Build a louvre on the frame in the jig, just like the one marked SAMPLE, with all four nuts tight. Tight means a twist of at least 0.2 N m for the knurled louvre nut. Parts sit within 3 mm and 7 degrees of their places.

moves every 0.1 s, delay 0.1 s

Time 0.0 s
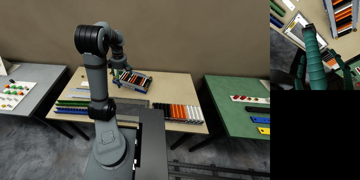C552 R478640383500600500509500600128e469542331

hold
R500503500
R500510500e500509500
R500518500e500518500
R500522500e500522499
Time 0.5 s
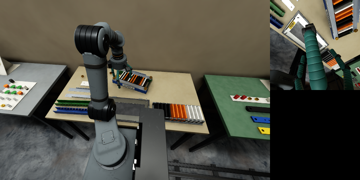C552 R478641383500600499509501600128e469542331

R500520500e500521499
R500515500e500518499
R500507500
hold
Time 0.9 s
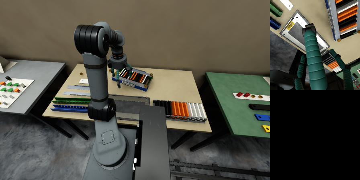C552 R478640383500600499509500600128e469541331

hold
hold
hold
R492502499500500500460
R482505498500500500460
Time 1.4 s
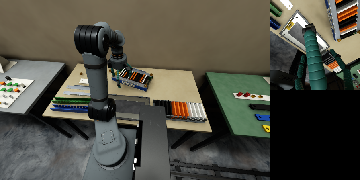C552 R478640383500600500509500600128e469542331

R467510497500499500460
R455513497500499500460
R448514496500499500460
R446515495500499500462
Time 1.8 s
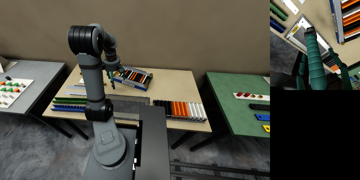C552 R463645382500600499508501600105e460542331

R446515495
R447515496500499500500
R447515496
R447516496501499501500
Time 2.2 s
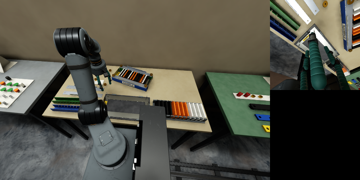C552 R440651380501600499507501600071e447545333

R446516495501499501500
R446515495
R446515495500499501500
R446515496500498501500
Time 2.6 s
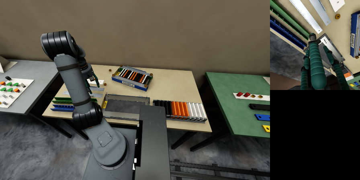C552 R417658378501600499506501600072e433550335

R447515496
R448515496501499501500
R450516496501499501500
R454517496
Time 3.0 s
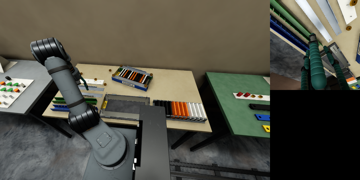C552 R394665376501600499504501600071e419558337

R459520497501499501500
R466522498
R478521499
R489518500
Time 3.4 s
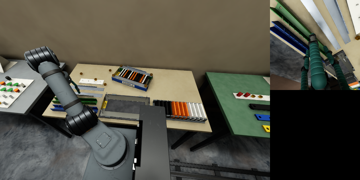C552 R378674374502600500504500600071e408567338

R497511501
hold
hold
hold
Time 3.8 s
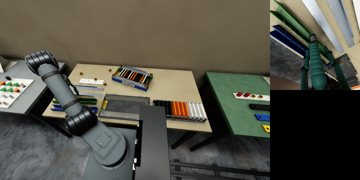C552 R376678374501600500503500600072e407569338

hold
hold
hold
R500506500
R501513500
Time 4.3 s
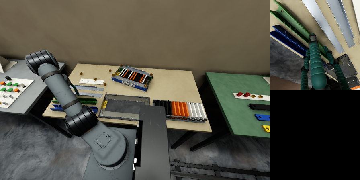C552 R376678374500600500503500600071e407569339

R501518500
R501520500
R500518500
R500514499
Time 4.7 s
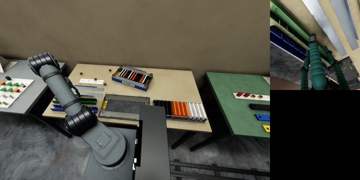C552 R377686374501600500503500600071e405573341

R500507500
hold
R500500501
R500500500500500500460
R500500500500500500460
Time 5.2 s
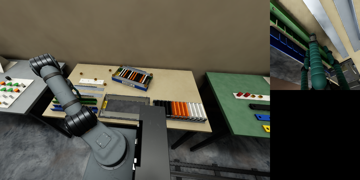C552 R377688374500600500503500600071e405575341

R500500500500500500460
R500500500500500500460
R500500500500500500460
R500500500500500500490
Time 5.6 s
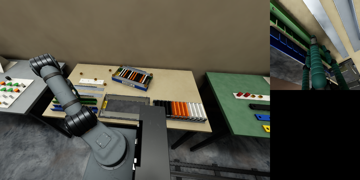C552 R377688374501600500503500600055e405575341

R500500500500500500490
R500500500500500500490
hold
hold
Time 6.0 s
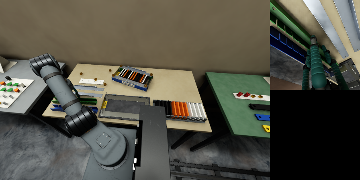C552 R377688374501600500503500600054e405575341

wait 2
R500492500
R500482500
R500466500
R502455500
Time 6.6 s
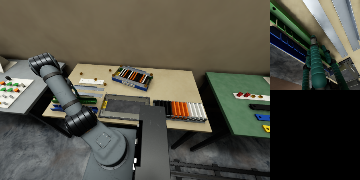C552 R377684374501600500503500600054e407570339

R512452501
R525460502
R540475503499501500500
R550490504
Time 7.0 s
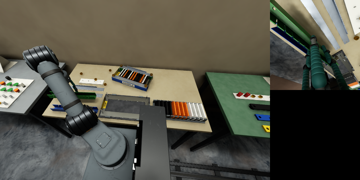C552 R384666375500600501503499600054e416559335

R554498504
R554499504499501499500
R554499503500502499500
R554499503
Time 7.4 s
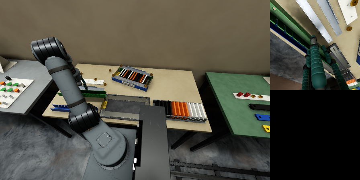C552 R407665376500600500504500600054e430552336

R555499503499501499500
R555499504499501499500
R554500504
R554500504
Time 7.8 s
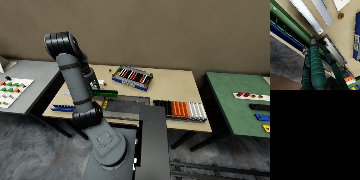C552 R430665378500600500506500600054e443549338

R554499504500502499500
R554499504
R555499503
R554499503499501500500
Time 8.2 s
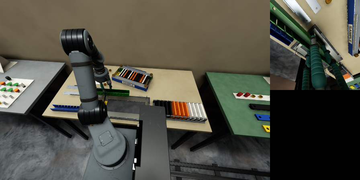C552 R453665380500600500507500600054e457547340

R553499504
R551500504
R545502503500501499500
R539504502
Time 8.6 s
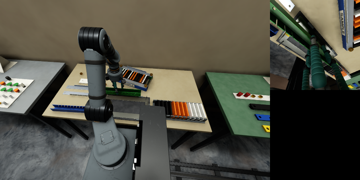C552 R475665381499600499508501600054e470548343

R528507501500501499500
R517509501
R507506501
R502501500
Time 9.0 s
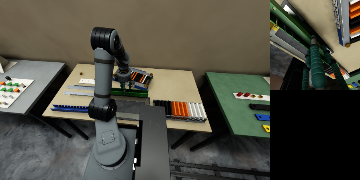C552 R485669382500600499509501600054e476549346

hold
hold
hold
hold
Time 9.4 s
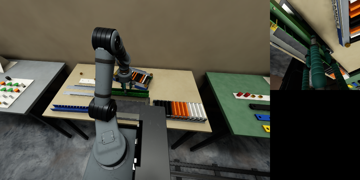C552 R486669382500600499509501600054e476549346

hold
R501500499500500502500
R502501499500500503500
R502502499
R500503500
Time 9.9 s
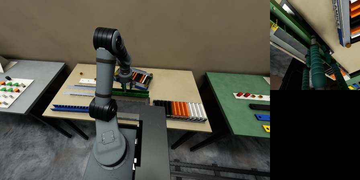C552 R486669382498600499509501600054e478550347

R499504500
R499504500
R501504500
R501504500
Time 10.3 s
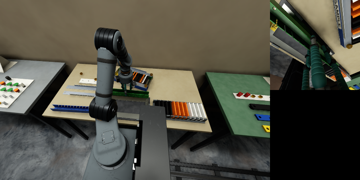C552 R486671382498600499509501600054e478551348

R500503499
R499502499
R499504500
R500507500
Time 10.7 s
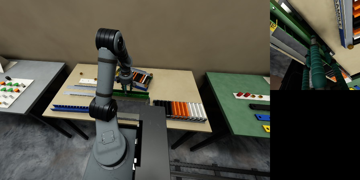C552 R486673382498600499509501600054e478552349

hold
R500501500
hold
hold
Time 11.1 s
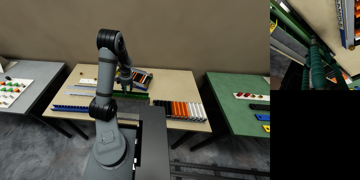C552 R486675382498600499509501600054e479552350

hold
hold
R500501500
R500503500
R500504500
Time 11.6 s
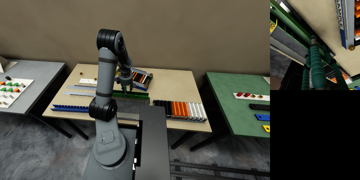C552 R486675382498600499509501600054e479553351

R500504500
R500504499
R500503499
R500503500
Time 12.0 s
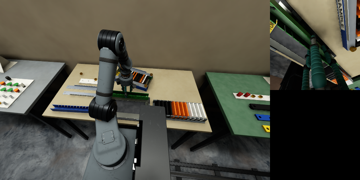C552 R486678382498600499509501600054e479554352

R500502500
R500501500
hold
hold
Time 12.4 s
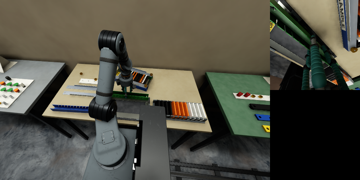C552 R486679382498600499509501600054e479555353

hold
R500503500
R500507500500500499500
R500512500500500498500
R499513501500500498500
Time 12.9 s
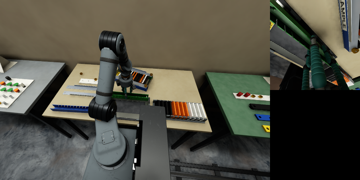C552 R486682382499600499509501600054e479557355

R499511500
R500507500
hold
hold
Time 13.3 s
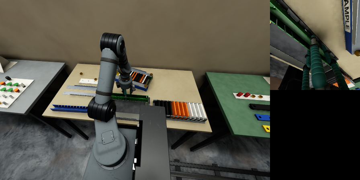C552 R486686382500600500509501600054e479559357

R500500500
hold
hold
R500501500500500500514
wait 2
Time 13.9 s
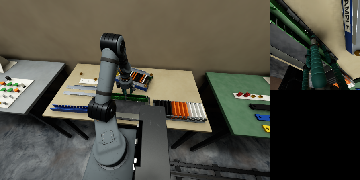C552 R486686382500600499509501600059e479559358

hold
hold
hold
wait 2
R500491500
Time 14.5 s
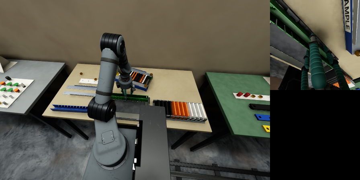C552 R486686382500600499509501600069e479559358

R499481500
R494469498
R486463496
R469471492
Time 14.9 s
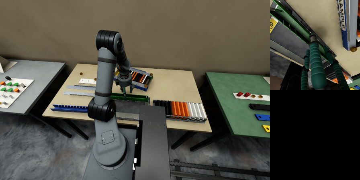C552 R483674382500600500509500600069e475552349

R454485488499499500503
R446495486
R445499486
R446500486
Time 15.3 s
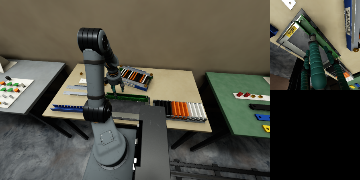C552 R462670376501600499509501600072e461548342

R446500486500499500500
R447500486
R446500486500499501500
R447500486
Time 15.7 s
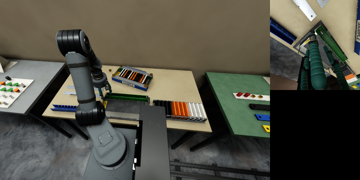C552 R440670370501600500508500600072e446548337

R446500486
R446500486
R446500486500499501500
R447500486
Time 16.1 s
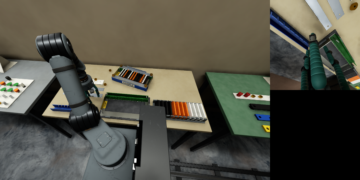C552 R416670364501600500507500600072e431549332

R448500486
R449501487500499501500
R452504488
R455508488
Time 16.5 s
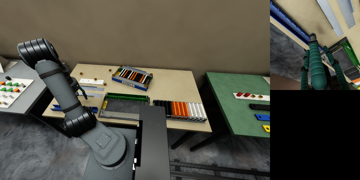C552 R395671358501600500506500600072e418553327

R462511490
R474514494
R486515497
R495510499
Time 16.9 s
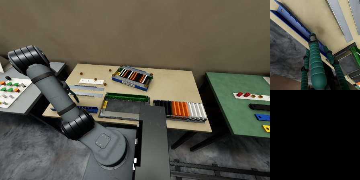C552 R383676355501600499506500600071e409558327

hold
hold
hold
hold
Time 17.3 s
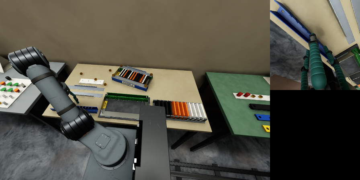C552 R382677355500600500506500600072e409559327

hold
hold
R501506500
R501514500
R501520500
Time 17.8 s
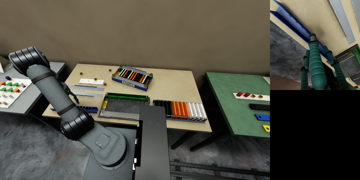C552 R383680355500600500506500600072e408560328

R500521500
R500518500
R500514500
R500508500
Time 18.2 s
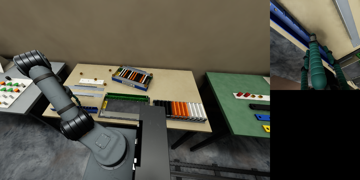C552 R383688355500600499506501600072e405565331

hold
hold
R500499500500500500460
R500500500500500499460
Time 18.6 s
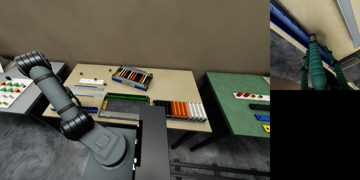C552 R383688355500600500506500600071e405565331

R500500500500499500460
R500500500500500500460
R500500500500500500460
R500500500500500500490
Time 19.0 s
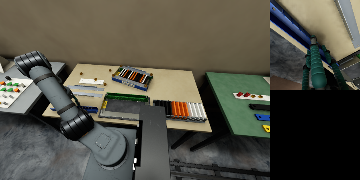C552 R383688355500600499506500600055e405566331

R500500500500500500490
R500500500500500500490
hold
hold
R500492500
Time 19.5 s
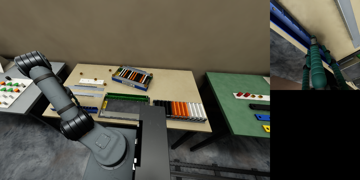C552 R383688355500600499506501600054e405566331

R500481500
R500466500
R502454500
R513452498
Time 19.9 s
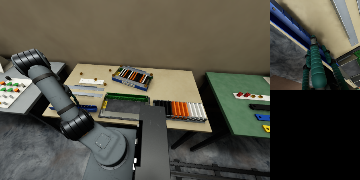C552 R383678355500600500505500600054e410558326

R527460497
R541477495500501500500
R551491494
R555499493
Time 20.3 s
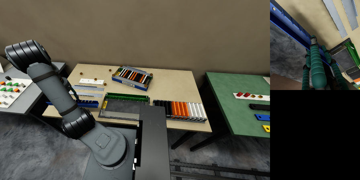C552 R396665353500600501506500600054e423547320

R555499494499501499500
R555499494
R556500493
R555500493499501499500
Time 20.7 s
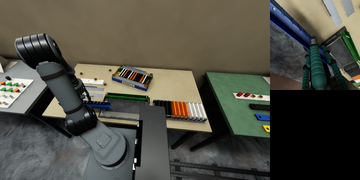C552 R419665350499600500506500600054e437542319

R554499493e525495495
R552499494e519497492
R548500493500501498500e514500492
R549500493500501498500e513501493
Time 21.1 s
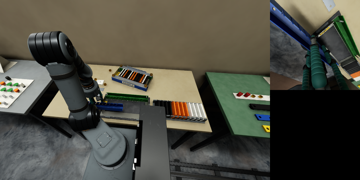C552 R441665348498600500507500600054e447541316

R552499494e516501495
R554499494499501498500e519502498
R554500493e520503500
R550502494e520504503
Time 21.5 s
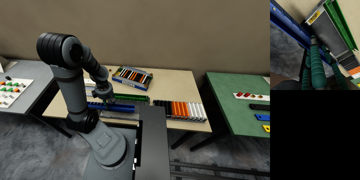C552 R463664345499600500508500600054e455541315

R545503494500501499500e520507504
R536506495e517508504
R524509497e513508505
R512507499e507506505
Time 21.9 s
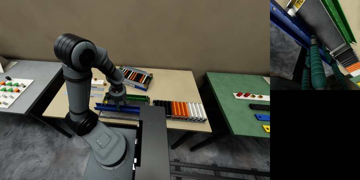C552 R480667343499600500509500600054e463544318

Re502502503
R501500500
hold
hold
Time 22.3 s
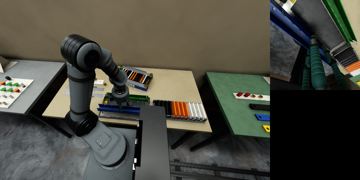C552 R482669343500600500509500600054e464544318

hold
hold
R500500500500500501500
R501501499500500502500e503504498
R501502499e502504499
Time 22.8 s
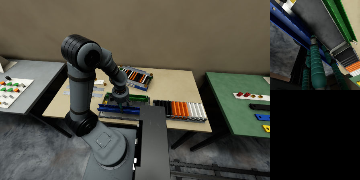C552 R482669343499600500509500600054e465545318

R500503499e501504500
R500503500e501503502
R500503501499500500500e502503504
R500503501e501502503
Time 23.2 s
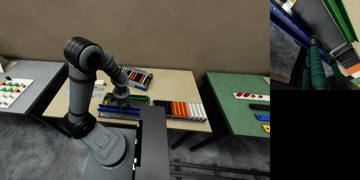C552 R482670343498600500509500600054e466546319

R500503500
R500503499
R500503500
R500506500
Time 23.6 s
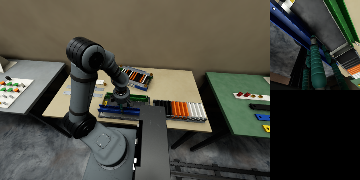C552 R482672343498600499509501600054e466547320

R500507500
hold
hold
R500499500
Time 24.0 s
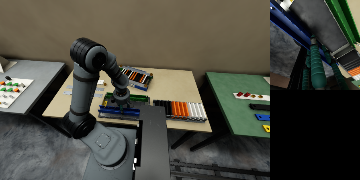C552 R482674343498600499509501600054e467548321

hold
hold
hold
R500501500499500500500
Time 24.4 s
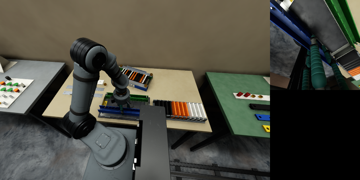C552 R482674343498600499509501600054e467548321

R500503500499500499500
R500504500
R500503499
R500501499
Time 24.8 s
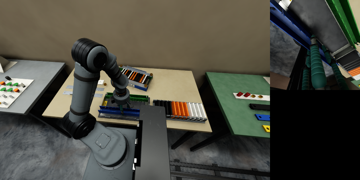C552 R482676343499600498509502600054e468549323

R500500500
R500501500
R500503500
R500503500
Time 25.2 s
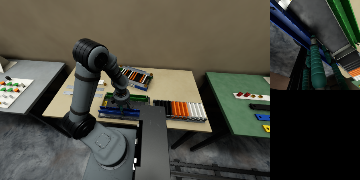C552 R482677343499600498509502600054e468550324

R500502500501500500500
R500501500
hold
hold
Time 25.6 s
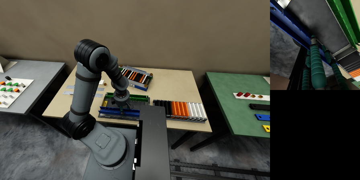C552 R482678343499600499509501600054e469550324

hold
R500503500
R500508500
R500513500
R500514500500500499500
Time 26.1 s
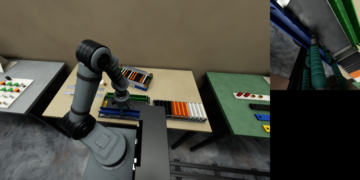C552 R482681343499600499509501600054e470553326

R500511499
R500507499
hold
R500500500
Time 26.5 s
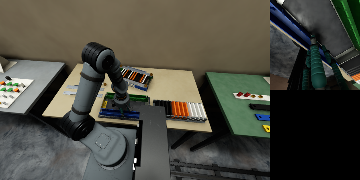C552 R482685342500600499509501600054e472555328

hold
hold
R500500500500500500514
hold
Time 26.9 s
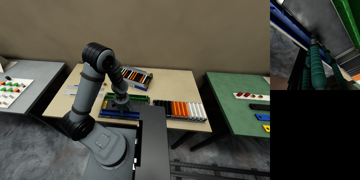C552 R482685342500600499509501600054e471555328

hold
hold
hold
hold
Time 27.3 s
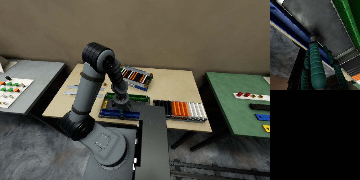C552 R482685343500600499509501600069e471555328

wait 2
R500492500
R501483500
R503472501499503502500
R506466501497506504500
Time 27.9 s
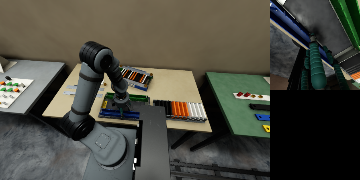C552 R482680343500600499509501600069e469551324

R511473503495510506500
R515485504494513507500
R516493505493515508500
R517496504493516509500
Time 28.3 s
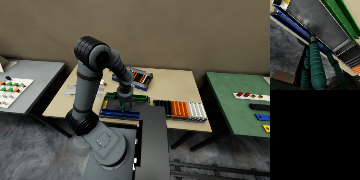C552 R487670344491599493525509596069e474549325

R517498504493516509500
R517499504493515509460
R516499504494515508460
R516499505494515508460
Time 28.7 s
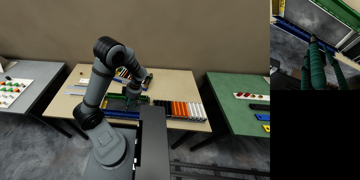C552 R494669346476596486544524587064e487553332

R516500505494515508463
R517500504494516508500
R517500504494516508500
R517500504494515508500
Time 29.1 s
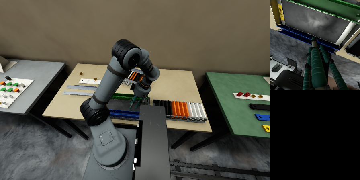C552 R501669348461591484559538571031e501558336

R516500505494515508500
R516499505494515508500
R516499505494515508500
R517499505494516508500
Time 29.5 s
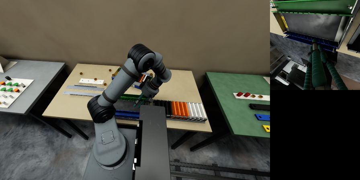C552 R508669350447584486568551553024e515565339

R517500505494516508500
R516500505494515508500
R516499505494515508500
R517499506494516508500
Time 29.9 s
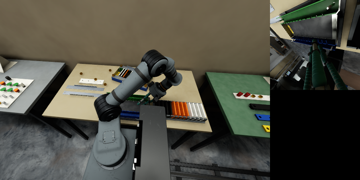C552 R515668352435576491571564531024e528571339

R517499506494516508500
R517499505494515508500
R516500505494515508500
R515500505494514507500
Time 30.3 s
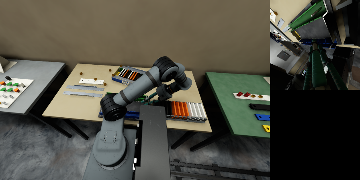C552 R523668354426567500567574508024e540579336

R511499504496511505500
R507499503498507503500
R503500501499504502500
R501501500
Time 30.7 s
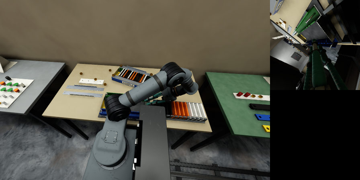C552 R527667356422562507562579495024e545582335

R500500500500500500500
R500500500
hold
B495500500
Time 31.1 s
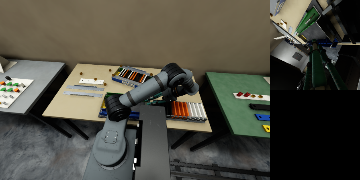C552 R527668356421562507561579494024e545582335

B487500500
B477500500
B468500500
B460500500
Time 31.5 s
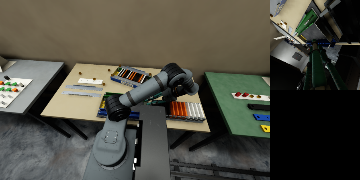C552 R527668356422562507561579494024e548582334

B453500500
B447500500
R501500500 B440500500
B436500499
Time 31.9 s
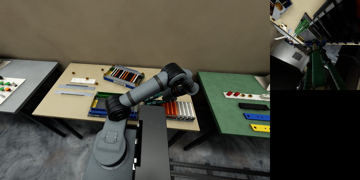C552 R527668356422562507561579494024e549582334

B432500499
B431500500
B430500500
B431500500
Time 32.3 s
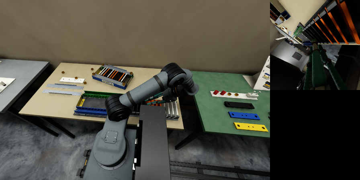C552 R527668356422562507561579494024e549582334

B432500500
B435500500
B439500500
B444500500
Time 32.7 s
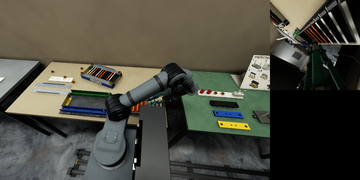C552 R527668356421561507561579494024e548582334

B451500499
B458500499
B466500500
B475500500
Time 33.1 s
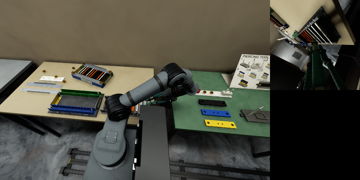C552 R527668356421561507561579494024e546582335

B484500500
hold
hold
hold
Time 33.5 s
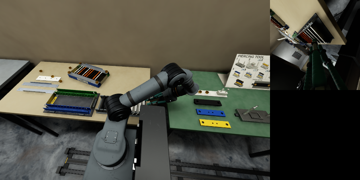C552 R527668356421561507561579494024e545582335

hold
hold
R500505500
R498511500
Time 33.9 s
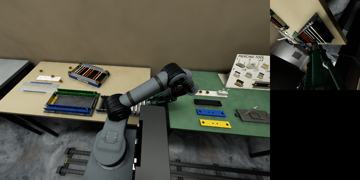C552 R527668356421562507561579494024e545582335

R498519501499499500500
R499524501
R500521501
R500514500
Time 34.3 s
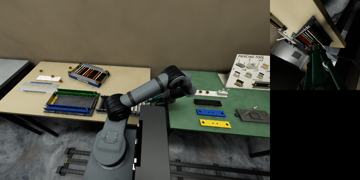C552 R526676356421561506561579494024e547589336

R500507499
hold
R500500500500500500500
hold
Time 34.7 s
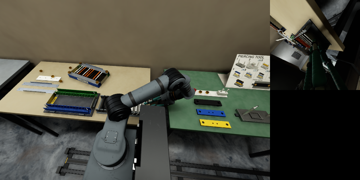C552 R526679356421561506561579494024e548590336

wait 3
R495504501
R491508501
R488510501
R490509501
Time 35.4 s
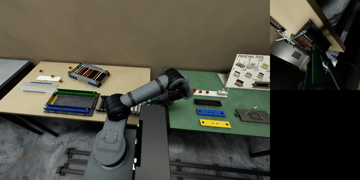C552 R524681356421561506561579494024e546592337

R494506501
R498502500
hold
hold
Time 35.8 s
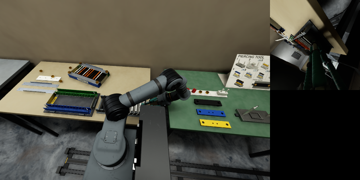C552 R522683357421561506561579494024e546592337

R500500500500500500476
hold
hold
hold
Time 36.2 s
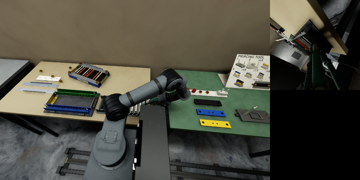C552 R522683357421561506561579494016e546592338

hold
hold
hold
hold
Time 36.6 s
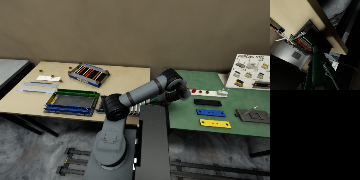C552 R522683357421561506561579494010e546592338

hold
hold
R504493500
R509486500
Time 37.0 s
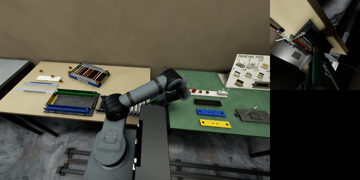C552 R522682357421561506561579494010e546592337

R512480499
R511477498
R500471500
R484468502
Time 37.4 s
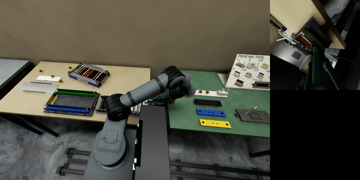C552 R525672356421562506561579494010e545584336

R465476504
R452487504
R446495505
R446498505
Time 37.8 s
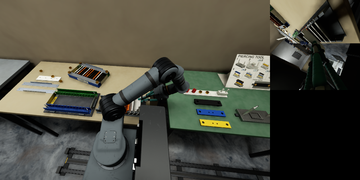C552 R507665358421562506561579494010e531574337

R446500505
R446500505
R446499505
R446499505500499499500
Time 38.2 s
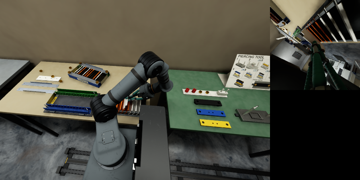C552 R484665360421561506561579494010e516570339

R446500505
R446500505
R446499505
R447499505
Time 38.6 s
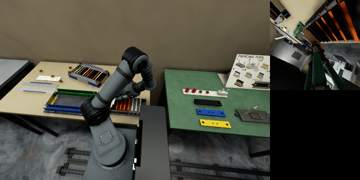C552 R460665362422562505562578494010e499566341

R446499505
R446499505
R446500506
R446500506501501499500
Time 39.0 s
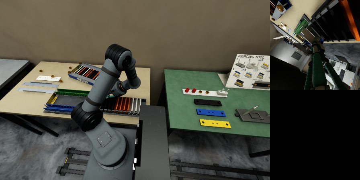C552 R437665364422562505562578494010e482564343

R446499505
R446499505
R446499505500500500500
R446499506
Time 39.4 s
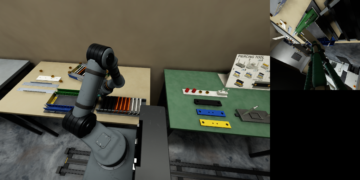C552 R414665366423563505563577494010e464563342

R445499506
R445499506
R445499506
R445499506
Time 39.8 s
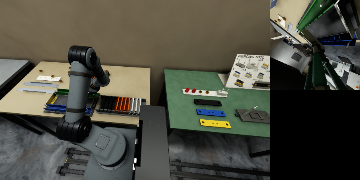C552 R390665368423564505563577494010e446564340

R446499506
R445498506
R446498506
R447500506501500500500
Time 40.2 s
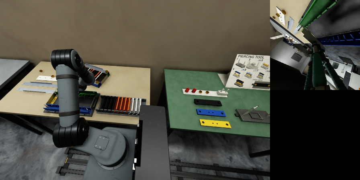C552 R367665370423564505564577494010e429567338

R451504506
R457509506501501500500
R471513504
R486513502
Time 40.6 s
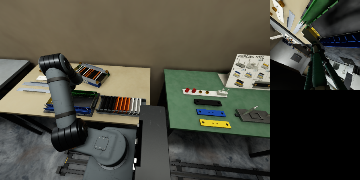C552 R350669371424565505564576494010e418572337

R496508502
R500503502
hold
hold
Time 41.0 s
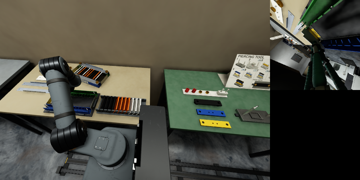C552 R348671372423564506564577494010e417575337

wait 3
R499503501499500500500
R498505502
R497507502
R496507501500501499500
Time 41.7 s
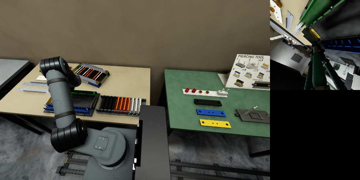C552 R348673372424564505564577494010e416576338

R495508500
R494510500
R493513501
R492514501
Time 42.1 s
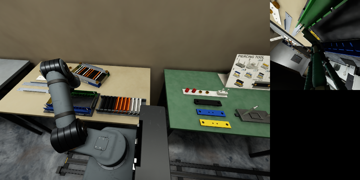C552 R345677373424565506565576493010e414580339

R493513500
R494510500
hold
hold
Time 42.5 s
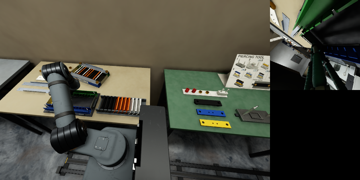C552 R343682373424565506565576493010e412584340

hold
R500500500500500500514
hold
hold
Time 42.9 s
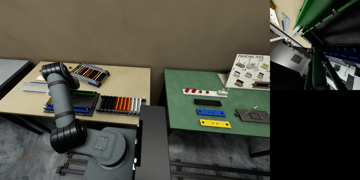C552 R343682373424565506565576493014e412584340

hold
hold
hold
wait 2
R506495499
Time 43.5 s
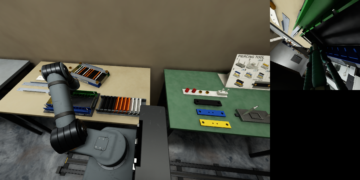C552 R343682373424565506565576493024e412584340

R514488499
R525479499
R534474497
R544481496
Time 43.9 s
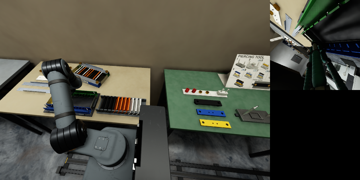C552 R352674372424565506565576493024e419576338

R552492495
R556499495499499501500
R556500495
R557501495e541494512
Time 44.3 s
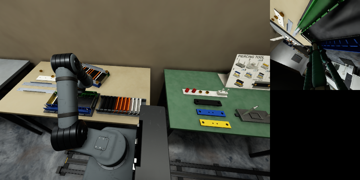C552 R375671370424564506564577493024e434571340

R556501495e542496513
R556502495
R557502495
R556501495500499501500
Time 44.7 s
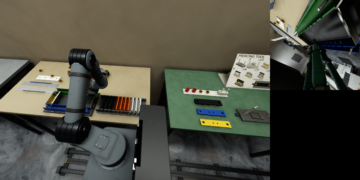C552 R399671368423564506564577493024e452568343

R556502494
R557502494
R557501494
R556501495
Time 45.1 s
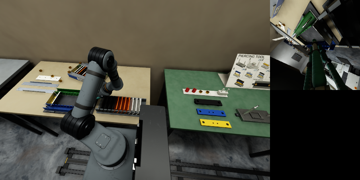C552 R423671365423563506563578494024e472568345

R556502495
R557502495
R557501495
R557501495499500501500
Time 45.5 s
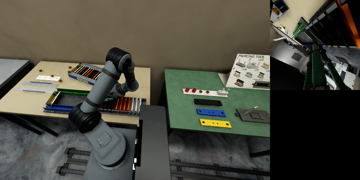C552 R446671363423563506563578494024e490569344

R556502495
R556502495
R556501495
R556501494
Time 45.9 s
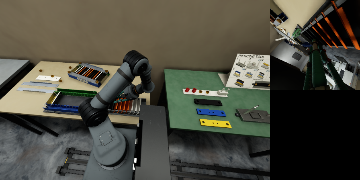C552 R470672361422562506562578493024e508572342

R556501494
R556501495
R555501495500500501500
R554502495
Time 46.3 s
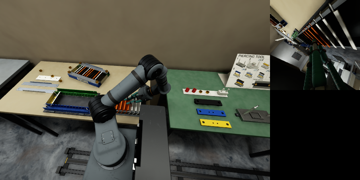C552 R494672359422562506561579493024e524577340

R553503495
R549505495
R542509496501500500500
R529513498
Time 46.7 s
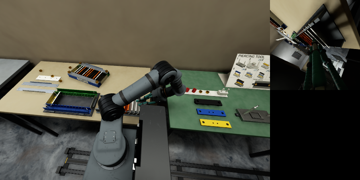C552 R516674357421561506561579494024e539584338

R515514499
R505509500
hold
hold
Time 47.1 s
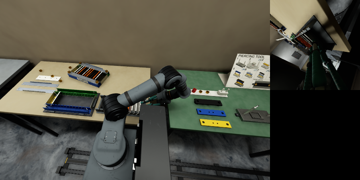C552 R520678357421561506561579494024e543588337

hold
hold
hold
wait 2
R494505500
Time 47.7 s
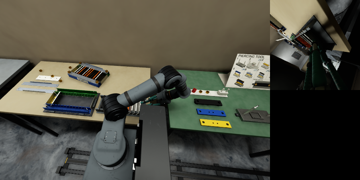C552 R520678357421561506561579494024e543588337

R489509501
R486510502
R488509501
R493506500
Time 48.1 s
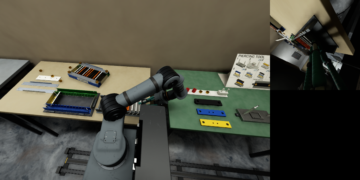C552 R515682357421561506561579494024e541589338

hold
hold
R500500500500500500476
hold
hold
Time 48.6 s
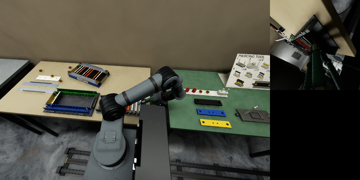C552 R514682357421561506561579494023e540590338

hold
hold
hold
hold
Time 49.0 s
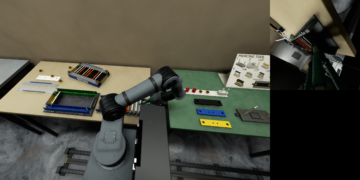C552 R514682357421561506561579494011e540590338

hold
hold
hold
R504493500
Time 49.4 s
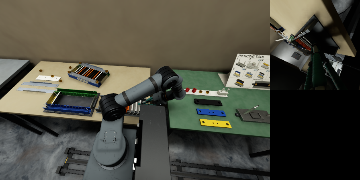C552 R514682357421561506561579494010e540590338

R508486499
R512480499
R511477499
R501471500
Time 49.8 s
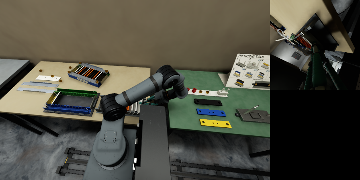C552 R518676357421562507561579494010e541585337

R486468502
R466476503
R452487504
R447494505
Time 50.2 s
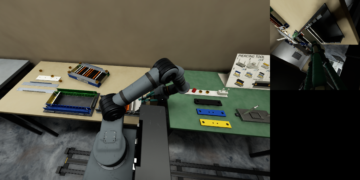C552 R509665358422562507561579494010e530574337

R447498506
R446500505
R447500505499500499500
R447499505
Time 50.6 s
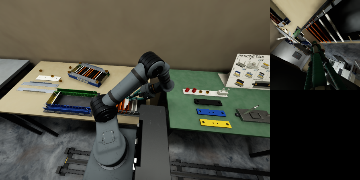C552 R486664360421561506561579494010e514569339

R446499505
R447500505
R447499505
R447499505
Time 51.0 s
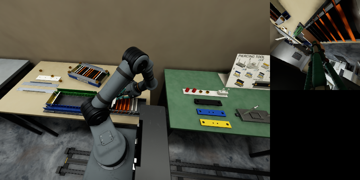C552 R462664362422562506562578493010e498565341

R447500505
R446500506501500500500
R447499506501500499500
R447499505
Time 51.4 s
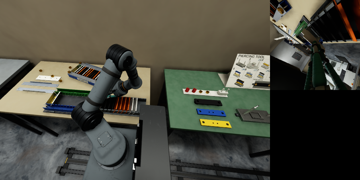C552 R439664364422563506562578494010e481563342

R446499505
R446499506
R446499506
R446499506
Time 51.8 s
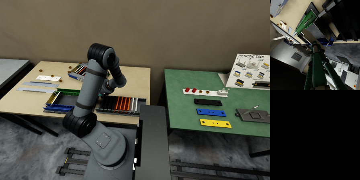C552 R416664366423563505563577494010e463563341

R446500505
R446499506
R446499506
R446499506
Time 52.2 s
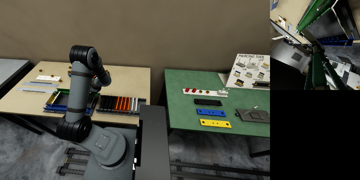C552 R393664368423563505563577494010e445564340

R446499506
R447499506500501499500
R448500506
R451505506501500500500
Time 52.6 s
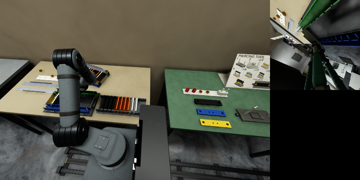C552 R370664370424565505564576493010e429566337

R458510505
R473513504
R487513503
R496509502
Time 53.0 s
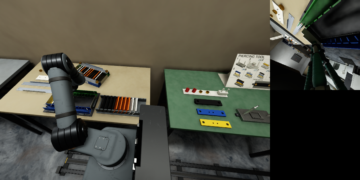C552 R355669371424565505564576494010e421572337

hold
hold
hold
hold
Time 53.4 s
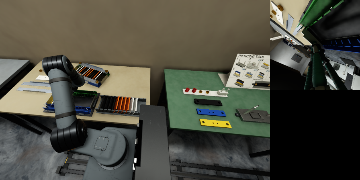C552 R355671372424564506564577494010e421573338

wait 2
R499502500500500499500
R497504500
R496505500500500499500
R496506500
R495508501
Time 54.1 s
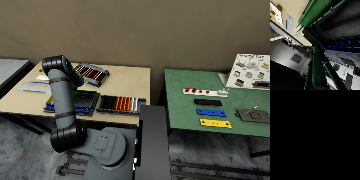C552 R354672372425565506565576494010e419574338

R494510501
R493513500
R492514500
R492513500
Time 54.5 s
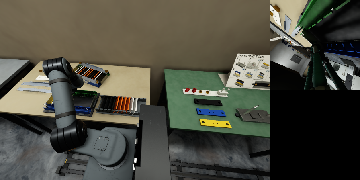C552 R351677372424565505565576494010e417579339

R494510501
hold
R500501500
hold
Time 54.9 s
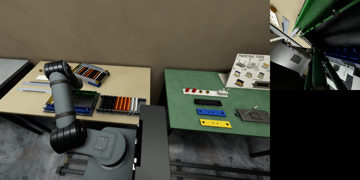C552 R349681372425565506565576494010e415582340

R500500500
hold
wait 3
R499500501
hold
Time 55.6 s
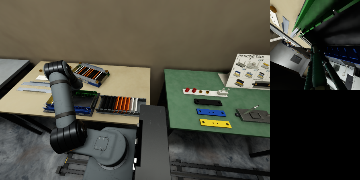C552 R349681372425565506565576494010e415582340

R500500500
hold
R500500499500500500514
R500500500
hold
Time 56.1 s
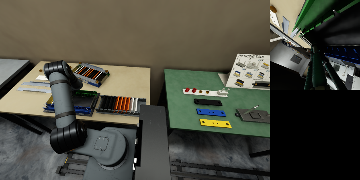C552 R349681372425565506565576494013e415582340

hold
hold
hold
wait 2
R505495499
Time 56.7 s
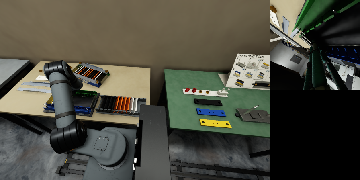C552 R349681372425565506565576494024e415582340

R512488499
R523479498
R532474497499500499500e522471498
R542480497499500498500e527473501
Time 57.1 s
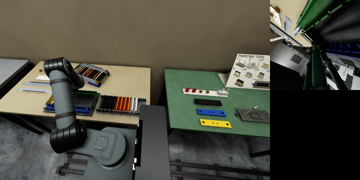C552 R358673372425566506566575494024e422573339

R549491496499499497496
R553498495499499497500
R554500495499499497500
R554501495499500497500
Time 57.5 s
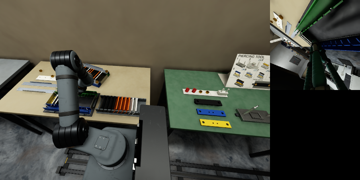C552 R379671370428569506569573494020e435567340

R554501495499500497500
R555501494499499496500
R555501495499499496500
R554502495499499497500
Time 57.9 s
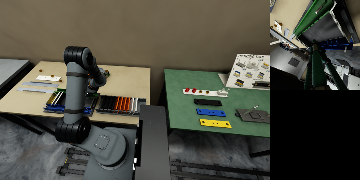C552 R402671368431572506572569493020e450563340

R554501495499499497500
R554501495499500496500
R554501495499500496500
R555501494499499496500
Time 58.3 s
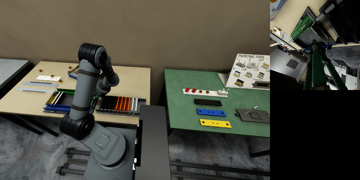C552 R425671366434575506575566493020e465561340

R555501495499499497500
R555501495499500497500e537497501
R555501495499500496500e535497501
R554501495499499496500
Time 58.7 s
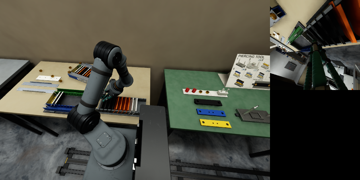C552 R448672363437578505577563493020e480560340

R554502495499499496500
R554502495499500496500
R555501495499500497500
R554500495499500497500
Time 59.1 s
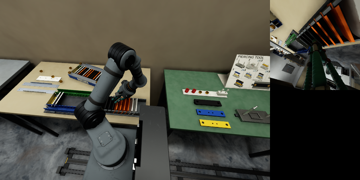C552 R471673361441580505580559493020e494561339

R553501495499500496500
R548502495
R543503496500500497500
R533505497
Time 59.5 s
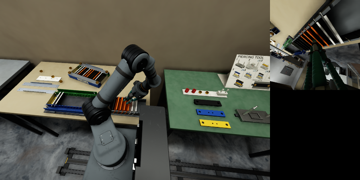C552 R492673359444583504582556492020e506563337

R521506498
R509504499
R503501500500500499500
hold
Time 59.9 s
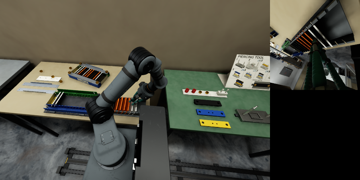C552 R498675359445583504583555492020e510565337

hold
hold
hold
hold
R496505500
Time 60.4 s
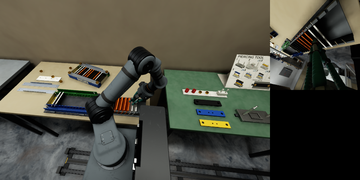C552 R498675359445584504583555492020e510565337

R493510501
R492512501
R492512501
R493511500
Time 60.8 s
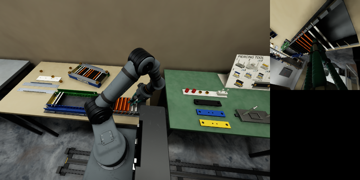C552 R495679359445583504583555492020e510568339

R493510500
R494509500
R495507500
hold
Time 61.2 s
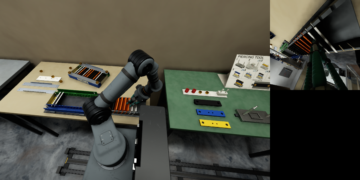C552 R492683359445584504583555492020e509570340

R499501500
hold
R500500500500500500480
hold
hold
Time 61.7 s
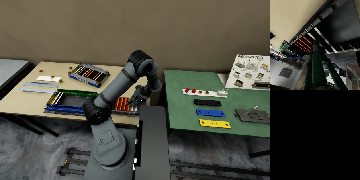C552 R492683359445584504583555492015e509570340

hold
hold
hold
hold
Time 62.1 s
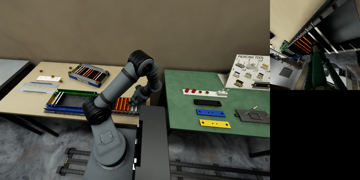C552 R492683359445583504583555492012e509570340

hold
R502501500
hold
hold
R504497500500500500500
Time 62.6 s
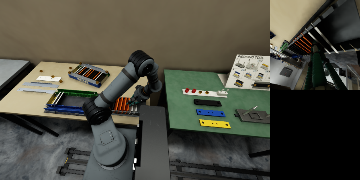C552 R492683359444583504583556492012e510570340

R506494500500500503500
R507493500501500508500
R507493500501500513500
R507493500502500516500
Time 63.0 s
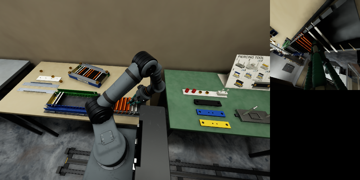C552 R493680359435576504575565493011e517573341

R507492500502500517500
R510487499502501513500
R508481499501501507500
R492474501
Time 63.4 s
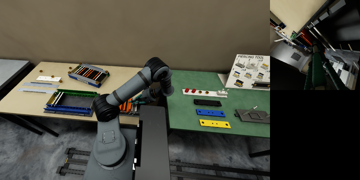C552 R496675359422562507562578494010e527578340

R473471503500500501500
R457479504
R449489505
R446497505
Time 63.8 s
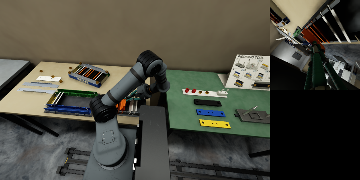C552 R481666361422562507562579494010e515569340

R445499505500500500500
R444500505500500499500
R445499505
R445500505
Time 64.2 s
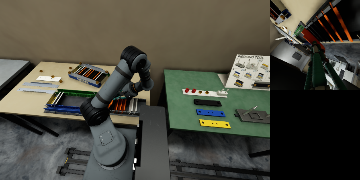C552 R457666363422562506562578494010e498565342

R445500506500500500500
R445499506500500499500
R446499505
R445499505
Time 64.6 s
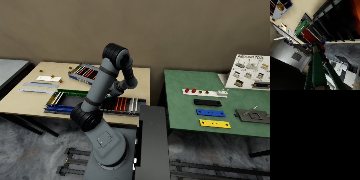C552 R433666365423563506563577494010e479564344

R445500506
R446500506
R445499506
R444499506501500499500
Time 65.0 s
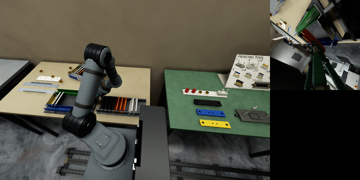C552 R409666367423564505563577493010e460564343

R444499506
R445499506
R445499507
R445499507500501500500
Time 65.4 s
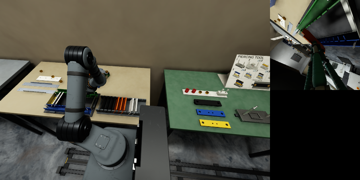C552 R386666369424565505564576494010e442565341

R446500506
R450504506
R457509505
R472514504
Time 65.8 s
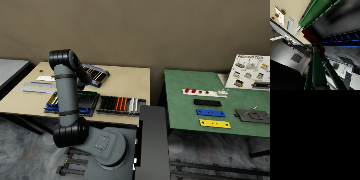C552 R365668371424565505565576493010e427569339

R486515502
R495509502501500500500
hold
hold
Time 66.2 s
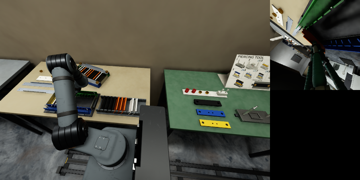C552 R361672371424565506565576494010e424572340

R501500500
hold
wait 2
R499502501
R497505501500500501500
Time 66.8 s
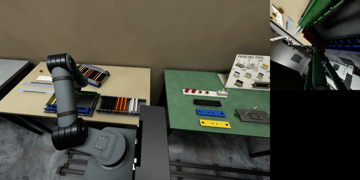C552 R361673371424565506565576494010e424573340

R496508500
R495510500
R492513501
R490516501
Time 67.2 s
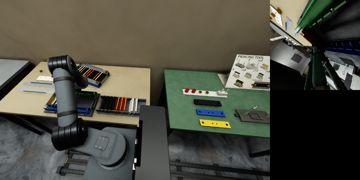C552 R358677371424564505564577494010e422577342

R490517501
R492514500
R496508500
hold
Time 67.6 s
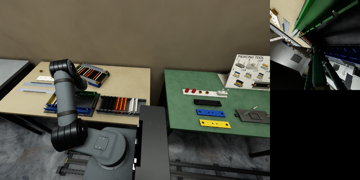C552 R355683372424564506564577494010e419582343

hold
hold
hold
R500500500500500500514
hold
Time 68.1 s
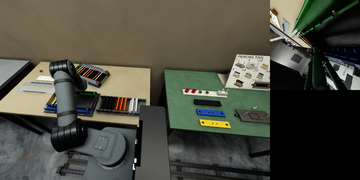C552 R355683372424564506564577494012e419582343

hold
hold
hold
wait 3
R506495500
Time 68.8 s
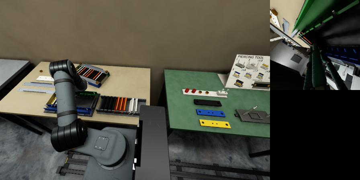C552 R355683372424564506564577494024e419582343

R512489499
R522480499e517478499
R530475497499500499500e522472498
R541481496499500497500e527474499
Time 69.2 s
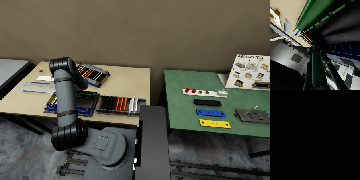C552 R362675371424565507564576494024e426572342

R549489495499499496497
R553497495499499496500
R552500495499499496500
R553501494499499496500
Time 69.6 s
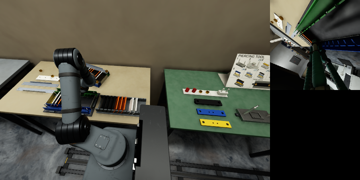C552 R382671369427569506568573494021e439565342

R554501494499500496500
R553501495499500495500
R553501495499499495500
R554501495498499495500
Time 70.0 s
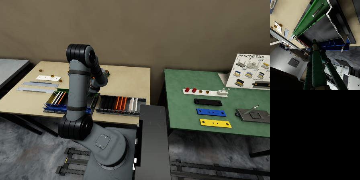C552 R405670367432573506573569493021e454561342

R554501495498500495500
R554501494499500495500
R554501494499499496500
R553501494499499496500
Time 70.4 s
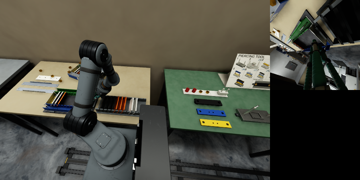C552 R428670365437577506577564493021e468558342

R554501495499500495500
R553501495499500495500
R552501495499499495500
R549502495499499496500
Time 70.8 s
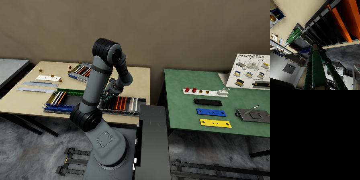C552 R450671363441581505580559493021e481557340

R545504496499500496500
R534505497499500497500
R521506498499500498500
R509504499
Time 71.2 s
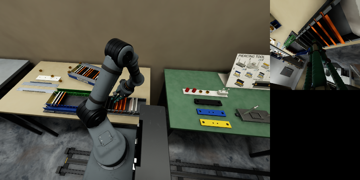C552 R466672362444583505583556492021e490558340

R503502500
hold
hold
hold
hold
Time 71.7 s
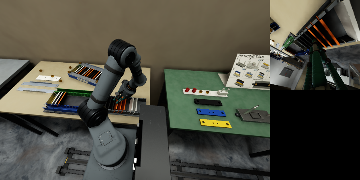C552 R468673362445583504583555492021e491558340

hold
R497505500
R493510500
R492512501
R492512501500500499500
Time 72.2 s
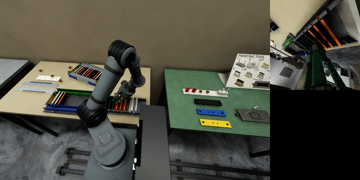C552 R466676362445583504583555492021e491561342

R493511501
R494510500
R495508500
R495507500
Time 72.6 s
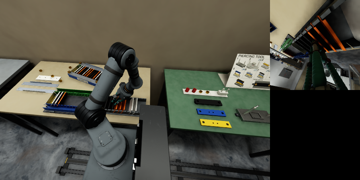C552 R463681362446584504583555492021e490564343

hold
hold
R500500500
R500500500500500500479
hold
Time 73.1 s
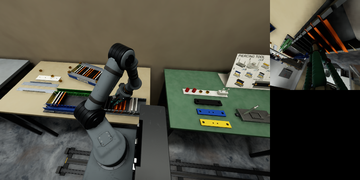C552 R462682362446584504583554492021e489564344

hold
hold
hold
hold
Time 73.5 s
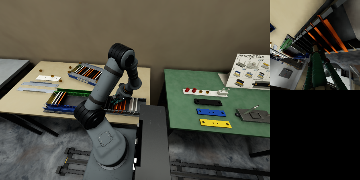C552 R462681362445584504583555492013e489564344

hold
hold
hold
hold
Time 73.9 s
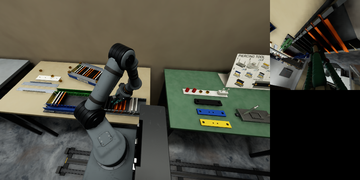C552 R462681362445583504583555492012e490564344

R504498500500500501500
R506494500500500503500
R507492500501500508500
R506493500501500513500
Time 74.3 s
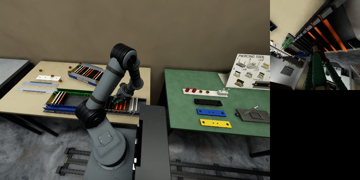C552 R463679362440580504579561493011e494565344

R506493500502500517500
R507492500502500517500
R510487499501501512500
R508481499501501507500
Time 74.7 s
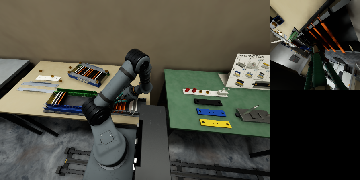C552 R465675361423563506563577494010e508572345

R493474501
R474471502
R458479504
R449489505
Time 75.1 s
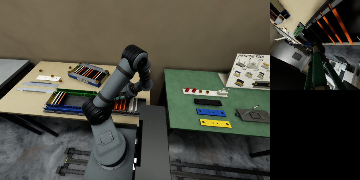C552 R457665363422563507562578494010e499564343

R445497506
R445499506500500500500
R445500505
R445500505
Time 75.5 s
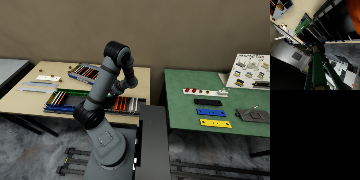C552 R433664365422563506562578494010e480562345

R445500505
R445500505
R445499506500500499500
R445499506
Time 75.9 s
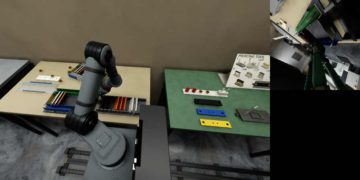C552 R410664367423563505563577494010e461562344

R444500506
R445500506501501500500
R446500505
R446501505
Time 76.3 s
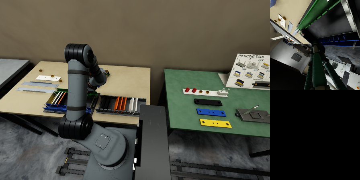C552 R386664369423564505564577494010e443563341

R451505505
R457510505501501499500
R472514504
R486516502
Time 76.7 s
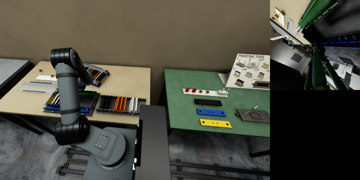C552 R368668370424565506565576494010e430567340

R496510502
R500504501500500500500
hold
hold
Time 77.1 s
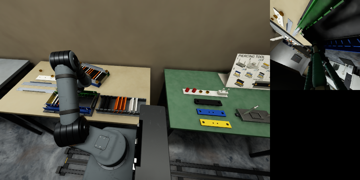C552 R367671370424565506565576494010e428570341

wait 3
R499502500500500501500
R497504500
R496507501
R494509501
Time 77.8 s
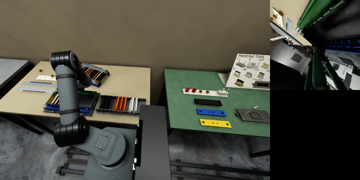C552 R366672370424564506564577494010e428572342

R492513501
R491516500
R491516501
R492514501
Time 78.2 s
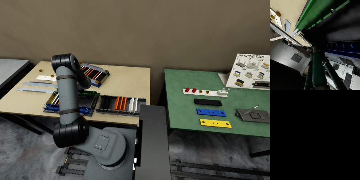C552 R363678371423564505564577494010e425577344

R495508501
hold
hold
hold
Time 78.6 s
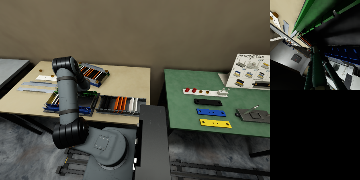C552 R361681371424564506564577494010e424579344

hold
R500500500500500500514
hold
hold
hold
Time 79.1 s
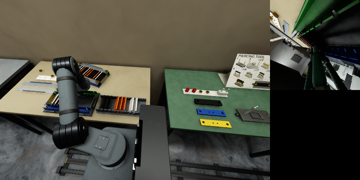C552 R361681371424564506564577494020e424579344

hold
hold
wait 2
R506495499e504493504
R514488499e511487501
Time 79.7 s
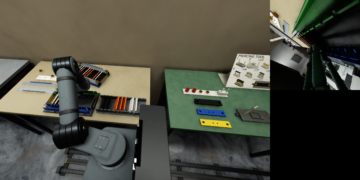C552 R362681371424564506564577494024e424578345

R525479499e519479498
R534475497
R543480496
R551492495
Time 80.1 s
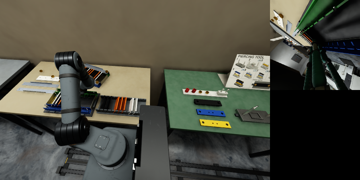C552 R376672370424564507564577494024e434570344

R555498495
R555501494499499501500
R555502494
R556502494
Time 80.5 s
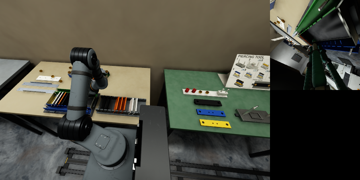C552 R399672368423564507563577494024e453568347

R556501494
R555501494
R555501495
R555502494
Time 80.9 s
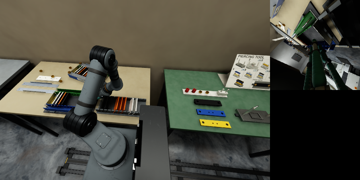C552 R423672366423563506563577494024e473568348

R555502494500500501500
R556501494
R556501495
R555502495499499500500
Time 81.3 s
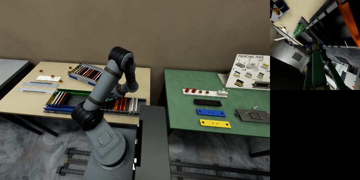C552 R446672364422562507562578494024e493570346

R555502495
R555501494e543504496
R555501494
R556501495
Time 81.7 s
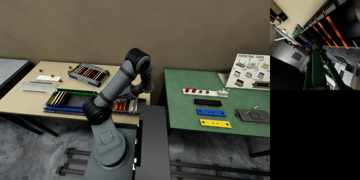C552 R469671361422562507562578494024e511570344

R554501495500500501500
R554502494
R553502495
R552502495
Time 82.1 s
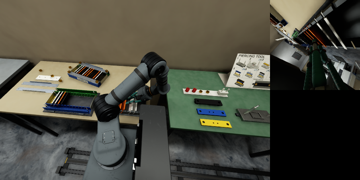C552 R493671359421562507561579494024e527574341

R547505495
R542509496500500500500
R528513498
R515514499
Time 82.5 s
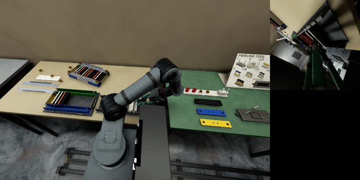C552 R510675358421561506561579494024e539581339

R505509500
R501503500
hold
hold
hold
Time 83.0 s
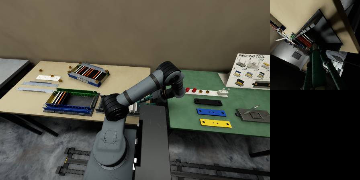C552 R512677358421561506561579494024e541583339

hold
hold
R495504501
R489509501
R486510501
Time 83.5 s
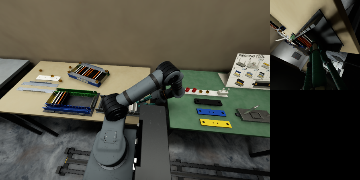C552 R510679358421561506561579494024e540584340

R488509501
R493506501
hold
hold
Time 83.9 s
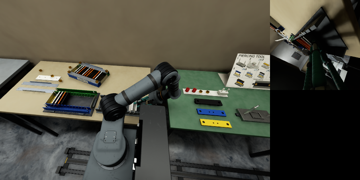C552 R506682358421561506561579494024e538585340

R500500500500500500476
hold
hold
hold
hold
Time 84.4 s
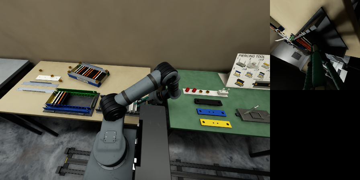C552 R506682358421561506561579494012e538585340

R500499500
hold
hold
hold
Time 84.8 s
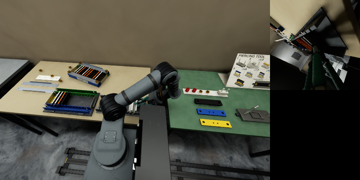C552 R506682358422562506561579494010e538585340

hold
R504493499
R509485499
R512479499
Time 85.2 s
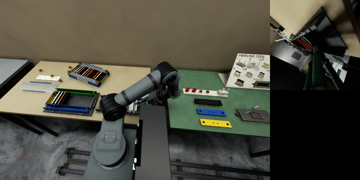C552 R508680358422562506561579494010e539583339

R511475499
R497470500
R479468502
R460478504
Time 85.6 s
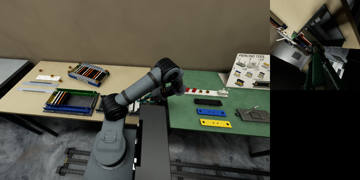C552 R508668358422562507562579494010e533573338

R448489505
R444496505
R444499505
R445500505
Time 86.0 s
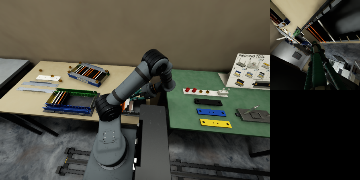C552 R487663360421562506561579494010e518567340

R445500506500500499500
R444500506
R443499505
R444499505
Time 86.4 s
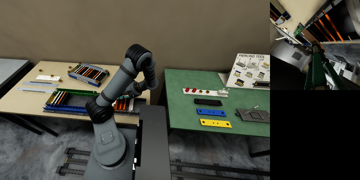C552 R463664362422562506562578494010e500563342

R445499505
R444500506500500500500
R443500506
R443499506
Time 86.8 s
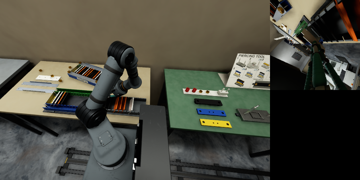C552 R438664364422563506562578494010e482562344

R444499505
R444499506
R443499506501500499500
R444499507
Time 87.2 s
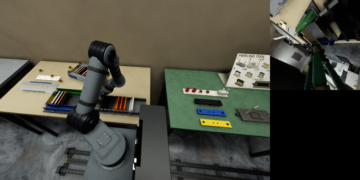C552 R414664366423563505563578494010e462561344

R443499506
R444499506500501500500
R446500506
R448504506
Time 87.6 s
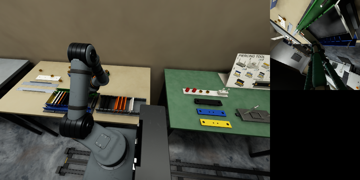C552 R390664368424564505564577493010e443562341

R455509506
R470513504
R485515503
R495510502
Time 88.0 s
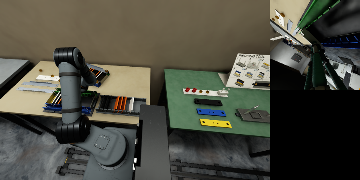C552 R374668369424564505564577493010e434568342

hold
hold
hold
hold
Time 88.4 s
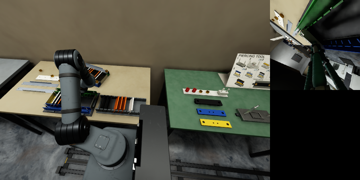C552 R373670370423564506564577494010e433569342

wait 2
R498502501500500499500
R497504502500500498500
R495507501
R494510501
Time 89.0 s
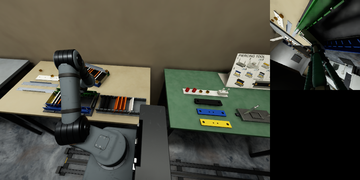C552 R373671370425565506565576494010e432569343

R492513500e493510508
R491516501
R491516501
R492514500
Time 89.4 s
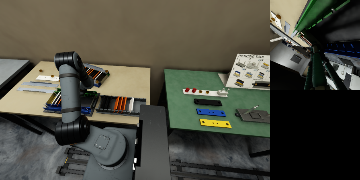C552 R369678371425565506565576494010e428576346

R495508500
hold
hold
hold
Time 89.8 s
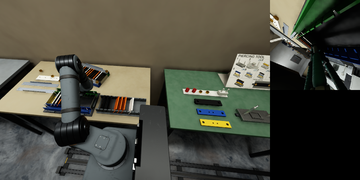C552 R367681371425565506565576494010e427578346

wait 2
R501500500500500500514
hold
R500500500
hold
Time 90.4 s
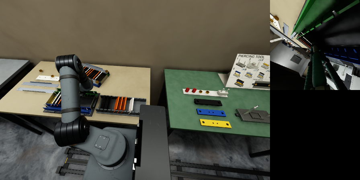C552 R367681371425565506565576494019e427578346

hold
hold
hold
hold
R506495500
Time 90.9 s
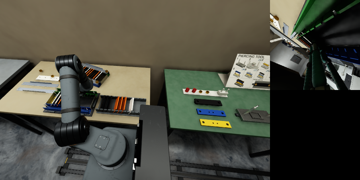C552 R367681371425565506565576494024e427578346

R513488499
R523479499
R531475497
R541481496
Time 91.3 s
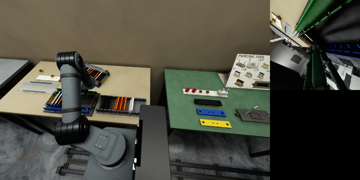C552 R376673370425566507565575494024e434570344

R548491495499499501500
R553498496
R554500496
R554501495500500501500
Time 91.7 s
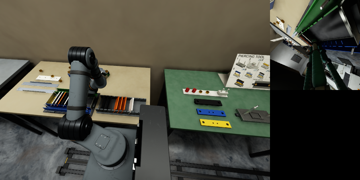C552 R398671368424565506565576494024e451567346

R553501494
R554502494
R554502495499499501500
R554502495
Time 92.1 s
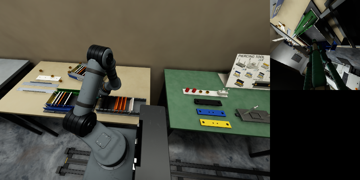C552 R420671366423564507563577494024e471567347

R554502495
R554501495
R554501494e547503500
R554502495500499501500
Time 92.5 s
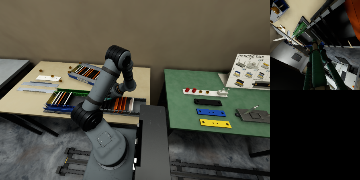C552 R443671364423563507563577494024e491568347

R554501495
R554501495
R552502494
R551502495499500501500
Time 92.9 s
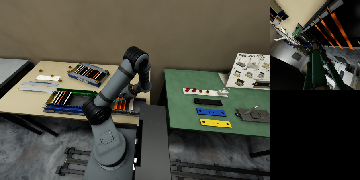C552 R466671362422562506562578494024e508569345

R550503495
R546506496
R540509496
R527512497
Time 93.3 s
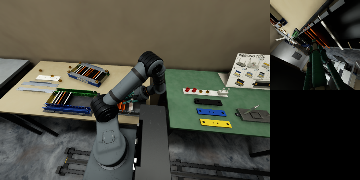C552 R486673360421561506561579494024e523574343

R514513499
R504509500
R501504500
hold
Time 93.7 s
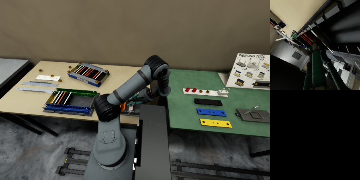C552 R490677360421561506561579494024e527578343

hold
hold
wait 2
R494504501
R489508501501500501500
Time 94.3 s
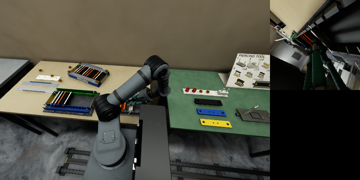C552 R489677360422562506561579494024e526578343

R487510501
R489509501500500500500
R493506501
R497502500
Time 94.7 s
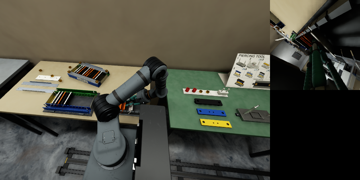C552 R484681360421561506561579494024e525581345

hold
hold
hold
R500500500500500500476
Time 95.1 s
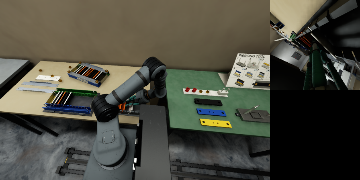C552 R484681360421561506561579494024e525581344

hold
hold
hold
hold
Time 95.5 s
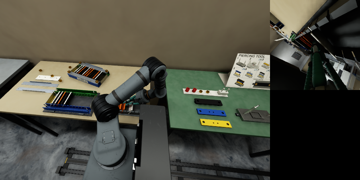C552 R484681360421561506561579494011e525581344

hold
hold
hold
hold
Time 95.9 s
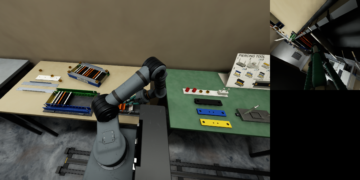C552 R484681360421561506561579494010e525581344

hold
R504494500
R508486499
R512480499
R511476499
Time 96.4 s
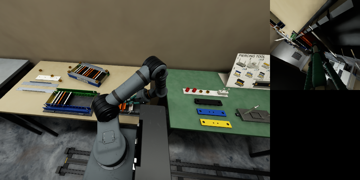C552 R486677360421561506561579494010e525577343

R499471500
R483469501
R464476503500500500500
R451487505
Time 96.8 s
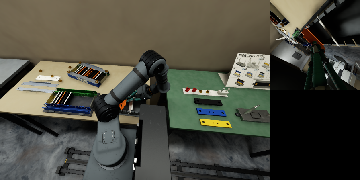C552 R483665360422562507562579494010e516566340

R445496506
R445499505500500500500
R445500505500500499500
R446500505
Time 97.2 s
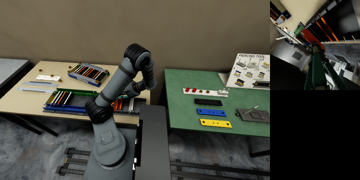C552 R460663362422562507562578494010e499563342

R445500505
R446499506500500500500
R446499506500500499500
R445500505
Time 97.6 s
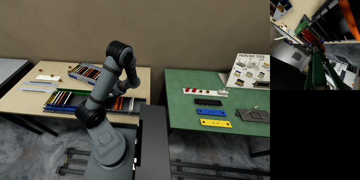C552 R437663364422563506563578494010e480561344

R445500505
R445499506
R445499506
R445500506501500499500
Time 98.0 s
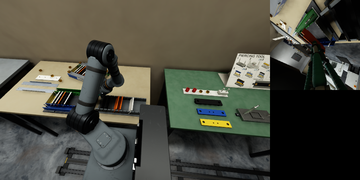C552 R413663366423564505563577494010e461561344

R446500506
R447500506
R450504506500501500500
R457509505
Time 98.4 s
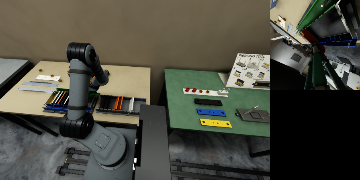C552 R390664368424565505564576494010e444562342

R471514503
R486515502
R496509502
hold
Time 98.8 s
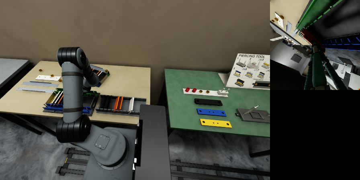C552 R380670369424565506564576493010e437567343

R501500501
hold
hold
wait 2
R499502500
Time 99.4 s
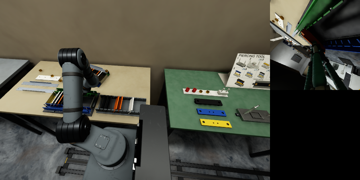C552 R380670369424565506564576494010e437567343

R497504501500500501500
R496506501
R496507500
R495508500
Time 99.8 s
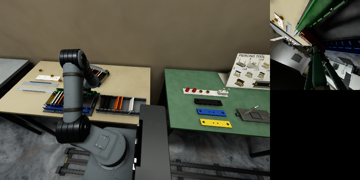C552 R378672370423564506564577493010e437570344

R494510500
R493513500e494511508
R492515500
R493513501
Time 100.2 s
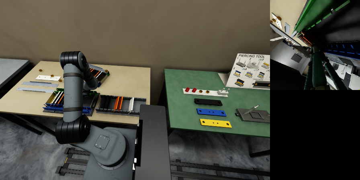C552 R375678370423564506564577494010e434575347

R495510501
R497505500
hold
hold
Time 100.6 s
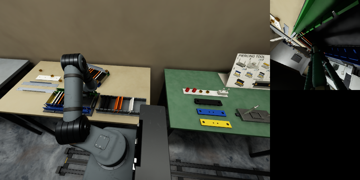C552 R374680370423564506564577494010e433577348

R500500500500500500514
hold
hold
hold
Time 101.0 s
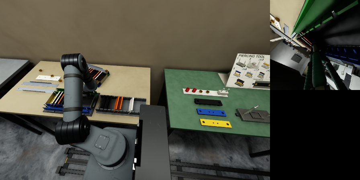C552 R374680370423564506564577494024e433577348

R500500500
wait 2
R506494499
R514487499
R527479498
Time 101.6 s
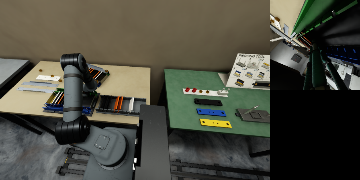C552 R376679370423564506564577494024e435574347

R537476497
R547482496
R553492495
R556499495
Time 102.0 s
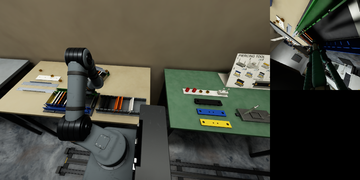C552 R392670368424564507564577494024e450567346

R558501494499499501500
R558502494
R558502494
R558502494
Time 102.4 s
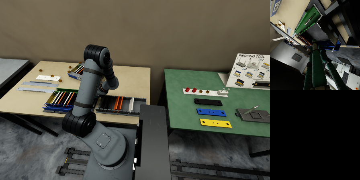C552 R416670366423563507563578494024e470567348

R557502494500500501500
R557502495
R558502495e550503500
R558502494499499500500
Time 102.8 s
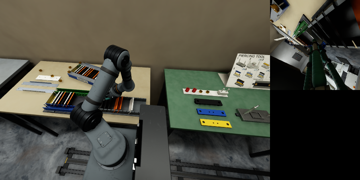C552 R441671364422562507562578494024e492568347

R557502494
R556502494
R555503494
R551506495500499501500
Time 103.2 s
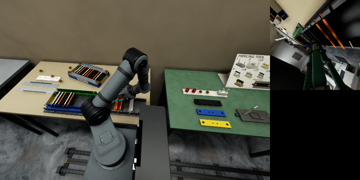C552 R465672362422562507562579494024e510571344

R545509496
R531513497500500500500
R517515498
R505510499
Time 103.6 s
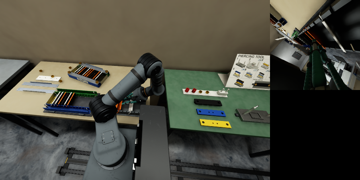C552 R481677360421561506560579494024e521578344

R501503500
hold
hold
hold
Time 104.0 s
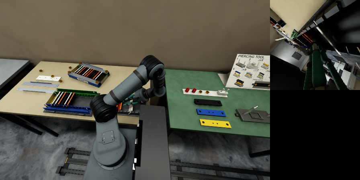C552 R482678360421561506561579494024e522578344

hold
hold
R495505501
R489509501
R486510501
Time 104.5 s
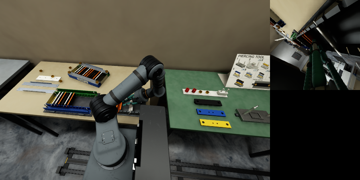C552 R480680361421561506561579494024e521580345

R488509501
R493506501
hold
hold
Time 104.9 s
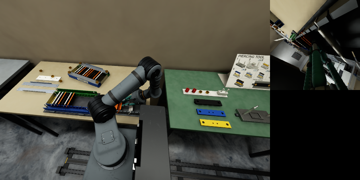C552 R477683361421561506561579494024e520582346

R500500500500500500476
hold
hold
hold
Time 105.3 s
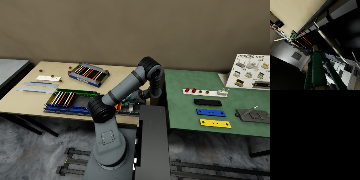C552 R477683361421561506561579494012e520582346

hold
hold
hold
hold
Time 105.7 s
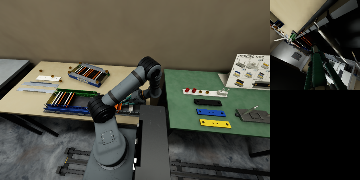C552 R477683361421561506561579494010e520581346

hold
hold
R504493499
R508486499
R512480499
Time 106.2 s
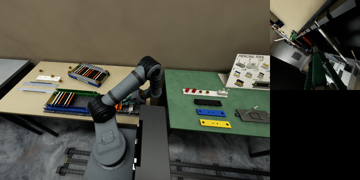C552 R478680361422562507561579494010e520579344

R511476498
R500471500
R485468502
R466476503
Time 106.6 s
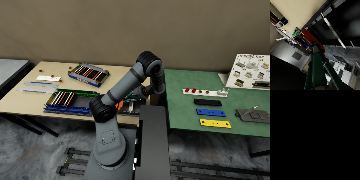C552 R478668361422562507562579494010e515569342

R452487504
R445495505500500500500
R446499506
R447500505
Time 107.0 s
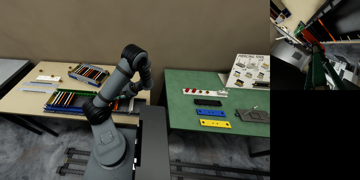C552 R457665363422562506562578494010e499564343

R446500505500500500500
R446500506500500499500
R446500506
R446499505
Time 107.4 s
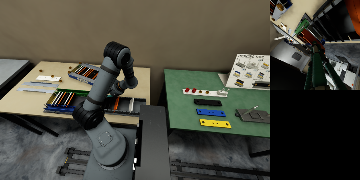C552 R433665365423563506563578494010e480563345

R446499505
R446500505
R445500506500500499500
R446500506
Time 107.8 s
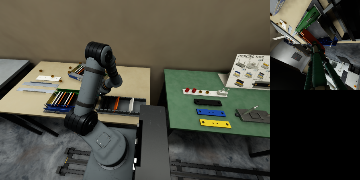C552 R410665367423564505563577494010e461562344

R448501506
R452505505501501500500
R458510505
R472513503
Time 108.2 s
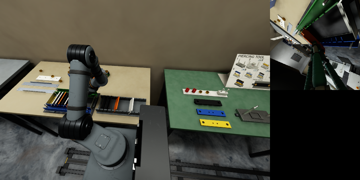C552 R389667368424564505564577494010e445565343

R486515502
R496509502
R500503501
hold
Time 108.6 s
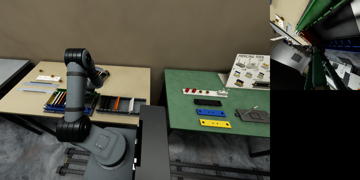C552 R386671369423564506564577494010e442568344

hold
hold
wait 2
R498502500500500499500
R497504500500500498500
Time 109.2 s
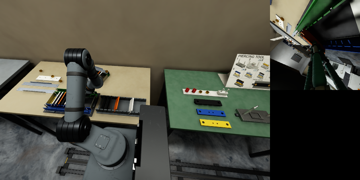C552 R386671369424564506564577494010e442568344

R495507500
R494510501
R492513501
R491516501
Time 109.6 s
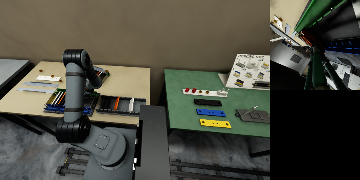C552 R383675369425565506565576494010e439572346

R491516501
R492514500
R496508501
R499503500
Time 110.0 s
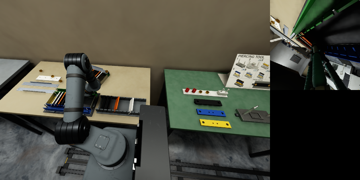C552 R380681369425565505565576494010e437577347

hold
hold
hold
R500500500500500500514
hold
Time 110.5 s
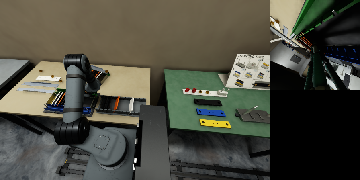C552 R380681369425566506565576494010e437577347

hold
hold
hold
hold
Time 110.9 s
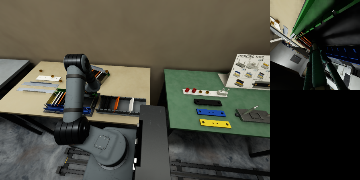C552 R380681369425566506565576494024e437577347

R506494500
R513488499
R524479498
R533475497e527477499
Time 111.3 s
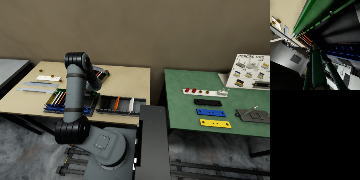C552 R385676369425566506565575494024e441572346

R544481496499500501500e537482504
R551492496e543493506
R555499495500499502500
R555501494500499502500
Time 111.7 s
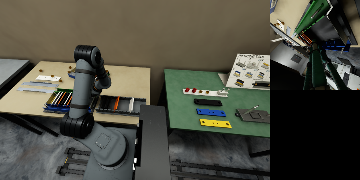C552 R406671367424565507564576494024e458566347

R555502494
R556502494499499501500
R555502494
R556502495500500501500
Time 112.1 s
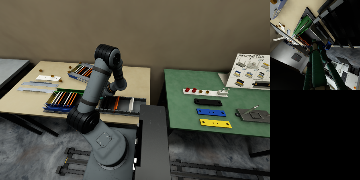C552 R429671365423563506563578494024e479567348

R554503495
R553504495499499501500
R549507495499499501500
R543510496
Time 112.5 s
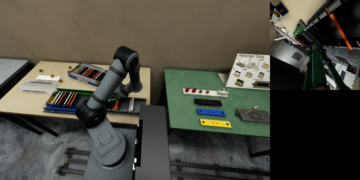C552 R451673363422562506561579494024e498570347

R529513497
R515514498500500500500
R505510499
hold
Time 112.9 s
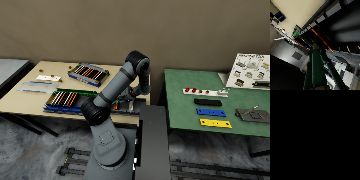C552 R460677362421561507561579494024e507576347

hold
hold
hold
hold
hold
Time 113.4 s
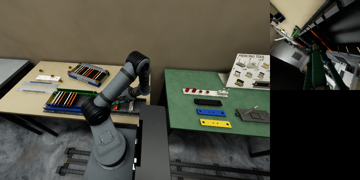C552 R460678362421561507561579494024e506575347

R495504501
R490508501
R487510501
R488510501
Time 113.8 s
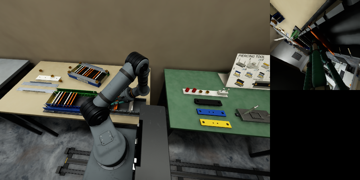C552 R456680362421561506561579494024e505578349

R493506500
hold
hold
R500500500
R499500500500500500476
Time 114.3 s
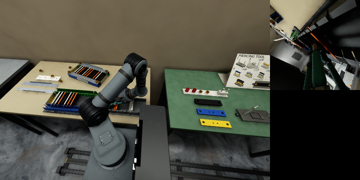C552 R454682363421561507561579494024e504579349

hold
hold
hold
hold
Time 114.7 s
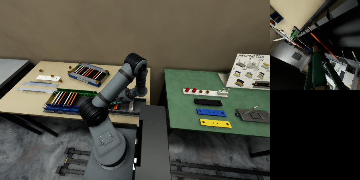C552 R454682363421561507561579494011e504579349

R500500500
hold
hold
hold
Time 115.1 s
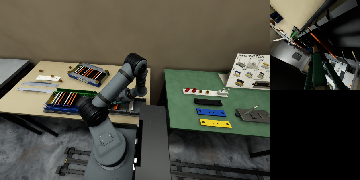C552 R454682363421561507561579494010e504579349

hold
R504494500
R508487499
R511481498
R511477499
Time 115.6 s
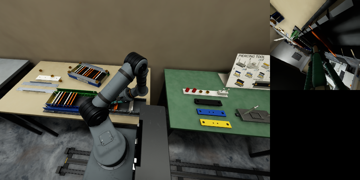C552 R456678362421562507561579494010e504575347

R503472500
R490470501
R471476503
R456485504500499500500
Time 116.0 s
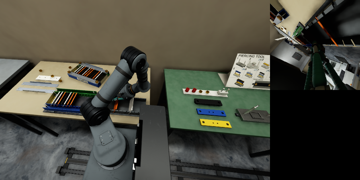C552 R455667363422562507562578494010e496565344

R448493505
R448498506500500499500
R449500505
R449500505
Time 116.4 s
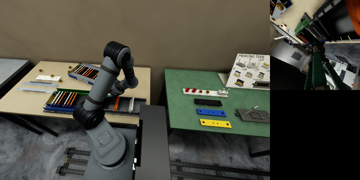C552 R434664364422563505563578494010e478562344

R448499505500501499500
R448500505
R449500505e460498499
R451502505501500499500
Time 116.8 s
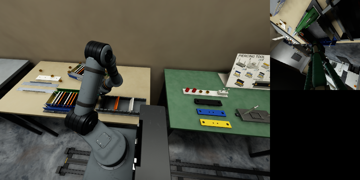C552 R412664366423564505564577494010e460561344

R456506505
R461510504
R474514504
R488515502
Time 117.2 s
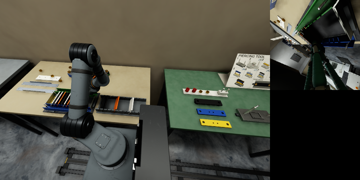C552 R394667368424565505564576494010e448565345

R498509502500501500500
R501503501
hold
hold
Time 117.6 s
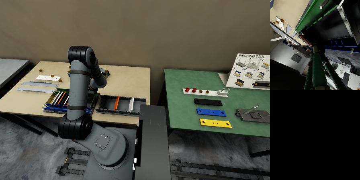C552 R392670368424565506565576494010e447566345

hold
hold
hold
R498502499
R497504499500500501500
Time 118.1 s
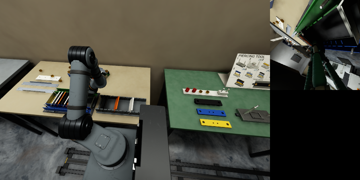C552 R392671368424565506565576494010e446567346

R495507499
R494509500
R492513500
R491516501
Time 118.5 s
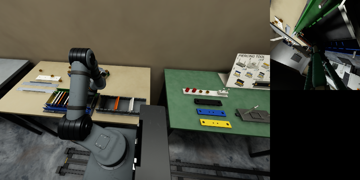C552 R389675368423564506564577494010e445571347

R491516501
R492514501
R495508500
hold
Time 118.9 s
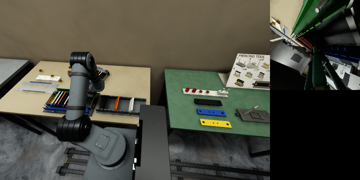C552 R386680368424564506564577494010e442576349

hold
R500500500
hold
R500500500500500500514
hold
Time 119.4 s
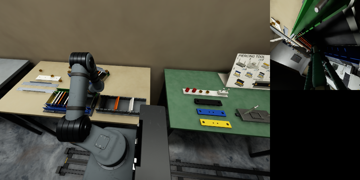C552 R386680368424564506564577494010e442576349

hold
hold
hold
hold
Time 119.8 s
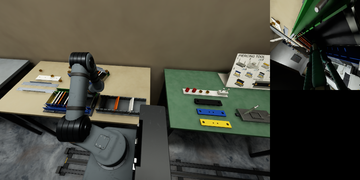C552 R386680368424564506564577494024e442576349

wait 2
R506495500
R513489499
R524480498
R533475498
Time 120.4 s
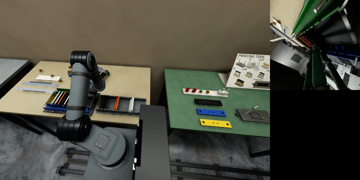C552 R391676368424564506564576494024e447571348

R542481497500500501500
R550492496
R554499495
R554501495499499501500
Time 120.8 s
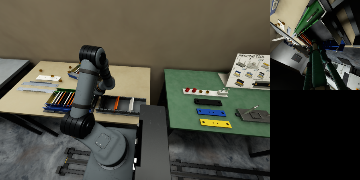C552 R411671366423564507563577494024e463567347

R554502495499499502500e551503508
R554502495
R554503496
R551504495500500501500
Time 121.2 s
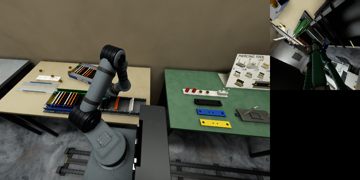C552 R434672364422562506562578494024e484569348

R547507495
R541510496
R527513498
R514514499
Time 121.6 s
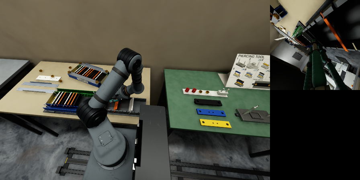C552 R451675363421561507561579494024e499573348

R505509500
hold
R500501500
hold
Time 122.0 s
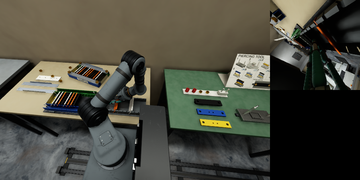C552 R452678363421561507561579494024e501575348

hold
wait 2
R495504500
R489508501
R487510501
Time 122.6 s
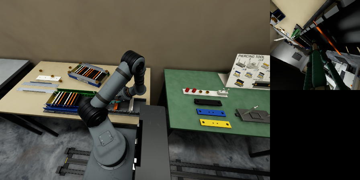C552 R451679363421561507561579494024e499577349

R488510501
R493506501
R498502501500500500500
hold
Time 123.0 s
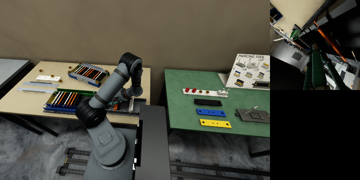C552 R447682363421561507561579494024e498579351

hold
R500500500500500500476
hold
hold
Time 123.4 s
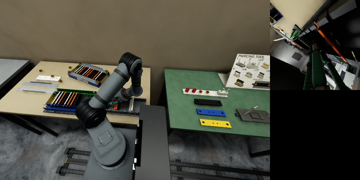C552 R447682363421561506561579494021e498579351

hold
hold
hold
hold
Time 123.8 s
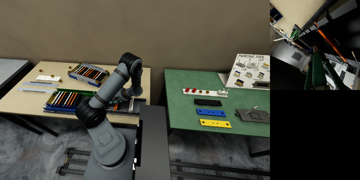C552 R447682363421561506561579494011e498579351

hold
hold
hold
R504493499
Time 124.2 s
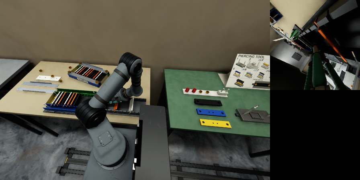C552 R447682363421561506561579494010e498579351

R509485499
R513478499
R511475498
R496470500
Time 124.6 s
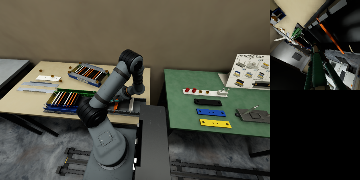C552 R451674363422562507562579494010e498571347

R478469502
R459478504500499500500
R447489505500499500500
R443496506500500499500
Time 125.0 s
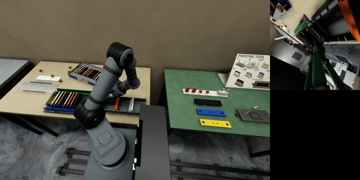C552 R436665364422562506562578494010e483563345

R443499506
R444500505
R445501505500500499500
R449505505
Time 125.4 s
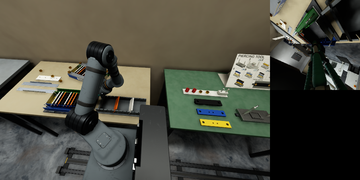C552 R412665366423564505563577494010e463562344

R455509505501501499500
R470514503
R485516501
R496511502
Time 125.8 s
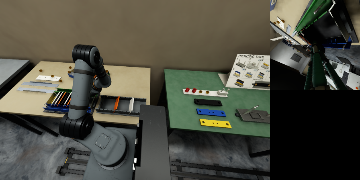C552 R398670367424564506564577494010e452566345

hold
hold
hold
hold
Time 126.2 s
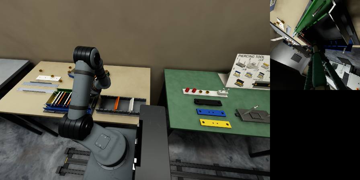C552 R398671368424564506564576494010e452567346

R500500500
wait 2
R499502500
R497504501500500499500
R495507501
R494509500
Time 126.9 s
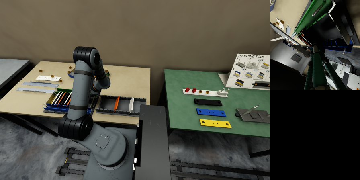C552 R397672368424565506565576494010e451568346

R492513500
R491516501
R491517501
R492514501
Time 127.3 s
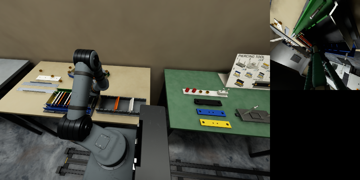C552 R394678368424565506565576494010e448574349

R495508500
hold
hold
hold
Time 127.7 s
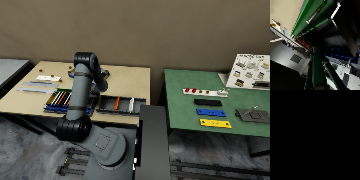C552 R392681368424565506565576494010e447576349

hold
R500500500500500500514
hold
hold
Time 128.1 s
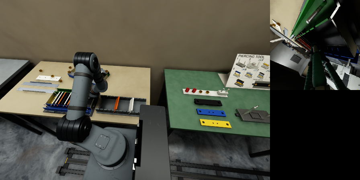C552 R392681368424565506565576494018e447576349

hold
hold
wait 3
R506494499e506494503
R514487499e512486500
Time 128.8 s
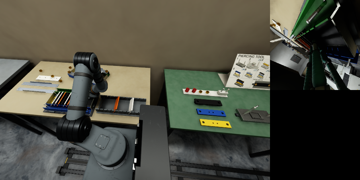C552 R392681368424565506565576494024e448575350

R525479499
R535475496
R546482495499500501500
R553493495
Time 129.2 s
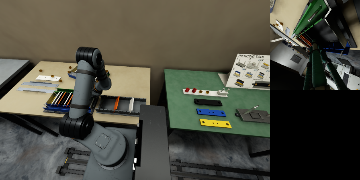C552 R404672367425565507565576494024e459566347

R557499496500499502500
R557501495
R556502494
R556502494499499501500
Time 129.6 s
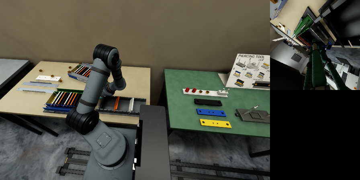C552 R428671365423564507563577494024e480567347

R557502495
R557502495499500501500
R556503494500500501500
R554504494
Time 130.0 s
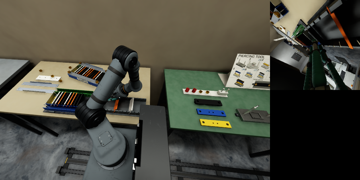C552 R452671363422562507562578494024e500569345

R550506495500499501500
R544509496
R530513497
R516514499
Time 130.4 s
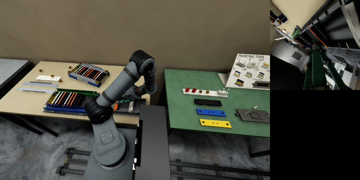C552 R472674361421561506561579494024e515575344

R505510500
R501504500
hold
hold
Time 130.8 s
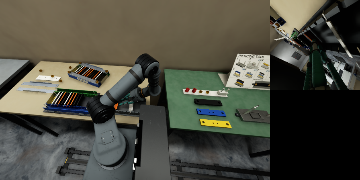C552 R475678361421561506561579495024e517577345

hold
hold
hold
R495504500
R490508501500500501500
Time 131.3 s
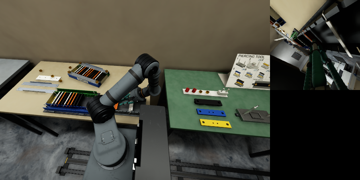C552 R474678361421561506561579494024e516577345

R487510501
R488510501
R492506500
hold
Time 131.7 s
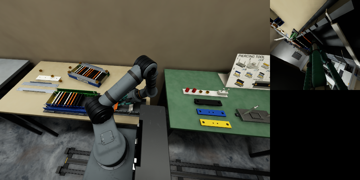C552 R469682361421561506560580494024e515581347

hold
hold
R500500501500501500476
hold
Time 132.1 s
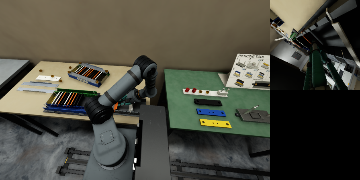C552 R469682361421561507561579494023e515581347

R500500500
hold
hold
hold
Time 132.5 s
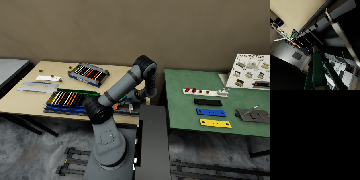C552 R469682361421561507561579494011e515581346

hold
hold
hold
hold
R504494500
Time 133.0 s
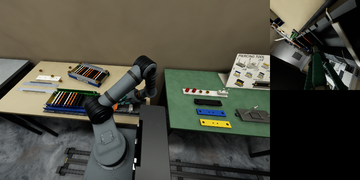C552 R469682361421561507560579494010e515581347

R508487499
R512481498
R511477498
R502471500
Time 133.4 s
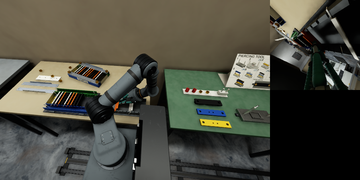C552 R473676361421561507561579494010e515574344

R487468502
R468476503499499500500
R454487505e465483504
R447494505500499500500e464489507
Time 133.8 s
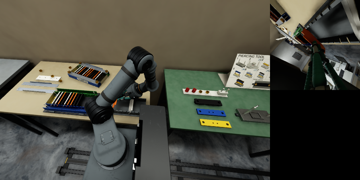C552 R465665362422562506562579494010e503565343

R448498505e462493505
R448499505500500499500e460495505
R447500505e457496502
R447501505e457497501
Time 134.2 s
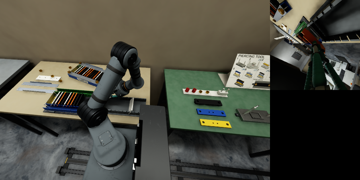C552 R442664364422563505562578494010e485562345

R447500505501500499500e457496501
R448500505
R450501505500501499500
R454506505500501499500
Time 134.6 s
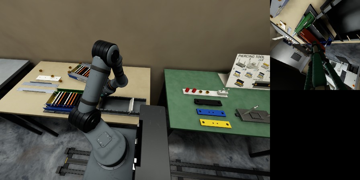C552 R420665366423564505564577494010e467562345

R459510504
R474513503
R487514502
R497509502
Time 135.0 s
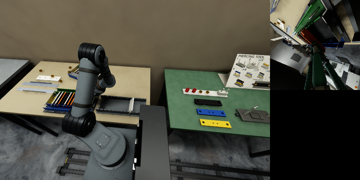C552 R405669367424565505564576494010e458566347

hold
hold
R500500499
hold
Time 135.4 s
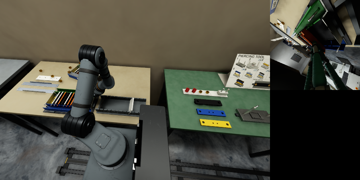C552 R404671367424564506564576494010e457566347

hold
hold
R498503500
R496505500500500501500
R495507500
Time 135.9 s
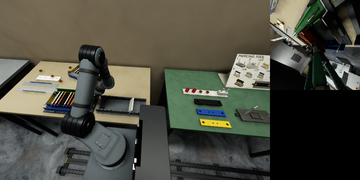C552 R404671367424564506564577494010e457568348

R495510501
R493514501
R491516501
R490516501
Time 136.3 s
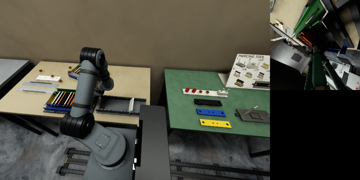C552 R401676367423564505563577494010e455573350

R492514501
R496508500
hold
hold
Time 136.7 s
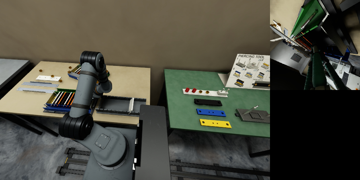C552 R398681368423564506563577494010e453576352

R500501500500500500514
hold
hold
hold
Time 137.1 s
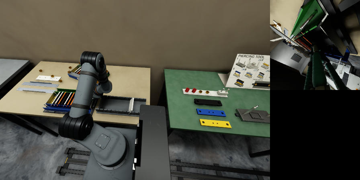C552 R398681367423563506563577494021e453577352

hold
hold
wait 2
R506494500
R514487499
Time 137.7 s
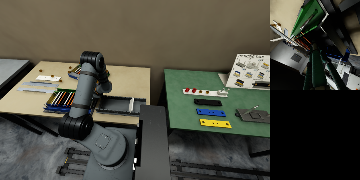C552 R398681367423564506563577494024e454576351

R525479498
R535475497
R545482496
R553492495
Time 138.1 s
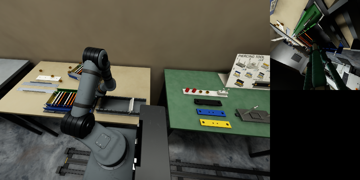C552 R411672367423564507564577494024e465567348

R555499494
R556501495
R556502494
R557502494499499501500
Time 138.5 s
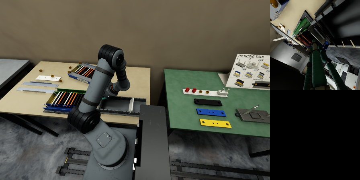C552 R434671365423563507563577494024e485568347

R557502494
R557501495e547505498
R556501495500500500500
R556502495
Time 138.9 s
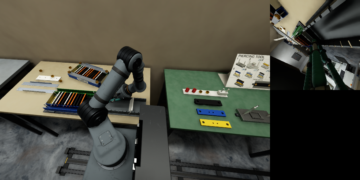C552 R458671362422563506562578494024e505569345

R556502494
R555501494500500501500
R554502495
R553503495
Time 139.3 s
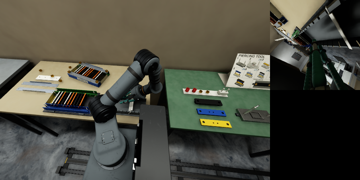C552 R482671360422562507562579494024e522572342

R548505495
R543509496
R530513498
R516514499500500500500
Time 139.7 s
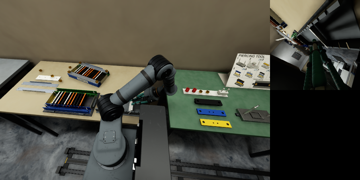C552 R502674358422562507561579494024e534579340

R505509500
R500504500
R500501500
R500500500500500500500
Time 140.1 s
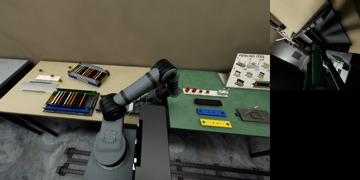C552 R504677358421561506561579494024e536581340

hold
hold
hold
R495504501
R490508501
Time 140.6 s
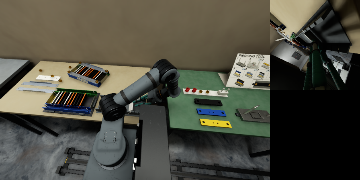C552 R504677358421561506561579494024e536581340

R487510501
R487509501
R493506501500500500500
R498502500
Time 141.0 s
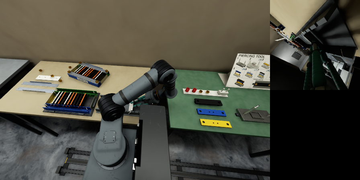C552 R499681359421561506561579494024e534584342

hold
R500500500500500500476
hold
hold
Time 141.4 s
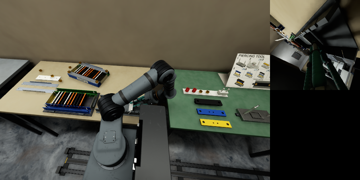C552 R499681359421561506561579494023e534584342

hold
hold
hold
hold
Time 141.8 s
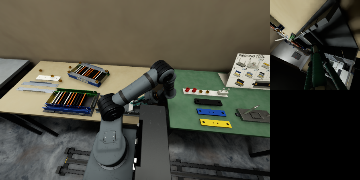C552 R499681359421561506561579494011e534584342

hold
hold
hold
R504493500
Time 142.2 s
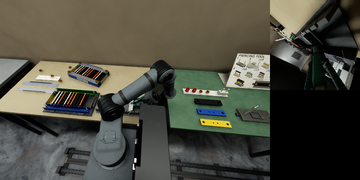C552 R499681359421561506561579494010e534584342

R508486499
R512481498
R511477499
R501471500
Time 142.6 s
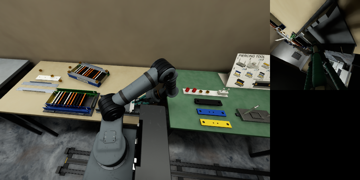C552 R503675358421561506561579494010e534578340

R486469502
R467476503
R454486504
R448495505500500500500
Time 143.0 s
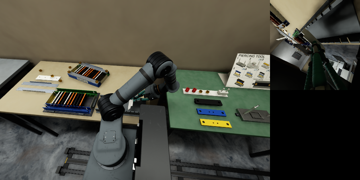C552 R494664359421562506561579494010e523568339

R447499505
R447499505
R448499505500500499500
R447500505
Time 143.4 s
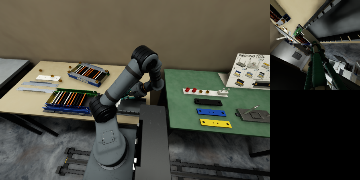C552 R471663361422562506562579494010e507564342

R447500505
R448500505500500500500
R448499505
R447499505500500499500
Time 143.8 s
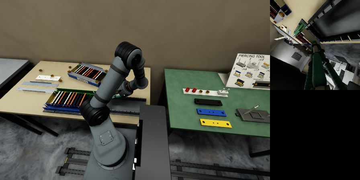C552 R448664363422563506562578494010e490562344

R447500505
R447500505
R449501506
R453505505500500500500
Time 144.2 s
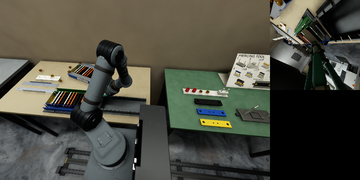C552 R426664365423564505564577494010e472561344

R459510504
R473513504
R488513503
R497509502
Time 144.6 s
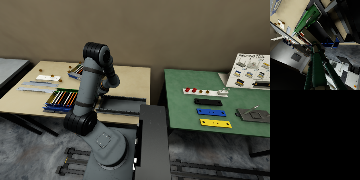C552 R411668366423564505564577494010e463565347

hold
R500500500500500499500
hold
hold
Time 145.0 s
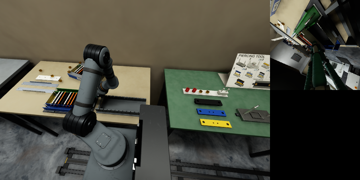C552 R410670367424564505564577494010e462566347

hold
hold
R499502500
R497505500
R495508500
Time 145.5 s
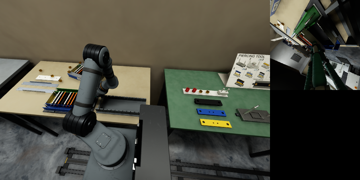C552 R410670367424564505564577494010e462567348

R494510501
R493513501
R491516500
R491516501
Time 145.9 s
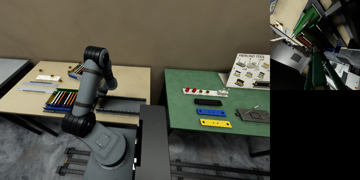C552 R407675367423564505564577494010e460572350

R492514501
R495508500
hold
hold
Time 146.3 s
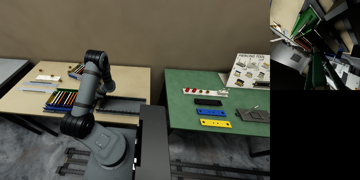C552 R404680367423564505564577494010e458575351

hold
R500500500500500500514
hold
hold
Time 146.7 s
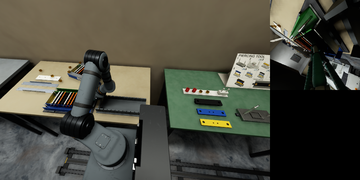C552 R404680367424564506564577494012e458575351

hold
hold
hold
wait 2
R505496500
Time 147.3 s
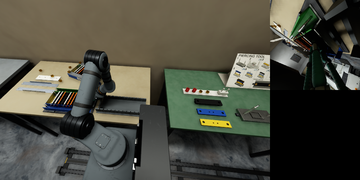C552 R404680367424564505564577494024e458575351

R512490499
R522480499
R530475498e524478494
R540482496500500501500
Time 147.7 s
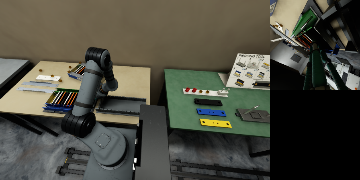C552 R413673367424564506564576494024e465568349

R547493495
R549500495500500502500
R548503495500499502500
R545507495499499502500
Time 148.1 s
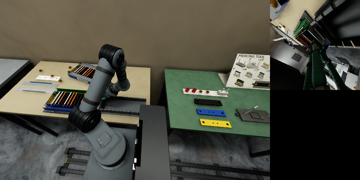C552 R433672365422563507562578494024e483568348

R538511496
R525514498500500501500
R513514499
R504509499
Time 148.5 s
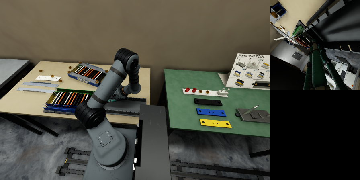C552 R444677364421561507560579494024e495574350

hold
hold
hold
R500500500
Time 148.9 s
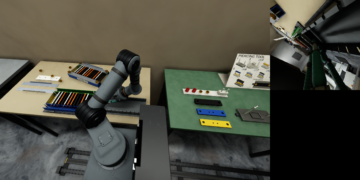C552 R445678363421561506561579494024e495575350

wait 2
R495504500
R490508501
R487510501
R488510501
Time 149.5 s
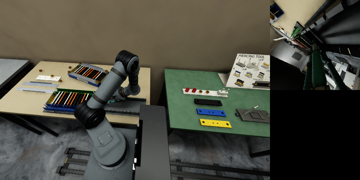C552 R441680364421561506561579494024e493577351

R493506500
R498502500
hold
hold
R499500500500500500476
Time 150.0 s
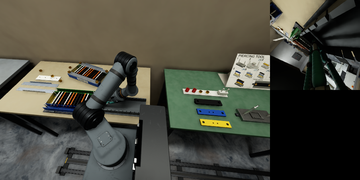C552 R439682364421561506561579494024e492579352

hold
hold
hold
hold
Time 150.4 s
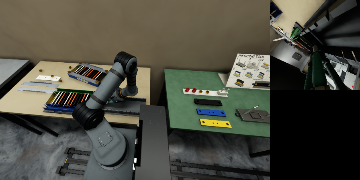C552 R439682364421561506561579494012e492579352

hold
hold
hold
hold
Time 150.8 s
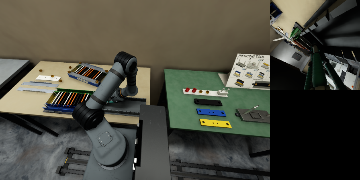C552 R439682364421561506561579494010e492578352

hold
R504493500
R509486499
R513479498
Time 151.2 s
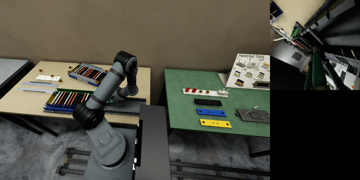C552 R441679364421562507561579494010e493576350

R512475499
R498470501
R481468502500499500500
R463477503500499499500
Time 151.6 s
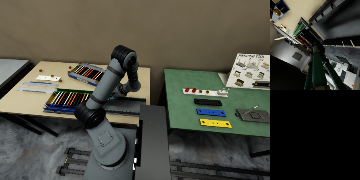C552 R440667364422562506562578494010e487565345

R451490505500500499500
R449501505499500499500
R456509505500500499500
R471514504
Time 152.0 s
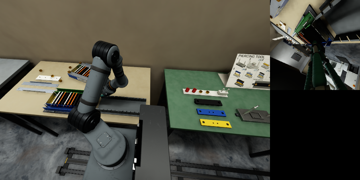C552 R421666366423564505564577494010e470563345

R486516502501501499500
R496511501
hold
hold
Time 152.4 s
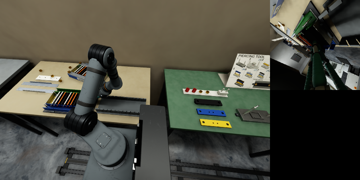C552 R417670366424564506564577494010e467566347

hold
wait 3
R499501499
R498503499500500499500
R497505500
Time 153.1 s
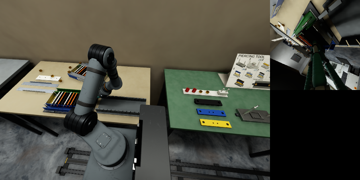C552 R416671366424565506564576494010e467566347

R496507500
R495509500
R494510501
R493513501
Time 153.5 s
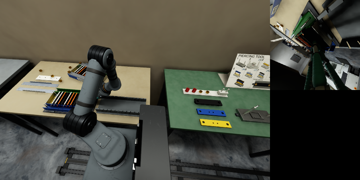C552 R414674366424565506565576494010e465569349

R492514501
R493513501
R494510500
hold
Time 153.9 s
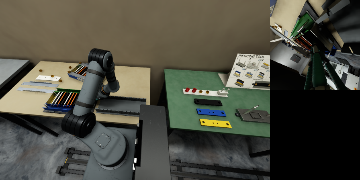C552 R411680366424565506565576494010e464574351

hold
hold
R500500500
R500500500500500500514
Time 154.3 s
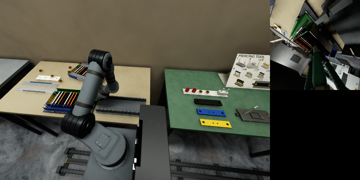C552 R411680366424565506565576494010e463574351

hold
R500500500
hold
hold
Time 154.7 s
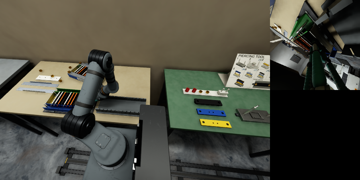C552 R411680366424565506565576494024e463575351

hold
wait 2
R506495500
R511489499
R511481499498504498500
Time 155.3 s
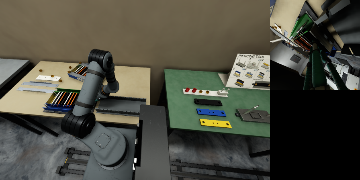C552 R413678366425565506565576494024e465572350

R506477498495508496500e495469485
R500482497494511494500
R496490498493513492500
R494495499492514492500
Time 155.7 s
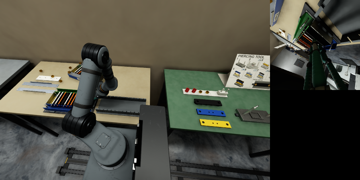C552 R414672365432572512569569478024e460561342

R493496499492515492500
R493497498493515492500
R493498498493514491500
R493498498492514491500e474488478
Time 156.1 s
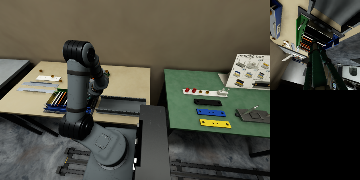C552 R411670365445582517570556456024e449554333

R493499498492514492506
R492499497492515492500
R492499497492515491500
R493499498493515491500
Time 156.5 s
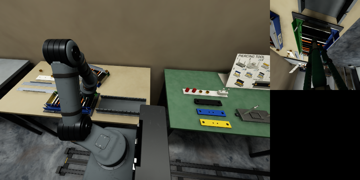C552 R408669363460590517564541435030e439549327

R493499498493514492500
R494499498493513493500
R495499498494511494500
R495499498495510495500
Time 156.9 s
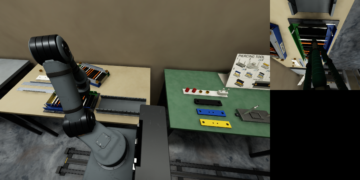C552 R406669363474595515555527421030e435546326

R494499498495510496500
R494499498495510496500
R495499498495510495500
R494499498494511494500
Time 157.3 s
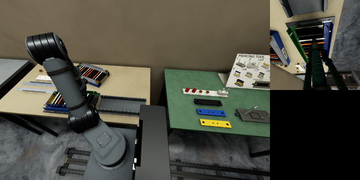C552 R404669362482598511545518412030e431546326

R494499497493514492500
R494499497493515491500
R494499497493514491500
R496499498495511493500
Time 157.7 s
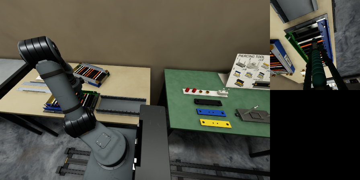C552 R401668361496600503527504404030e424550326

R497500499497507496500
R498500499498504498500
hold
hold
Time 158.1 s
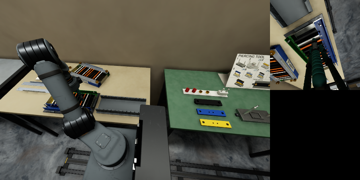C552 R400668360500600500520500402030e422551327

hold
B502500500
B506500499
B512500497
B519500495
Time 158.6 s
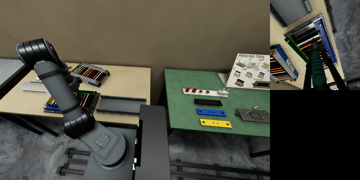C552 R400668360500600500520500402030e421551327

B526500493
B532500491
B539501490
B545501488
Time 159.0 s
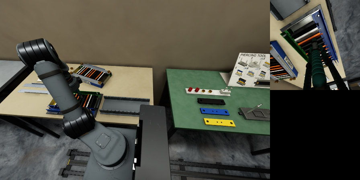C552 R400668360500600500520500402030e419551327

B550501487
B555503486
B560503484
B563503483
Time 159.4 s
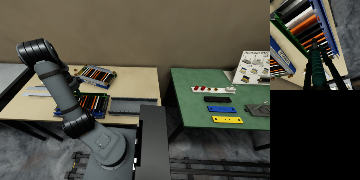C552 R400668360500600500520500402030e419551327

B566505482
B569506482
B571507482
B572509481
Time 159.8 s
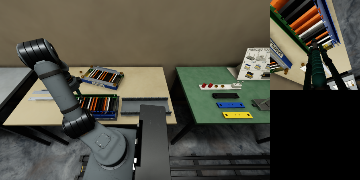C552 R400668361500600500520500402030e418551327

B572510481
B572510481
B572511481
B570512481
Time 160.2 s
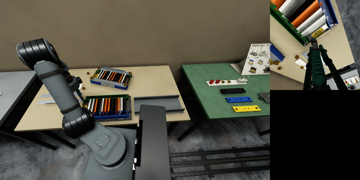C552 R400668361500600500520500402030e418551327

B567512482
B563513483
B560513484
B557513485
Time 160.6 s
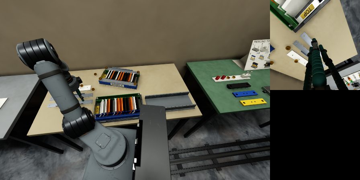C552 R400668360500600500520500402030e419551327

B551513486
B546511488
B541510489
B534510491
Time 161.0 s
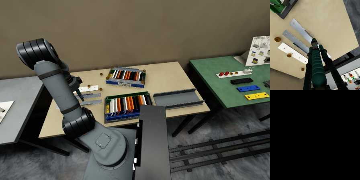C552 R400668361500600500520500402030e420551327

B528508492
B522506494
B515505496
B508503498
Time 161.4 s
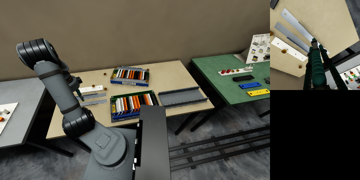C552 R400668360500600500520500402030e422551326

hold
hold
hold
hold
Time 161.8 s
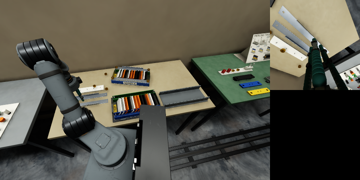C552 R400668360500600500520500402030e422551327

hold
R503505500
R505511501
R505520501
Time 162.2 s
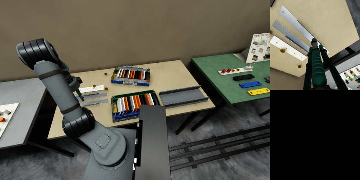C552 R401669361500600500520500402030e422552328

R503525500
R501522499500500499500
R500515500
R500508500
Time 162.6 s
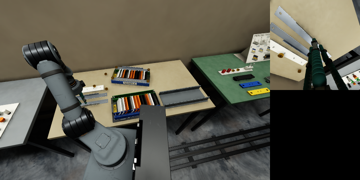C552 R402679360501600499520499402030e419557333

hold
hold
hold
hold
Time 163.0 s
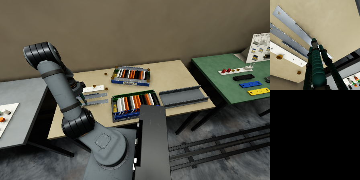C552 R402680361501600500520500402030e418557333

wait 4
R501500500
hold
hold
hold
R500507500
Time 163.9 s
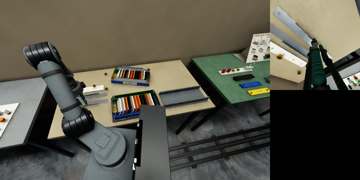C552 R402680361501600500520500402030e419557333

R500514500
R499519500
R499520500
R500518499
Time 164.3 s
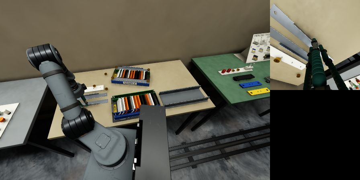C552 R402687360501600499520499402030e416562336

R500514499
R500507500
R500502501
hold
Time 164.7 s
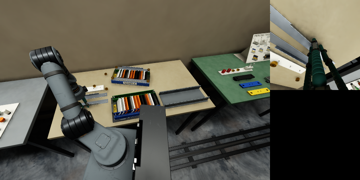C552 R402691360501600500520499402030e415564338

R501500500500500500470
hold
hold
hold
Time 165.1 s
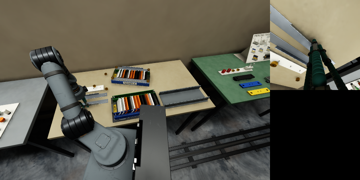C552 R402691360501600500520499402015e415564338

hold
hold
hold
hold
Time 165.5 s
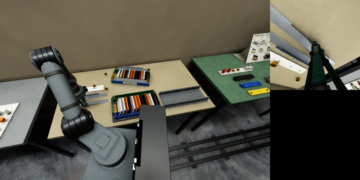C552 R402691360501600500520499402008e415564338

hold
hold
R500492500
R500482500
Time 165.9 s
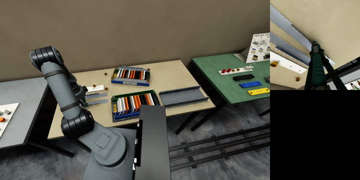C552 R402690360501600500520499402008e415564338

R499467500
R502456499
R512454497
R525461494
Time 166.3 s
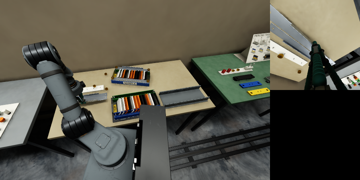C552 R404673360501600500520500402008e422553329

R539476492
R550491491
R554499490499501500500
R554500489
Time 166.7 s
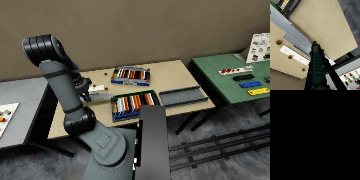C552 R423667356500600500520500402008e435545324

R554500489
R554500489
R554500489e525496494
R554499489e522498492
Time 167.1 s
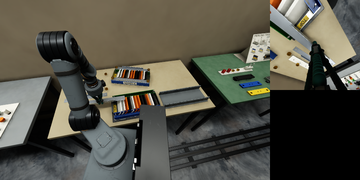C552 R446667352499600500520500402008e448542322

R554499488e521500493
R554500488e521501494
R555500488e523501495
R555500489e523502495
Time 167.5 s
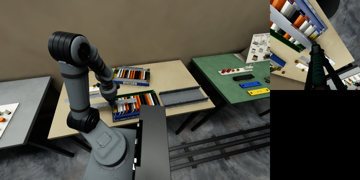C552 R469667347499600500520500402008e458542320

R555500489e523505496
R554500489e523507497
R553500489e526507498
R551500489
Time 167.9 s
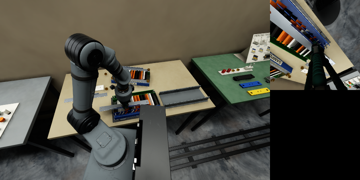C552 R491667343499600500520500402008e469545319

R547502490
R541505492
R529508494
R518509496
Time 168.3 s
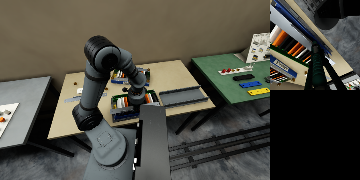C552 R508669339499600499520500402008e481547320

R508506499
hold
hold
hold
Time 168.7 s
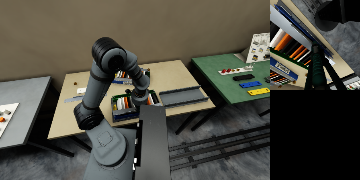C552 R510671339500600499520499402008e483548321

hold
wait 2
R500502500501500499500
R500504500
R500504500501500499500
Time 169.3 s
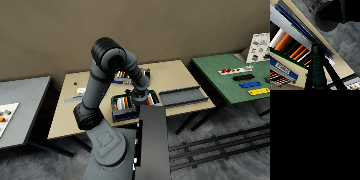C552 R510672339501600500520500402008e483548321

R500504501
R500502500
R501501499
R500502499
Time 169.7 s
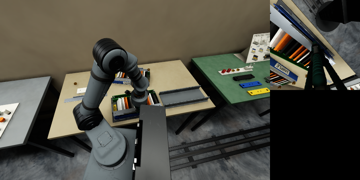C552 R510673339501600501520500402008e484549321

R499503500
R500502500500500501500
R501501500500499502500
hold
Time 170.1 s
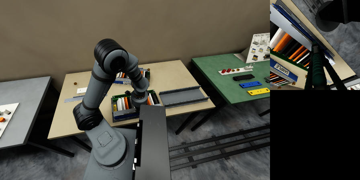C552 R510674339500600501520501402008e485550322

hold
R500500500
hold
hold
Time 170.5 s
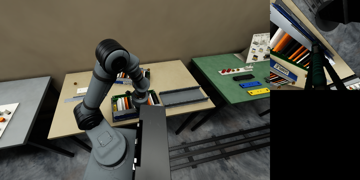C552 R510674339500600501520501402008e485550322

hold
R500499500499500500500
R500498499498500500500
R500499499
R500501500
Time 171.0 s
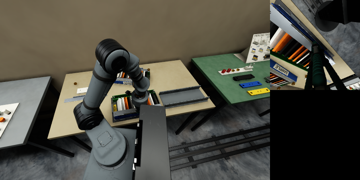C552 R510674339500600499520499402008e485550322

R500504500
R500506500
R499507500
R499506501
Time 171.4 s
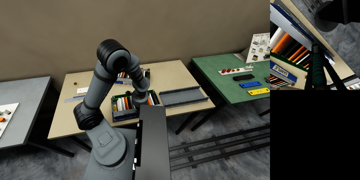C552 R510676339500600499520499402008e487551324

R500504500
R500504500
hold
hold
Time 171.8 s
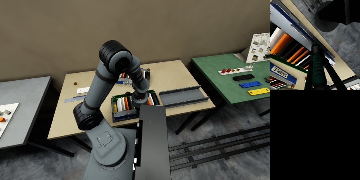C552 R510678339500600499520499402008e487552324

R500500500
hold
hold
R500501500500500500514
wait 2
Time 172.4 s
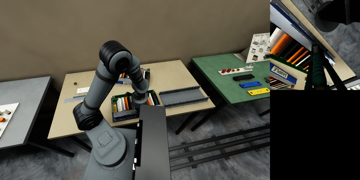C552 R510678339500600499520499402010e487552324

hold
hold
hold
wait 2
R500491500
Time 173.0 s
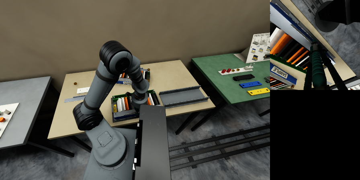C552 R510678339500600499520499402022e487552324

R497482502
R482478507
R465479514500500500508
R453486520
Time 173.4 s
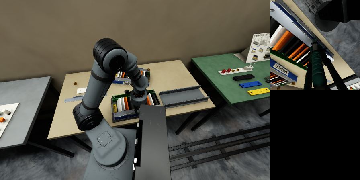C552 R505671341500600499520499402022e477547321

R448495522
R447500522
R447500522
R447500522
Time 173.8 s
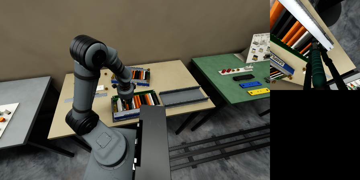C552 R483669350501600499520498402030e463546323

R447500523
R447501523
R447501523
R447500522
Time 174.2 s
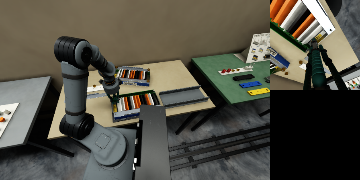C552 R461669359502600498520498402030e450549326

R446500523
R446501523
R447501523
R448500523
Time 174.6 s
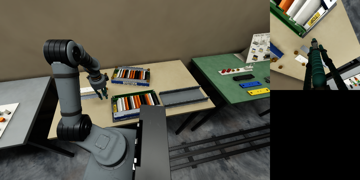C552 R438669369502600499520498402030e438553330

R447500523501500502500
R448501523
R449502522
R452504521
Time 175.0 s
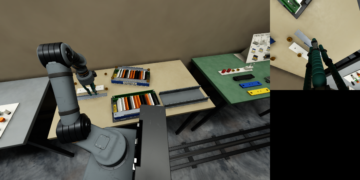C552 R416669378501600499520498402030e426560335

R455507520
R463514517
R472520513
R485522508
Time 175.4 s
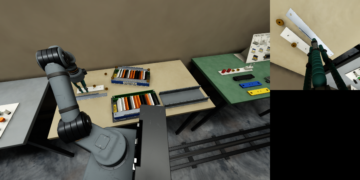C552 R398673385502600499520498402030e417569341

R496520504
R501512502
hold
hold
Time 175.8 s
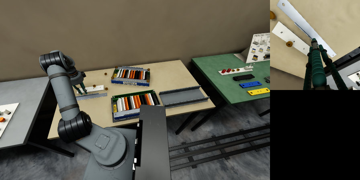C552 R395680386501600499520499402030e416573343

hold
hold
hold
hold
R500507500
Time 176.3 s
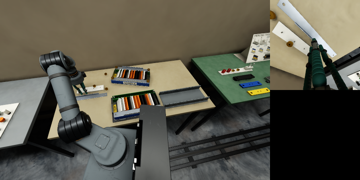C552 R395680387500600500520499402030e416573343

R500515500
R500520500
R500520500
R500518500
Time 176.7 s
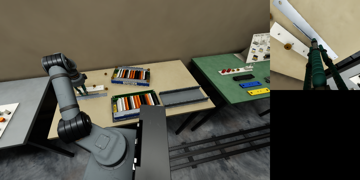C552 R395687386500600499520499402030e415577345

R500514500
R500508500
hold
hold
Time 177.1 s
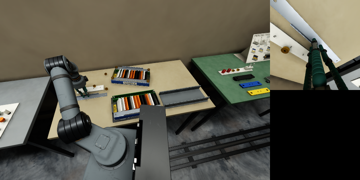C552 R395691387500600499520499402030e414580346

R500500499500500500470
hold
hold
hold
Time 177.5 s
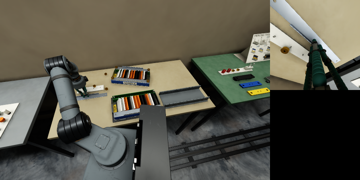C552 R395691386500600499520499402016e414580346

hold
hold
hold
hold
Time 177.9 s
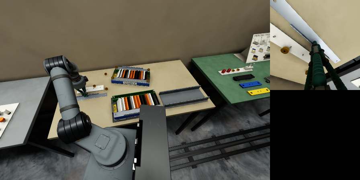C552 R395691386500600499520499402008e414580346

hold
hold
R500491500
R500480500
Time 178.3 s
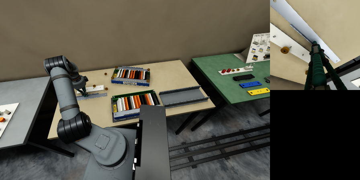C552 R395690386500600499520499402008e414579345

R500464500
R503454500
R516454500
R531463499
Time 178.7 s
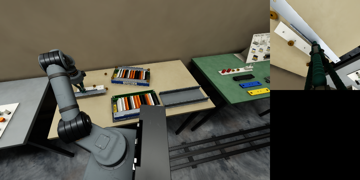C552 R398673386500600500520500402008e418568341

R546478500
R555492500
R558500501
R558500500
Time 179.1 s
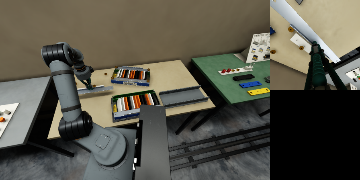C552 R419667387500600500520500402008e431560339

R557500499
R557499499
R557500500
R557500500
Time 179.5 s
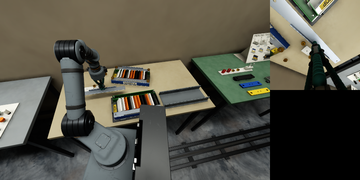C552 R444667386500600500520500402008e444557341

R557500500
R557499500
R557499500
R557500499
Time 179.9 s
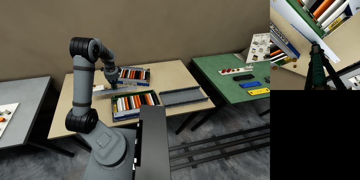C552 R468667387500600499520499402008e458556343

R555500499
R554500500
R550502500
R543505500
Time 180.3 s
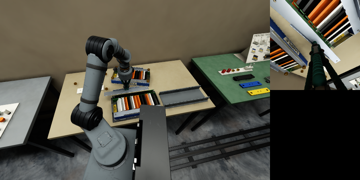C552 R491668387500600499520499402008e472557345

R531508499
R519509500
R508506500
hold
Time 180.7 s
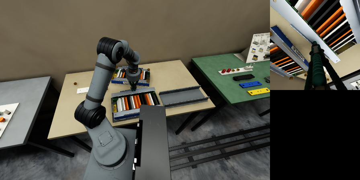C552 R500671387500600499520499402008e479560347

hold
hold
hold
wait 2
R500501500500500501500
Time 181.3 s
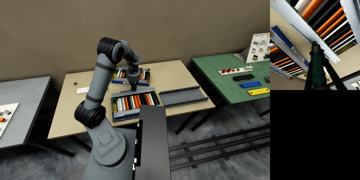C552 R500671386500600499520499402008e479560347

R501502499501500502500
R501503499
R501504499
R500503500499500500500
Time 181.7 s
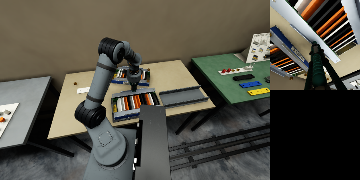C552 R500673386498600500520500402008e480560348

R499503501
R500503501
R500503500
R500502500500500499500
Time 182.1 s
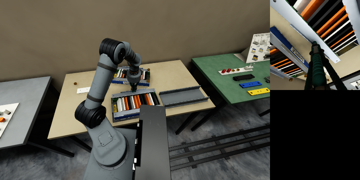C552 R500674386498600499520500402008e480561349

R499501500501500498500
hold
hold
hold
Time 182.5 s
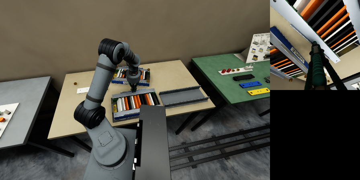C552 R500674387500600500520500402008e479561348

hold
R500499501
R501499501499500500500
R501500501
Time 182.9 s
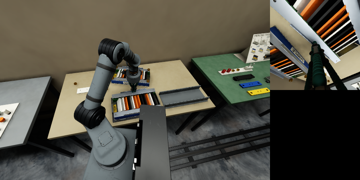C552 R500674387500600499520499402008e479561349

R500501501
R499504501
R499506501
R500507500
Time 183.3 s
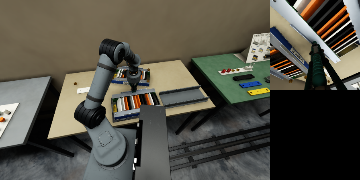C552 R500676387500600499520499402008e480562350

R500505500
R500504500499500499500
R500504500
R500503500500500500500
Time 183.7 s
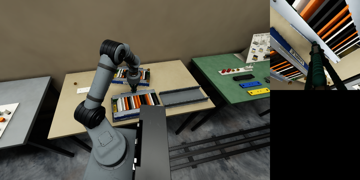C552 R500678387501600498520498402008e480564350

hold
hold
R500500500500500500514
hold
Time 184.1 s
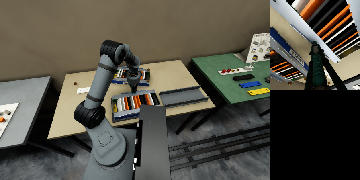C552 R500678387500600499520499402009e480564350

hold
hold
hold
hold
R500492500
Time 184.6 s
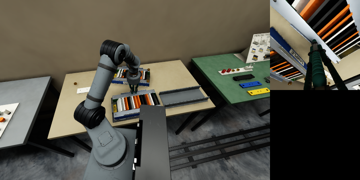C552 R500678387500600499520499402022e480564350

R498484500500499500500
R492480502499493500500
R485482504499486500500
R481488506500482500500
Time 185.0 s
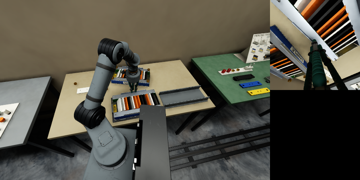C552 R498672387501600499527498404022e476559348

R479493507500481500500
R479496506500482501500
R480498507500482501520
R480500506500481500500
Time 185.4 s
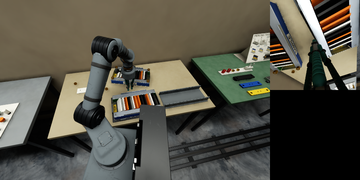C552 R490669390501600499552499415022e471558348

R479500506500481500500
R479500506500481500500
R480500507500481500500
R480500507500481501500
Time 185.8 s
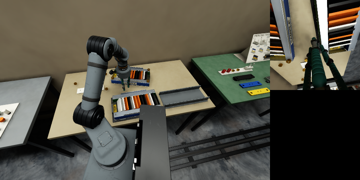C552 R481669393501600499574498433042e466558349

R480500506500482501500
R480500506500482500500
R480500506500481500500
R479500507500481501500
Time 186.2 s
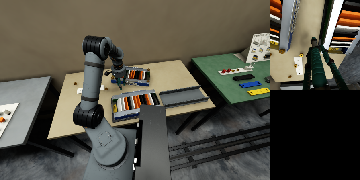C552 R472669395501600499590498456042e462559351

R479500507500481501500
R480500506500482500500
R480500506500482500500
R479500506500481501500
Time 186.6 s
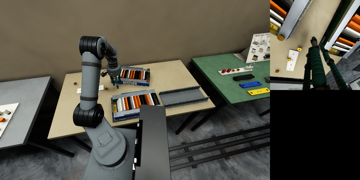C552 R463669398501600499599499483042e457560352

R480500506500481501500
R481500506500482500500
R480501506500482500500
R479502506500481501500
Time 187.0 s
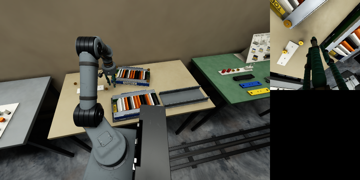C552 R455669400501600499599499511042e452561354

R480502507501481501500
R481502507501481500500
R480503506500481500500
R479506506500481501500
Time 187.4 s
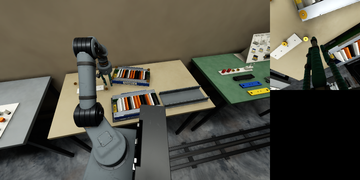C552 R446670403501600499592499539042e448563356

R480509506500482501500
R483515506500485500500
R487520504500488500500
R493521502501493501500
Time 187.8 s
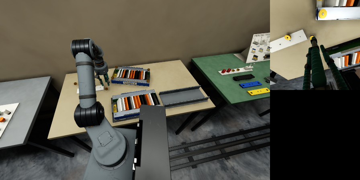C552 R438675406501600499580500560042e444568359

R498519501
R500511500
hold
hold
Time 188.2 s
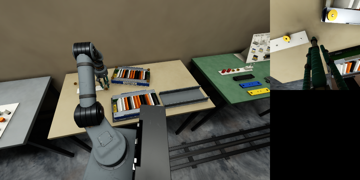C552 R437681406500600500577500564042e444571361

hold
hold
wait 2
R500506500
R501511500500499500500
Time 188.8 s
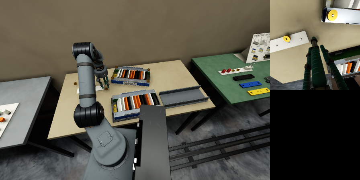C552 R437681406500600500577500564042e444571361

R501515500
R501517500
R500515501
R500511500
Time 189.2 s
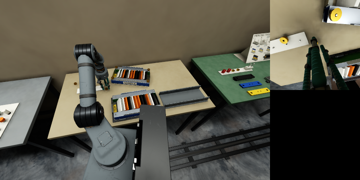C552 R437688406500600499577500564042e443575363

R500506500
hold
hold
R500500500500500500460
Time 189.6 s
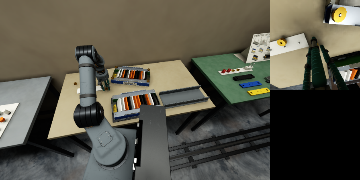C552 R437690406500600500577500564042e443576364

R500500500500500500460
R500500500500500500460
hold
hold
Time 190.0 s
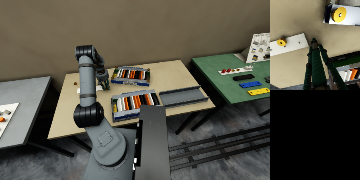C552 R437690406500600500577500564026e443576364

hold
hold
hold
hold
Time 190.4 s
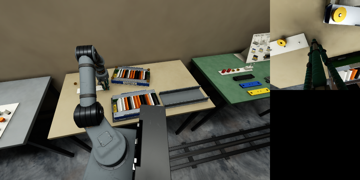C552 R437690406500600500577500564024e443576364

hold
R500492500
R500481500500498500500
R500466500500494500500
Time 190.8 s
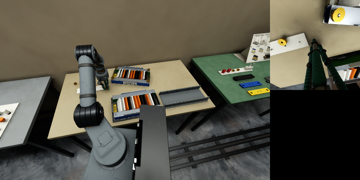C552 R437687406500600500576500565024e444573362

R502455500500491500500
R512453498499488500500
R525460496499485499500
R540476494499485500500
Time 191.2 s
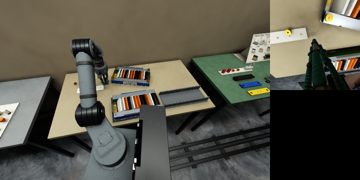C552 R442668405500600500563499577024e448562356

R551491493499486500500
R556498493499486500500
R556499492499486500500
R556500492500487499500
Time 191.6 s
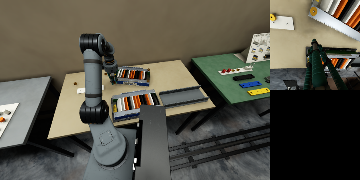C552 R465666402500600500546500589024e462557355

R555500491500487499500
R555500492500487499500
R556500492499487500500
R556500492499487500500
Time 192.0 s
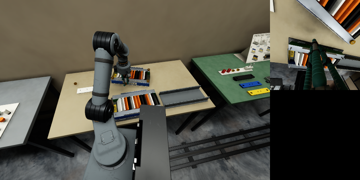C552 R489666399500600499527501596024e477556354

R555499492500487500500
R555499492500486499500
R555500492500486499500
R555500492500487500500
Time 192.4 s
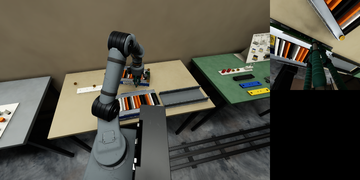C552 R512666395500600499507501600024e492556354

R555500492500487500500
R554500492500487499500
R550500493500488499500
R538500495501491500500
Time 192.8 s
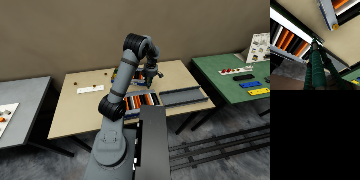C552 R535666392500600499488501599024e508559353

R525500497501494500500
R512499498500497499500
R503499499
hold
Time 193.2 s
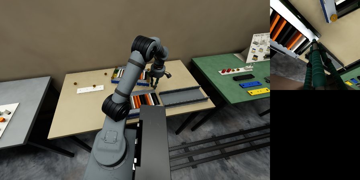C552 R542666391500600499483501598024e512560352

hold
hold
hold
hold
R500507500
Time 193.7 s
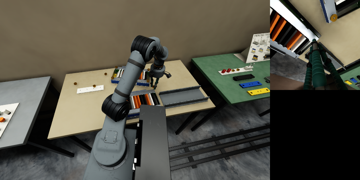C552 R542666391500600499483501598024e512560352

R501513500
R501516500
R501516500
R500514500
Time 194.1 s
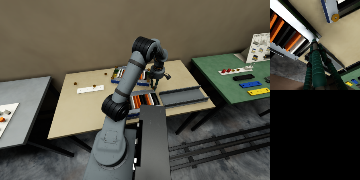C552 R542671391500600499483501598024e514563354

R500511500
R500508500
R500506500
R500503500
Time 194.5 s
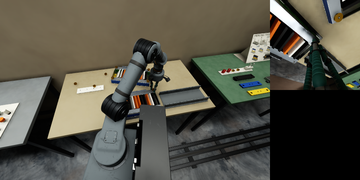C552 R542676391500600499483501599024e515565355

R500502500
hold
hold
R500502500500522500500
R500502500500544500500
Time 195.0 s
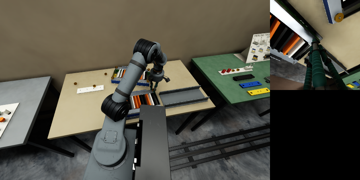C552 R542676391500600499495501600024e514565355

R500502500500553499500
R500502500500554499500
R501502500500554500500
R501502500500553500500
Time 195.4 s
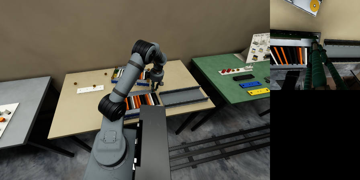C552 R542676391500600499567501574024e513567355

R501502500500554499500
R501502500500554499500
R501502500500554499500
R501501500500554499500
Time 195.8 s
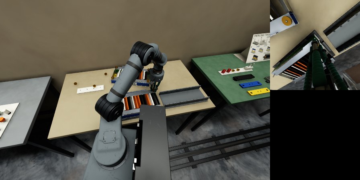C552 R542676391500600499600500505024e511568355

R501501500500554499500
R501501500500554499500
R501501500500554499500
R501501500500554499500
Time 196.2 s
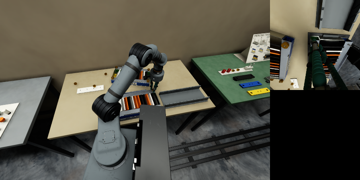C552 R542676391500600499574500433024e510570355

R501501499500555499500
R501501499500554499500
R501501499500554499500
R501501499500554499500
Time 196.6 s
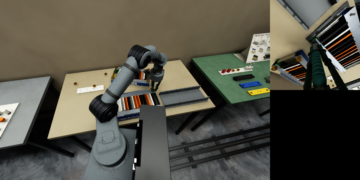C552 R542676391500600499503499400024e508572354

R501501499500553499500
R501501499500554499500
R501501499500554499500
R501501499500554499500
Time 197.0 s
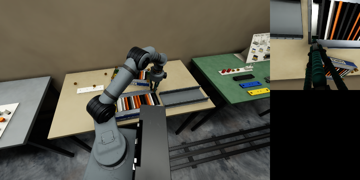C552 R542676392500600500431500428024e507574354

R501501499500554500500
R501501499500554500500
R500501499499554500500
R500501499500554500500
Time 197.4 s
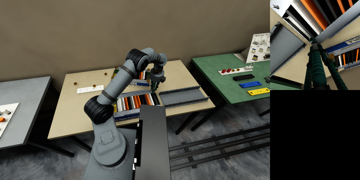C552 R542676392500600499400500499024e506577353

R500501499500553499500
R500501499499550500510
R500501499500533500509
R500501499500514500500
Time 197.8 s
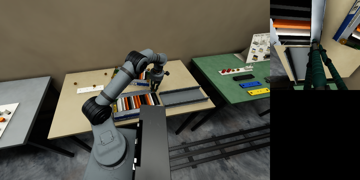C552 R542676391500600499421501561031e505579353

hold
hold
hold
hold
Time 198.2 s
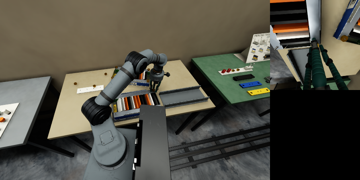C552 R542676391500600499423501563033e505579353

hold
R500500500500478500500
R500500500500457500500
R500500500500448500500
R500500501500447500500
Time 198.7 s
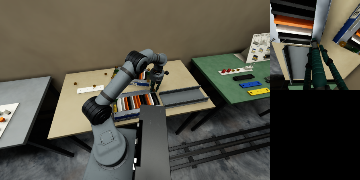C552 R542676391500600499404501527033e505577353

R500500500499448500500
R500500500500448500500
R500500500500447500500
R500500500500448501500
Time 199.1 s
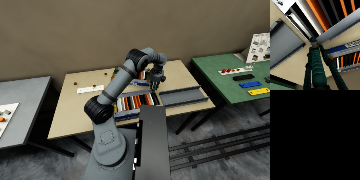C552 R542676391501600499412500452033e506575353

R500500500500447501500
R500500500500448500500
R500500500500448500500
R500500500499448500500
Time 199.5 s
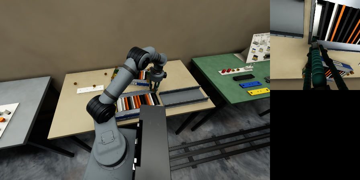C552 R542676391501600499473500404033e507573354

R500500500499448500500
R500500500500447501500
R500500500500447501500
R500500500500448501500
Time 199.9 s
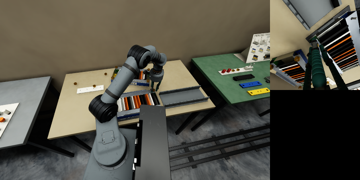C552 R542676391500600499549499413033e509571355

R500500500500448500500
R501500500500447500500
R500500500499447500500
R500500500499448501500
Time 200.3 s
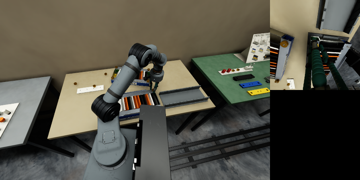C552 R542676391501600499596499472033e510569355

R500500500500448501500
R500500500500447500500
R500500500500447500500
R499500500499448501500
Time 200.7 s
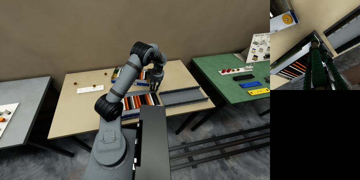C552 R542676391501600499587500549033e511568355

R501500500500448501500
R501500500500448500500
R500500500500448500500
R499500500500447500500
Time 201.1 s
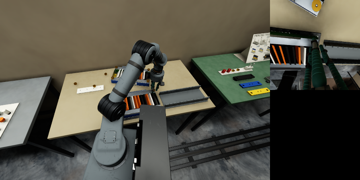C552 R542676391501600499529501596033e513566355

R500500500500447500500
R500500500499451500467
R500500500499468500500
R500500500500487501500
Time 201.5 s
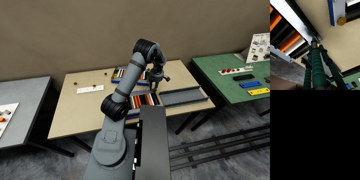C552 R542676391501600499457502590029e514565356

hold
R501499499500500500500
hold
hold
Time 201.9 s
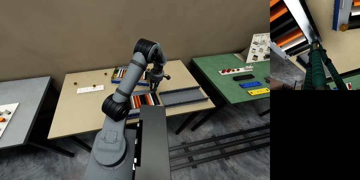C552 R542676391500600499452501588025e515565355

R501499499500523500500
R501499499500545499500
R501499499500554499500
R501499499500555499500
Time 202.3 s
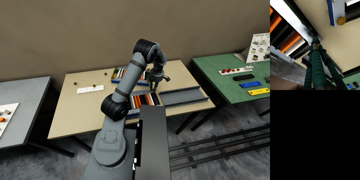C552 R542676391500600499492501600024e514566355

R501499499500554499500
R501499499500554499500
R501499499500555499500
R501499499500554499500
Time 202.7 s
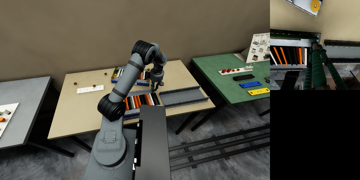C552 R542676391500600499567501574024e512567355

R501499499500554499500
R500499499500554499500
R500499499500554499500
R500499499500554499500
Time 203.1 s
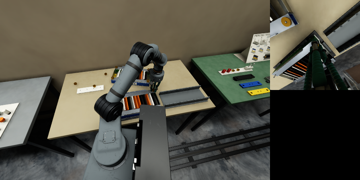C552 R542676391500600499600500503024e511569355

R500499499500554499500
R500499499500555499500
R500499499500555499500
R500499500500554499500
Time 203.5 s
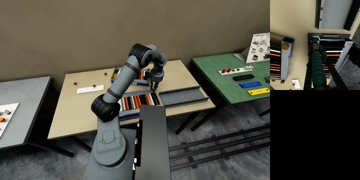C552 R542676391500600499571500430024e509571354

R500499500500554499500
R500499500500554499500
R500499500500555500500
R500499500500554499500
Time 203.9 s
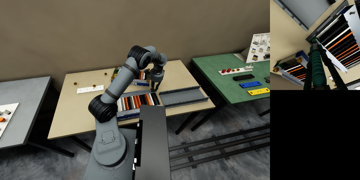C552 R542676391500600499499499400024e508573354

R500499500500555499500
R500499500500555500500
R500499500500554499500
R501499500500554499500
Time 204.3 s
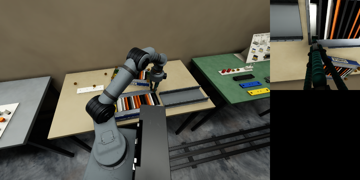C552 R542676391500600499426499432024e506575353

R501499500500554499500
R501499500500554499500
R501499500500555499500
R501499500500554499500
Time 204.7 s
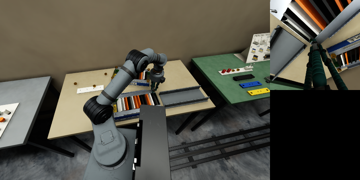C552 R542677391500600499400500506024e505578353

R501499500500554499500
R501499500500551499510
R501499499500534499508
R501499499500514500500
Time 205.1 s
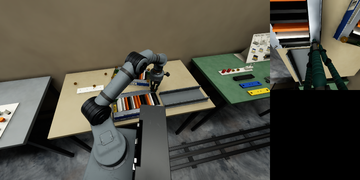C552 R543676391500600499431501573029e505580352

R499500500
hold
hold
hold
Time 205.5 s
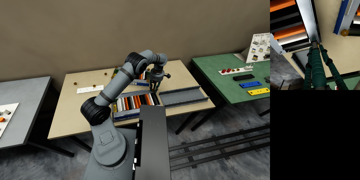C552 R542676391500600499436501577033e504580352

hold
hold
R500500500500478500500
R500500500500455500500
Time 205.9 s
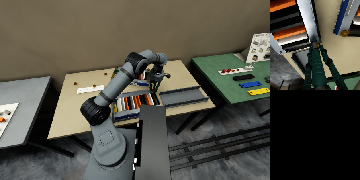C552 R542676391500600499427501568033e505579353

R500500500500446500500
R500500500500446500500
R500500500500446500500
R500500500500445500500
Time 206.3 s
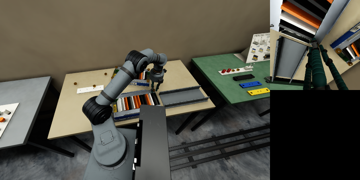C552 R542676391500600499400500494033e505577353

R501500500500446500500
R500500501500446500500
R500500500500446500500
R500500500499446501500
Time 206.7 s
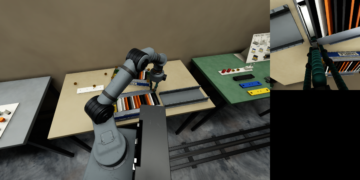C552 R542676391501600499435500424033e506575354

R500499500499446501500
R500500500500446500500
R500500500500446500500
R500500500500445501500
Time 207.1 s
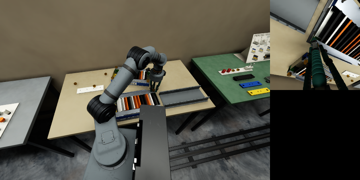C552 R542676391501600499510499400033e507573354

R501500500500445501500
R501500500500446500500
R499500500500446500500
R499500500500446500500
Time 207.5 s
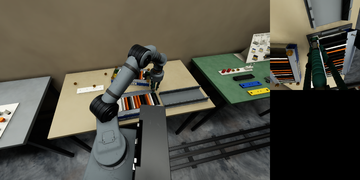C552 R542676391501600499579499439033e509571355

R500500500499446501500
R501500500499446501500
R500500500500446500500
R500500500500445500500
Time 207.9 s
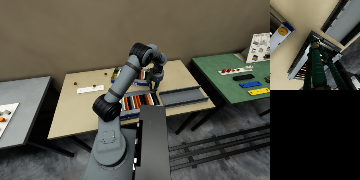C552 R542676391500600499599500514033e510569355

R500500500500446500500
R500500500499446501500
R500500500499446501500
R500500500500446500500
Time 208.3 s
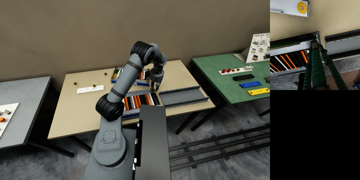C552 R542676391500600499558501582033e512567355

R500500500500446500500
R499500500500446500500
R500500500500446501500
R500500500500449501467
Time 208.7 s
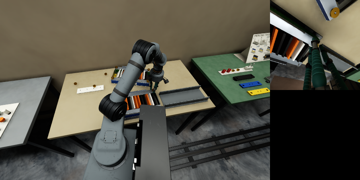C552 R542676391500600499481501598033e514566355

R501500500500467500500
R500500500500487500500
R500499500500497500500
hold
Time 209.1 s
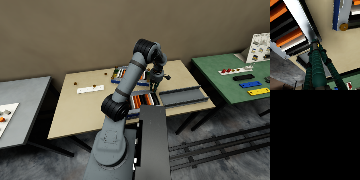C552 R542676391500600499452501588025e515565355

hold
hold
hold
hold
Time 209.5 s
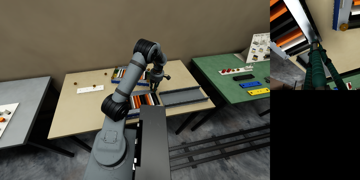C552 R542676391500600499452501588024e515565355

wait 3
R500498499500522500500
R500498499500545500500
R500498500500554500500
R501498500500554499500
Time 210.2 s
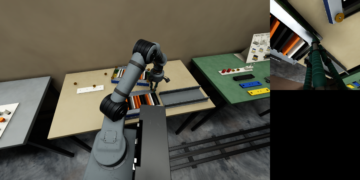C552 R542676391500600499503501600024e514566355

R501498500500554499500
R501498500500555500500
R501498500500555500500
R501498500500554499500
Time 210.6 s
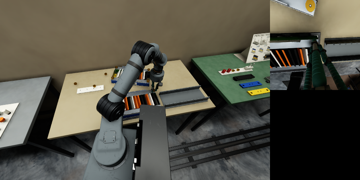C552 R542676391500600499574501567024e512568355

R501498500500554499500
R501498500500554499500
R501498500501555499500
R501498500501555499500
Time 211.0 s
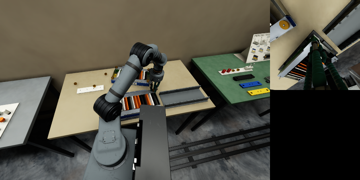C552 R542676391500600499600500492024e510570355

R501498500500554499500
R501498500500554499500
R501498500501554499500
R501498500501554499500
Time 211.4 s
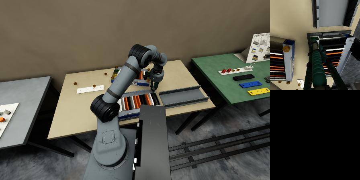C552 R542676391500600499564499423024e509572354

R501498499500555499500
R501498499500555499500
R501498499500555499500
R501498499500554499500
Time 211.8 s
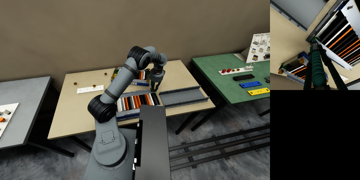C552 R542676391500600499488499401024e508574354

R501498499500554499500
R501498499500554499500
R501498499500555499500
R501498499500554499500
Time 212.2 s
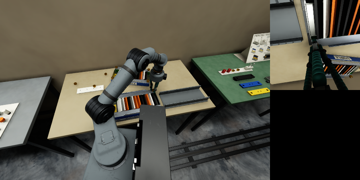C552 R542676391499600499420499440024e507576353

R501498499500554499500
R501498499499554499500
R501498499499554499500
R501498499500554499500
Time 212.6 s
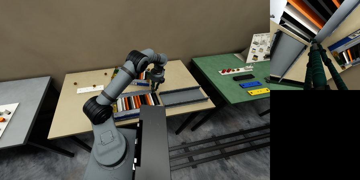C552 R542677391500600499401500516024e506578353

R500498499500555499500
R500498499500551499510
R500498499499532499508
R500498499499513500500
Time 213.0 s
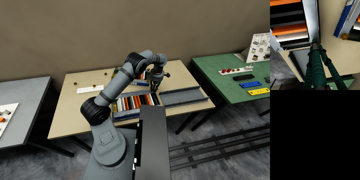C552 R543676391501600499434501575029e504580352

R499500500500503500500
R499501500500501500500
R499500500
hold
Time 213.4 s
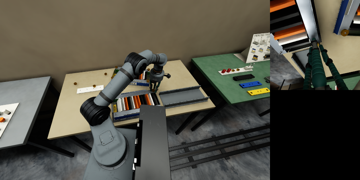C552 R542676391501600499436501577033e504580352

hold
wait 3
R499501500
hold
hold
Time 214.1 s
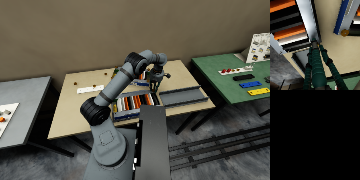C552 R542676391500600499436501577033e504580352

R500500500
hold
R500500500500496500500
R500500500500477500500
R500500500500457500500
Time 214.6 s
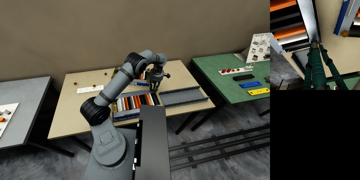C552 R542676391500600499426501567033e504580353

R500500500500448500500
R500500500500446500500
R500500500500446500500
R501500500500446500500e505492502
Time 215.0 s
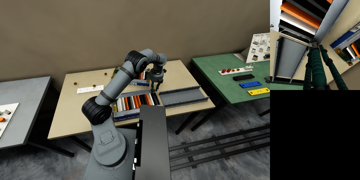C552 R542676391501600499400501495033e505577353

R500500500499445501500
R500499500499446501500
R500500500500446500500
R500500500500446500500
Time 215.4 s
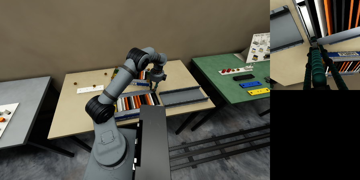C552 R542676391501600499435500424032e506574354

R500500500500446501500
R500500500500446501500
R500500500500446500500
R500500500500446500500
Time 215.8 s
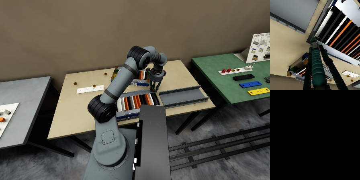C552 R542676391501600499510499400033e508572354

R500499500500446501500
R500500500499446501500
R500500500500446500500
R500500501500446500500
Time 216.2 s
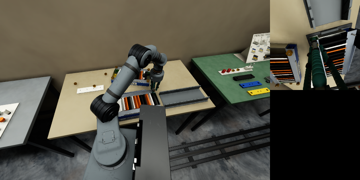C552 R542676391501600499579499438032e509570354

R500500500500446500500
R500500500499445501500
R500500499499446501500
R500500500500446500500
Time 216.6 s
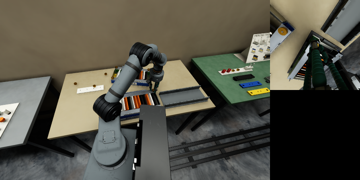C552 R542676391500600499599500514032e511569355

R500500500500446500500
R500500500500445501500
R501500500499446501500
R500500500500446500500
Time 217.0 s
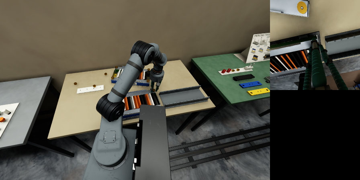C552 R542676391500600499559501581033e513567355

R499500500500446500500
R499500500500446500500
R501500500500446500500
R501500500500450501467
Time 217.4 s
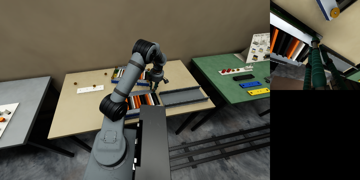C552 R542676391501600499482501598032e514565355

R500500500500467500500
R500500500500486500500
hold
hold
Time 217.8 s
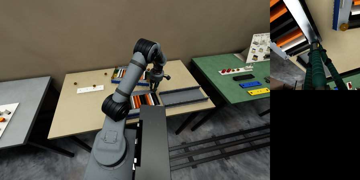C552 R542676391500600499453501588025e515565355

hold
hold
R500500500500523500500
R500500500500545500500
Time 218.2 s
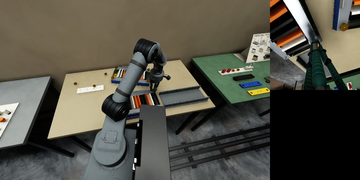C552 R542676391500600499464501593024e515565355

R500500500500554500500
R501499500500553499500
R501499500500554499500
R501499500500555499500
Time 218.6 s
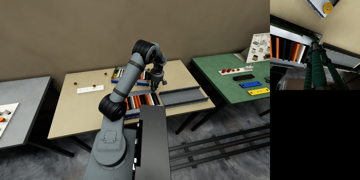C552 R542676391500600499542501591024e513566355

R501499500500555499500
R501499499500554499500
R501499499500554499500
R500499499500554499500
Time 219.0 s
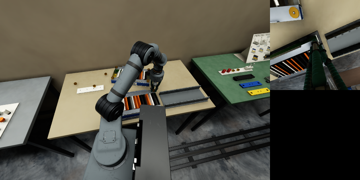C552 R542676391500600499595500532024e511568355

R500499499500554499500
R500499499500554500500
R500499499500555500500
R500499499500555499500
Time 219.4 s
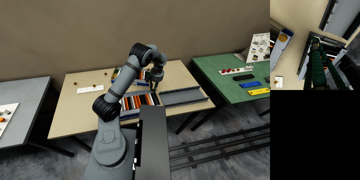C552 R542676391500600499589500454024e510570355

R500499499500555499500
R500499499500554499500
R500499499500554499500
R500499499500554499500
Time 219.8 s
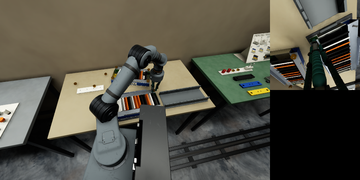C552 R542676391500600499528499404024e508572354

R500499499500555499500
R500499499500555499500
R500499499500554499500
R500499499500554499500
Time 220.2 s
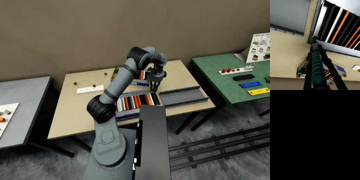C552 R542676391500600499450499413024e507574354

R500499499500554499500
R500499499500554499500
R500499500500554499500
R500499500500554499500
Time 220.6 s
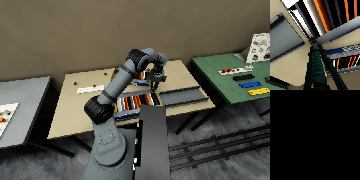C552 R542676391500600499403500476024e506577353

R500499500500554499500
R500499500500554499500
R500499500500555499500
R500499500500550499510
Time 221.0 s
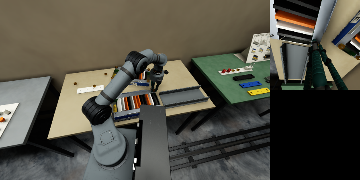C552 R542676391500600499415501553024e505579353

R500499500500533500508
R500499500500513500500
R499500500500503500500
hold
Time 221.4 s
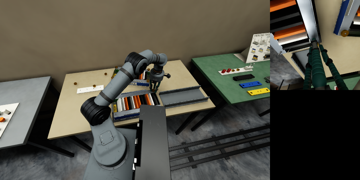C552 R542676391500600499435501576033e504580352

hold
hold
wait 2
R500500500500479500500
R501500500500458500500
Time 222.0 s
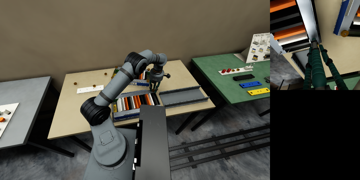C552 R542676391500600499433501574033e504579352

R501500500500450500500
R500500500500450500500
R500500500499449500500
R499500500499449500500
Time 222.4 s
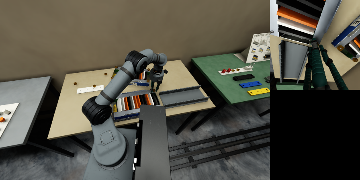C552 R542676391501600499400501510033e505577353

R500500500500449500500
R500500500500449501500
R500500500500450501500
R500500500500449501500
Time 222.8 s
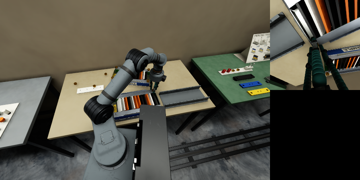C552 R542676391500600499421500438033e506575354

R500500500500449500500
R500500500500450500500
R500500500500450500500
R500500500500449501500
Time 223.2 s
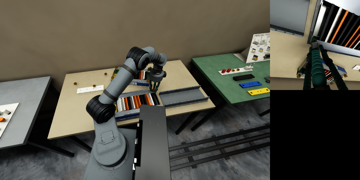C552 R542676391501600499484499401033e507573354

R500500500500449501500
R501499500500450500500
R500500500500449500500
R500500500499453500467
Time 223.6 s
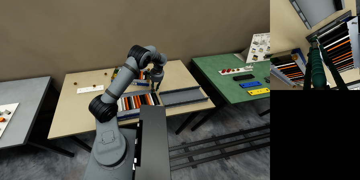C552 R542676391501600499557499418033e508571354

R500500500499469500500
R500500501500487501500
R500500500
R501500499500500500500
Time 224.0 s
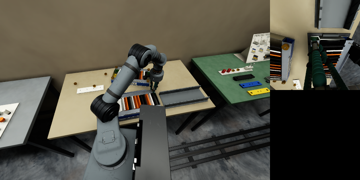C552 R542676391500600499583499445025e510571355

hold
hold
hold
hold
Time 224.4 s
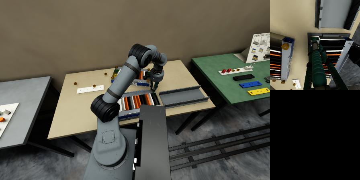C552 R542676391500600499583499445024e509571355

R501500499500522500500
R501500499500544500500
R501500499500554499500
R501500499500554499500
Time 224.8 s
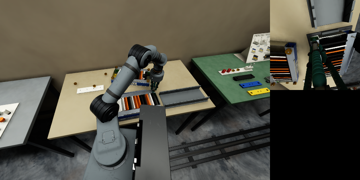C552 R542676391500600499555499416024e509572354

R501500499500554499500
R500500499500553499500
R500500499500554499500
R500500499500554499500
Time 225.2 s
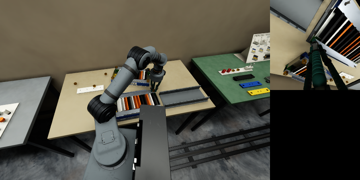C552 R542676391500600499478499402024e507574354

R500500499500554499500
R500500499500554499500
R500499499500553499500
R500499499500553499500
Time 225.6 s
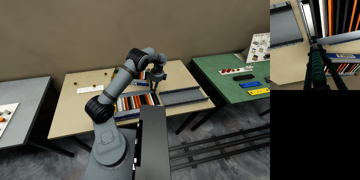C552 R542676391500600499415500447024e506576353

R500499499500554500500
R500499499500555500500
R499499499500556500500
R499500500500552499500
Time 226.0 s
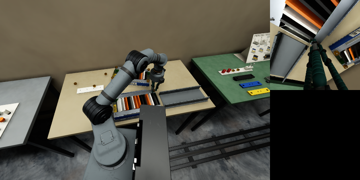C552 R542676391500600499402500522025e505578353

R500500500500535499500
hold
hold
hold
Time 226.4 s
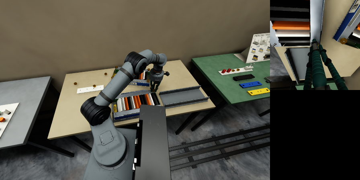C552 R542676391501600499418501557025e504579352

R500499499500501500512
hold
hold
hold
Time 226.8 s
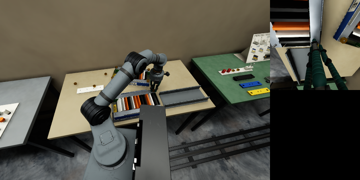C552 R542676391501600499419501558032e504579352

hold
hold
hold
hold
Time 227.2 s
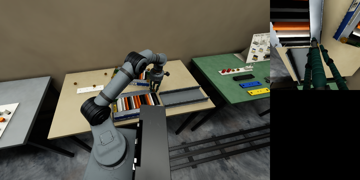C552 R542676391501600499419501558037e504579352

R500492500
R498484500500499500500
R485480502500493500500
R469483505499487500505
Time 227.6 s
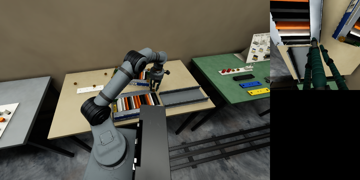C552 R540671391500600499416501555037e501576351

R460489507499483500500
R457496508500481500500
R458500507500481501500
R457500507499481501500
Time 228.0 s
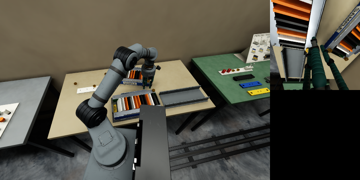C552 R522668394501600500405501531042e490571351

R457500507499481500500
R457500507500480500500
R457501507500481500500
R457500507500481501500
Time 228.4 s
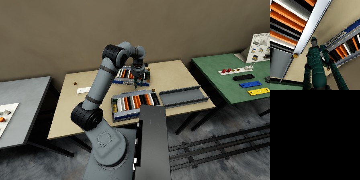C552 R504668397501600499400501502042e478569351

R456500507500481501500
R457500507500481500500
R457501507500481500500
R457501507500481500500
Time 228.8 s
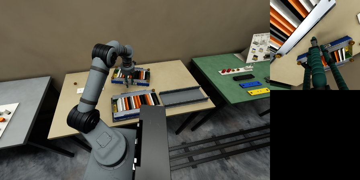C552 R485668400501600499404501474042e467568351

R457501507500481501500
R457500507500481501500
R457500507500481500500
R457500507500481500500
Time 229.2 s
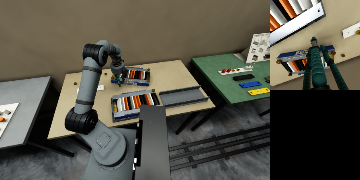C552 R467668403501600499415501447042e457568352

R457500507500480501500
R458500507500481501500
R457500507500481500500
R456501507500481500500
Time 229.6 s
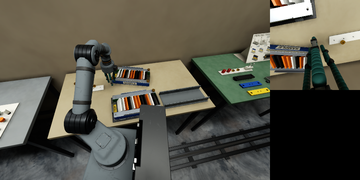C552 R448668406501600499434500425042e446569353

R457501507500481501500
R458501507500481501500
R458500507500481501500
R457501507500481501500
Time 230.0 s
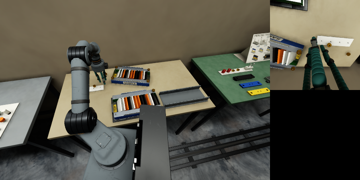C552 R430669409501600499458499409042e437573355

R457504507501481501500
R458507507501481501500
R463513506501483501500
R469519506500486500500
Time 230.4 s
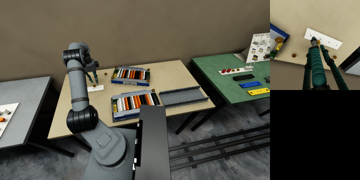C552 R412672411501600499484500401042e428580358

R482521504500492501500
R493519502
R500511500501500501500
hold
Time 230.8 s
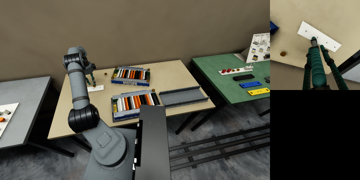C552 R407679412501600499492499400042e425586360

hold
hold
hold
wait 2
R500505501
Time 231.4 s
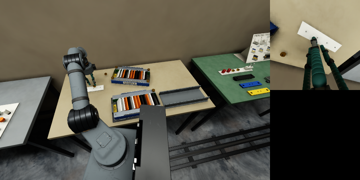C552 R408679412501600500491500400042e425585360

R501511502500499500500
R502516502
R501517501500499500500
R501515500
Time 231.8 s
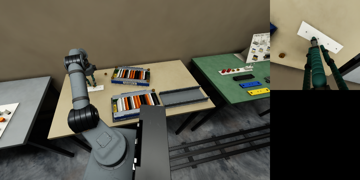C552 R408684413501600499492499400042e425589362

R500511500
R500506500
hold
hold
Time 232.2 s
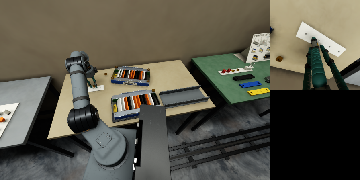C552 R408688413501600499493499400042e425591362

R500500500500500500460
R500500500500500500460
R500500500500500500460
hold
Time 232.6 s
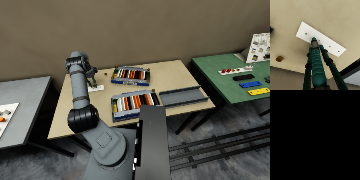C552 R408688413501600499493499400028e425591362

hold
hold
hold
hold
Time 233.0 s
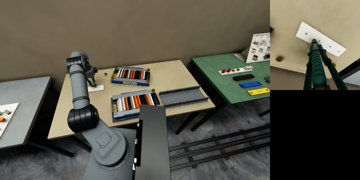C552 R408688413501600499493499400025e425591362

hold
hold
R500492500
R500483500500498500500
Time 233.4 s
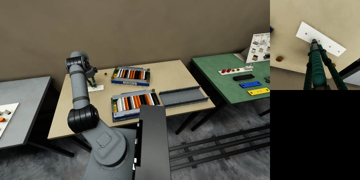C552 R408687413501600499493500400024e425590362

R500473500500491500500
R501467500500485500500
R503465499500482500500
R507467497500482500500
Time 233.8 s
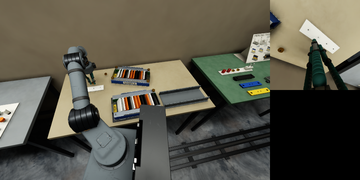C552 R409674413500600500512500401024e427582360

R516475492499482500500
R527483488499481500500
R539491484499481500500
R547496480499481500500
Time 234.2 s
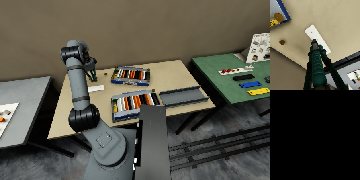C552 R419666408500600500539500408024e433570355

R550499478500481499500
R550499478500482499500
R551500477499482499500
R552500478499481499500e529481492
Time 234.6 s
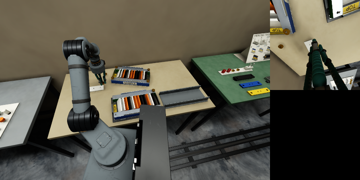C552 R441666399500600501563501422024e445560349

R552500478499481499500
R551500478499481499500
R551500478499481499500
R550499478499481500500
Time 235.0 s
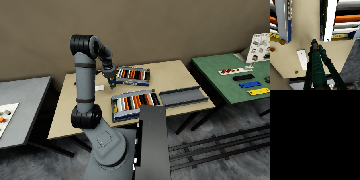C552 R463666389500600501582500443024e457554345

R551500478499481500500
R552500478499481499500
R551500478499481499500
R550500478499481499500
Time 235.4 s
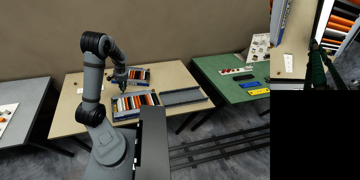C552 R485666380500600500595500469024e470550341

R550500478499481500500
R551499478500481500500
R551500478500481500500
R551500478499481499500
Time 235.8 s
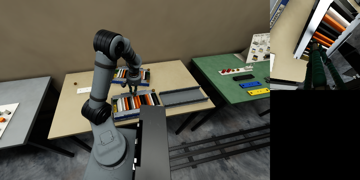C552 R506666371499600500600501497024e484549338

R550500478499481499500
R550500478500481499500
R551500478500481499500
R551499478500482500500
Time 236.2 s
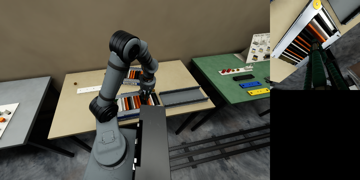C552 R528666362500600500597500525024e498549335

R550499478499482500500
R546500480499482499500
R535500485500486499500
R523500490500491499500
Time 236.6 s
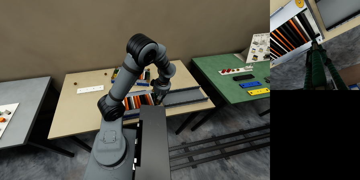C552 R547666353499600500588501548024e512550332

R510500495
hold
hold
hold
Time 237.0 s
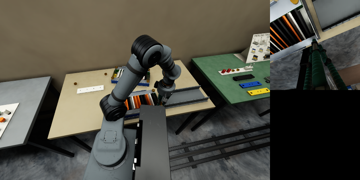C552 R550666352500600499586500551024e514551331

hold
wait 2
R501506500
R501513500501500500500
R501516500
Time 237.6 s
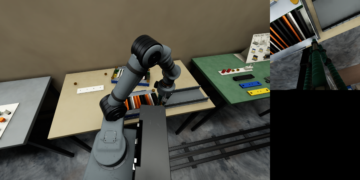C552 R550668352500600499586500551024e515552332

R500515499
R500513499
R500511500
R500508500
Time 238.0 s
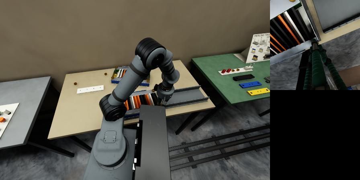C552 R550674352500600500586500551024e518555333

R500506500
R500504500
hold
hold
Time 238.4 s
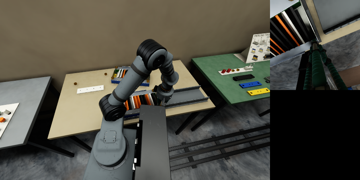C552 R550676352500600500586500551024e519556334

R500502499500522501500
R500502499500543501500
R500501500500552501500
R500501500500553501500
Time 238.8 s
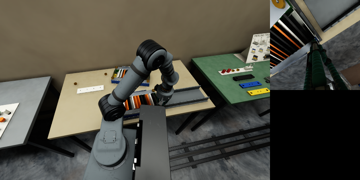C552 R550676352500600500599500513024e518556334

R500501500500553501500
R500501500500553501500
R500501500500553500500
R501501500500553500500
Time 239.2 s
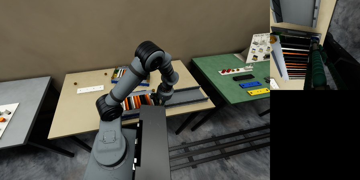C552 R550676352500600500580500440024e516558334

R501501500500553501500
R501501500500553500500
R501501500500553500500
R501501500500553500500
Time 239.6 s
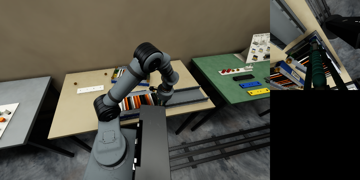C552 R550676352500600500514500401024e515559333

R501501500500552500500
R501501499500553500500
R501501499500553500500
R501501499500553500500
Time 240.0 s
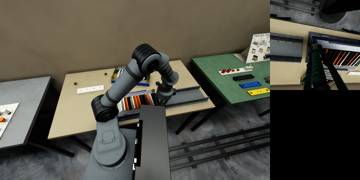C552 R550676352500600500440500420024e514560333

R501501499500553500500
R501501499500553501500
R501501499500552501500
R501501499500553500500
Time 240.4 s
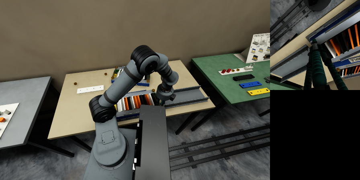C552 R550676352500600500401500484024e513561332

R501501499500553500500
R501501499500553500500
R501501498500553501500
R501501498500549501510
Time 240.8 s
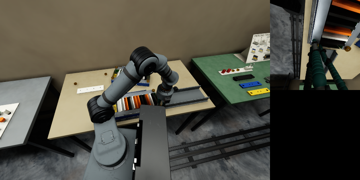C552 R550676352500600500419500558024e512562332

R501501498500533500508
R501501498500514500500
R500500500
hold
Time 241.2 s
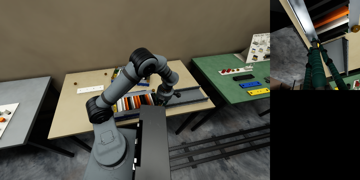C552 R550676352500600500447499585033e511563332

R500500501500500500500
R500500500
hold
hold
R500500500500478500500
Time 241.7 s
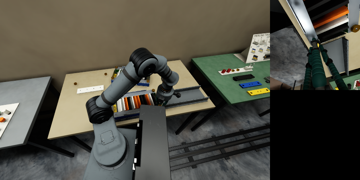C552 R550676352500600501448499585033e511563332

R500500500500457500500e506496502
R500500500500448500500
R500500500500447500500
R500500500500447499500
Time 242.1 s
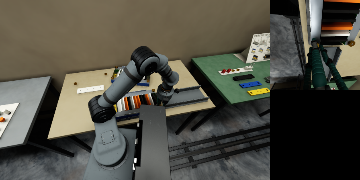C552 R550676352499600500408499540032e513561332

R500500500500447499500
R500500500500448500500
R500500500500448500500
R500500500500447500500
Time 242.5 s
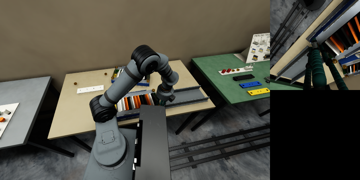C552 R550676352500600500407500464032e514560333

R500500500500447500500
R500500500500448500500
R500500500500447500500
R500500500500447500500
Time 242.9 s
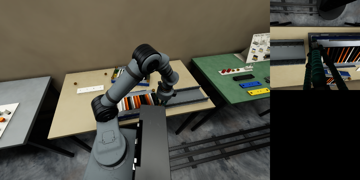C552 R550676352500600500460500408032e514559333

R500500500500448500500
R500500500500448500500
R500500500500447500500
R500500500500447500500
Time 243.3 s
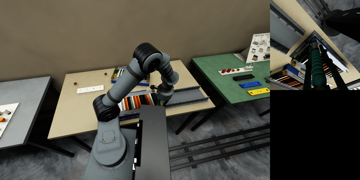C552 R550676352500600500536500407032e515558333

R500500500500447500500
R500500500500448500500e507494501
R500500500500447500500
R501500500500448500500
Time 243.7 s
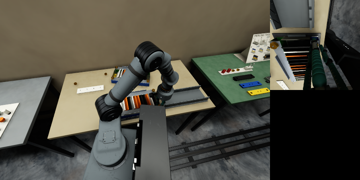C552 R550676352500600500592500460033e518556334

R500500500500448500500
R500500500500447500500
R500501500500447500500
R500500500500447500500
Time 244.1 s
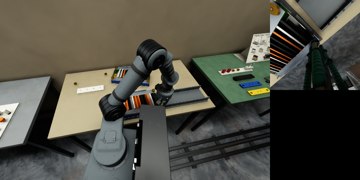C552 R550676352500600500593500536032e519555334

R500500500500447500500
R500500500500447500500
R500500500500447500500
R500500500500447500500
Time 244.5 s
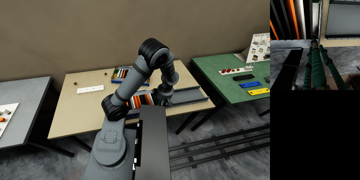C552 R550676352500600500540500591032e521554334

R500500500500451500467
R500500500500469500500
R500500500500487500500
hold
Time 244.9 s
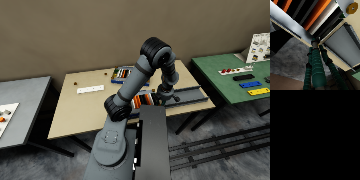C552 R550676352499600500484500599026e522554334

hold
hold
hold
R501500500500522500500
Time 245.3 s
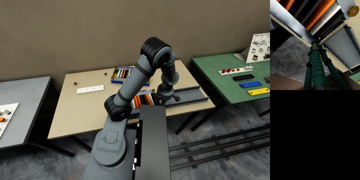C552 R550676352499600500483500599025e522554334

R501500500500544500500
R501500500500553500500
R501500500500554500500
R501500500500554500500
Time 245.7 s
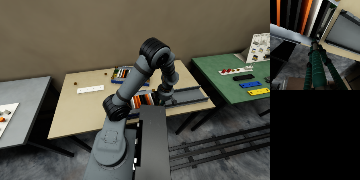C552 R550676352499600500542500591024e521555334

R501500500500554500500
R501500499500554500500
R501500499500554500500
R501499499500553500500
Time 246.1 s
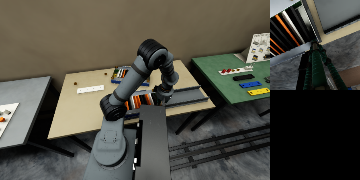C552 R550676352500600500594500533024e519556334

R501499499500554501500
R501499499500554501500
R501499499500554500500
R501499499500553500500
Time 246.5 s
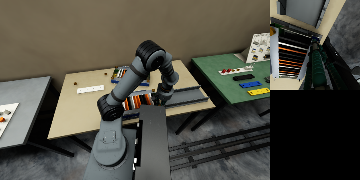C552 R550676352500600500590500456024e517557334

R501499499500553500500
R501499499500553500500
R501499499500554501500
R501499499500554501500
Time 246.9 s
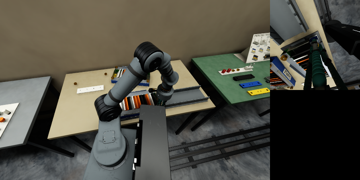C552 R550676352500600500531500405024e516559333

R501499499500553500500
R500499499500553500500
R500499499500553500500
R500499499500553500500
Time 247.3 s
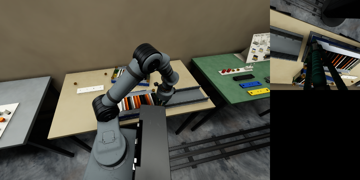C552 R550676352500600500454500411024e514560333

R500499499500554500500
R500499499500554501500
R500499499500553501500
R500499499500553500500
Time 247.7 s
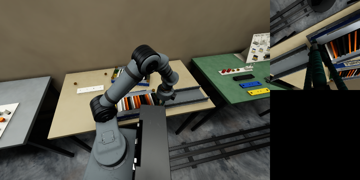C552 R550676352500600500404500471024e513561332

R500499499500554500500
R500499499500554501500
R500499499500553501500
R500499500500553501500
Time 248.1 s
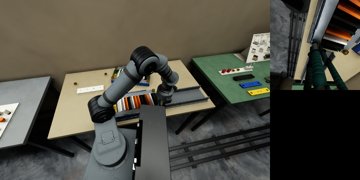C552 R550676352500600500412500548024e512562332

R500499500500550501510
R500499500500532500508
R500499500500514500500
R500500500
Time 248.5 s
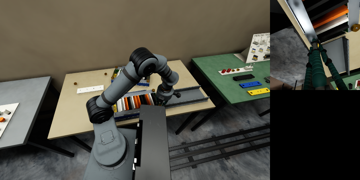C552 R550676352500600500453500588033e511563332

hold
hold
hold
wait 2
R500500500500478500500
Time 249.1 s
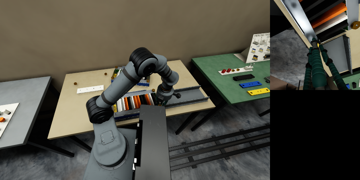C552 R550676352500600500454500589033e511563332

R500500500500456500500
R500500500500447500500
R500500500500446500500e506494502
R500500500500445500500
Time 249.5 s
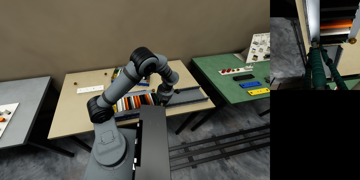C552 R550676352500600500411500546033e513561333

R501500500500446500500
R499500500500446500500
R499500500501447500500
R500500500501447500500
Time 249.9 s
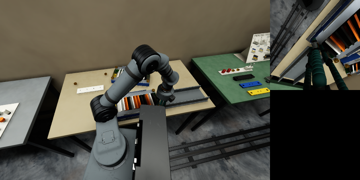C552 R550676352500600500405500468033e514560333

R501500500500447500500
R500500500500446500500
R500500500500446500500
R500500500500446500500
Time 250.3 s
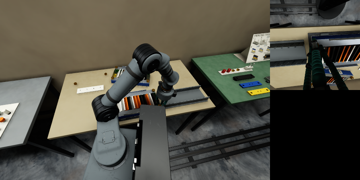C552 R550676352499600500456500410033e515559333

R500500500500446500500
R500500500500447500500
R500500500500446500500
R500500500501447500500
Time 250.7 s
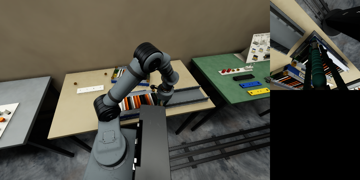C552 R550676352500600500534500406033e516558334

R500500500501447500500
R500500500500447500500
R500500500500446500500
R500500500500446500500
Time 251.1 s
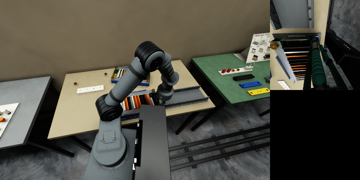C552 R550676352500600500591500459033e517557334

R500500500500447500500
R500500500500446500500
R500500500500447500500
R500500500500447499500
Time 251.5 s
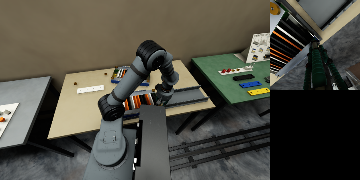C552 R550676352499600500593501537033e519556334

R500500500500446499500
R500500500500447500500
R500500500500447500500
R500500500500446500500
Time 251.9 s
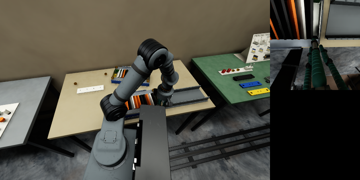C552 R550676352500600500539500592033e520555334

R500500500500449500467
R500500500500467500500
R500500500500487500500
hold
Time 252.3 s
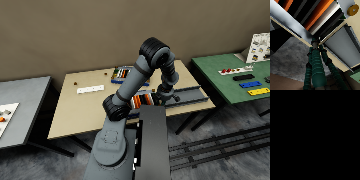C552 R550676352500600500480500598026e521554334

R500500499500500500500
hold
hold
hold
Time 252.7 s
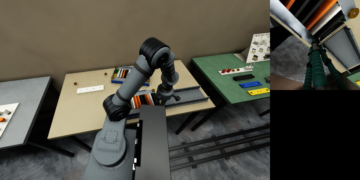C552 R550676352500600500479500598024e521554334

hold
R500500499500523500500
R500500499500545500500
R500500499500554500500
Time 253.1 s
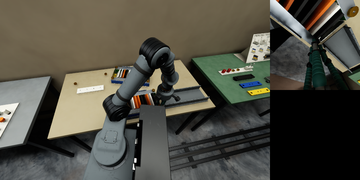C552 R550676352500600500501500600024e520555334

R500500499500554501500
R500500499500554501500
R500500499500553501500
R500500499500553501500
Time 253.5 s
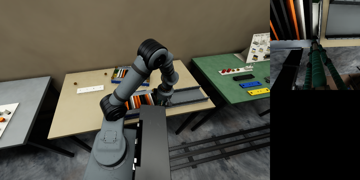C552 R550676352500600500573500569024e519556334

R500500499500553501500
R500500499500554501500
R500500499500554500500
R500499499500554500500
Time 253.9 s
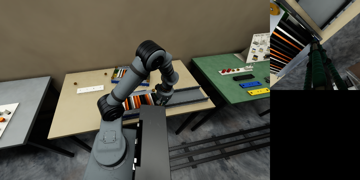C552 R550676352500600500600500496024e517557334

R500499500500553500500
R500499500500554500500
R501499500500554501500
R501499500500553501500
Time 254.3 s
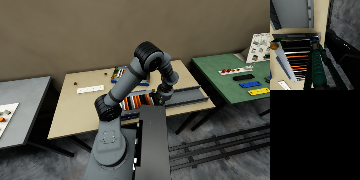C552 R550676352500600500567500426024e516558334

R501499500500553500500e501499500
R501499500500554500500
R501499500500554500500
R501499500500553500500
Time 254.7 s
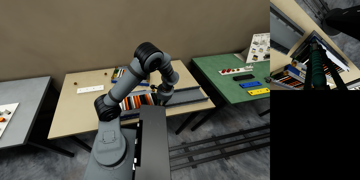C552 R550676352499600500494500400024e515559333

R501499500500553500500
R501499499500553500500
R501499499500553500500
R501499499500554500500
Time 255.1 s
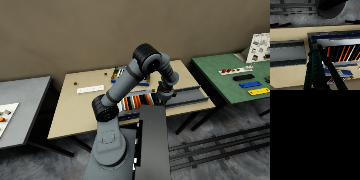C552 R550676352499600500425500434024e514560333

R501499499500554500500
R501499499500554500500
R501499499500554501500
R501499499500553501500
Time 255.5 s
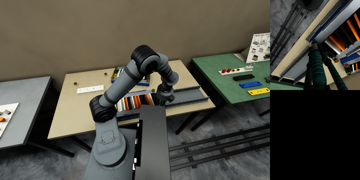C552 R550676352500600500400500509024e513561332

R501499499500553500500
R501499499499554500500
R501499499499550501510
R501499499500533500509
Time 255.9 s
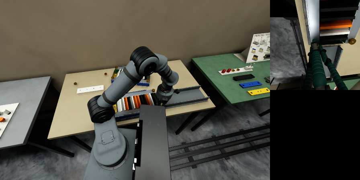C552 R550676352500600500436500577024e512562332

R501499499500514500500
hold
hold
hold
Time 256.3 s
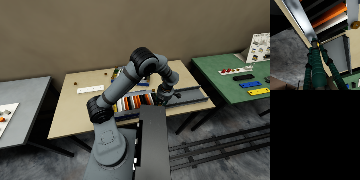C552 R550676352500600501453499588034e512562332

hold
hold
hold
R499500500500478500500
R499500500500456500500
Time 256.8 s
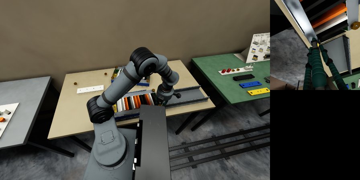C552 R550676352500600500450499587034e512562332

R500500500500447500500
R501500500500447499500
R501500500500446499500
R500500500500447500500
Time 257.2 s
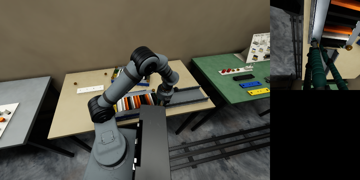C552 R550676352500600500404500527033e512561332

R500500500500447500500
R500500500500447500500
R500500500500447500500
R500500500500446500500
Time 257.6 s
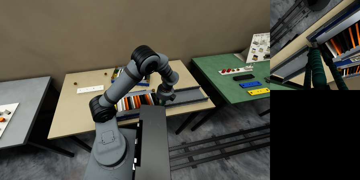C552 R550676352500600500413500450033e513561333

R500500500500447500500e504494501
R500500500500447500500
R500500500500447500500
R500500500500447500500
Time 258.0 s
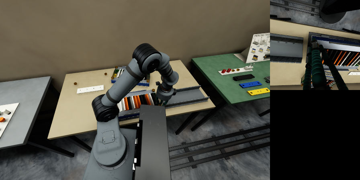C552 R550676352500600500475500403033e515559333

R500500500500447500500
R500500499500447500500
R500500500500446500500
R500500500500446500500
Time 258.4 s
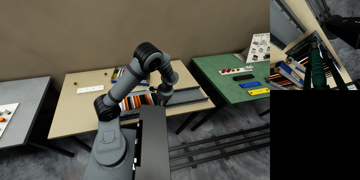C552 R550676352500600500552500414033e516558334

R500500500500447500500
R500500500500447500500
R500500500500447500500
R500500500500447500500
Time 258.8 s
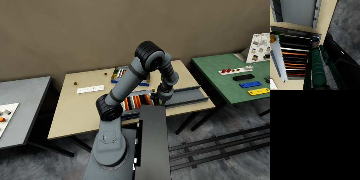C552 R550676352500600500597500477033e517557334

R500500500500447500500
R500500500500446500500
R500500500500446500500
R500500500500447500500
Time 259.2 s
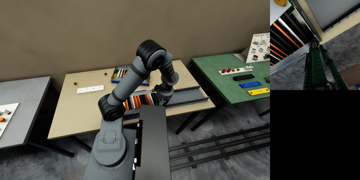C552 R550676352500600500584500554033e519556334

R500500500500447500500
R500500500500447500500
R500500500500447500500
R500500500500451499466
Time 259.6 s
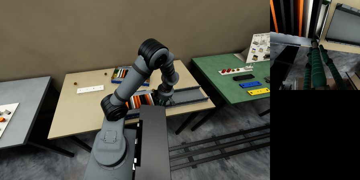C552 R550676352499600500521500598033e521555334

R500500500500468499500
R500500500500487500500
hold
R501500500500500500500
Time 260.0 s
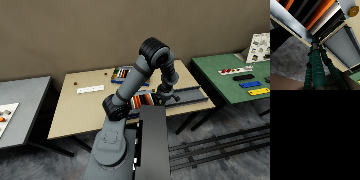C552 R550676352500600500482500598025e521554334

R501500500500500500500
hold
R500500500500504500500
R500500500500522500500
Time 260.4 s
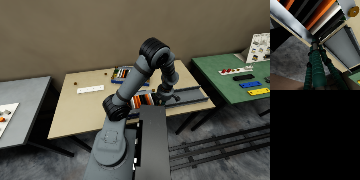C552 R550676352500600500482500598024e521554334

R500500500500542500500
R501500500500552500500
R501500500500553500500
R501500500500553500500
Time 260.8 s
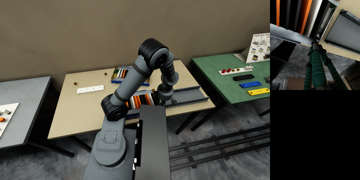C552 R550676352500600500542500591024e520555334

R501500500500554500500
R501500500500553500500
R501499500500553500500
R501499500500553501500
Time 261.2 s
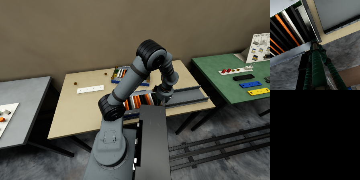C552 R550676352500600500594500534024e518557334

R501499499500553501500
R501499499500554500500
R501499499500553500500
R501499499500554500500
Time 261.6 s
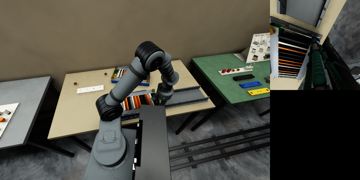C552 R550676352499600500590501457024e517558333

R501499499500554500500
R501499499500554500500
R501499499500553500500
R501499499500553500500e501499500
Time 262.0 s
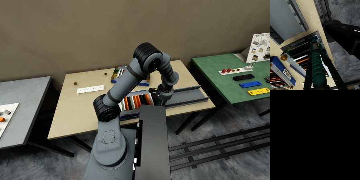C552 R550676352500600500532500405024e515559333

R501499499500554500500
R501499498500553501500
R501499498500553501500
R500499498500554500500
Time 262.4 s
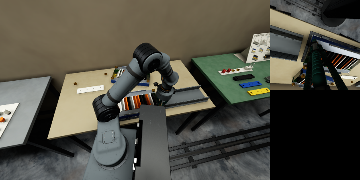C552 R550676352499600500455500411024e515559333

R500499499499554500500
R500499499499554500500
R500499499500554500500
R500499499500553500500
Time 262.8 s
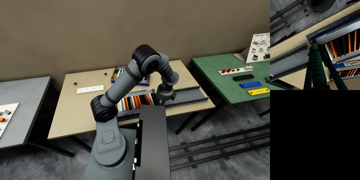C552 R550676352500600500405500470024e513561333

R500499499500553501500
R500499499500553501500
R500499499500554501500
R500499499500553500500
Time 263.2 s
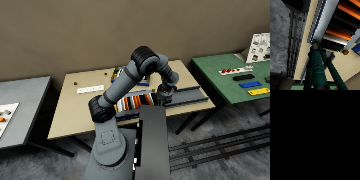C552 R550676352500600500412499547024e512562332

R500499499499550500510
R500499499500532501509
R500499500500513500500
R500500500500503500500
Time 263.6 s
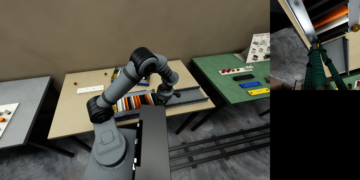C552 R550676352500600500452499588032e512562332

hold
hold
hold
hold
R500500500500477500500
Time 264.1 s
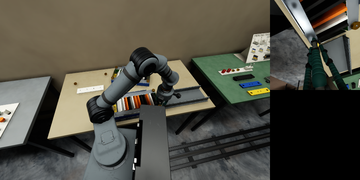C552 R550676352500600500453500588034e512562332

R500500500500454500500
R500500500500445500500
R500500500500445500500
R500500500500445499500
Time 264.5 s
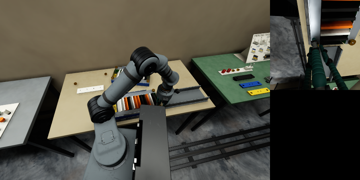C552 R550676352499600500410499543033e513562332

R500500501500444499500
R500499500500444500500
R500499500500444500500
R500500500500445500500
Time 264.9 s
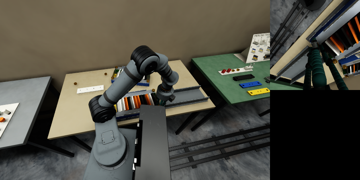C552 R550676352500600500407500463033e513561333

R500501500500445500500
R500500500500444500500
R500500500500444500500e507495502
R500500500500445500500
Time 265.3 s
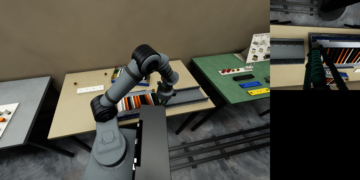C552 R550676352500600500465500406033e515559333

R501500500500444500500
R500500500500444500500
R499500500500444500500
R500500499500445500500
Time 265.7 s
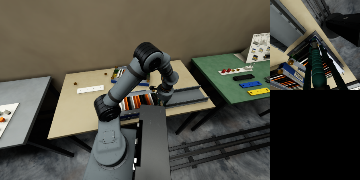C552 R550676352500600500546500411033e516558334

R500500500500445501500
R500500500500445500500
R500500500500444500500
R500500500500444500500
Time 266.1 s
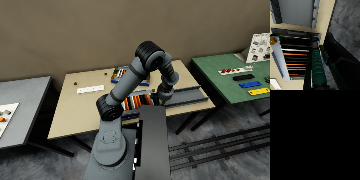C552 R550676352500600500596500473033e517557334

R500500500500448500466
R500500500500467500500
R500500500500486500500
hold
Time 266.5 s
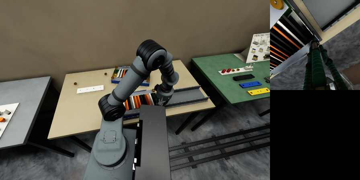C552 R550676352500600500594500533027e518556334

hold
R501500499
hold
hold
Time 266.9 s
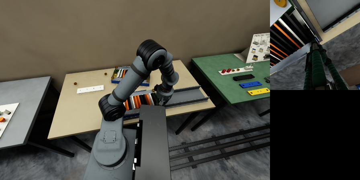C552 R550676352500600500594500535025e519556334

hold
R501500499500522500500
R501500499500544500500
R501500499500553500500
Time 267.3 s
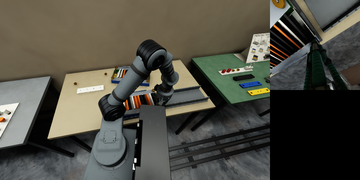C552 R550676352500600500599500514024e518556334

R501500499500554501500
R501500499500554501500
R501500499500554500500
R501500499500553500500
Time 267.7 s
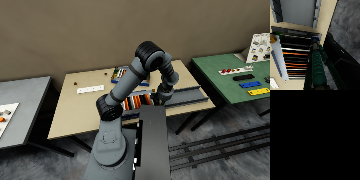C552 R550676352500600500579501439024e516558333

R501500499500553500500
R500500499500553501500
R500500499500553501500
R500500499500553501500
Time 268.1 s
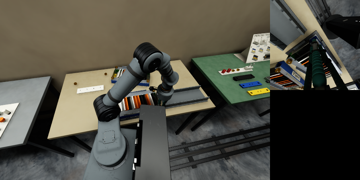C552 R550676352500600500513500401024e515559333

R500500499500552500500
R500500499499553500500
R500500499499553501500
R500500499500553501500
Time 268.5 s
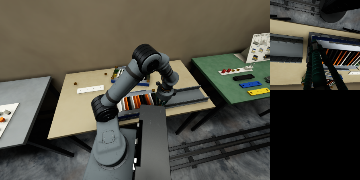C552 R550676352500600500439500421024e514560333

R500499499500553500500
R500499499500553500500
R500499499500554500500
R500499499500554500500
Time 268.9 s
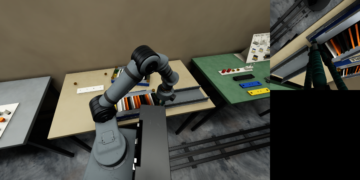C552 R550676352500600500401500486024e513561332

R500499500500555501500
R501499500500556501500
R502499500499553500500
R501499499499535500500
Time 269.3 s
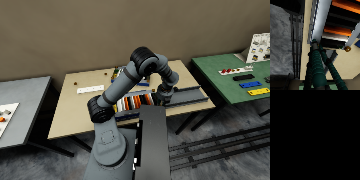C552 R550676352500600501419499558025e512562332

R500500498500515500500
hold
hold
R500499499499501500512
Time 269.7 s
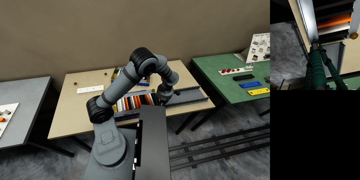C552 R550676352500600501433499574024e512562332

hold
hold
hold
R500501501
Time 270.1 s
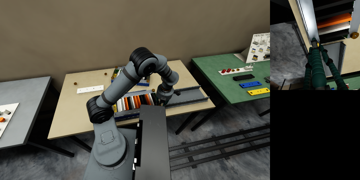C552 R550676352500600500433500575037e512562332

hold
hold
hold
R500491500
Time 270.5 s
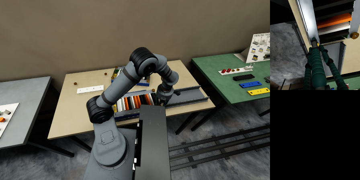C552 R550676352500600500433500575037e512563332

R498483501501499500500
R490481508501493499500
R480483516501487497477
R473489523502484496500
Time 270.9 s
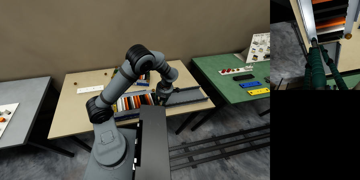C552 R546669355502600501426500568036e505558332

R471495525502483496500
R471499524502482496500
R471500524503481496500
R471500524503482496500
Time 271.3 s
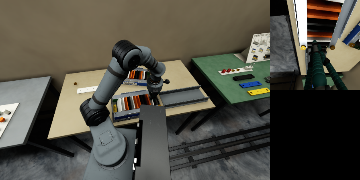C552 R534668366507600506411504546014e493555333

R470500525502482496500
R470500525502482496500
R471500524503482496500
R471500524503482496500
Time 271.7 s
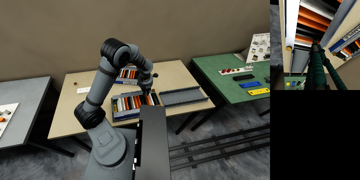C552 R521668376511599512402509520014e484555335

R471500524503482496500
R470501525503482496500
R470500525503482495500
R470500525502482495500e482499507
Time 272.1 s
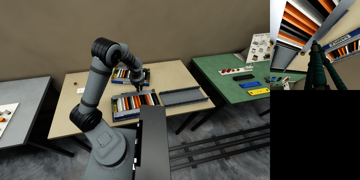C552 R508668386514597519401515494014e475555337

R470500524502482496500
R472500525503482496500
R471500525503482496500
R470499524503482496500
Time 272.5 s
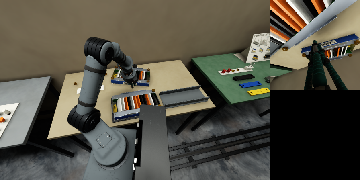C552 R495668397514596526408522469014e468556340

R470500524503482496500
R470500524503481496500
R470500525503481496500
R470500525503482496500
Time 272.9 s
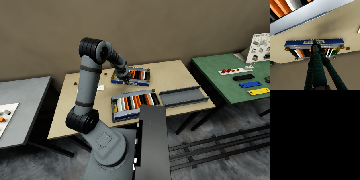C552 R483668407512594533421529446014e462557343

R470500525503482496500
R470500525503482496500
R470500524502482496500
R469500524503482496500
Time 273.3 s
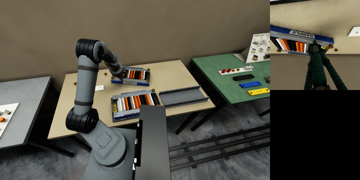C552 R470668418508592539440535428014e456560347

R469500524503482496500
R470500524503482496500
R470499525503482496500
R470500524503482496500
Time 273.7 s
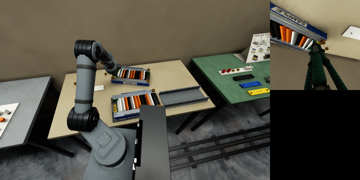C552 R457668428503590543464541416014e452563351

R469500524503481496500
R470500524503481496500
R470500524503482496500
R469502524503482497500
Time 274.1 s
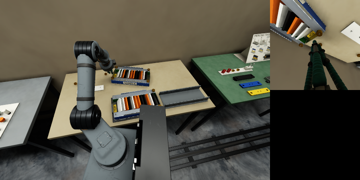C552 R444668438496589546491546412014e448568357

R469503524503482497500
R470507524503482496500
R472512522503483497500
R479520517502487498500
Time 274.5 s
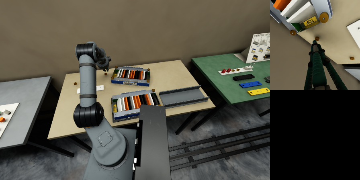C552 R431672448489587547517548414014e445575364

R488526510502492499500
R495525505e501515511
R499519501e502510509
R501511500
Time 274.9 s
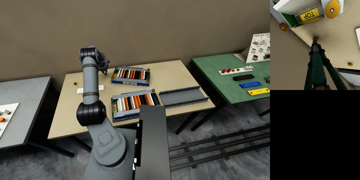C552 R428681451487587548524549416014e445582369

hold
hold
hold
hold
hold
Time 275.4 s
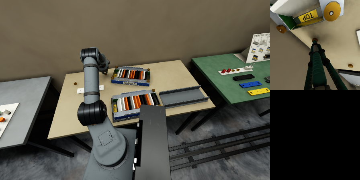C552 R428682451487587548523550417014e445583369

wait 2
R498501507
R496503515
R494505522
R493505525
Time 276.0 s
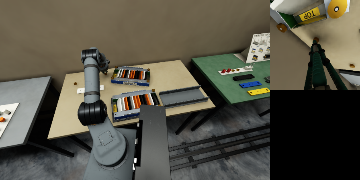C552 R426683455487587548523550416014e445588372

R494507522
R496510515
R498511508
R499511503
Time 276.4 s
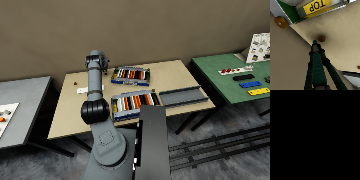C552 R424687463487587547523549416014e445599375

R499509501
R500506500
R501502498
R502501495
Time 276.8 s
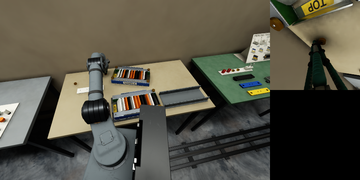C552 R424690463487587548523550416014e445601375

R502499493
R502499491499500500500
R504500487496500499500
R505501483494500498500
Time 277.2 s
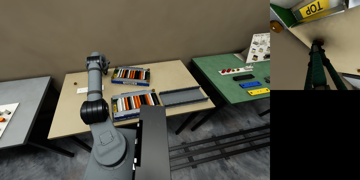C552 R425690460487587547523549416014e445597374

R505502480492500497500
R506502477490500497500
R507501476489500497500
R507501475489500497500
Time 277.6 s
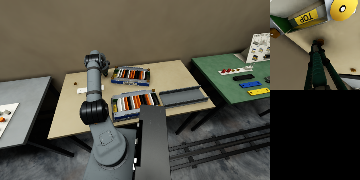C552 R428690451490593536525537411014e445593374

R506501475489500497500
R506501475489500497500
R507501476489500497500
R507501477490500497500
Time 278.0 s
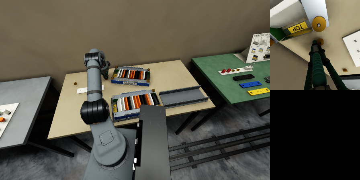C552 R431691441494598521526522406014e445591374

R506501480491500498500
R504501484493500498500
R503500491
R500500497
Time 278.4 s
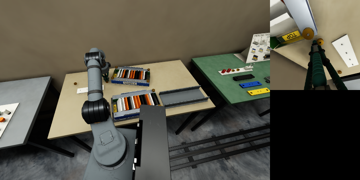C552 R433691433498599510527511404014e445591374

hold
hold
hold
R500496503
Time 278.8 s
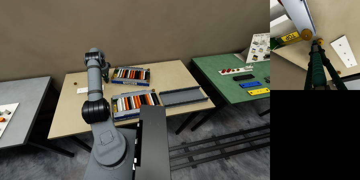C552 R433691433498599510527510404014e445591374

R499491504
R500485502499500500500
R501481498498499500528
R503483490496498499500
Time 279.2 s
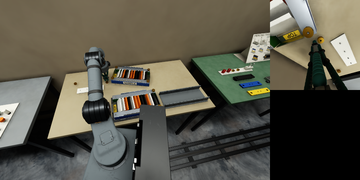C552 R433686434498600509527509404014e446589373

R504488483493496498500
R504493484493496498500
R503496490495497498500
R502498495
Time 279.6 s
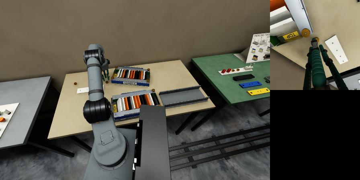C552 R435681428500600501532501405041e446587373

hold
hold
hold
hold
hold
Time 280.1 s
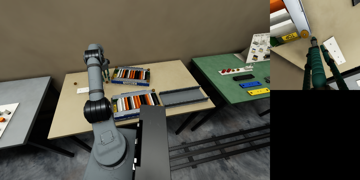C552 R435681427501600500533500406042e446587373

hold
R500506500
R500512499
R499516499500499500500
R499517500
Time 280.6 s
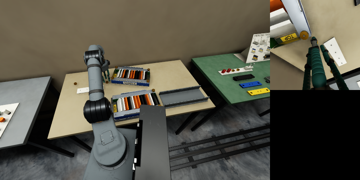C552 R435685427501600500533499406042e446589374

R500514501
R500511500
R500506500
hold
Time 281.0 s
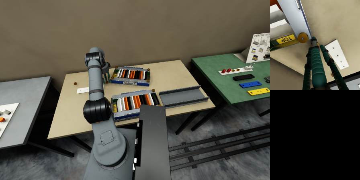C552 R434690427501600500534499406042e446592375

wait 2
R500500501500500500460
R500500500500500500460
R501500500500500500460
R500500500500500500463
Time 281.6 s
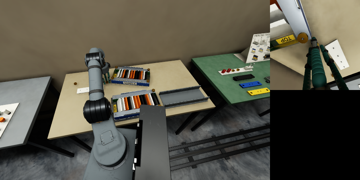C552 R435690427501600500534500406033e446592375

hold
R500500500
hold
hold
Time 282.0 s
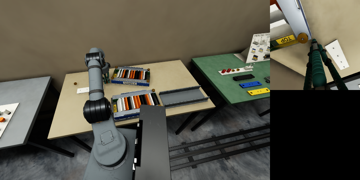C552 R435690427501600500534500406025e446592375

hold
hold
R500491500
R500481500500498500500
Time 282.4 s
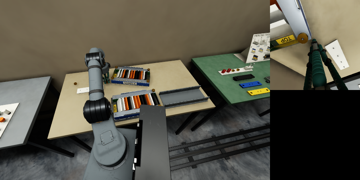C552 R435690427501600500534499406024e446592374

R500465500500492500500
R501455498499487500500
R503454491499483500500
R506462481499481500500
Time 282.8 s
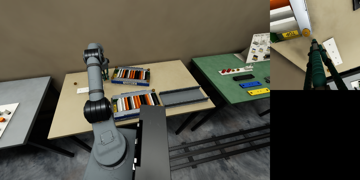C552 R435674427501600500546500411024e447581371

R511476468499481500500
R515489458499481500500
R516497452499481500500e511461472
R517499451499481500500
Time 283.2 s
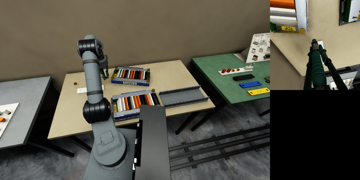C552 R440666412500600501570501428024e451562359

R518500451499481500500
R518500450498481499500
R517500449498481499500
R518500450498480499500
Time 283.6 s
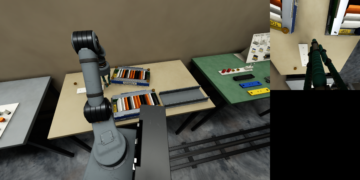C552 R448666391500600501587500451024e455550346

R518500451499481500500
R518500450499481500500
R518500450499481499500
R517500454498482499500
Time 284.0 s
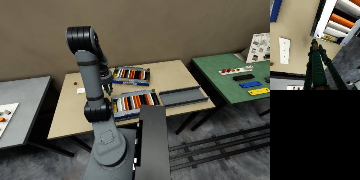C552 R455666370500600501598501478024e460543334

R512500467498487500500e500494481
R508500480498492500500e491498486
R505500485499494499500e488500488
R504500486500495498500e490500488
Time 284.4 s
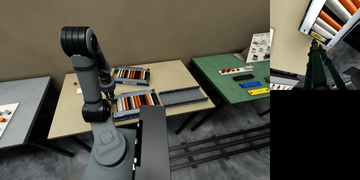C552 R460666357499600500600501496024e458541326

R505500486500495499500e492500489
R506500487499495499500e493501489
R506500487499495499500e494501489
R508500480499492499500e493501483
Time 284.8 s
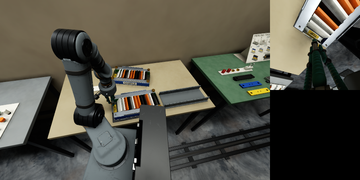C552 R462666351500600500600500504024e456541321

R511499471500489499500e493500476
R512499466500487499500e495500475
R510500472499489499500e496500480
R507500480498492499500e496502486
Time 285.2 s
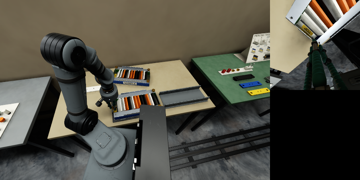C552 R466666339499600501598501520024e454541311

R504500490
hold
hold
R500500501500500500500
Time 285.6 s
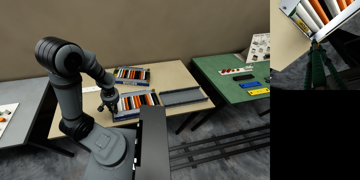C552 R468666335500600499597500525024e454541309

hold
hold
hold
R500507500
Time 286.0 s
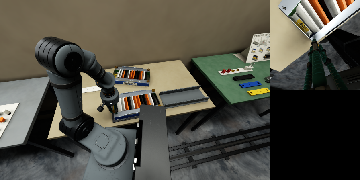C552 R468666335500600499597500525024e454541309

R500513501499500500500e504507511
R500516501
R500515501
R500513499
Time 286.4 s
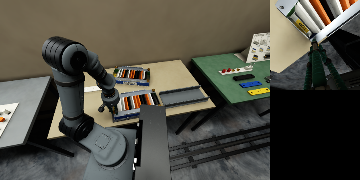C552 R468670335500600498597500525024e456544315

R500510499
R500508500
R500507500
Re497507490
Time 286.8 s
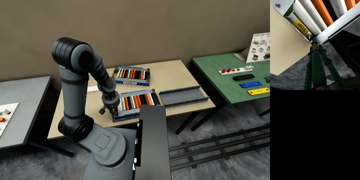C552 R468675335500600498597500525024e458546318

hold
hold
hold
R500502500500523500500e498505492
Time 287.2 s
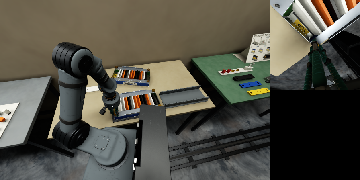C552 R468676336500600499597500525024e457548315

R500502500500546499500
R500502500500555499500
R500502500500556499500
R500501500500556499500
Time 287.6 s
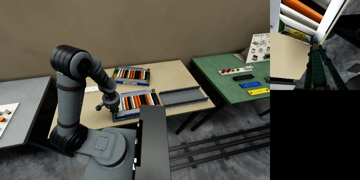C552 R468676336500600498593499463024e456549313

R499501500500556499500
R499501500500556499500
R499501500500556499500
R499501500500556499500
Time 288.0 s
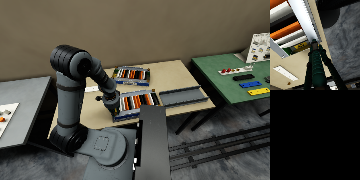C552 R468676335500600498536499407024e456549313

R500501501500556499500
R500501501500556499500
R500501501500556499500e499501498
R500501501500556499500
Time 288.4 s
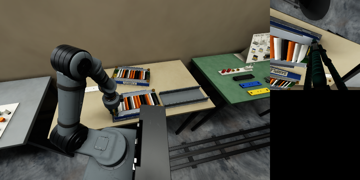C552 R468676335499600499456499410024e457549313

R500501501499556498500
R500501501499556499500
R500501501500556499500
R500501501500556499500
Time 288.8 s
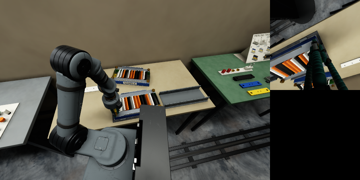C552 R468676335500600498404499472024e456549313

R500501501500552499510
R501501501500535499508
R501501501500515499500
R500500500
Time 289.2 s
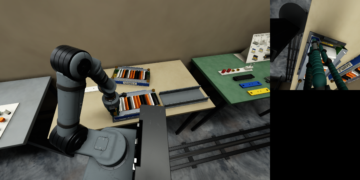C552 R468676335500600499405501532033e457549313

hold
hold
hold
hold
hold
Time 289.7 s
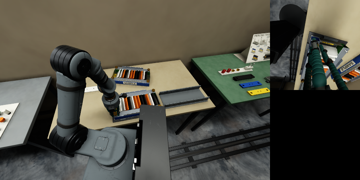C552 R468676335500600499406501533033e456549313

R500500500500478501500
R500500500500457501500
R501500500500448500500
R500500500500447500500
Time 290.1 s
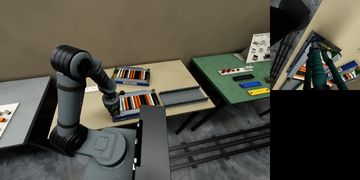C552 R468676335500600499401500483033e456549313

R499500500500447501500
R500500500500448501500
R501500500500448500500
R500500500500447500500
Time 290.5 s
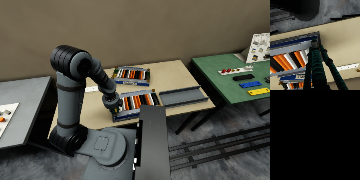C552 R468676335500600499442499419033e456549313

R499500500500447501500
R500500500499448501500
R501500500499448500500
R500500500500447501500e500502498
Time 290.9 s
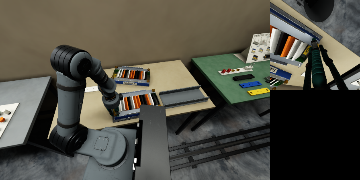C552 R468676335501600498516498401033e456549313

R499500500500447501500
R500500500500448501500
R500500500500448501500
R500500500500447501500
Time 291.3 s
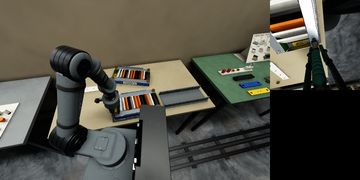C552 R468676335500600498581499441033e456549313

R500500500500447500500
R500500500500447500500
R500500500500447501500
R500500500499448501500
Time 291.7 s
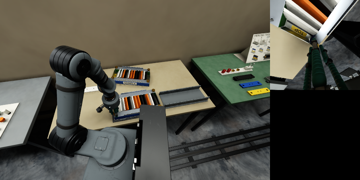C552 R468676336500600499599500516033e456549313

R500500500499447500500
R500501500500447500500
R500500500500447501500
R500500500500448501500
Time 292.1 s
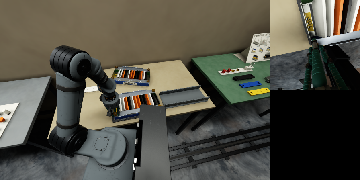C552 R468676335500600498559501581033e456549313

R500500500500448501500
R500500499500448500500
R500500500500448500500
R500500500500447500500
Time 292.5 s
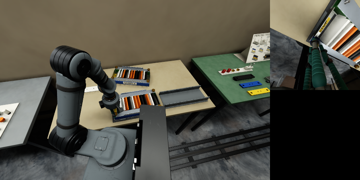C552 R468676335500600499485501599033e456549313

R500500500499447500500
R500500500499450500467
R500500500500468501500
R500500500500487501500
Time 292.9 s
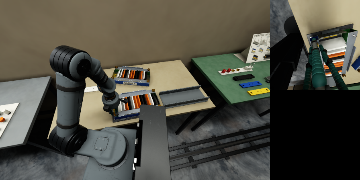C552 R468676335500600498427501568027e456549313

hold
hold
R500500501500522499500
R500500501500543499500
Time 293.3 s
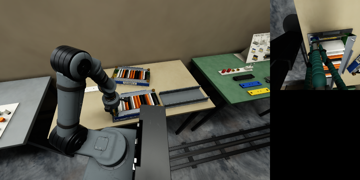C552 R468676335500600498434502575025e456549313

R500500501501552499500
R500500501501553499500
R500500501500552499500
R500500501500553500500
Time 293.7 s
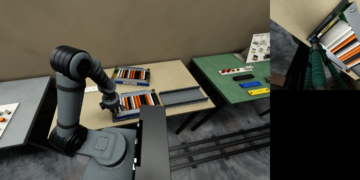C552 R468676335500600498504502600024e456549313

R500500501500553499500
R500500501500552499500
R501500501501552499500
R501500500501552499500
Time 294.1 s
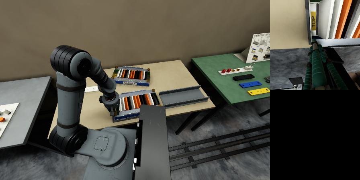C552 R468676335500600498573501568024e456549313

R501500500500553499500
R501499500500553499500
R501499500500552499500
R501499500500552499500
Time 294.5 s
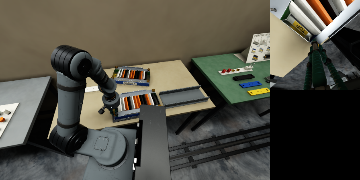C552 R468676335500600498600500496024e457549313

R501499500500552499500
R500499500500552499500
R500499500500552498500
R500499500500552498500
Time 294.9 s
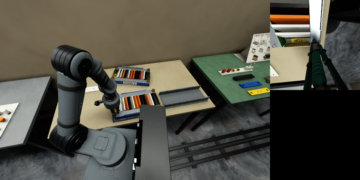C552 R468676335500600499569499427024e457549313

R500499500500552499500
R500499500500553499500
R500499500500553499500
R500499500500552499500
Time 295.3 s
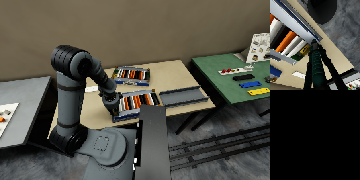C552 R468676335500600499498499400024e457549314

R500499500500552499500
R500499500500553499500
R500499500500553499500
R500499500500552499500
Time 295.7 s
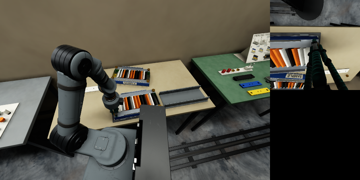C552 R468676335500600499428499430024e457549314

R500499500500552499500
R499499500500553499500
R499499500500553499500
R499499500499548499510
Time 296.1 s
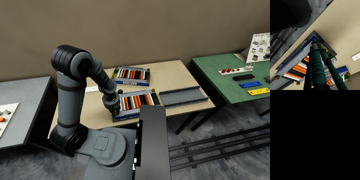C552 R468676335500600499400500501024e457549313

R500499501499531499509
R500499501500513499500
R500500500500503500500
hold
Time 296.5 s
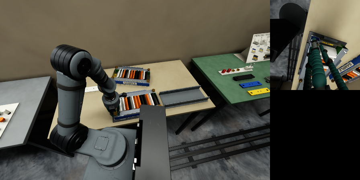C552 R468676336500600498404501529034e456549314

R500500500500500500500
hold
hold
hold
R500500500500478500500
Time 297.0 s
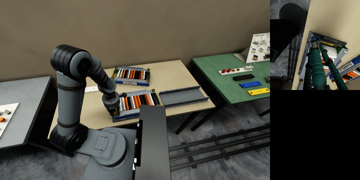C552 R468676336500600498404501530034e456549314

R500500500500457501500e500502496
R500500500500449501500
R500500499500448501500
R500500500500447500500
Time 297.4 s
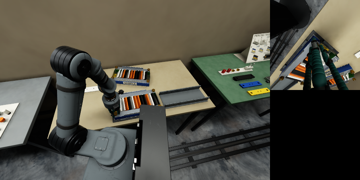C552 R468676336500600499404500471034e456550313

R500500500500448500500
R500500500500448500500
R500500500500448501500
R500500500500448501500
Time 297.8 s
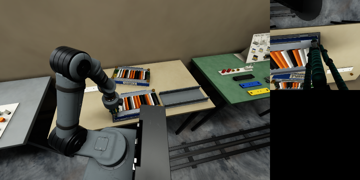C552 R468676335501600499453499412033e456550313

R500500500500448501500
R500500500500447501500
R500500500500447500500
R501500500500448500500
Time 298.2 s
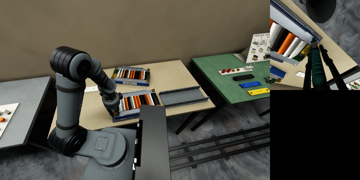C552 R468676335500600499529499404033e456550312

R500500500499448501500
R500500500499448501500
R500500501500448501500
R500500500500448501500
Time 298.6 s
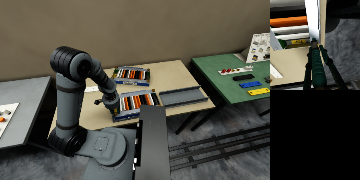C552 R468676335500600498587499451033e456550312

R500500500500448500500
R500500500500447500500
R500500500500447501500
R500500500500448501500
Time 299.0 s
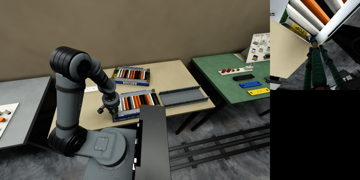C552 R468676335500600499596500527033e456550312

R500500500500448500500
R500500500500448500500
R500500500499448501500
R500500500499448501500
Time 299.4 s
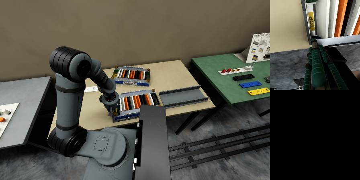C552 R468676335500600499550501587033e456550312

R500500500500448500500
R500500500500447500500
R500500500500447501500
R500500500500448501500
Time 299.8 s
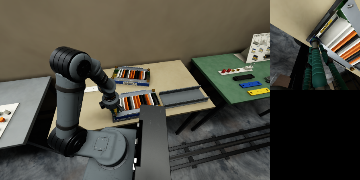C552 R468676336500600498475502597033e456550313

R501500500500451500466
R500500500500468500500
R500500500500487500500
R500500500500497500500
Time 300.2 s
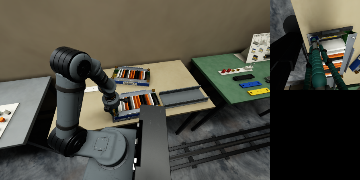C552 R468676335500600498426501568026e456550312

hold
hold
R500500500500522500500
R500500500500543500500
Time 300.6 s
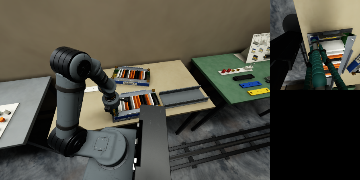C552 R468676335500600499428501569025e456550312

R500500500500552499500
R500500500500552499500
R500500500500552499500
R500500500500553500500
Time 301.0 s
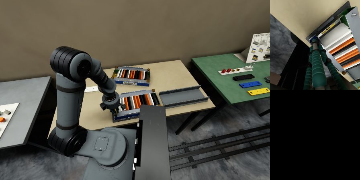C552 R468676335500600498495502600024e456550313

R500500500500553499500
R500500500500552499500
R500500501500552499500
R500500501500552500500
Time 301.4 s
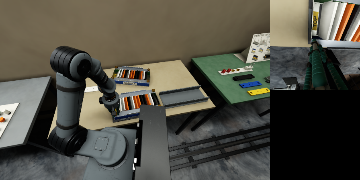C552 R468676335500600498566501575024e456550313

R500500501501552499500
R500499501501553499500
R500499501500553499500
R500499501500552499500
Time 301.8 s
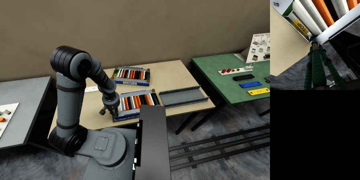C552 R468676335500600498600500506024e457550313

R500499501501552499500
R500499501501552499500
R500499501501552499500
R500499501500552499500
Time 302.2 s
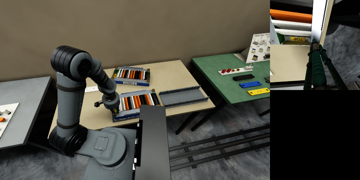C552 R468676335500600498575499434024e457550313

R501499501500552499500
R501499501500553499500
R501499500500553499500
R501499500500552499500
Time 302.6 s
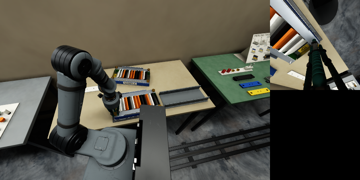C552 R468676335500600498508498400024e457550313

R501499500500552499500
R501499500500552498500
R500499500500552498500
R500499500500552499500
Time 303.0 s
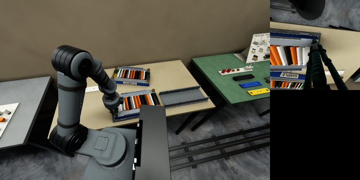C552 R468676335500600498436499423024e457549313

R500499500500553499500
R500499500500553499500
R500499500500553499500
R500499500500548499510
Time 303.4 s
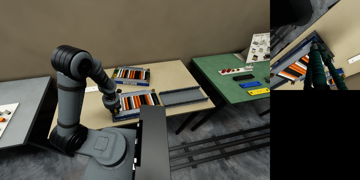C552 R468676335500600499400500490024e457549313

R500499500500532499508
R500499499500513500500
R500500499499503500500
hold
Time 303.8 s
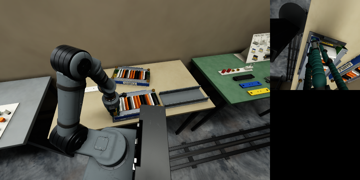C552 R468676335500600499404500529033e457549313

hold
hold
hold
hold
R500500500500478500500
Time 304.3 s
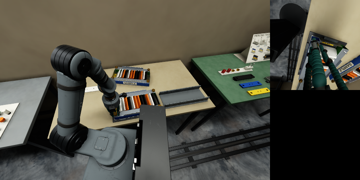C552 R468676335500600498404501529033e456549314

R500500500500457501500
R500500500500448501500
R500500500500448501500
R500500500500448501500e499502495
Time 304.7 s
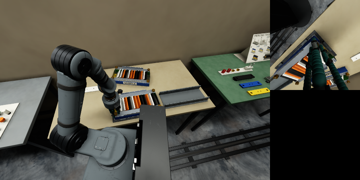C552 R468676335500600498408499461033e457549314

R500500500500448501500
R500500500500447500500
R500500500500447500500
R500500501500448501500
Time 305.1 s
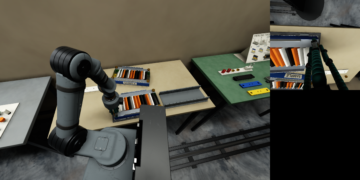C552 R468676335501600498462498407033e456550312

R500500500500448501500
R501500500500448501500
R500500500500448501500
R500500500500448501500
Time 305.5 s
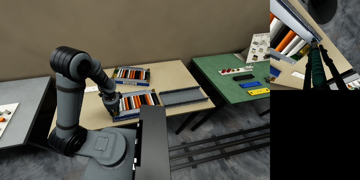C552 R468676335500600498538498407033e456550313

R500500500500448501500
R500500500500448500500
R500500500500447500500
R500500500500447501500
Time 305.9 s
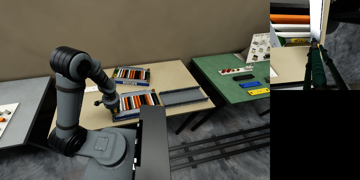C552 R468676335501600499592499460033e456550312

R500500500499448501500
R500500500499448501500
R500500500500448501500
R500500500500448501500
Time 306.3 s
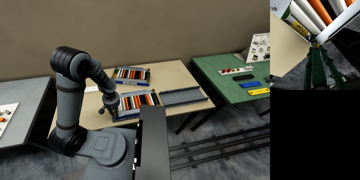C552 R468676335500600498593501536033e456550312

R500500500500448500500
R500500500500447500500
R500500500500448500500
R500500500500448501500
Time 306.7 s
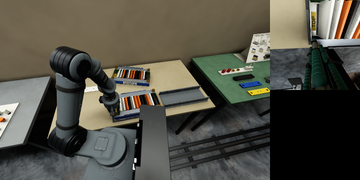C552 R468676335500600499541501591033e456550312

R500500500500448501500
R501500500500448500500
R500500500500447500500
R500500500499447500500
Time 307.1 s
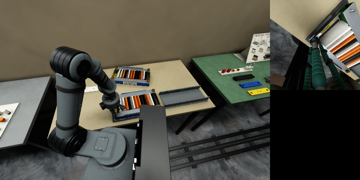C552 R468676335500600499465501594033e456550312

R500500500499451500467
R500500500500469501500
R500500500500487501500
R500500500500497500500
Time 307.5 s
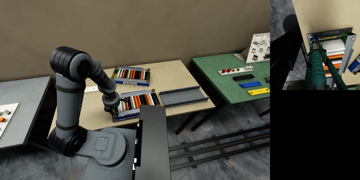C552 R468676335500600498425501567025e456550312

hold
hold
R500500500500522500500
R500500500500543499500
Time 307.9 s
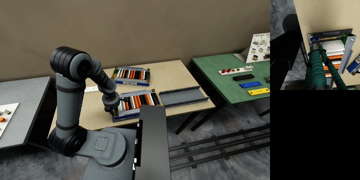C552 R468676335500600498434501575024e456550312

R500499500500552499500
R500499500500552499500
R500499500500553499500
R500499500500552499500
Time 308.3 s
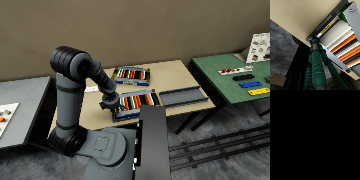C552 R468676335500600498505502600024e456550313

R500499500500552499500
R500499500500552499500
R500499500500552499500
R500499500500553499500
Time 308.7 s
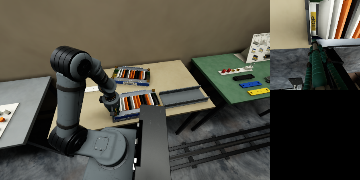C552 R468676335500600498574501568024e456550313

R500499500500552499500
R500499500500552499500
R500499500500553499500
R500499500500553499500
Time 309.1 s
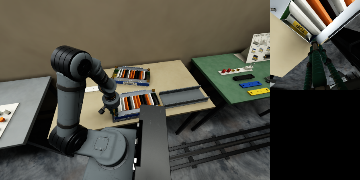C552 R468676335500600498600500497024e457550313

R500499500501552499500
R500499500501552499500
R500499500500552499500
R500499501500553499500
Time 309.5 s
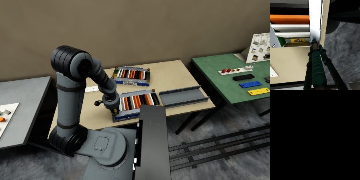C552 R468676335500600498569499428024e457550313

R500499501500553499500
R500499501500552499500
R500499501500552499500
R500499501500553499500
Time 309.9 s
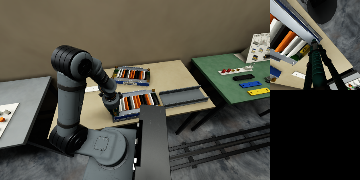C552 R468676335500600498499498400024e457549313

R500499501500553499500
R500499501500553498500
R500499501500552498500
R500499501500552499500
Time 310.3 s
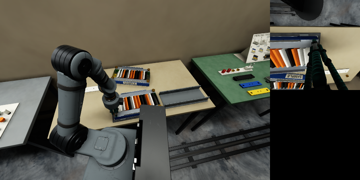C552 R468676335500600498428499430024e457549314

R500499501500552499500
R500499500500553499500
R501499500500552499500
R501499500500549499510
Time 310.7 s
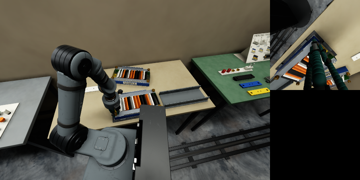C552 R468676335500600498400500500024e457549313

R501499500500532499508
R500499500500513499500
hold
hold
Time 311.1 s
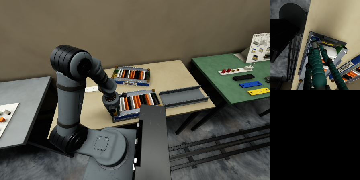C552 R468676335500600499404501529033e456549313

R500500500500500500500
hold
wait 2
R500500500500478500500
R500500500500457500500
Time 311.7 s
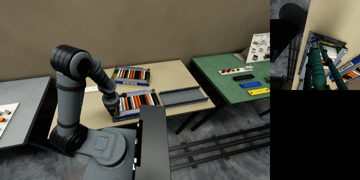C552 R468676335500600499403501526033e456549313

R500500500499449501500
R500500500499448501500
R500500500500448501500
R500500500500448501500
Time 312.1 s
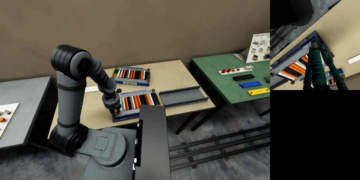C552 R468676335500600498412499452033e456549313

R500500499500448500500
R500500500500447500500e498501496
R500500500500447501500
R500500500500448501500
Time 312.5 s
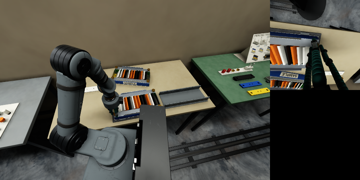C552 R468676335501600498471499404033e456550313

R500500500500448501500
R500500500500448501500
R500500500500448501500
R500500500500448500500
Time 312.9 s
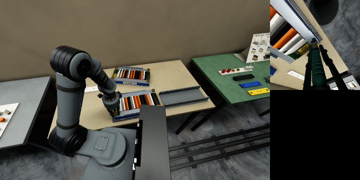C552 R468676335500600499546499411033e456549313

R500500500500448500500
R500500500499448501500
R500500500499448501500
R500500500500448501500
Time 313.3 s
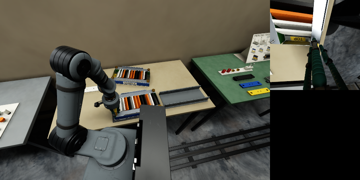C552 R468676335500600498595499469033e456550313

R500500500500447500500
R500500500500448500500
R500500500500448501500
R500500500500448501500
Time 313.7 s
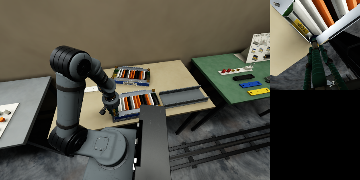C552 R468676335500600499589500545033e456549313

R500500500500448500500
R500500500500447500500
R500500500499448501500
R500500500499448501500
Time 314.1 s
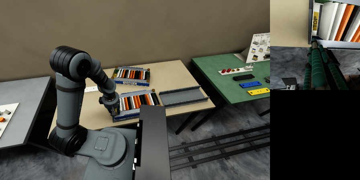C552 R468676335500600499533501595033e456550313

R500500500500448500500
R500500500500448500500
R500500500500448501500
R500500500500452501467
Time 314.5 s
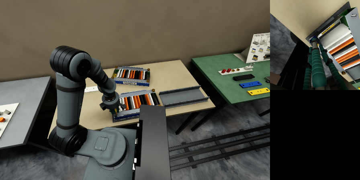C552 R468676336500600498457502590033e456550313

R501500500500468500500
R500500500500486500500
hold
hold
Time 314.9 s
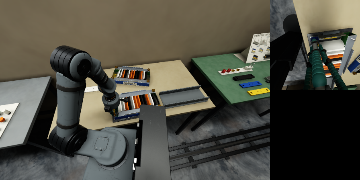C552 R468676335500600498425501567025e456550313

hold
hold
hold
R500500501500523499500
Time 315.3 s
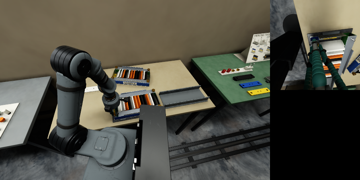C552 R468676335500600498426501567024e456550313

R500500501500546499500
R500500501500555499500
R500500501501555499500
R500500501501554499500
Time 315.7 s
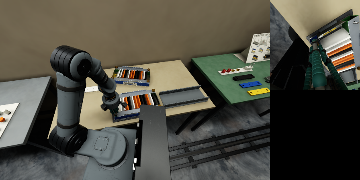C552 R468676335500600498480502598024e456549313

R500500501500554499500
R500500501500555499500
R501500501500555499500
R501500500501555499500
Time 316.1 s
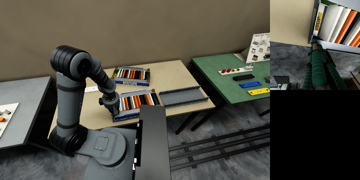C552 R468676335500600498557501582024e456550313

R501500500501555499500
R501499500500555499500
R501499500500554499500
R501499500500555499500
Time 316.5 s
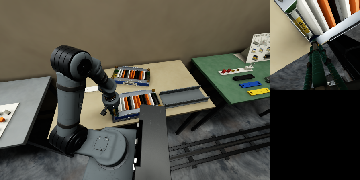C552 R468676335500600498599500515024e457549313

R501499500500555499500
R500499500500555499500
R500499500500555499500
R500499500500554499500
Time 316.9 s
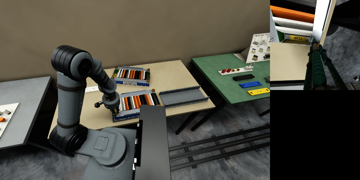C552 R468676335500600498579499438024e457549313

R500499500500554499500
R500499500500555498500
R500499500500555498500
R500499500500555499500
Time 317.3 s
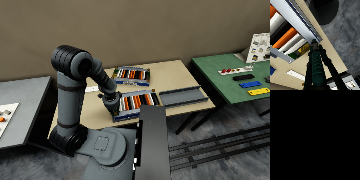C552 R468676335500600498510498400024e456549313

R500499500500555500500
R500499500500554499500
R500499500500555499500
R500499500500555499500
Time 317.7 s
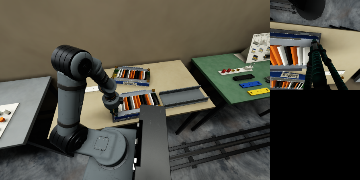C552 R468676335500600498435499424024e457549314

R500499500500556499500
R499499500500557499500
R499499500500553499500
R500499500500535500500
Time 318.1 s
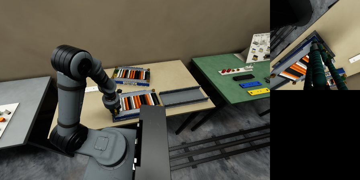C552 R468676335500600498400500492025e456549314

R501499501500516500500
hold
hold
R501499500500501500512
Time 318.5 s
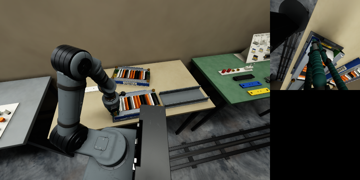C552 R468676335500600498401500513024e457549314

hold
hold
hold
hold
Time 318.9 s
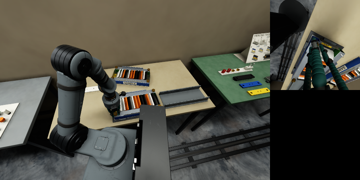C552 R468676336500600498401500514037e457549314

hold
R500492499
R498484501500499500500
R490481508501494499500
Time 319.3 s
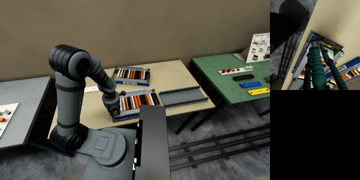C552 R467673336500600498401500514037e455547311

R480483516502488498500
R474490521503484498500
R472496523503482499505
R472499524503482499500
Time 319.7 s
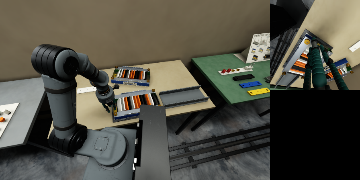C552 R458668344503600502400503492037e448546309

R471500524503482499500
R470500523504482499500
R471500523504482499500
R472500523504482499500
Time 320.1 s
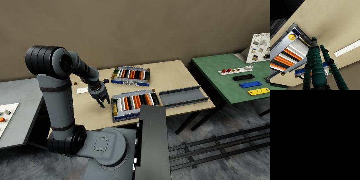C552 R445668354504600508406506466042e441548312

R471501524504481499500
R471501524504481499500
R471500524503482499500
R471500524503482499500
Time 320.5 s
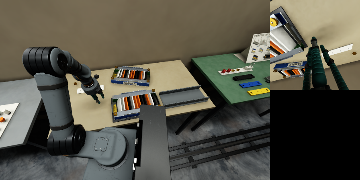C552 R433668364504599513419510442042e435551315

R471500524504482499500
R471500523504482499500
R471500523504482499500
R471500524504482499500
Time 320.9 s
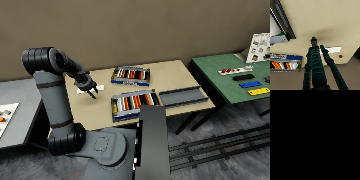C552 R420668374502598518438515423042e429554320

R472500524504482499500
R471500523503482499500
R471500523503482499500
R471500523504482499500
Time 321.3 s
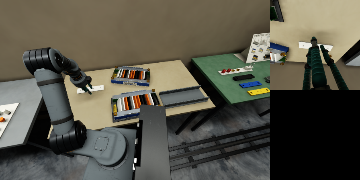C552 R408668384499597522461520410042e423558325

R471500523504481500500
R471500523504481500500
R472500524504482499500
R471500524504482499500
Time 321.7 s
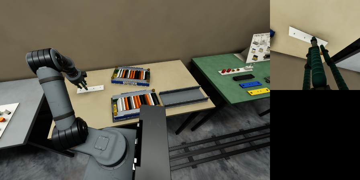C552 R395668394494596526488525404042e419562331

R470500524504482499500
R471500523503482499500
R471500523503482499500
R471500523504482500500
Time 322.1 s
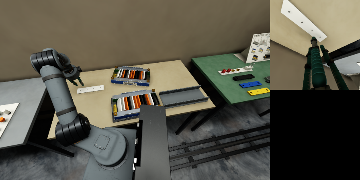C552 R383668404489596528514529405042e414568338

R471501523504481500500
R471501523504482499500
R471503524504482499500
R471506523503482500500
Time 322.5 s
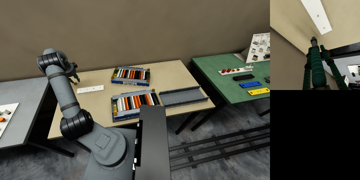C552 R370669413484594529540533414042e411577346

R473510522503483500500
R478518518503486500500
R485525512502490500500
R492524507
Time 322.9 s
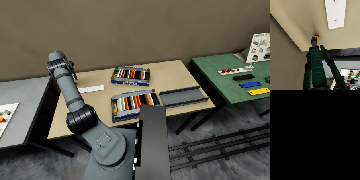C552 R361676420480594527557534426042e408591353

R497519503
R500511501
hold
hold
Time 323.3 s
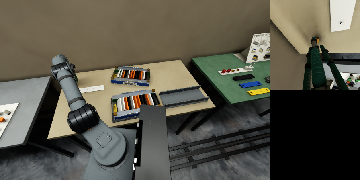C552 R360682421479594528558535426042e408595354

hold
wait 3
R500505500
R499511500
R499516501
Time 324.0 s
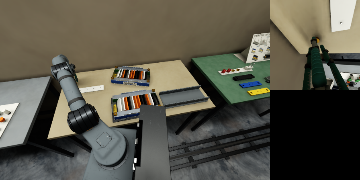C552 R360683421479594528558535426042e408597355

R499517501
R500515500
R500511500
R500506500
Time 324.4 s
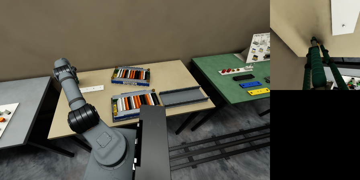C552 R360690421479594528558535426042e407601355

hold
hold
hold
R500501500500500500460
R500501500500500500460
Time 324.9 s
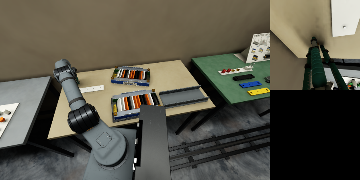C552 R360690422479594528558535426041e407601355

R499501500500500500460
R499500500
hold
hold
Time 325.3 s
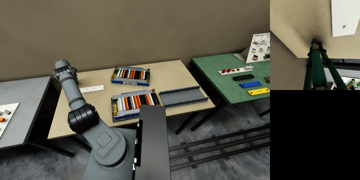C552 R360691421479594528558535426026e407602355

hold
hold
hold
hold
R500492500500499500500
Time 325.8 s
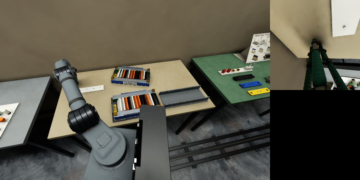C552 R360691421479594528558535426026e407602355

R500481500500498500500
R500466500500492500500
R501455499500486500500
R508454496500483500500
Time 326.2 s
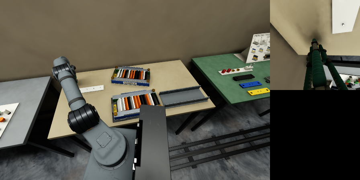C552 R360680421476593527564535431026e410593355

R515461492499481500500
R528475487499481500500
R539488482499480500500
R547496478499481500500
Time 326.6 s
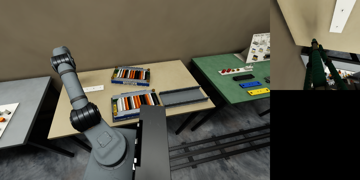C552 R368666417470593519580536451026e420576354

R549499477499481500500
R550501477499481499500
R550501477499480499500
R551501477499480499500
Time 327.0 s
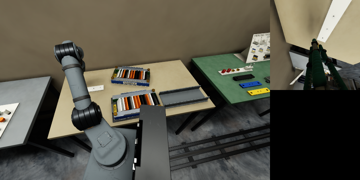C552 R389666408466593510590536475026e433565353

R551501477498481499500
R550501476498480500500
R550501477499480500500
R551501477499480499500
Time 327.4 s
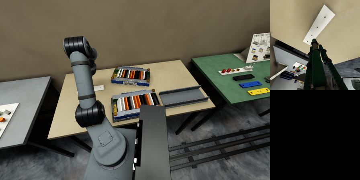C552 R410666398464593500593536502026e447559353

R551500476499481499500
R550500476499481499500
R550501476499480499500
R551501477499480499500
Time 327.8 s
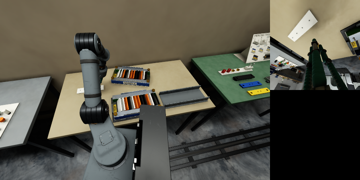C552 R431666388466594490589535528026e459556353

R551501477499481499500
R550501477499481500500
R547501478498482500500
R536501484499486499500
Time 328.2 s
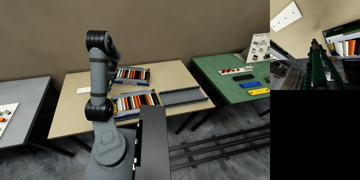C552 R452666379470593481578536551026e471554353

R523500490499491499500
R512500494499495499500
hold
hold
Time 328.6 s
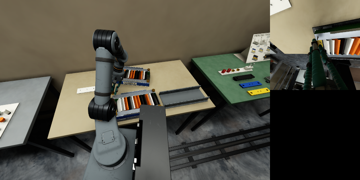C552 R461666375473593477572536560026e474554353

hold
hold
hold
hold
R500506501499500498500
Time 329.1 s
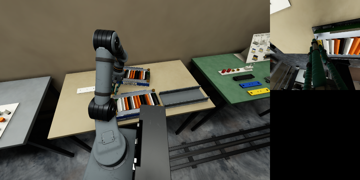C552 R461666375473593476572536560026e474554353

R499513501498500496500
R499516501
R500515501
R501513500
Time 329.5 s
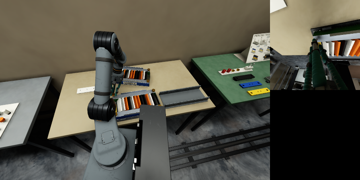C552 R461672375476594474573535559026e473557357

R501511500
R500509500
R500506500
R500503500
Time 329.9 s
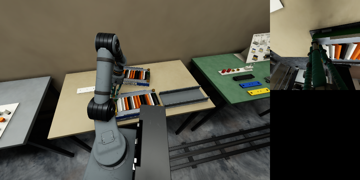C552 R461676375476594475573535559026e473560359

R500501500
hold
hold
R500501500500500500511
hold
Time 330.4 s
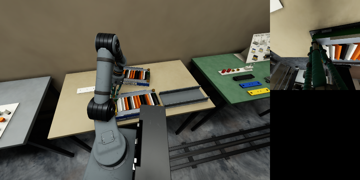C552 R461676375476594475573534559026e473560359

hold
hold
R500500500501500499500
R500499500503500497500
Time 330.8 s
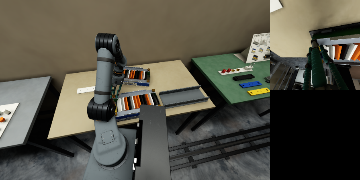C552 R461676375476594475573534559037e473559359

R499499499506500494500
R499499498509499490500
R499498498511499488500
R499498499512500488500
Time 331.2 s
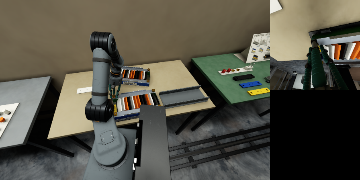C552 R460676375486598485575520563037e465554352

R500498499510500489500
R499498500507500492500
R499499500504500496500
R500501500502500498500
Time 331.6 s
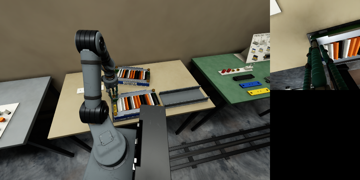C552 R460675375499600498577502564037e459551345

R501501500500487499500
R500501500500465500500
R500500500500450500500
R500500500500445500500
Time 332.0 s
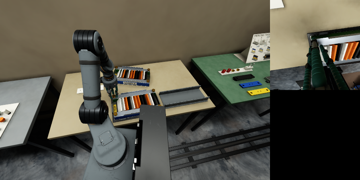C552 R460675375500600500552500585037e459550346

R500500500500444500500
R500500500500444500500
R500500500500445500500
R500500500499445500500
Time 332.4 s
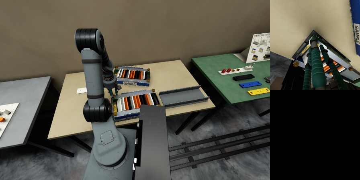C552 R460675375500600500472500596037e461550347

R500500500499445500500
R500500500500445500500
R500500500500456501463
R500500500500477501500
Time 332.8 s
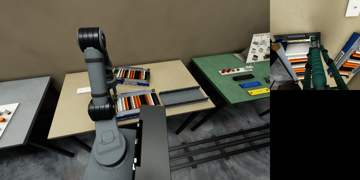C552 R460675375501600500412501547037e463549348

R500500500500492500500
hold
hold
hold
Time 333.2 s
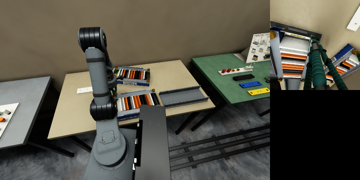C552 R460675375501600500406501535025e463549348

hold
hold
R500501500
R500502500500504500500
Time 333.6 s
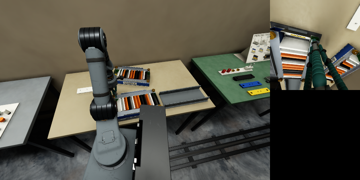C552 R460675375500600500406501535024e463549348

R500502500500523500500
R500502500500543500500
R500502500500553500500
R500502500500556500500
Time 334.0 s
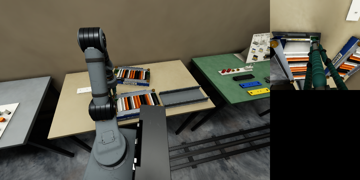C552 R460675375500600500429501570024e462550348

R500502500500556500500
R500502500500555500500
R500502500500555500500
R500502500500555500500
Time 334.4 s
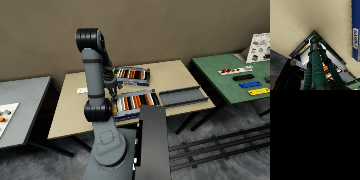C552 R460675375500600500502500600024e460550347

R500502500500556500500
R500502500500556500500
R500502500500556500500
R500502500500556500500
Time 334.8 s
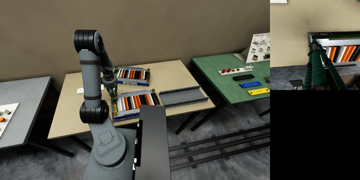C552 R460675375500600499574500567024e458551345

R500502500500555500500
R500502500500555500500
R500502500500556500500
R500501500500556500500
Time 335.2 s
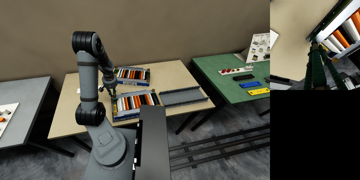C552 R460676375500600499600500493024e457552344

R500501500500556500500
R500501501500555499500
R500501501500555499500
R501501501500555500500
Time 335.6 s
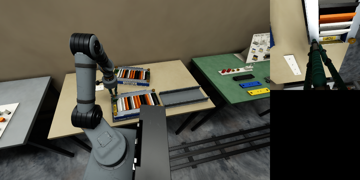C552 R460676375500600499562499422024e456553342

R501501500501555500500
R501501500501555499500
R501501500500555499500
R501501500500555500500
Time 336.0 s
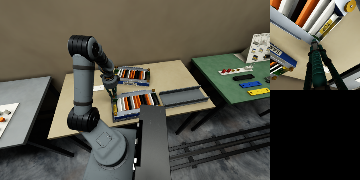C552 R460676375500600499486499401024e455554341

R501501500500555500500
R501501500500554499500
R501501500500555499500
R501501500500552500510
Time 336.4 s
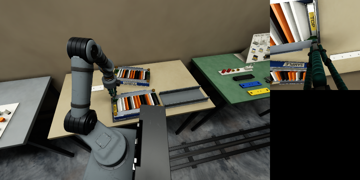C552 R460676375500600500418500442024e454556339

R501501500500533500508
R501501500500513499500
hold
R500500500500500500500
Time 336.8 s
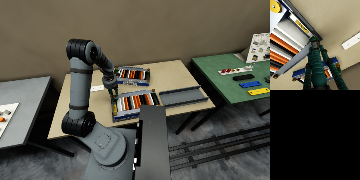C552 R460676374500600500402500480033e453556339

hold
hold
hold
hold
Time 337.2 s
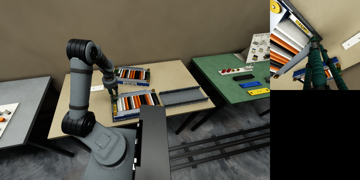C552 R460676375500600500402500480032e453556339

R499500500500477500500
R500500500500454500500e503497506
R500500500500445500500
R500500501500445500500
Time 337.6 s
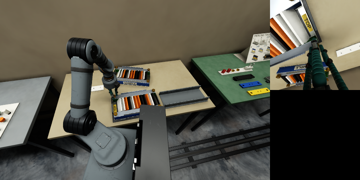C552 R460676374500600500426500433033e454555340

R500500500500445500500
R500500499500444500500
R500500500499445500500
R500500501499445500500
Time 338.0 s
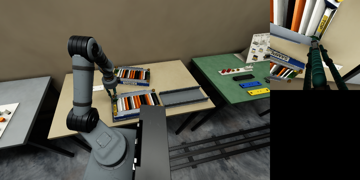C552 R460676375501600500499500400033e455554341

R500500500500444501500
R500500500500445501500
R500500500500444500500
R500500500500445500500
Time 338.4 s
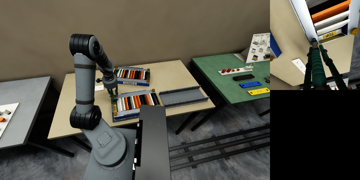C552 R460676375501600500573499432033e456553343

R500500500500445500500
R500500500499444500500
R500500500499445500500
R500500500500445501500
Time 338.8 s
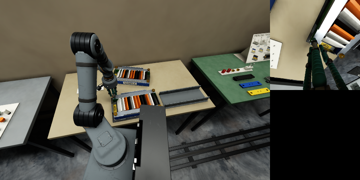C552 R460676375501600499600499507033e457552344

R500500500500444501500
R500500500499445500500
R500500500500445500500
R500500500500445500500
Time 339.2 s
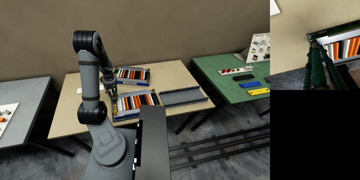C552 R460676375501600500562500578033e459551345

R500500500500445500500
R500500500499445500500
R500501500499445501500
R500501500500444501500
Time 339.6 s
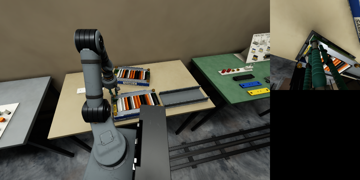C552 R460676375500600499485501599033e460550347

R500500500500445500500
R500499500500445500500
R500500500500445500500
R500500500500448500467
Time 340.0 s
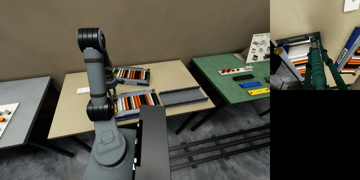C552 R460676375501600500417501556033e462550348

R500500500500466500500
R500500500500486501500
hold
R500500501500500500500
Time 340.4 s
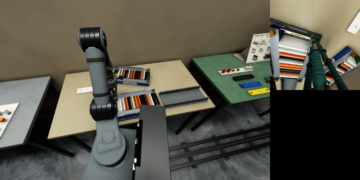C552 R460676375500600500404500528025e463550348

hold
hold
hold
hold
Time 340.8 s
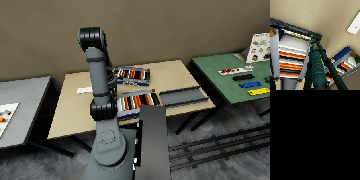C552 R460676375500600499404500528024e463550348

R500500501500522500500
R500500501500545500500
R500500501500554500500
R501500500500554500500
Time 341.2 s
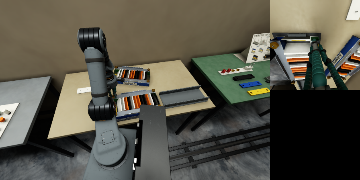C552 R460676375500600499431500572024e462550348

R501500500500554500500
R501500500500554500500
R501500500500554500500
R501500500500554500500
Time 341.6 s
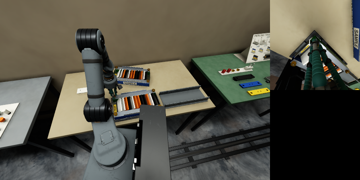C552 R460676375500600500504500600024e460550347

R501500500500554500500
R501500500500554500500
R501499500500554500500
R501499500500554500500
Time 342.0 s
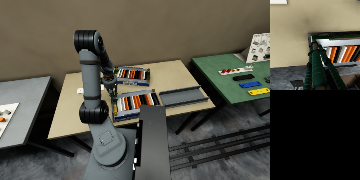C552 R460676375500600500575500567024e459551346

R501499499500554500500
R500499499500553500500
R500499499500553500500
R500499499500554500500
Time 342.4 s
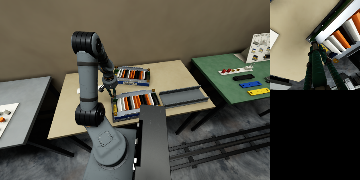C552 R460676375500600500600500493024e457552344

R500499499500554500500
R500499500500554500500
R500499500500554500500
R500499500500554500500
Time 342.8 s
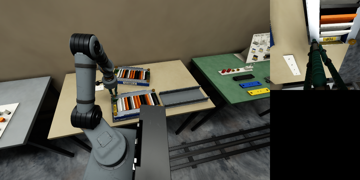C552 R460676375500600500564500423024e456553342

R500499500500553500500
R500499500500554500500
R500499500500555500500
R500499500500554500500
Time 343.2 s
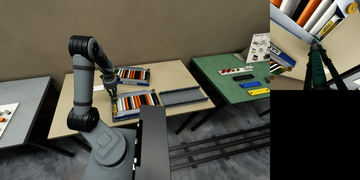C552 R460676375500600499489499401024e455554341

R500499500500553500500
R500499500500554500500
R500499500500555500500
R500499500500554500500
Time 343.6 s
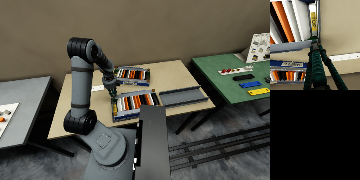C552 R460676374500600499421500439024e454556339

R500499500500554500500
R501499500500550500510
R501499500500533500508
R501499500500514500500
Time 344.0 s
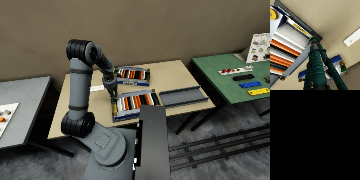C552 R460676375500600500400500502030e453557338

hold
hold
R499500500
hold
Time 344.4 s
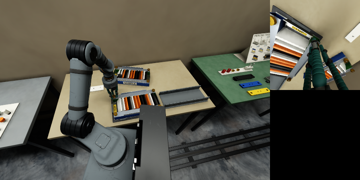C552 R460676375500600500400500504033e453557338

hold
R500500500500478500500e502497504
R500500500500456500500
R500500500500447500500
R500500500500446500500
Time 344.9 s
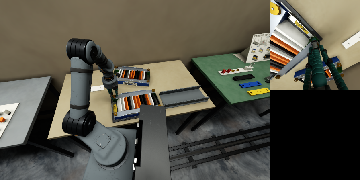C552 R460676374500600499407500464033e454555339

R500500500500446500500
R500500500500446500500
R500500500500446500500
R500500500500446500500
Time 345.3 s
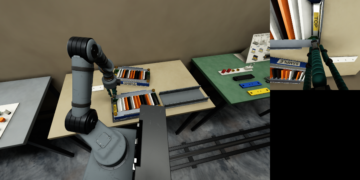C552 R460676375500600500462500408033e454554341

R500500500499446500500
R500500501499446500500
R500500500500446501500
R500500500500447501500
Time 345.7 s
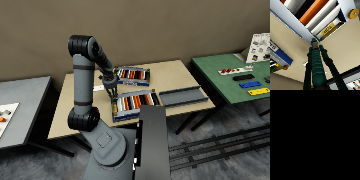C552 R460676375501600499540499408033e455553342

R501500500500446500500
R500500500500446500500
R500500500500446500500
R500500500499446500500
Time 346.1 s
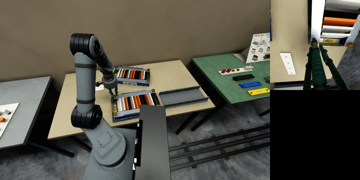C552 R460676375501600500594499465033e456552343

R500500500499446500500
R500500500500446501500
R500500500500446501500
R500500500500446500500
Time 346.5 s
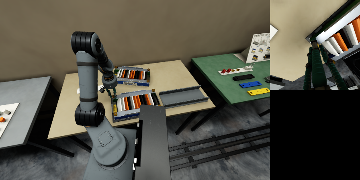C552 R460676375500600500590500543033e458551345

R500500500500446500500
R500500500499447500500
R500500500499447500500
R500500500500446500500
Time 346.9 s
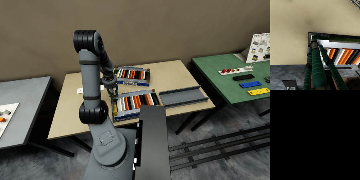C552 R460676375501600499531500595033e459551346

R500500500500446501500
R500500500500446500500
R500500500500446500500
R499500500500446500500
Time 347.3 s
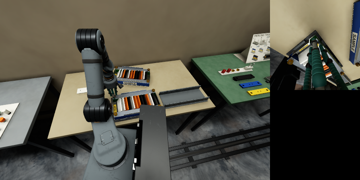C552 R460676375501600500453500588033e461550347

R500500500499446500500
R500500500499449500467
R500500500500468501500
R500500500500487501500
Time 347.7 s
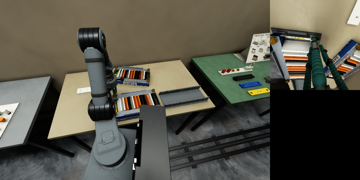C552 R460676375501600499406501533031e463550348

R500500500500497500500
hold
hold
hold
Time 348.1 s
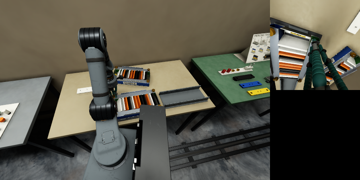C552 R460676375500600499404501527025e463550348

hold
R500500500500522500500
R500500500500545500500
R500500500500554500500
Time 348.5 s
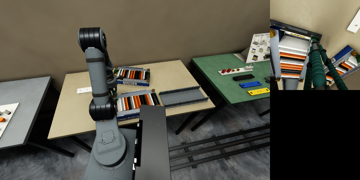C552 R460676375500600499412501548024e462550348

R500500500500553500500
R500500500500554500500
R500500500500554500500
R500500500500554500500
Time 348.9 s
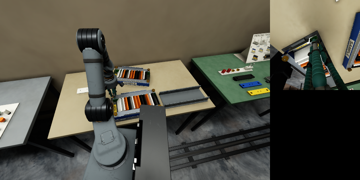C552 R460676375500600499474501596024e461550347

R500500500500554500500
R500500500500554499500
R500500500500554499500
R500500500500554500500
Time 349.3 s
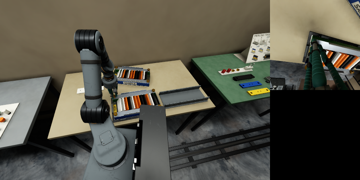C552 R460676375500600499551500586024e459551346

R500500500500554500500
R500500500500554500500
R500500500501554500500
R500500501501554500500
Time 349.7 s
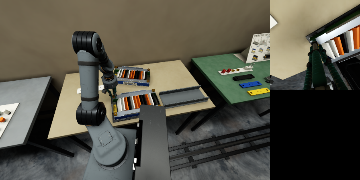C552 R460676375500600499597500523024e457552344

R500500501500554500500
R500500501500554500500
R500500501500554500500
R501500501500554499500
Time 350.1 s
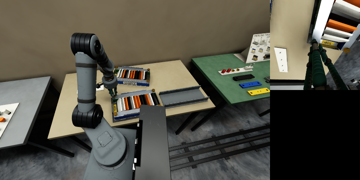C552 R460676375500600499584500446024e456553343

R501500501500554499500
R501499501500554500500
R501499500500554500500
R501499500500554499500
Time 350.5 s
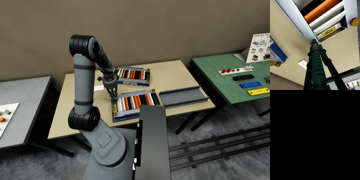C552 R460676375500600499519499402024e455554341

R501499500500555499500
R501499500500554499500
R501499500500554499500
R501499500500554499500
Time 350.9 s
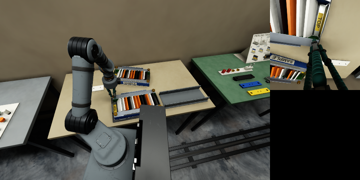C552 R460676375500600499443499418024e454556340

R501499500500554499500
R501499500500554499500
R501499499500550499510
R501499499500532499508
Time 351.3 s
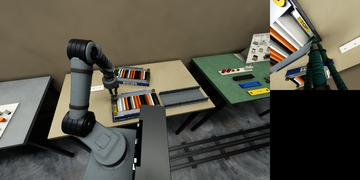C552 R460676375500600500401500484024e453557338

R501499499500514500500e501498501
hold
hold
hold
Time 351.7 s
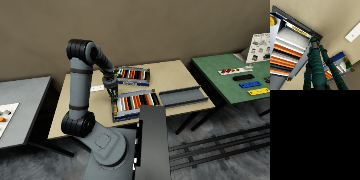C552 R460676375500600500400500505033e453556338

hold
hold
hold
R500500500500478500500
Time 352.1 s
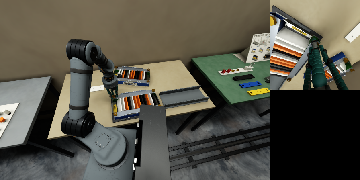C552 R460676375500600500400500505033e453556338

R500500500500455500500
R500500500500446500500
R500501500500446500500
R500500500500446500500
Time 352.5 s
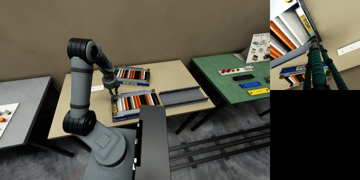C552 R460676375500600500422500437033e454556340

R500500500500446500500
R500500500500446500500
R500500500500447500500
R500500500500447500500
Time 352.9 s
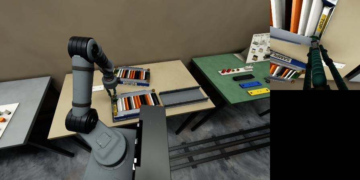C552 R460676375500600500491500400033e455555341

R500500500500446500500
R500500500500446500500
R500500500499446500500
R500500500499446500500
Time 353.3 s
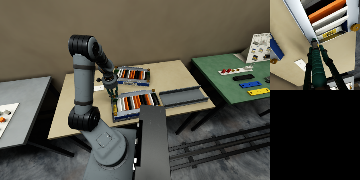C552 R460676375501600500566499425033e455554342

R500500500500446501500
R500500500500446501500e507496506
R500500500500446500500
R501500501500447500500
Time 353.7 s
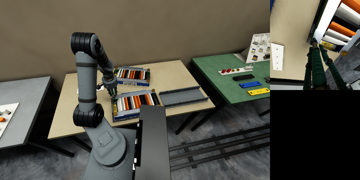C552 R460676375501600500600499495033e457552344

R500500500499446500500
R499500499499446500500
R500500500500446501500
R500500501500446501500
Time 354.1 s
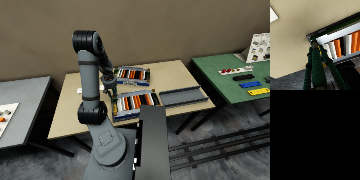C552 R460676375501600500573500569033e459551346

R500500500500447500500
R500500500500447500500
R500500500499446500500
R500500500499446500500
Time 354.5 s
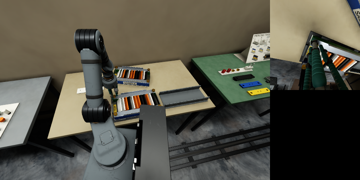C552 R460676375501600500502500600033e460550347

R500500500500446500500
R500500500500447501500
R500500500500446501500
R500500500500446500500
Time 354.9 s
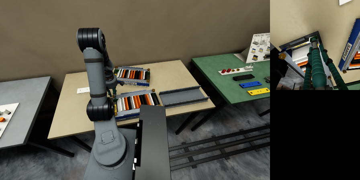C552 R460676375500600500429500570033e462550348

R500500500500450500467
R500500500500467500500
R500500500500486500500
hold
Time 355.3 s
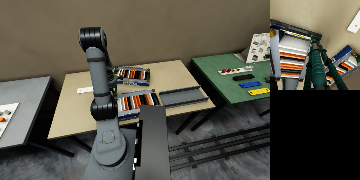C552 R460676374501600500404501527025e463550348

hold
hold
hold
hold
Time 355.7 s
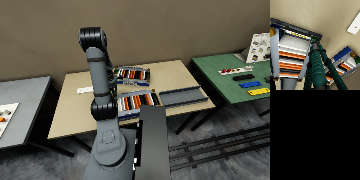C552 R460676374501600499404501527024e463550348

hold
R500500501
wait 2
R500500502500522500500
R500500502500544500500
R500500502500554500500
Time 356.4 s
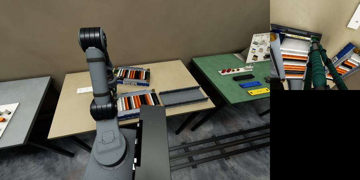C552 R460676375500600499417501556024e463550348

R501500501500554500500
R501500501500554500500
R501500501500555500500
R501500501500555500500
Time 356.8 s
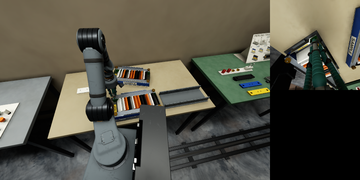C552 R460676375500600499482501598024e461550348

R501500501500554500500
R501500501500554500500
R501499501500554499500
R501499501500555499500
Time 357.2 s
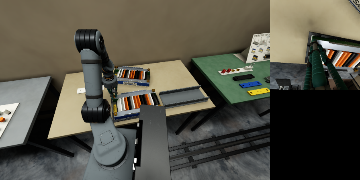C552 R460676375500600499558501581024e459551346

R501499501500554500500
R501499501501554500500
R501499501500554500500
R501499500500554500500
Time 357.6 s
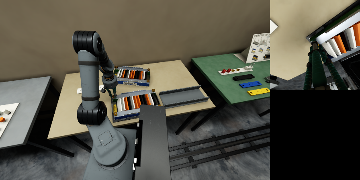C552 R460676375500600499599500515024e458552345

R501499500500554499500
R501499500500554499500
R501499500501554499500
R501499500501553499500
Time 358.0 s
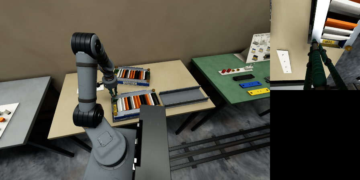C552 R460676375500600499579499439024e457553343

R501499500500553500500
R501499500500554500500
R501499500500554499500
R500499500500553499500
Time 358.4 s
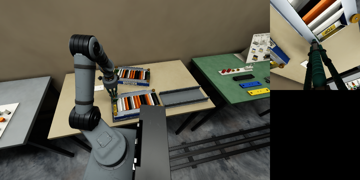C552 R460676375500600499511499401024e455554342

R500499500500553499500
R500499501500554500500
R501499501500554500500
R500499501500553499500
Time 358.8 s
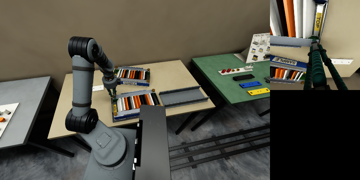C552 R460676375500600499437499422024e454555341

R500499501500554499500
R500499501500554499500
R501499501501550500510
R501499501501533500508
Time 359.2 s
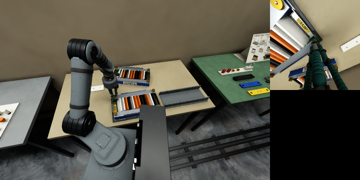C552 R460676375500600499401500489025e454556339

R500499501500513499500
R499500500499503499500
hold
hold
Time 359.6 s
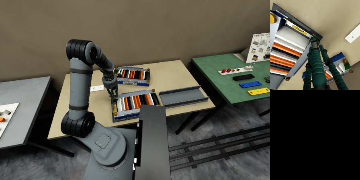C552 R460676375501600499400501502033e453557339

hold
hold
R499500500
hold
hold
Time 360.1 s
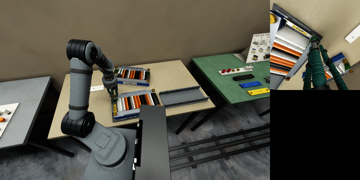C552 R460676375501600499400501502033e453557339

hold
R500500500500477501500
R500500500500454501500
R501500500500445500500
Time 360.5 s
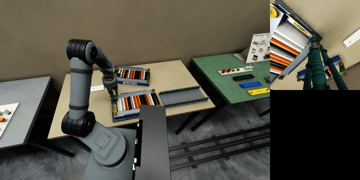C552 R460676375500600499405500469033e453556339

R500500500500445500500
R500500500500445500500
R500500500500445500500
R500500500500446500500
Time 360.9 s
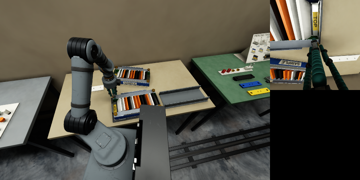C552 R460676375501600499458500409033e454555340

R500500500500445501500
R500500500500444501500e506495506
R500500500500445500500
R501500501500445500500
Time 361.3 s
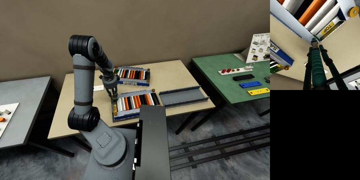C552 R460676375501600500537500407033e455553342

R500500500499445500500
R500500499499445500500
R500500500500445501500
R500500500500445501500
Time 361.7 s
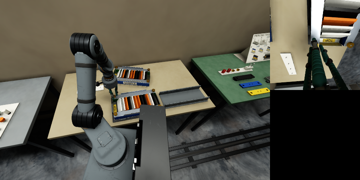C552 R460676375500600500593499464033e457552344

R500500500500448500467
R500500500500467500500
R500500500500486500500
hold
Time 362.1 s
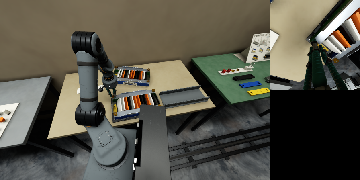C552 R460676375500600500599500515026e458552344

hold
hold
hold
R501500500500523500500
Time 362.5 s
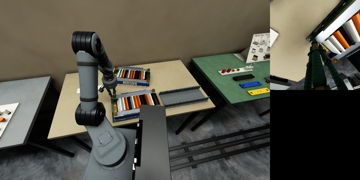C552 R460676375500600500599500515024e457552344

R501500500500544500500
R501500500500553500500
R501500500500554500500
R501500500500553500500
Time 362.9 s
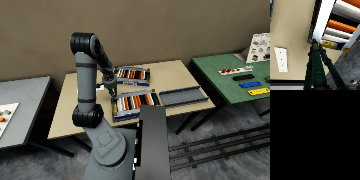C552 R460676375500600500584499446024e456553343

R501500500500552500500
R501500500500553500500
R501500500500553500500
R501500500500553500500
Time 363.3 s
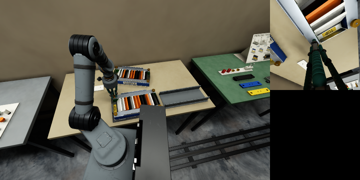C552 R460676375500600499522499402024e455554342

R500500500500552500500
R500500501500553500500
R500500501500554500500
R500500501500554499500
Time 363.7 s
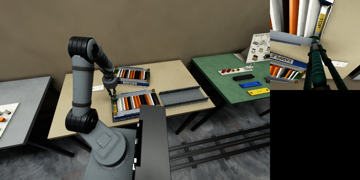C552 R460676375500600499447499415024e454555340

R500500501500554499500
R500500501501554500500
R501500501501552500500
R501499501500534500500
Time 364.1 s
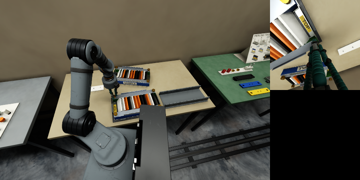C552 R460676375500600500404500473025e453556339

R502499501500515500500
hold
hold
R501499500500501499512
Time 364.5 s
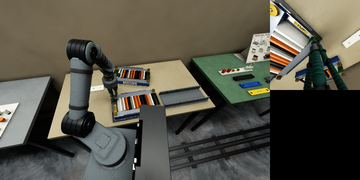C552 R460676375500600500401500486024e454556339

hold
hold
hold
hold
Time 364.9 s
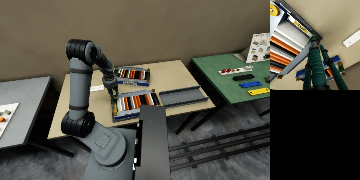C552 R460676375500600500401500487037e453556338

hold
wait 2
R500501499
hold
hold
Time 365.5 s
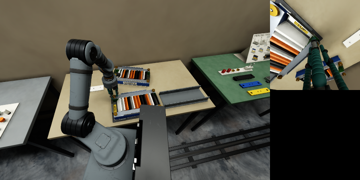C552 R460676375501600500401500486037e453556338

hold
R500494500
R500485500
R500473500
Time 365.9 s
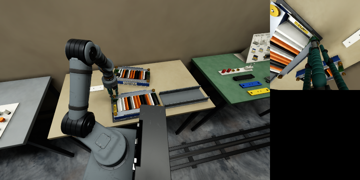C552 R460673374501600500401500486037e453555337

R501463500
R509459498
R519459495499500500540
R526460494499500501540
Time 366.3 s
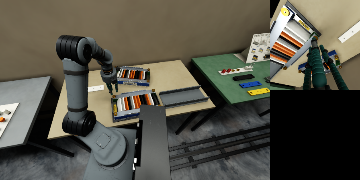C552 R464656374501600500401501486037e453547328

R528462494499500501540
R527464494499500500540
R524467494499500500540
R518476495499500500540
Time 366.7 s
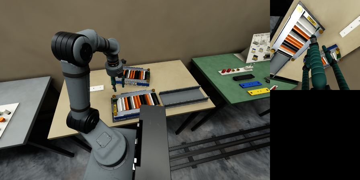C552 R475641371500600500401500486068e457542321

R512485497499500500540
R506493499499500499540
R502498500500500499540
R500500500500500500533
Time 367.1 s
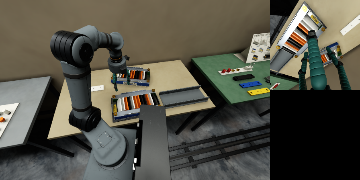C552 R478637370500600500401500486104e458542319

hold
hold
hold
hold
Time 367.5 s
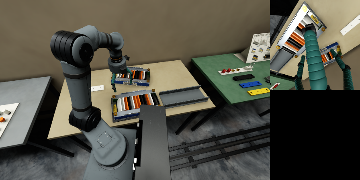C552 R478637370500600499401500486128e458542319

hold
hold
hold
hold
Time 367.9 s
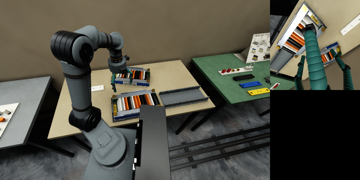C552 R478637370500600499401500486128e458542320

hold
hold
hold
hold
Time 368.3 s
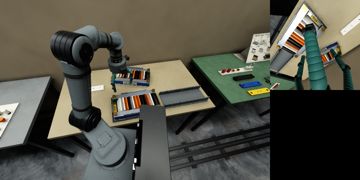C552 R478637370500600499401500486128e458542320

done
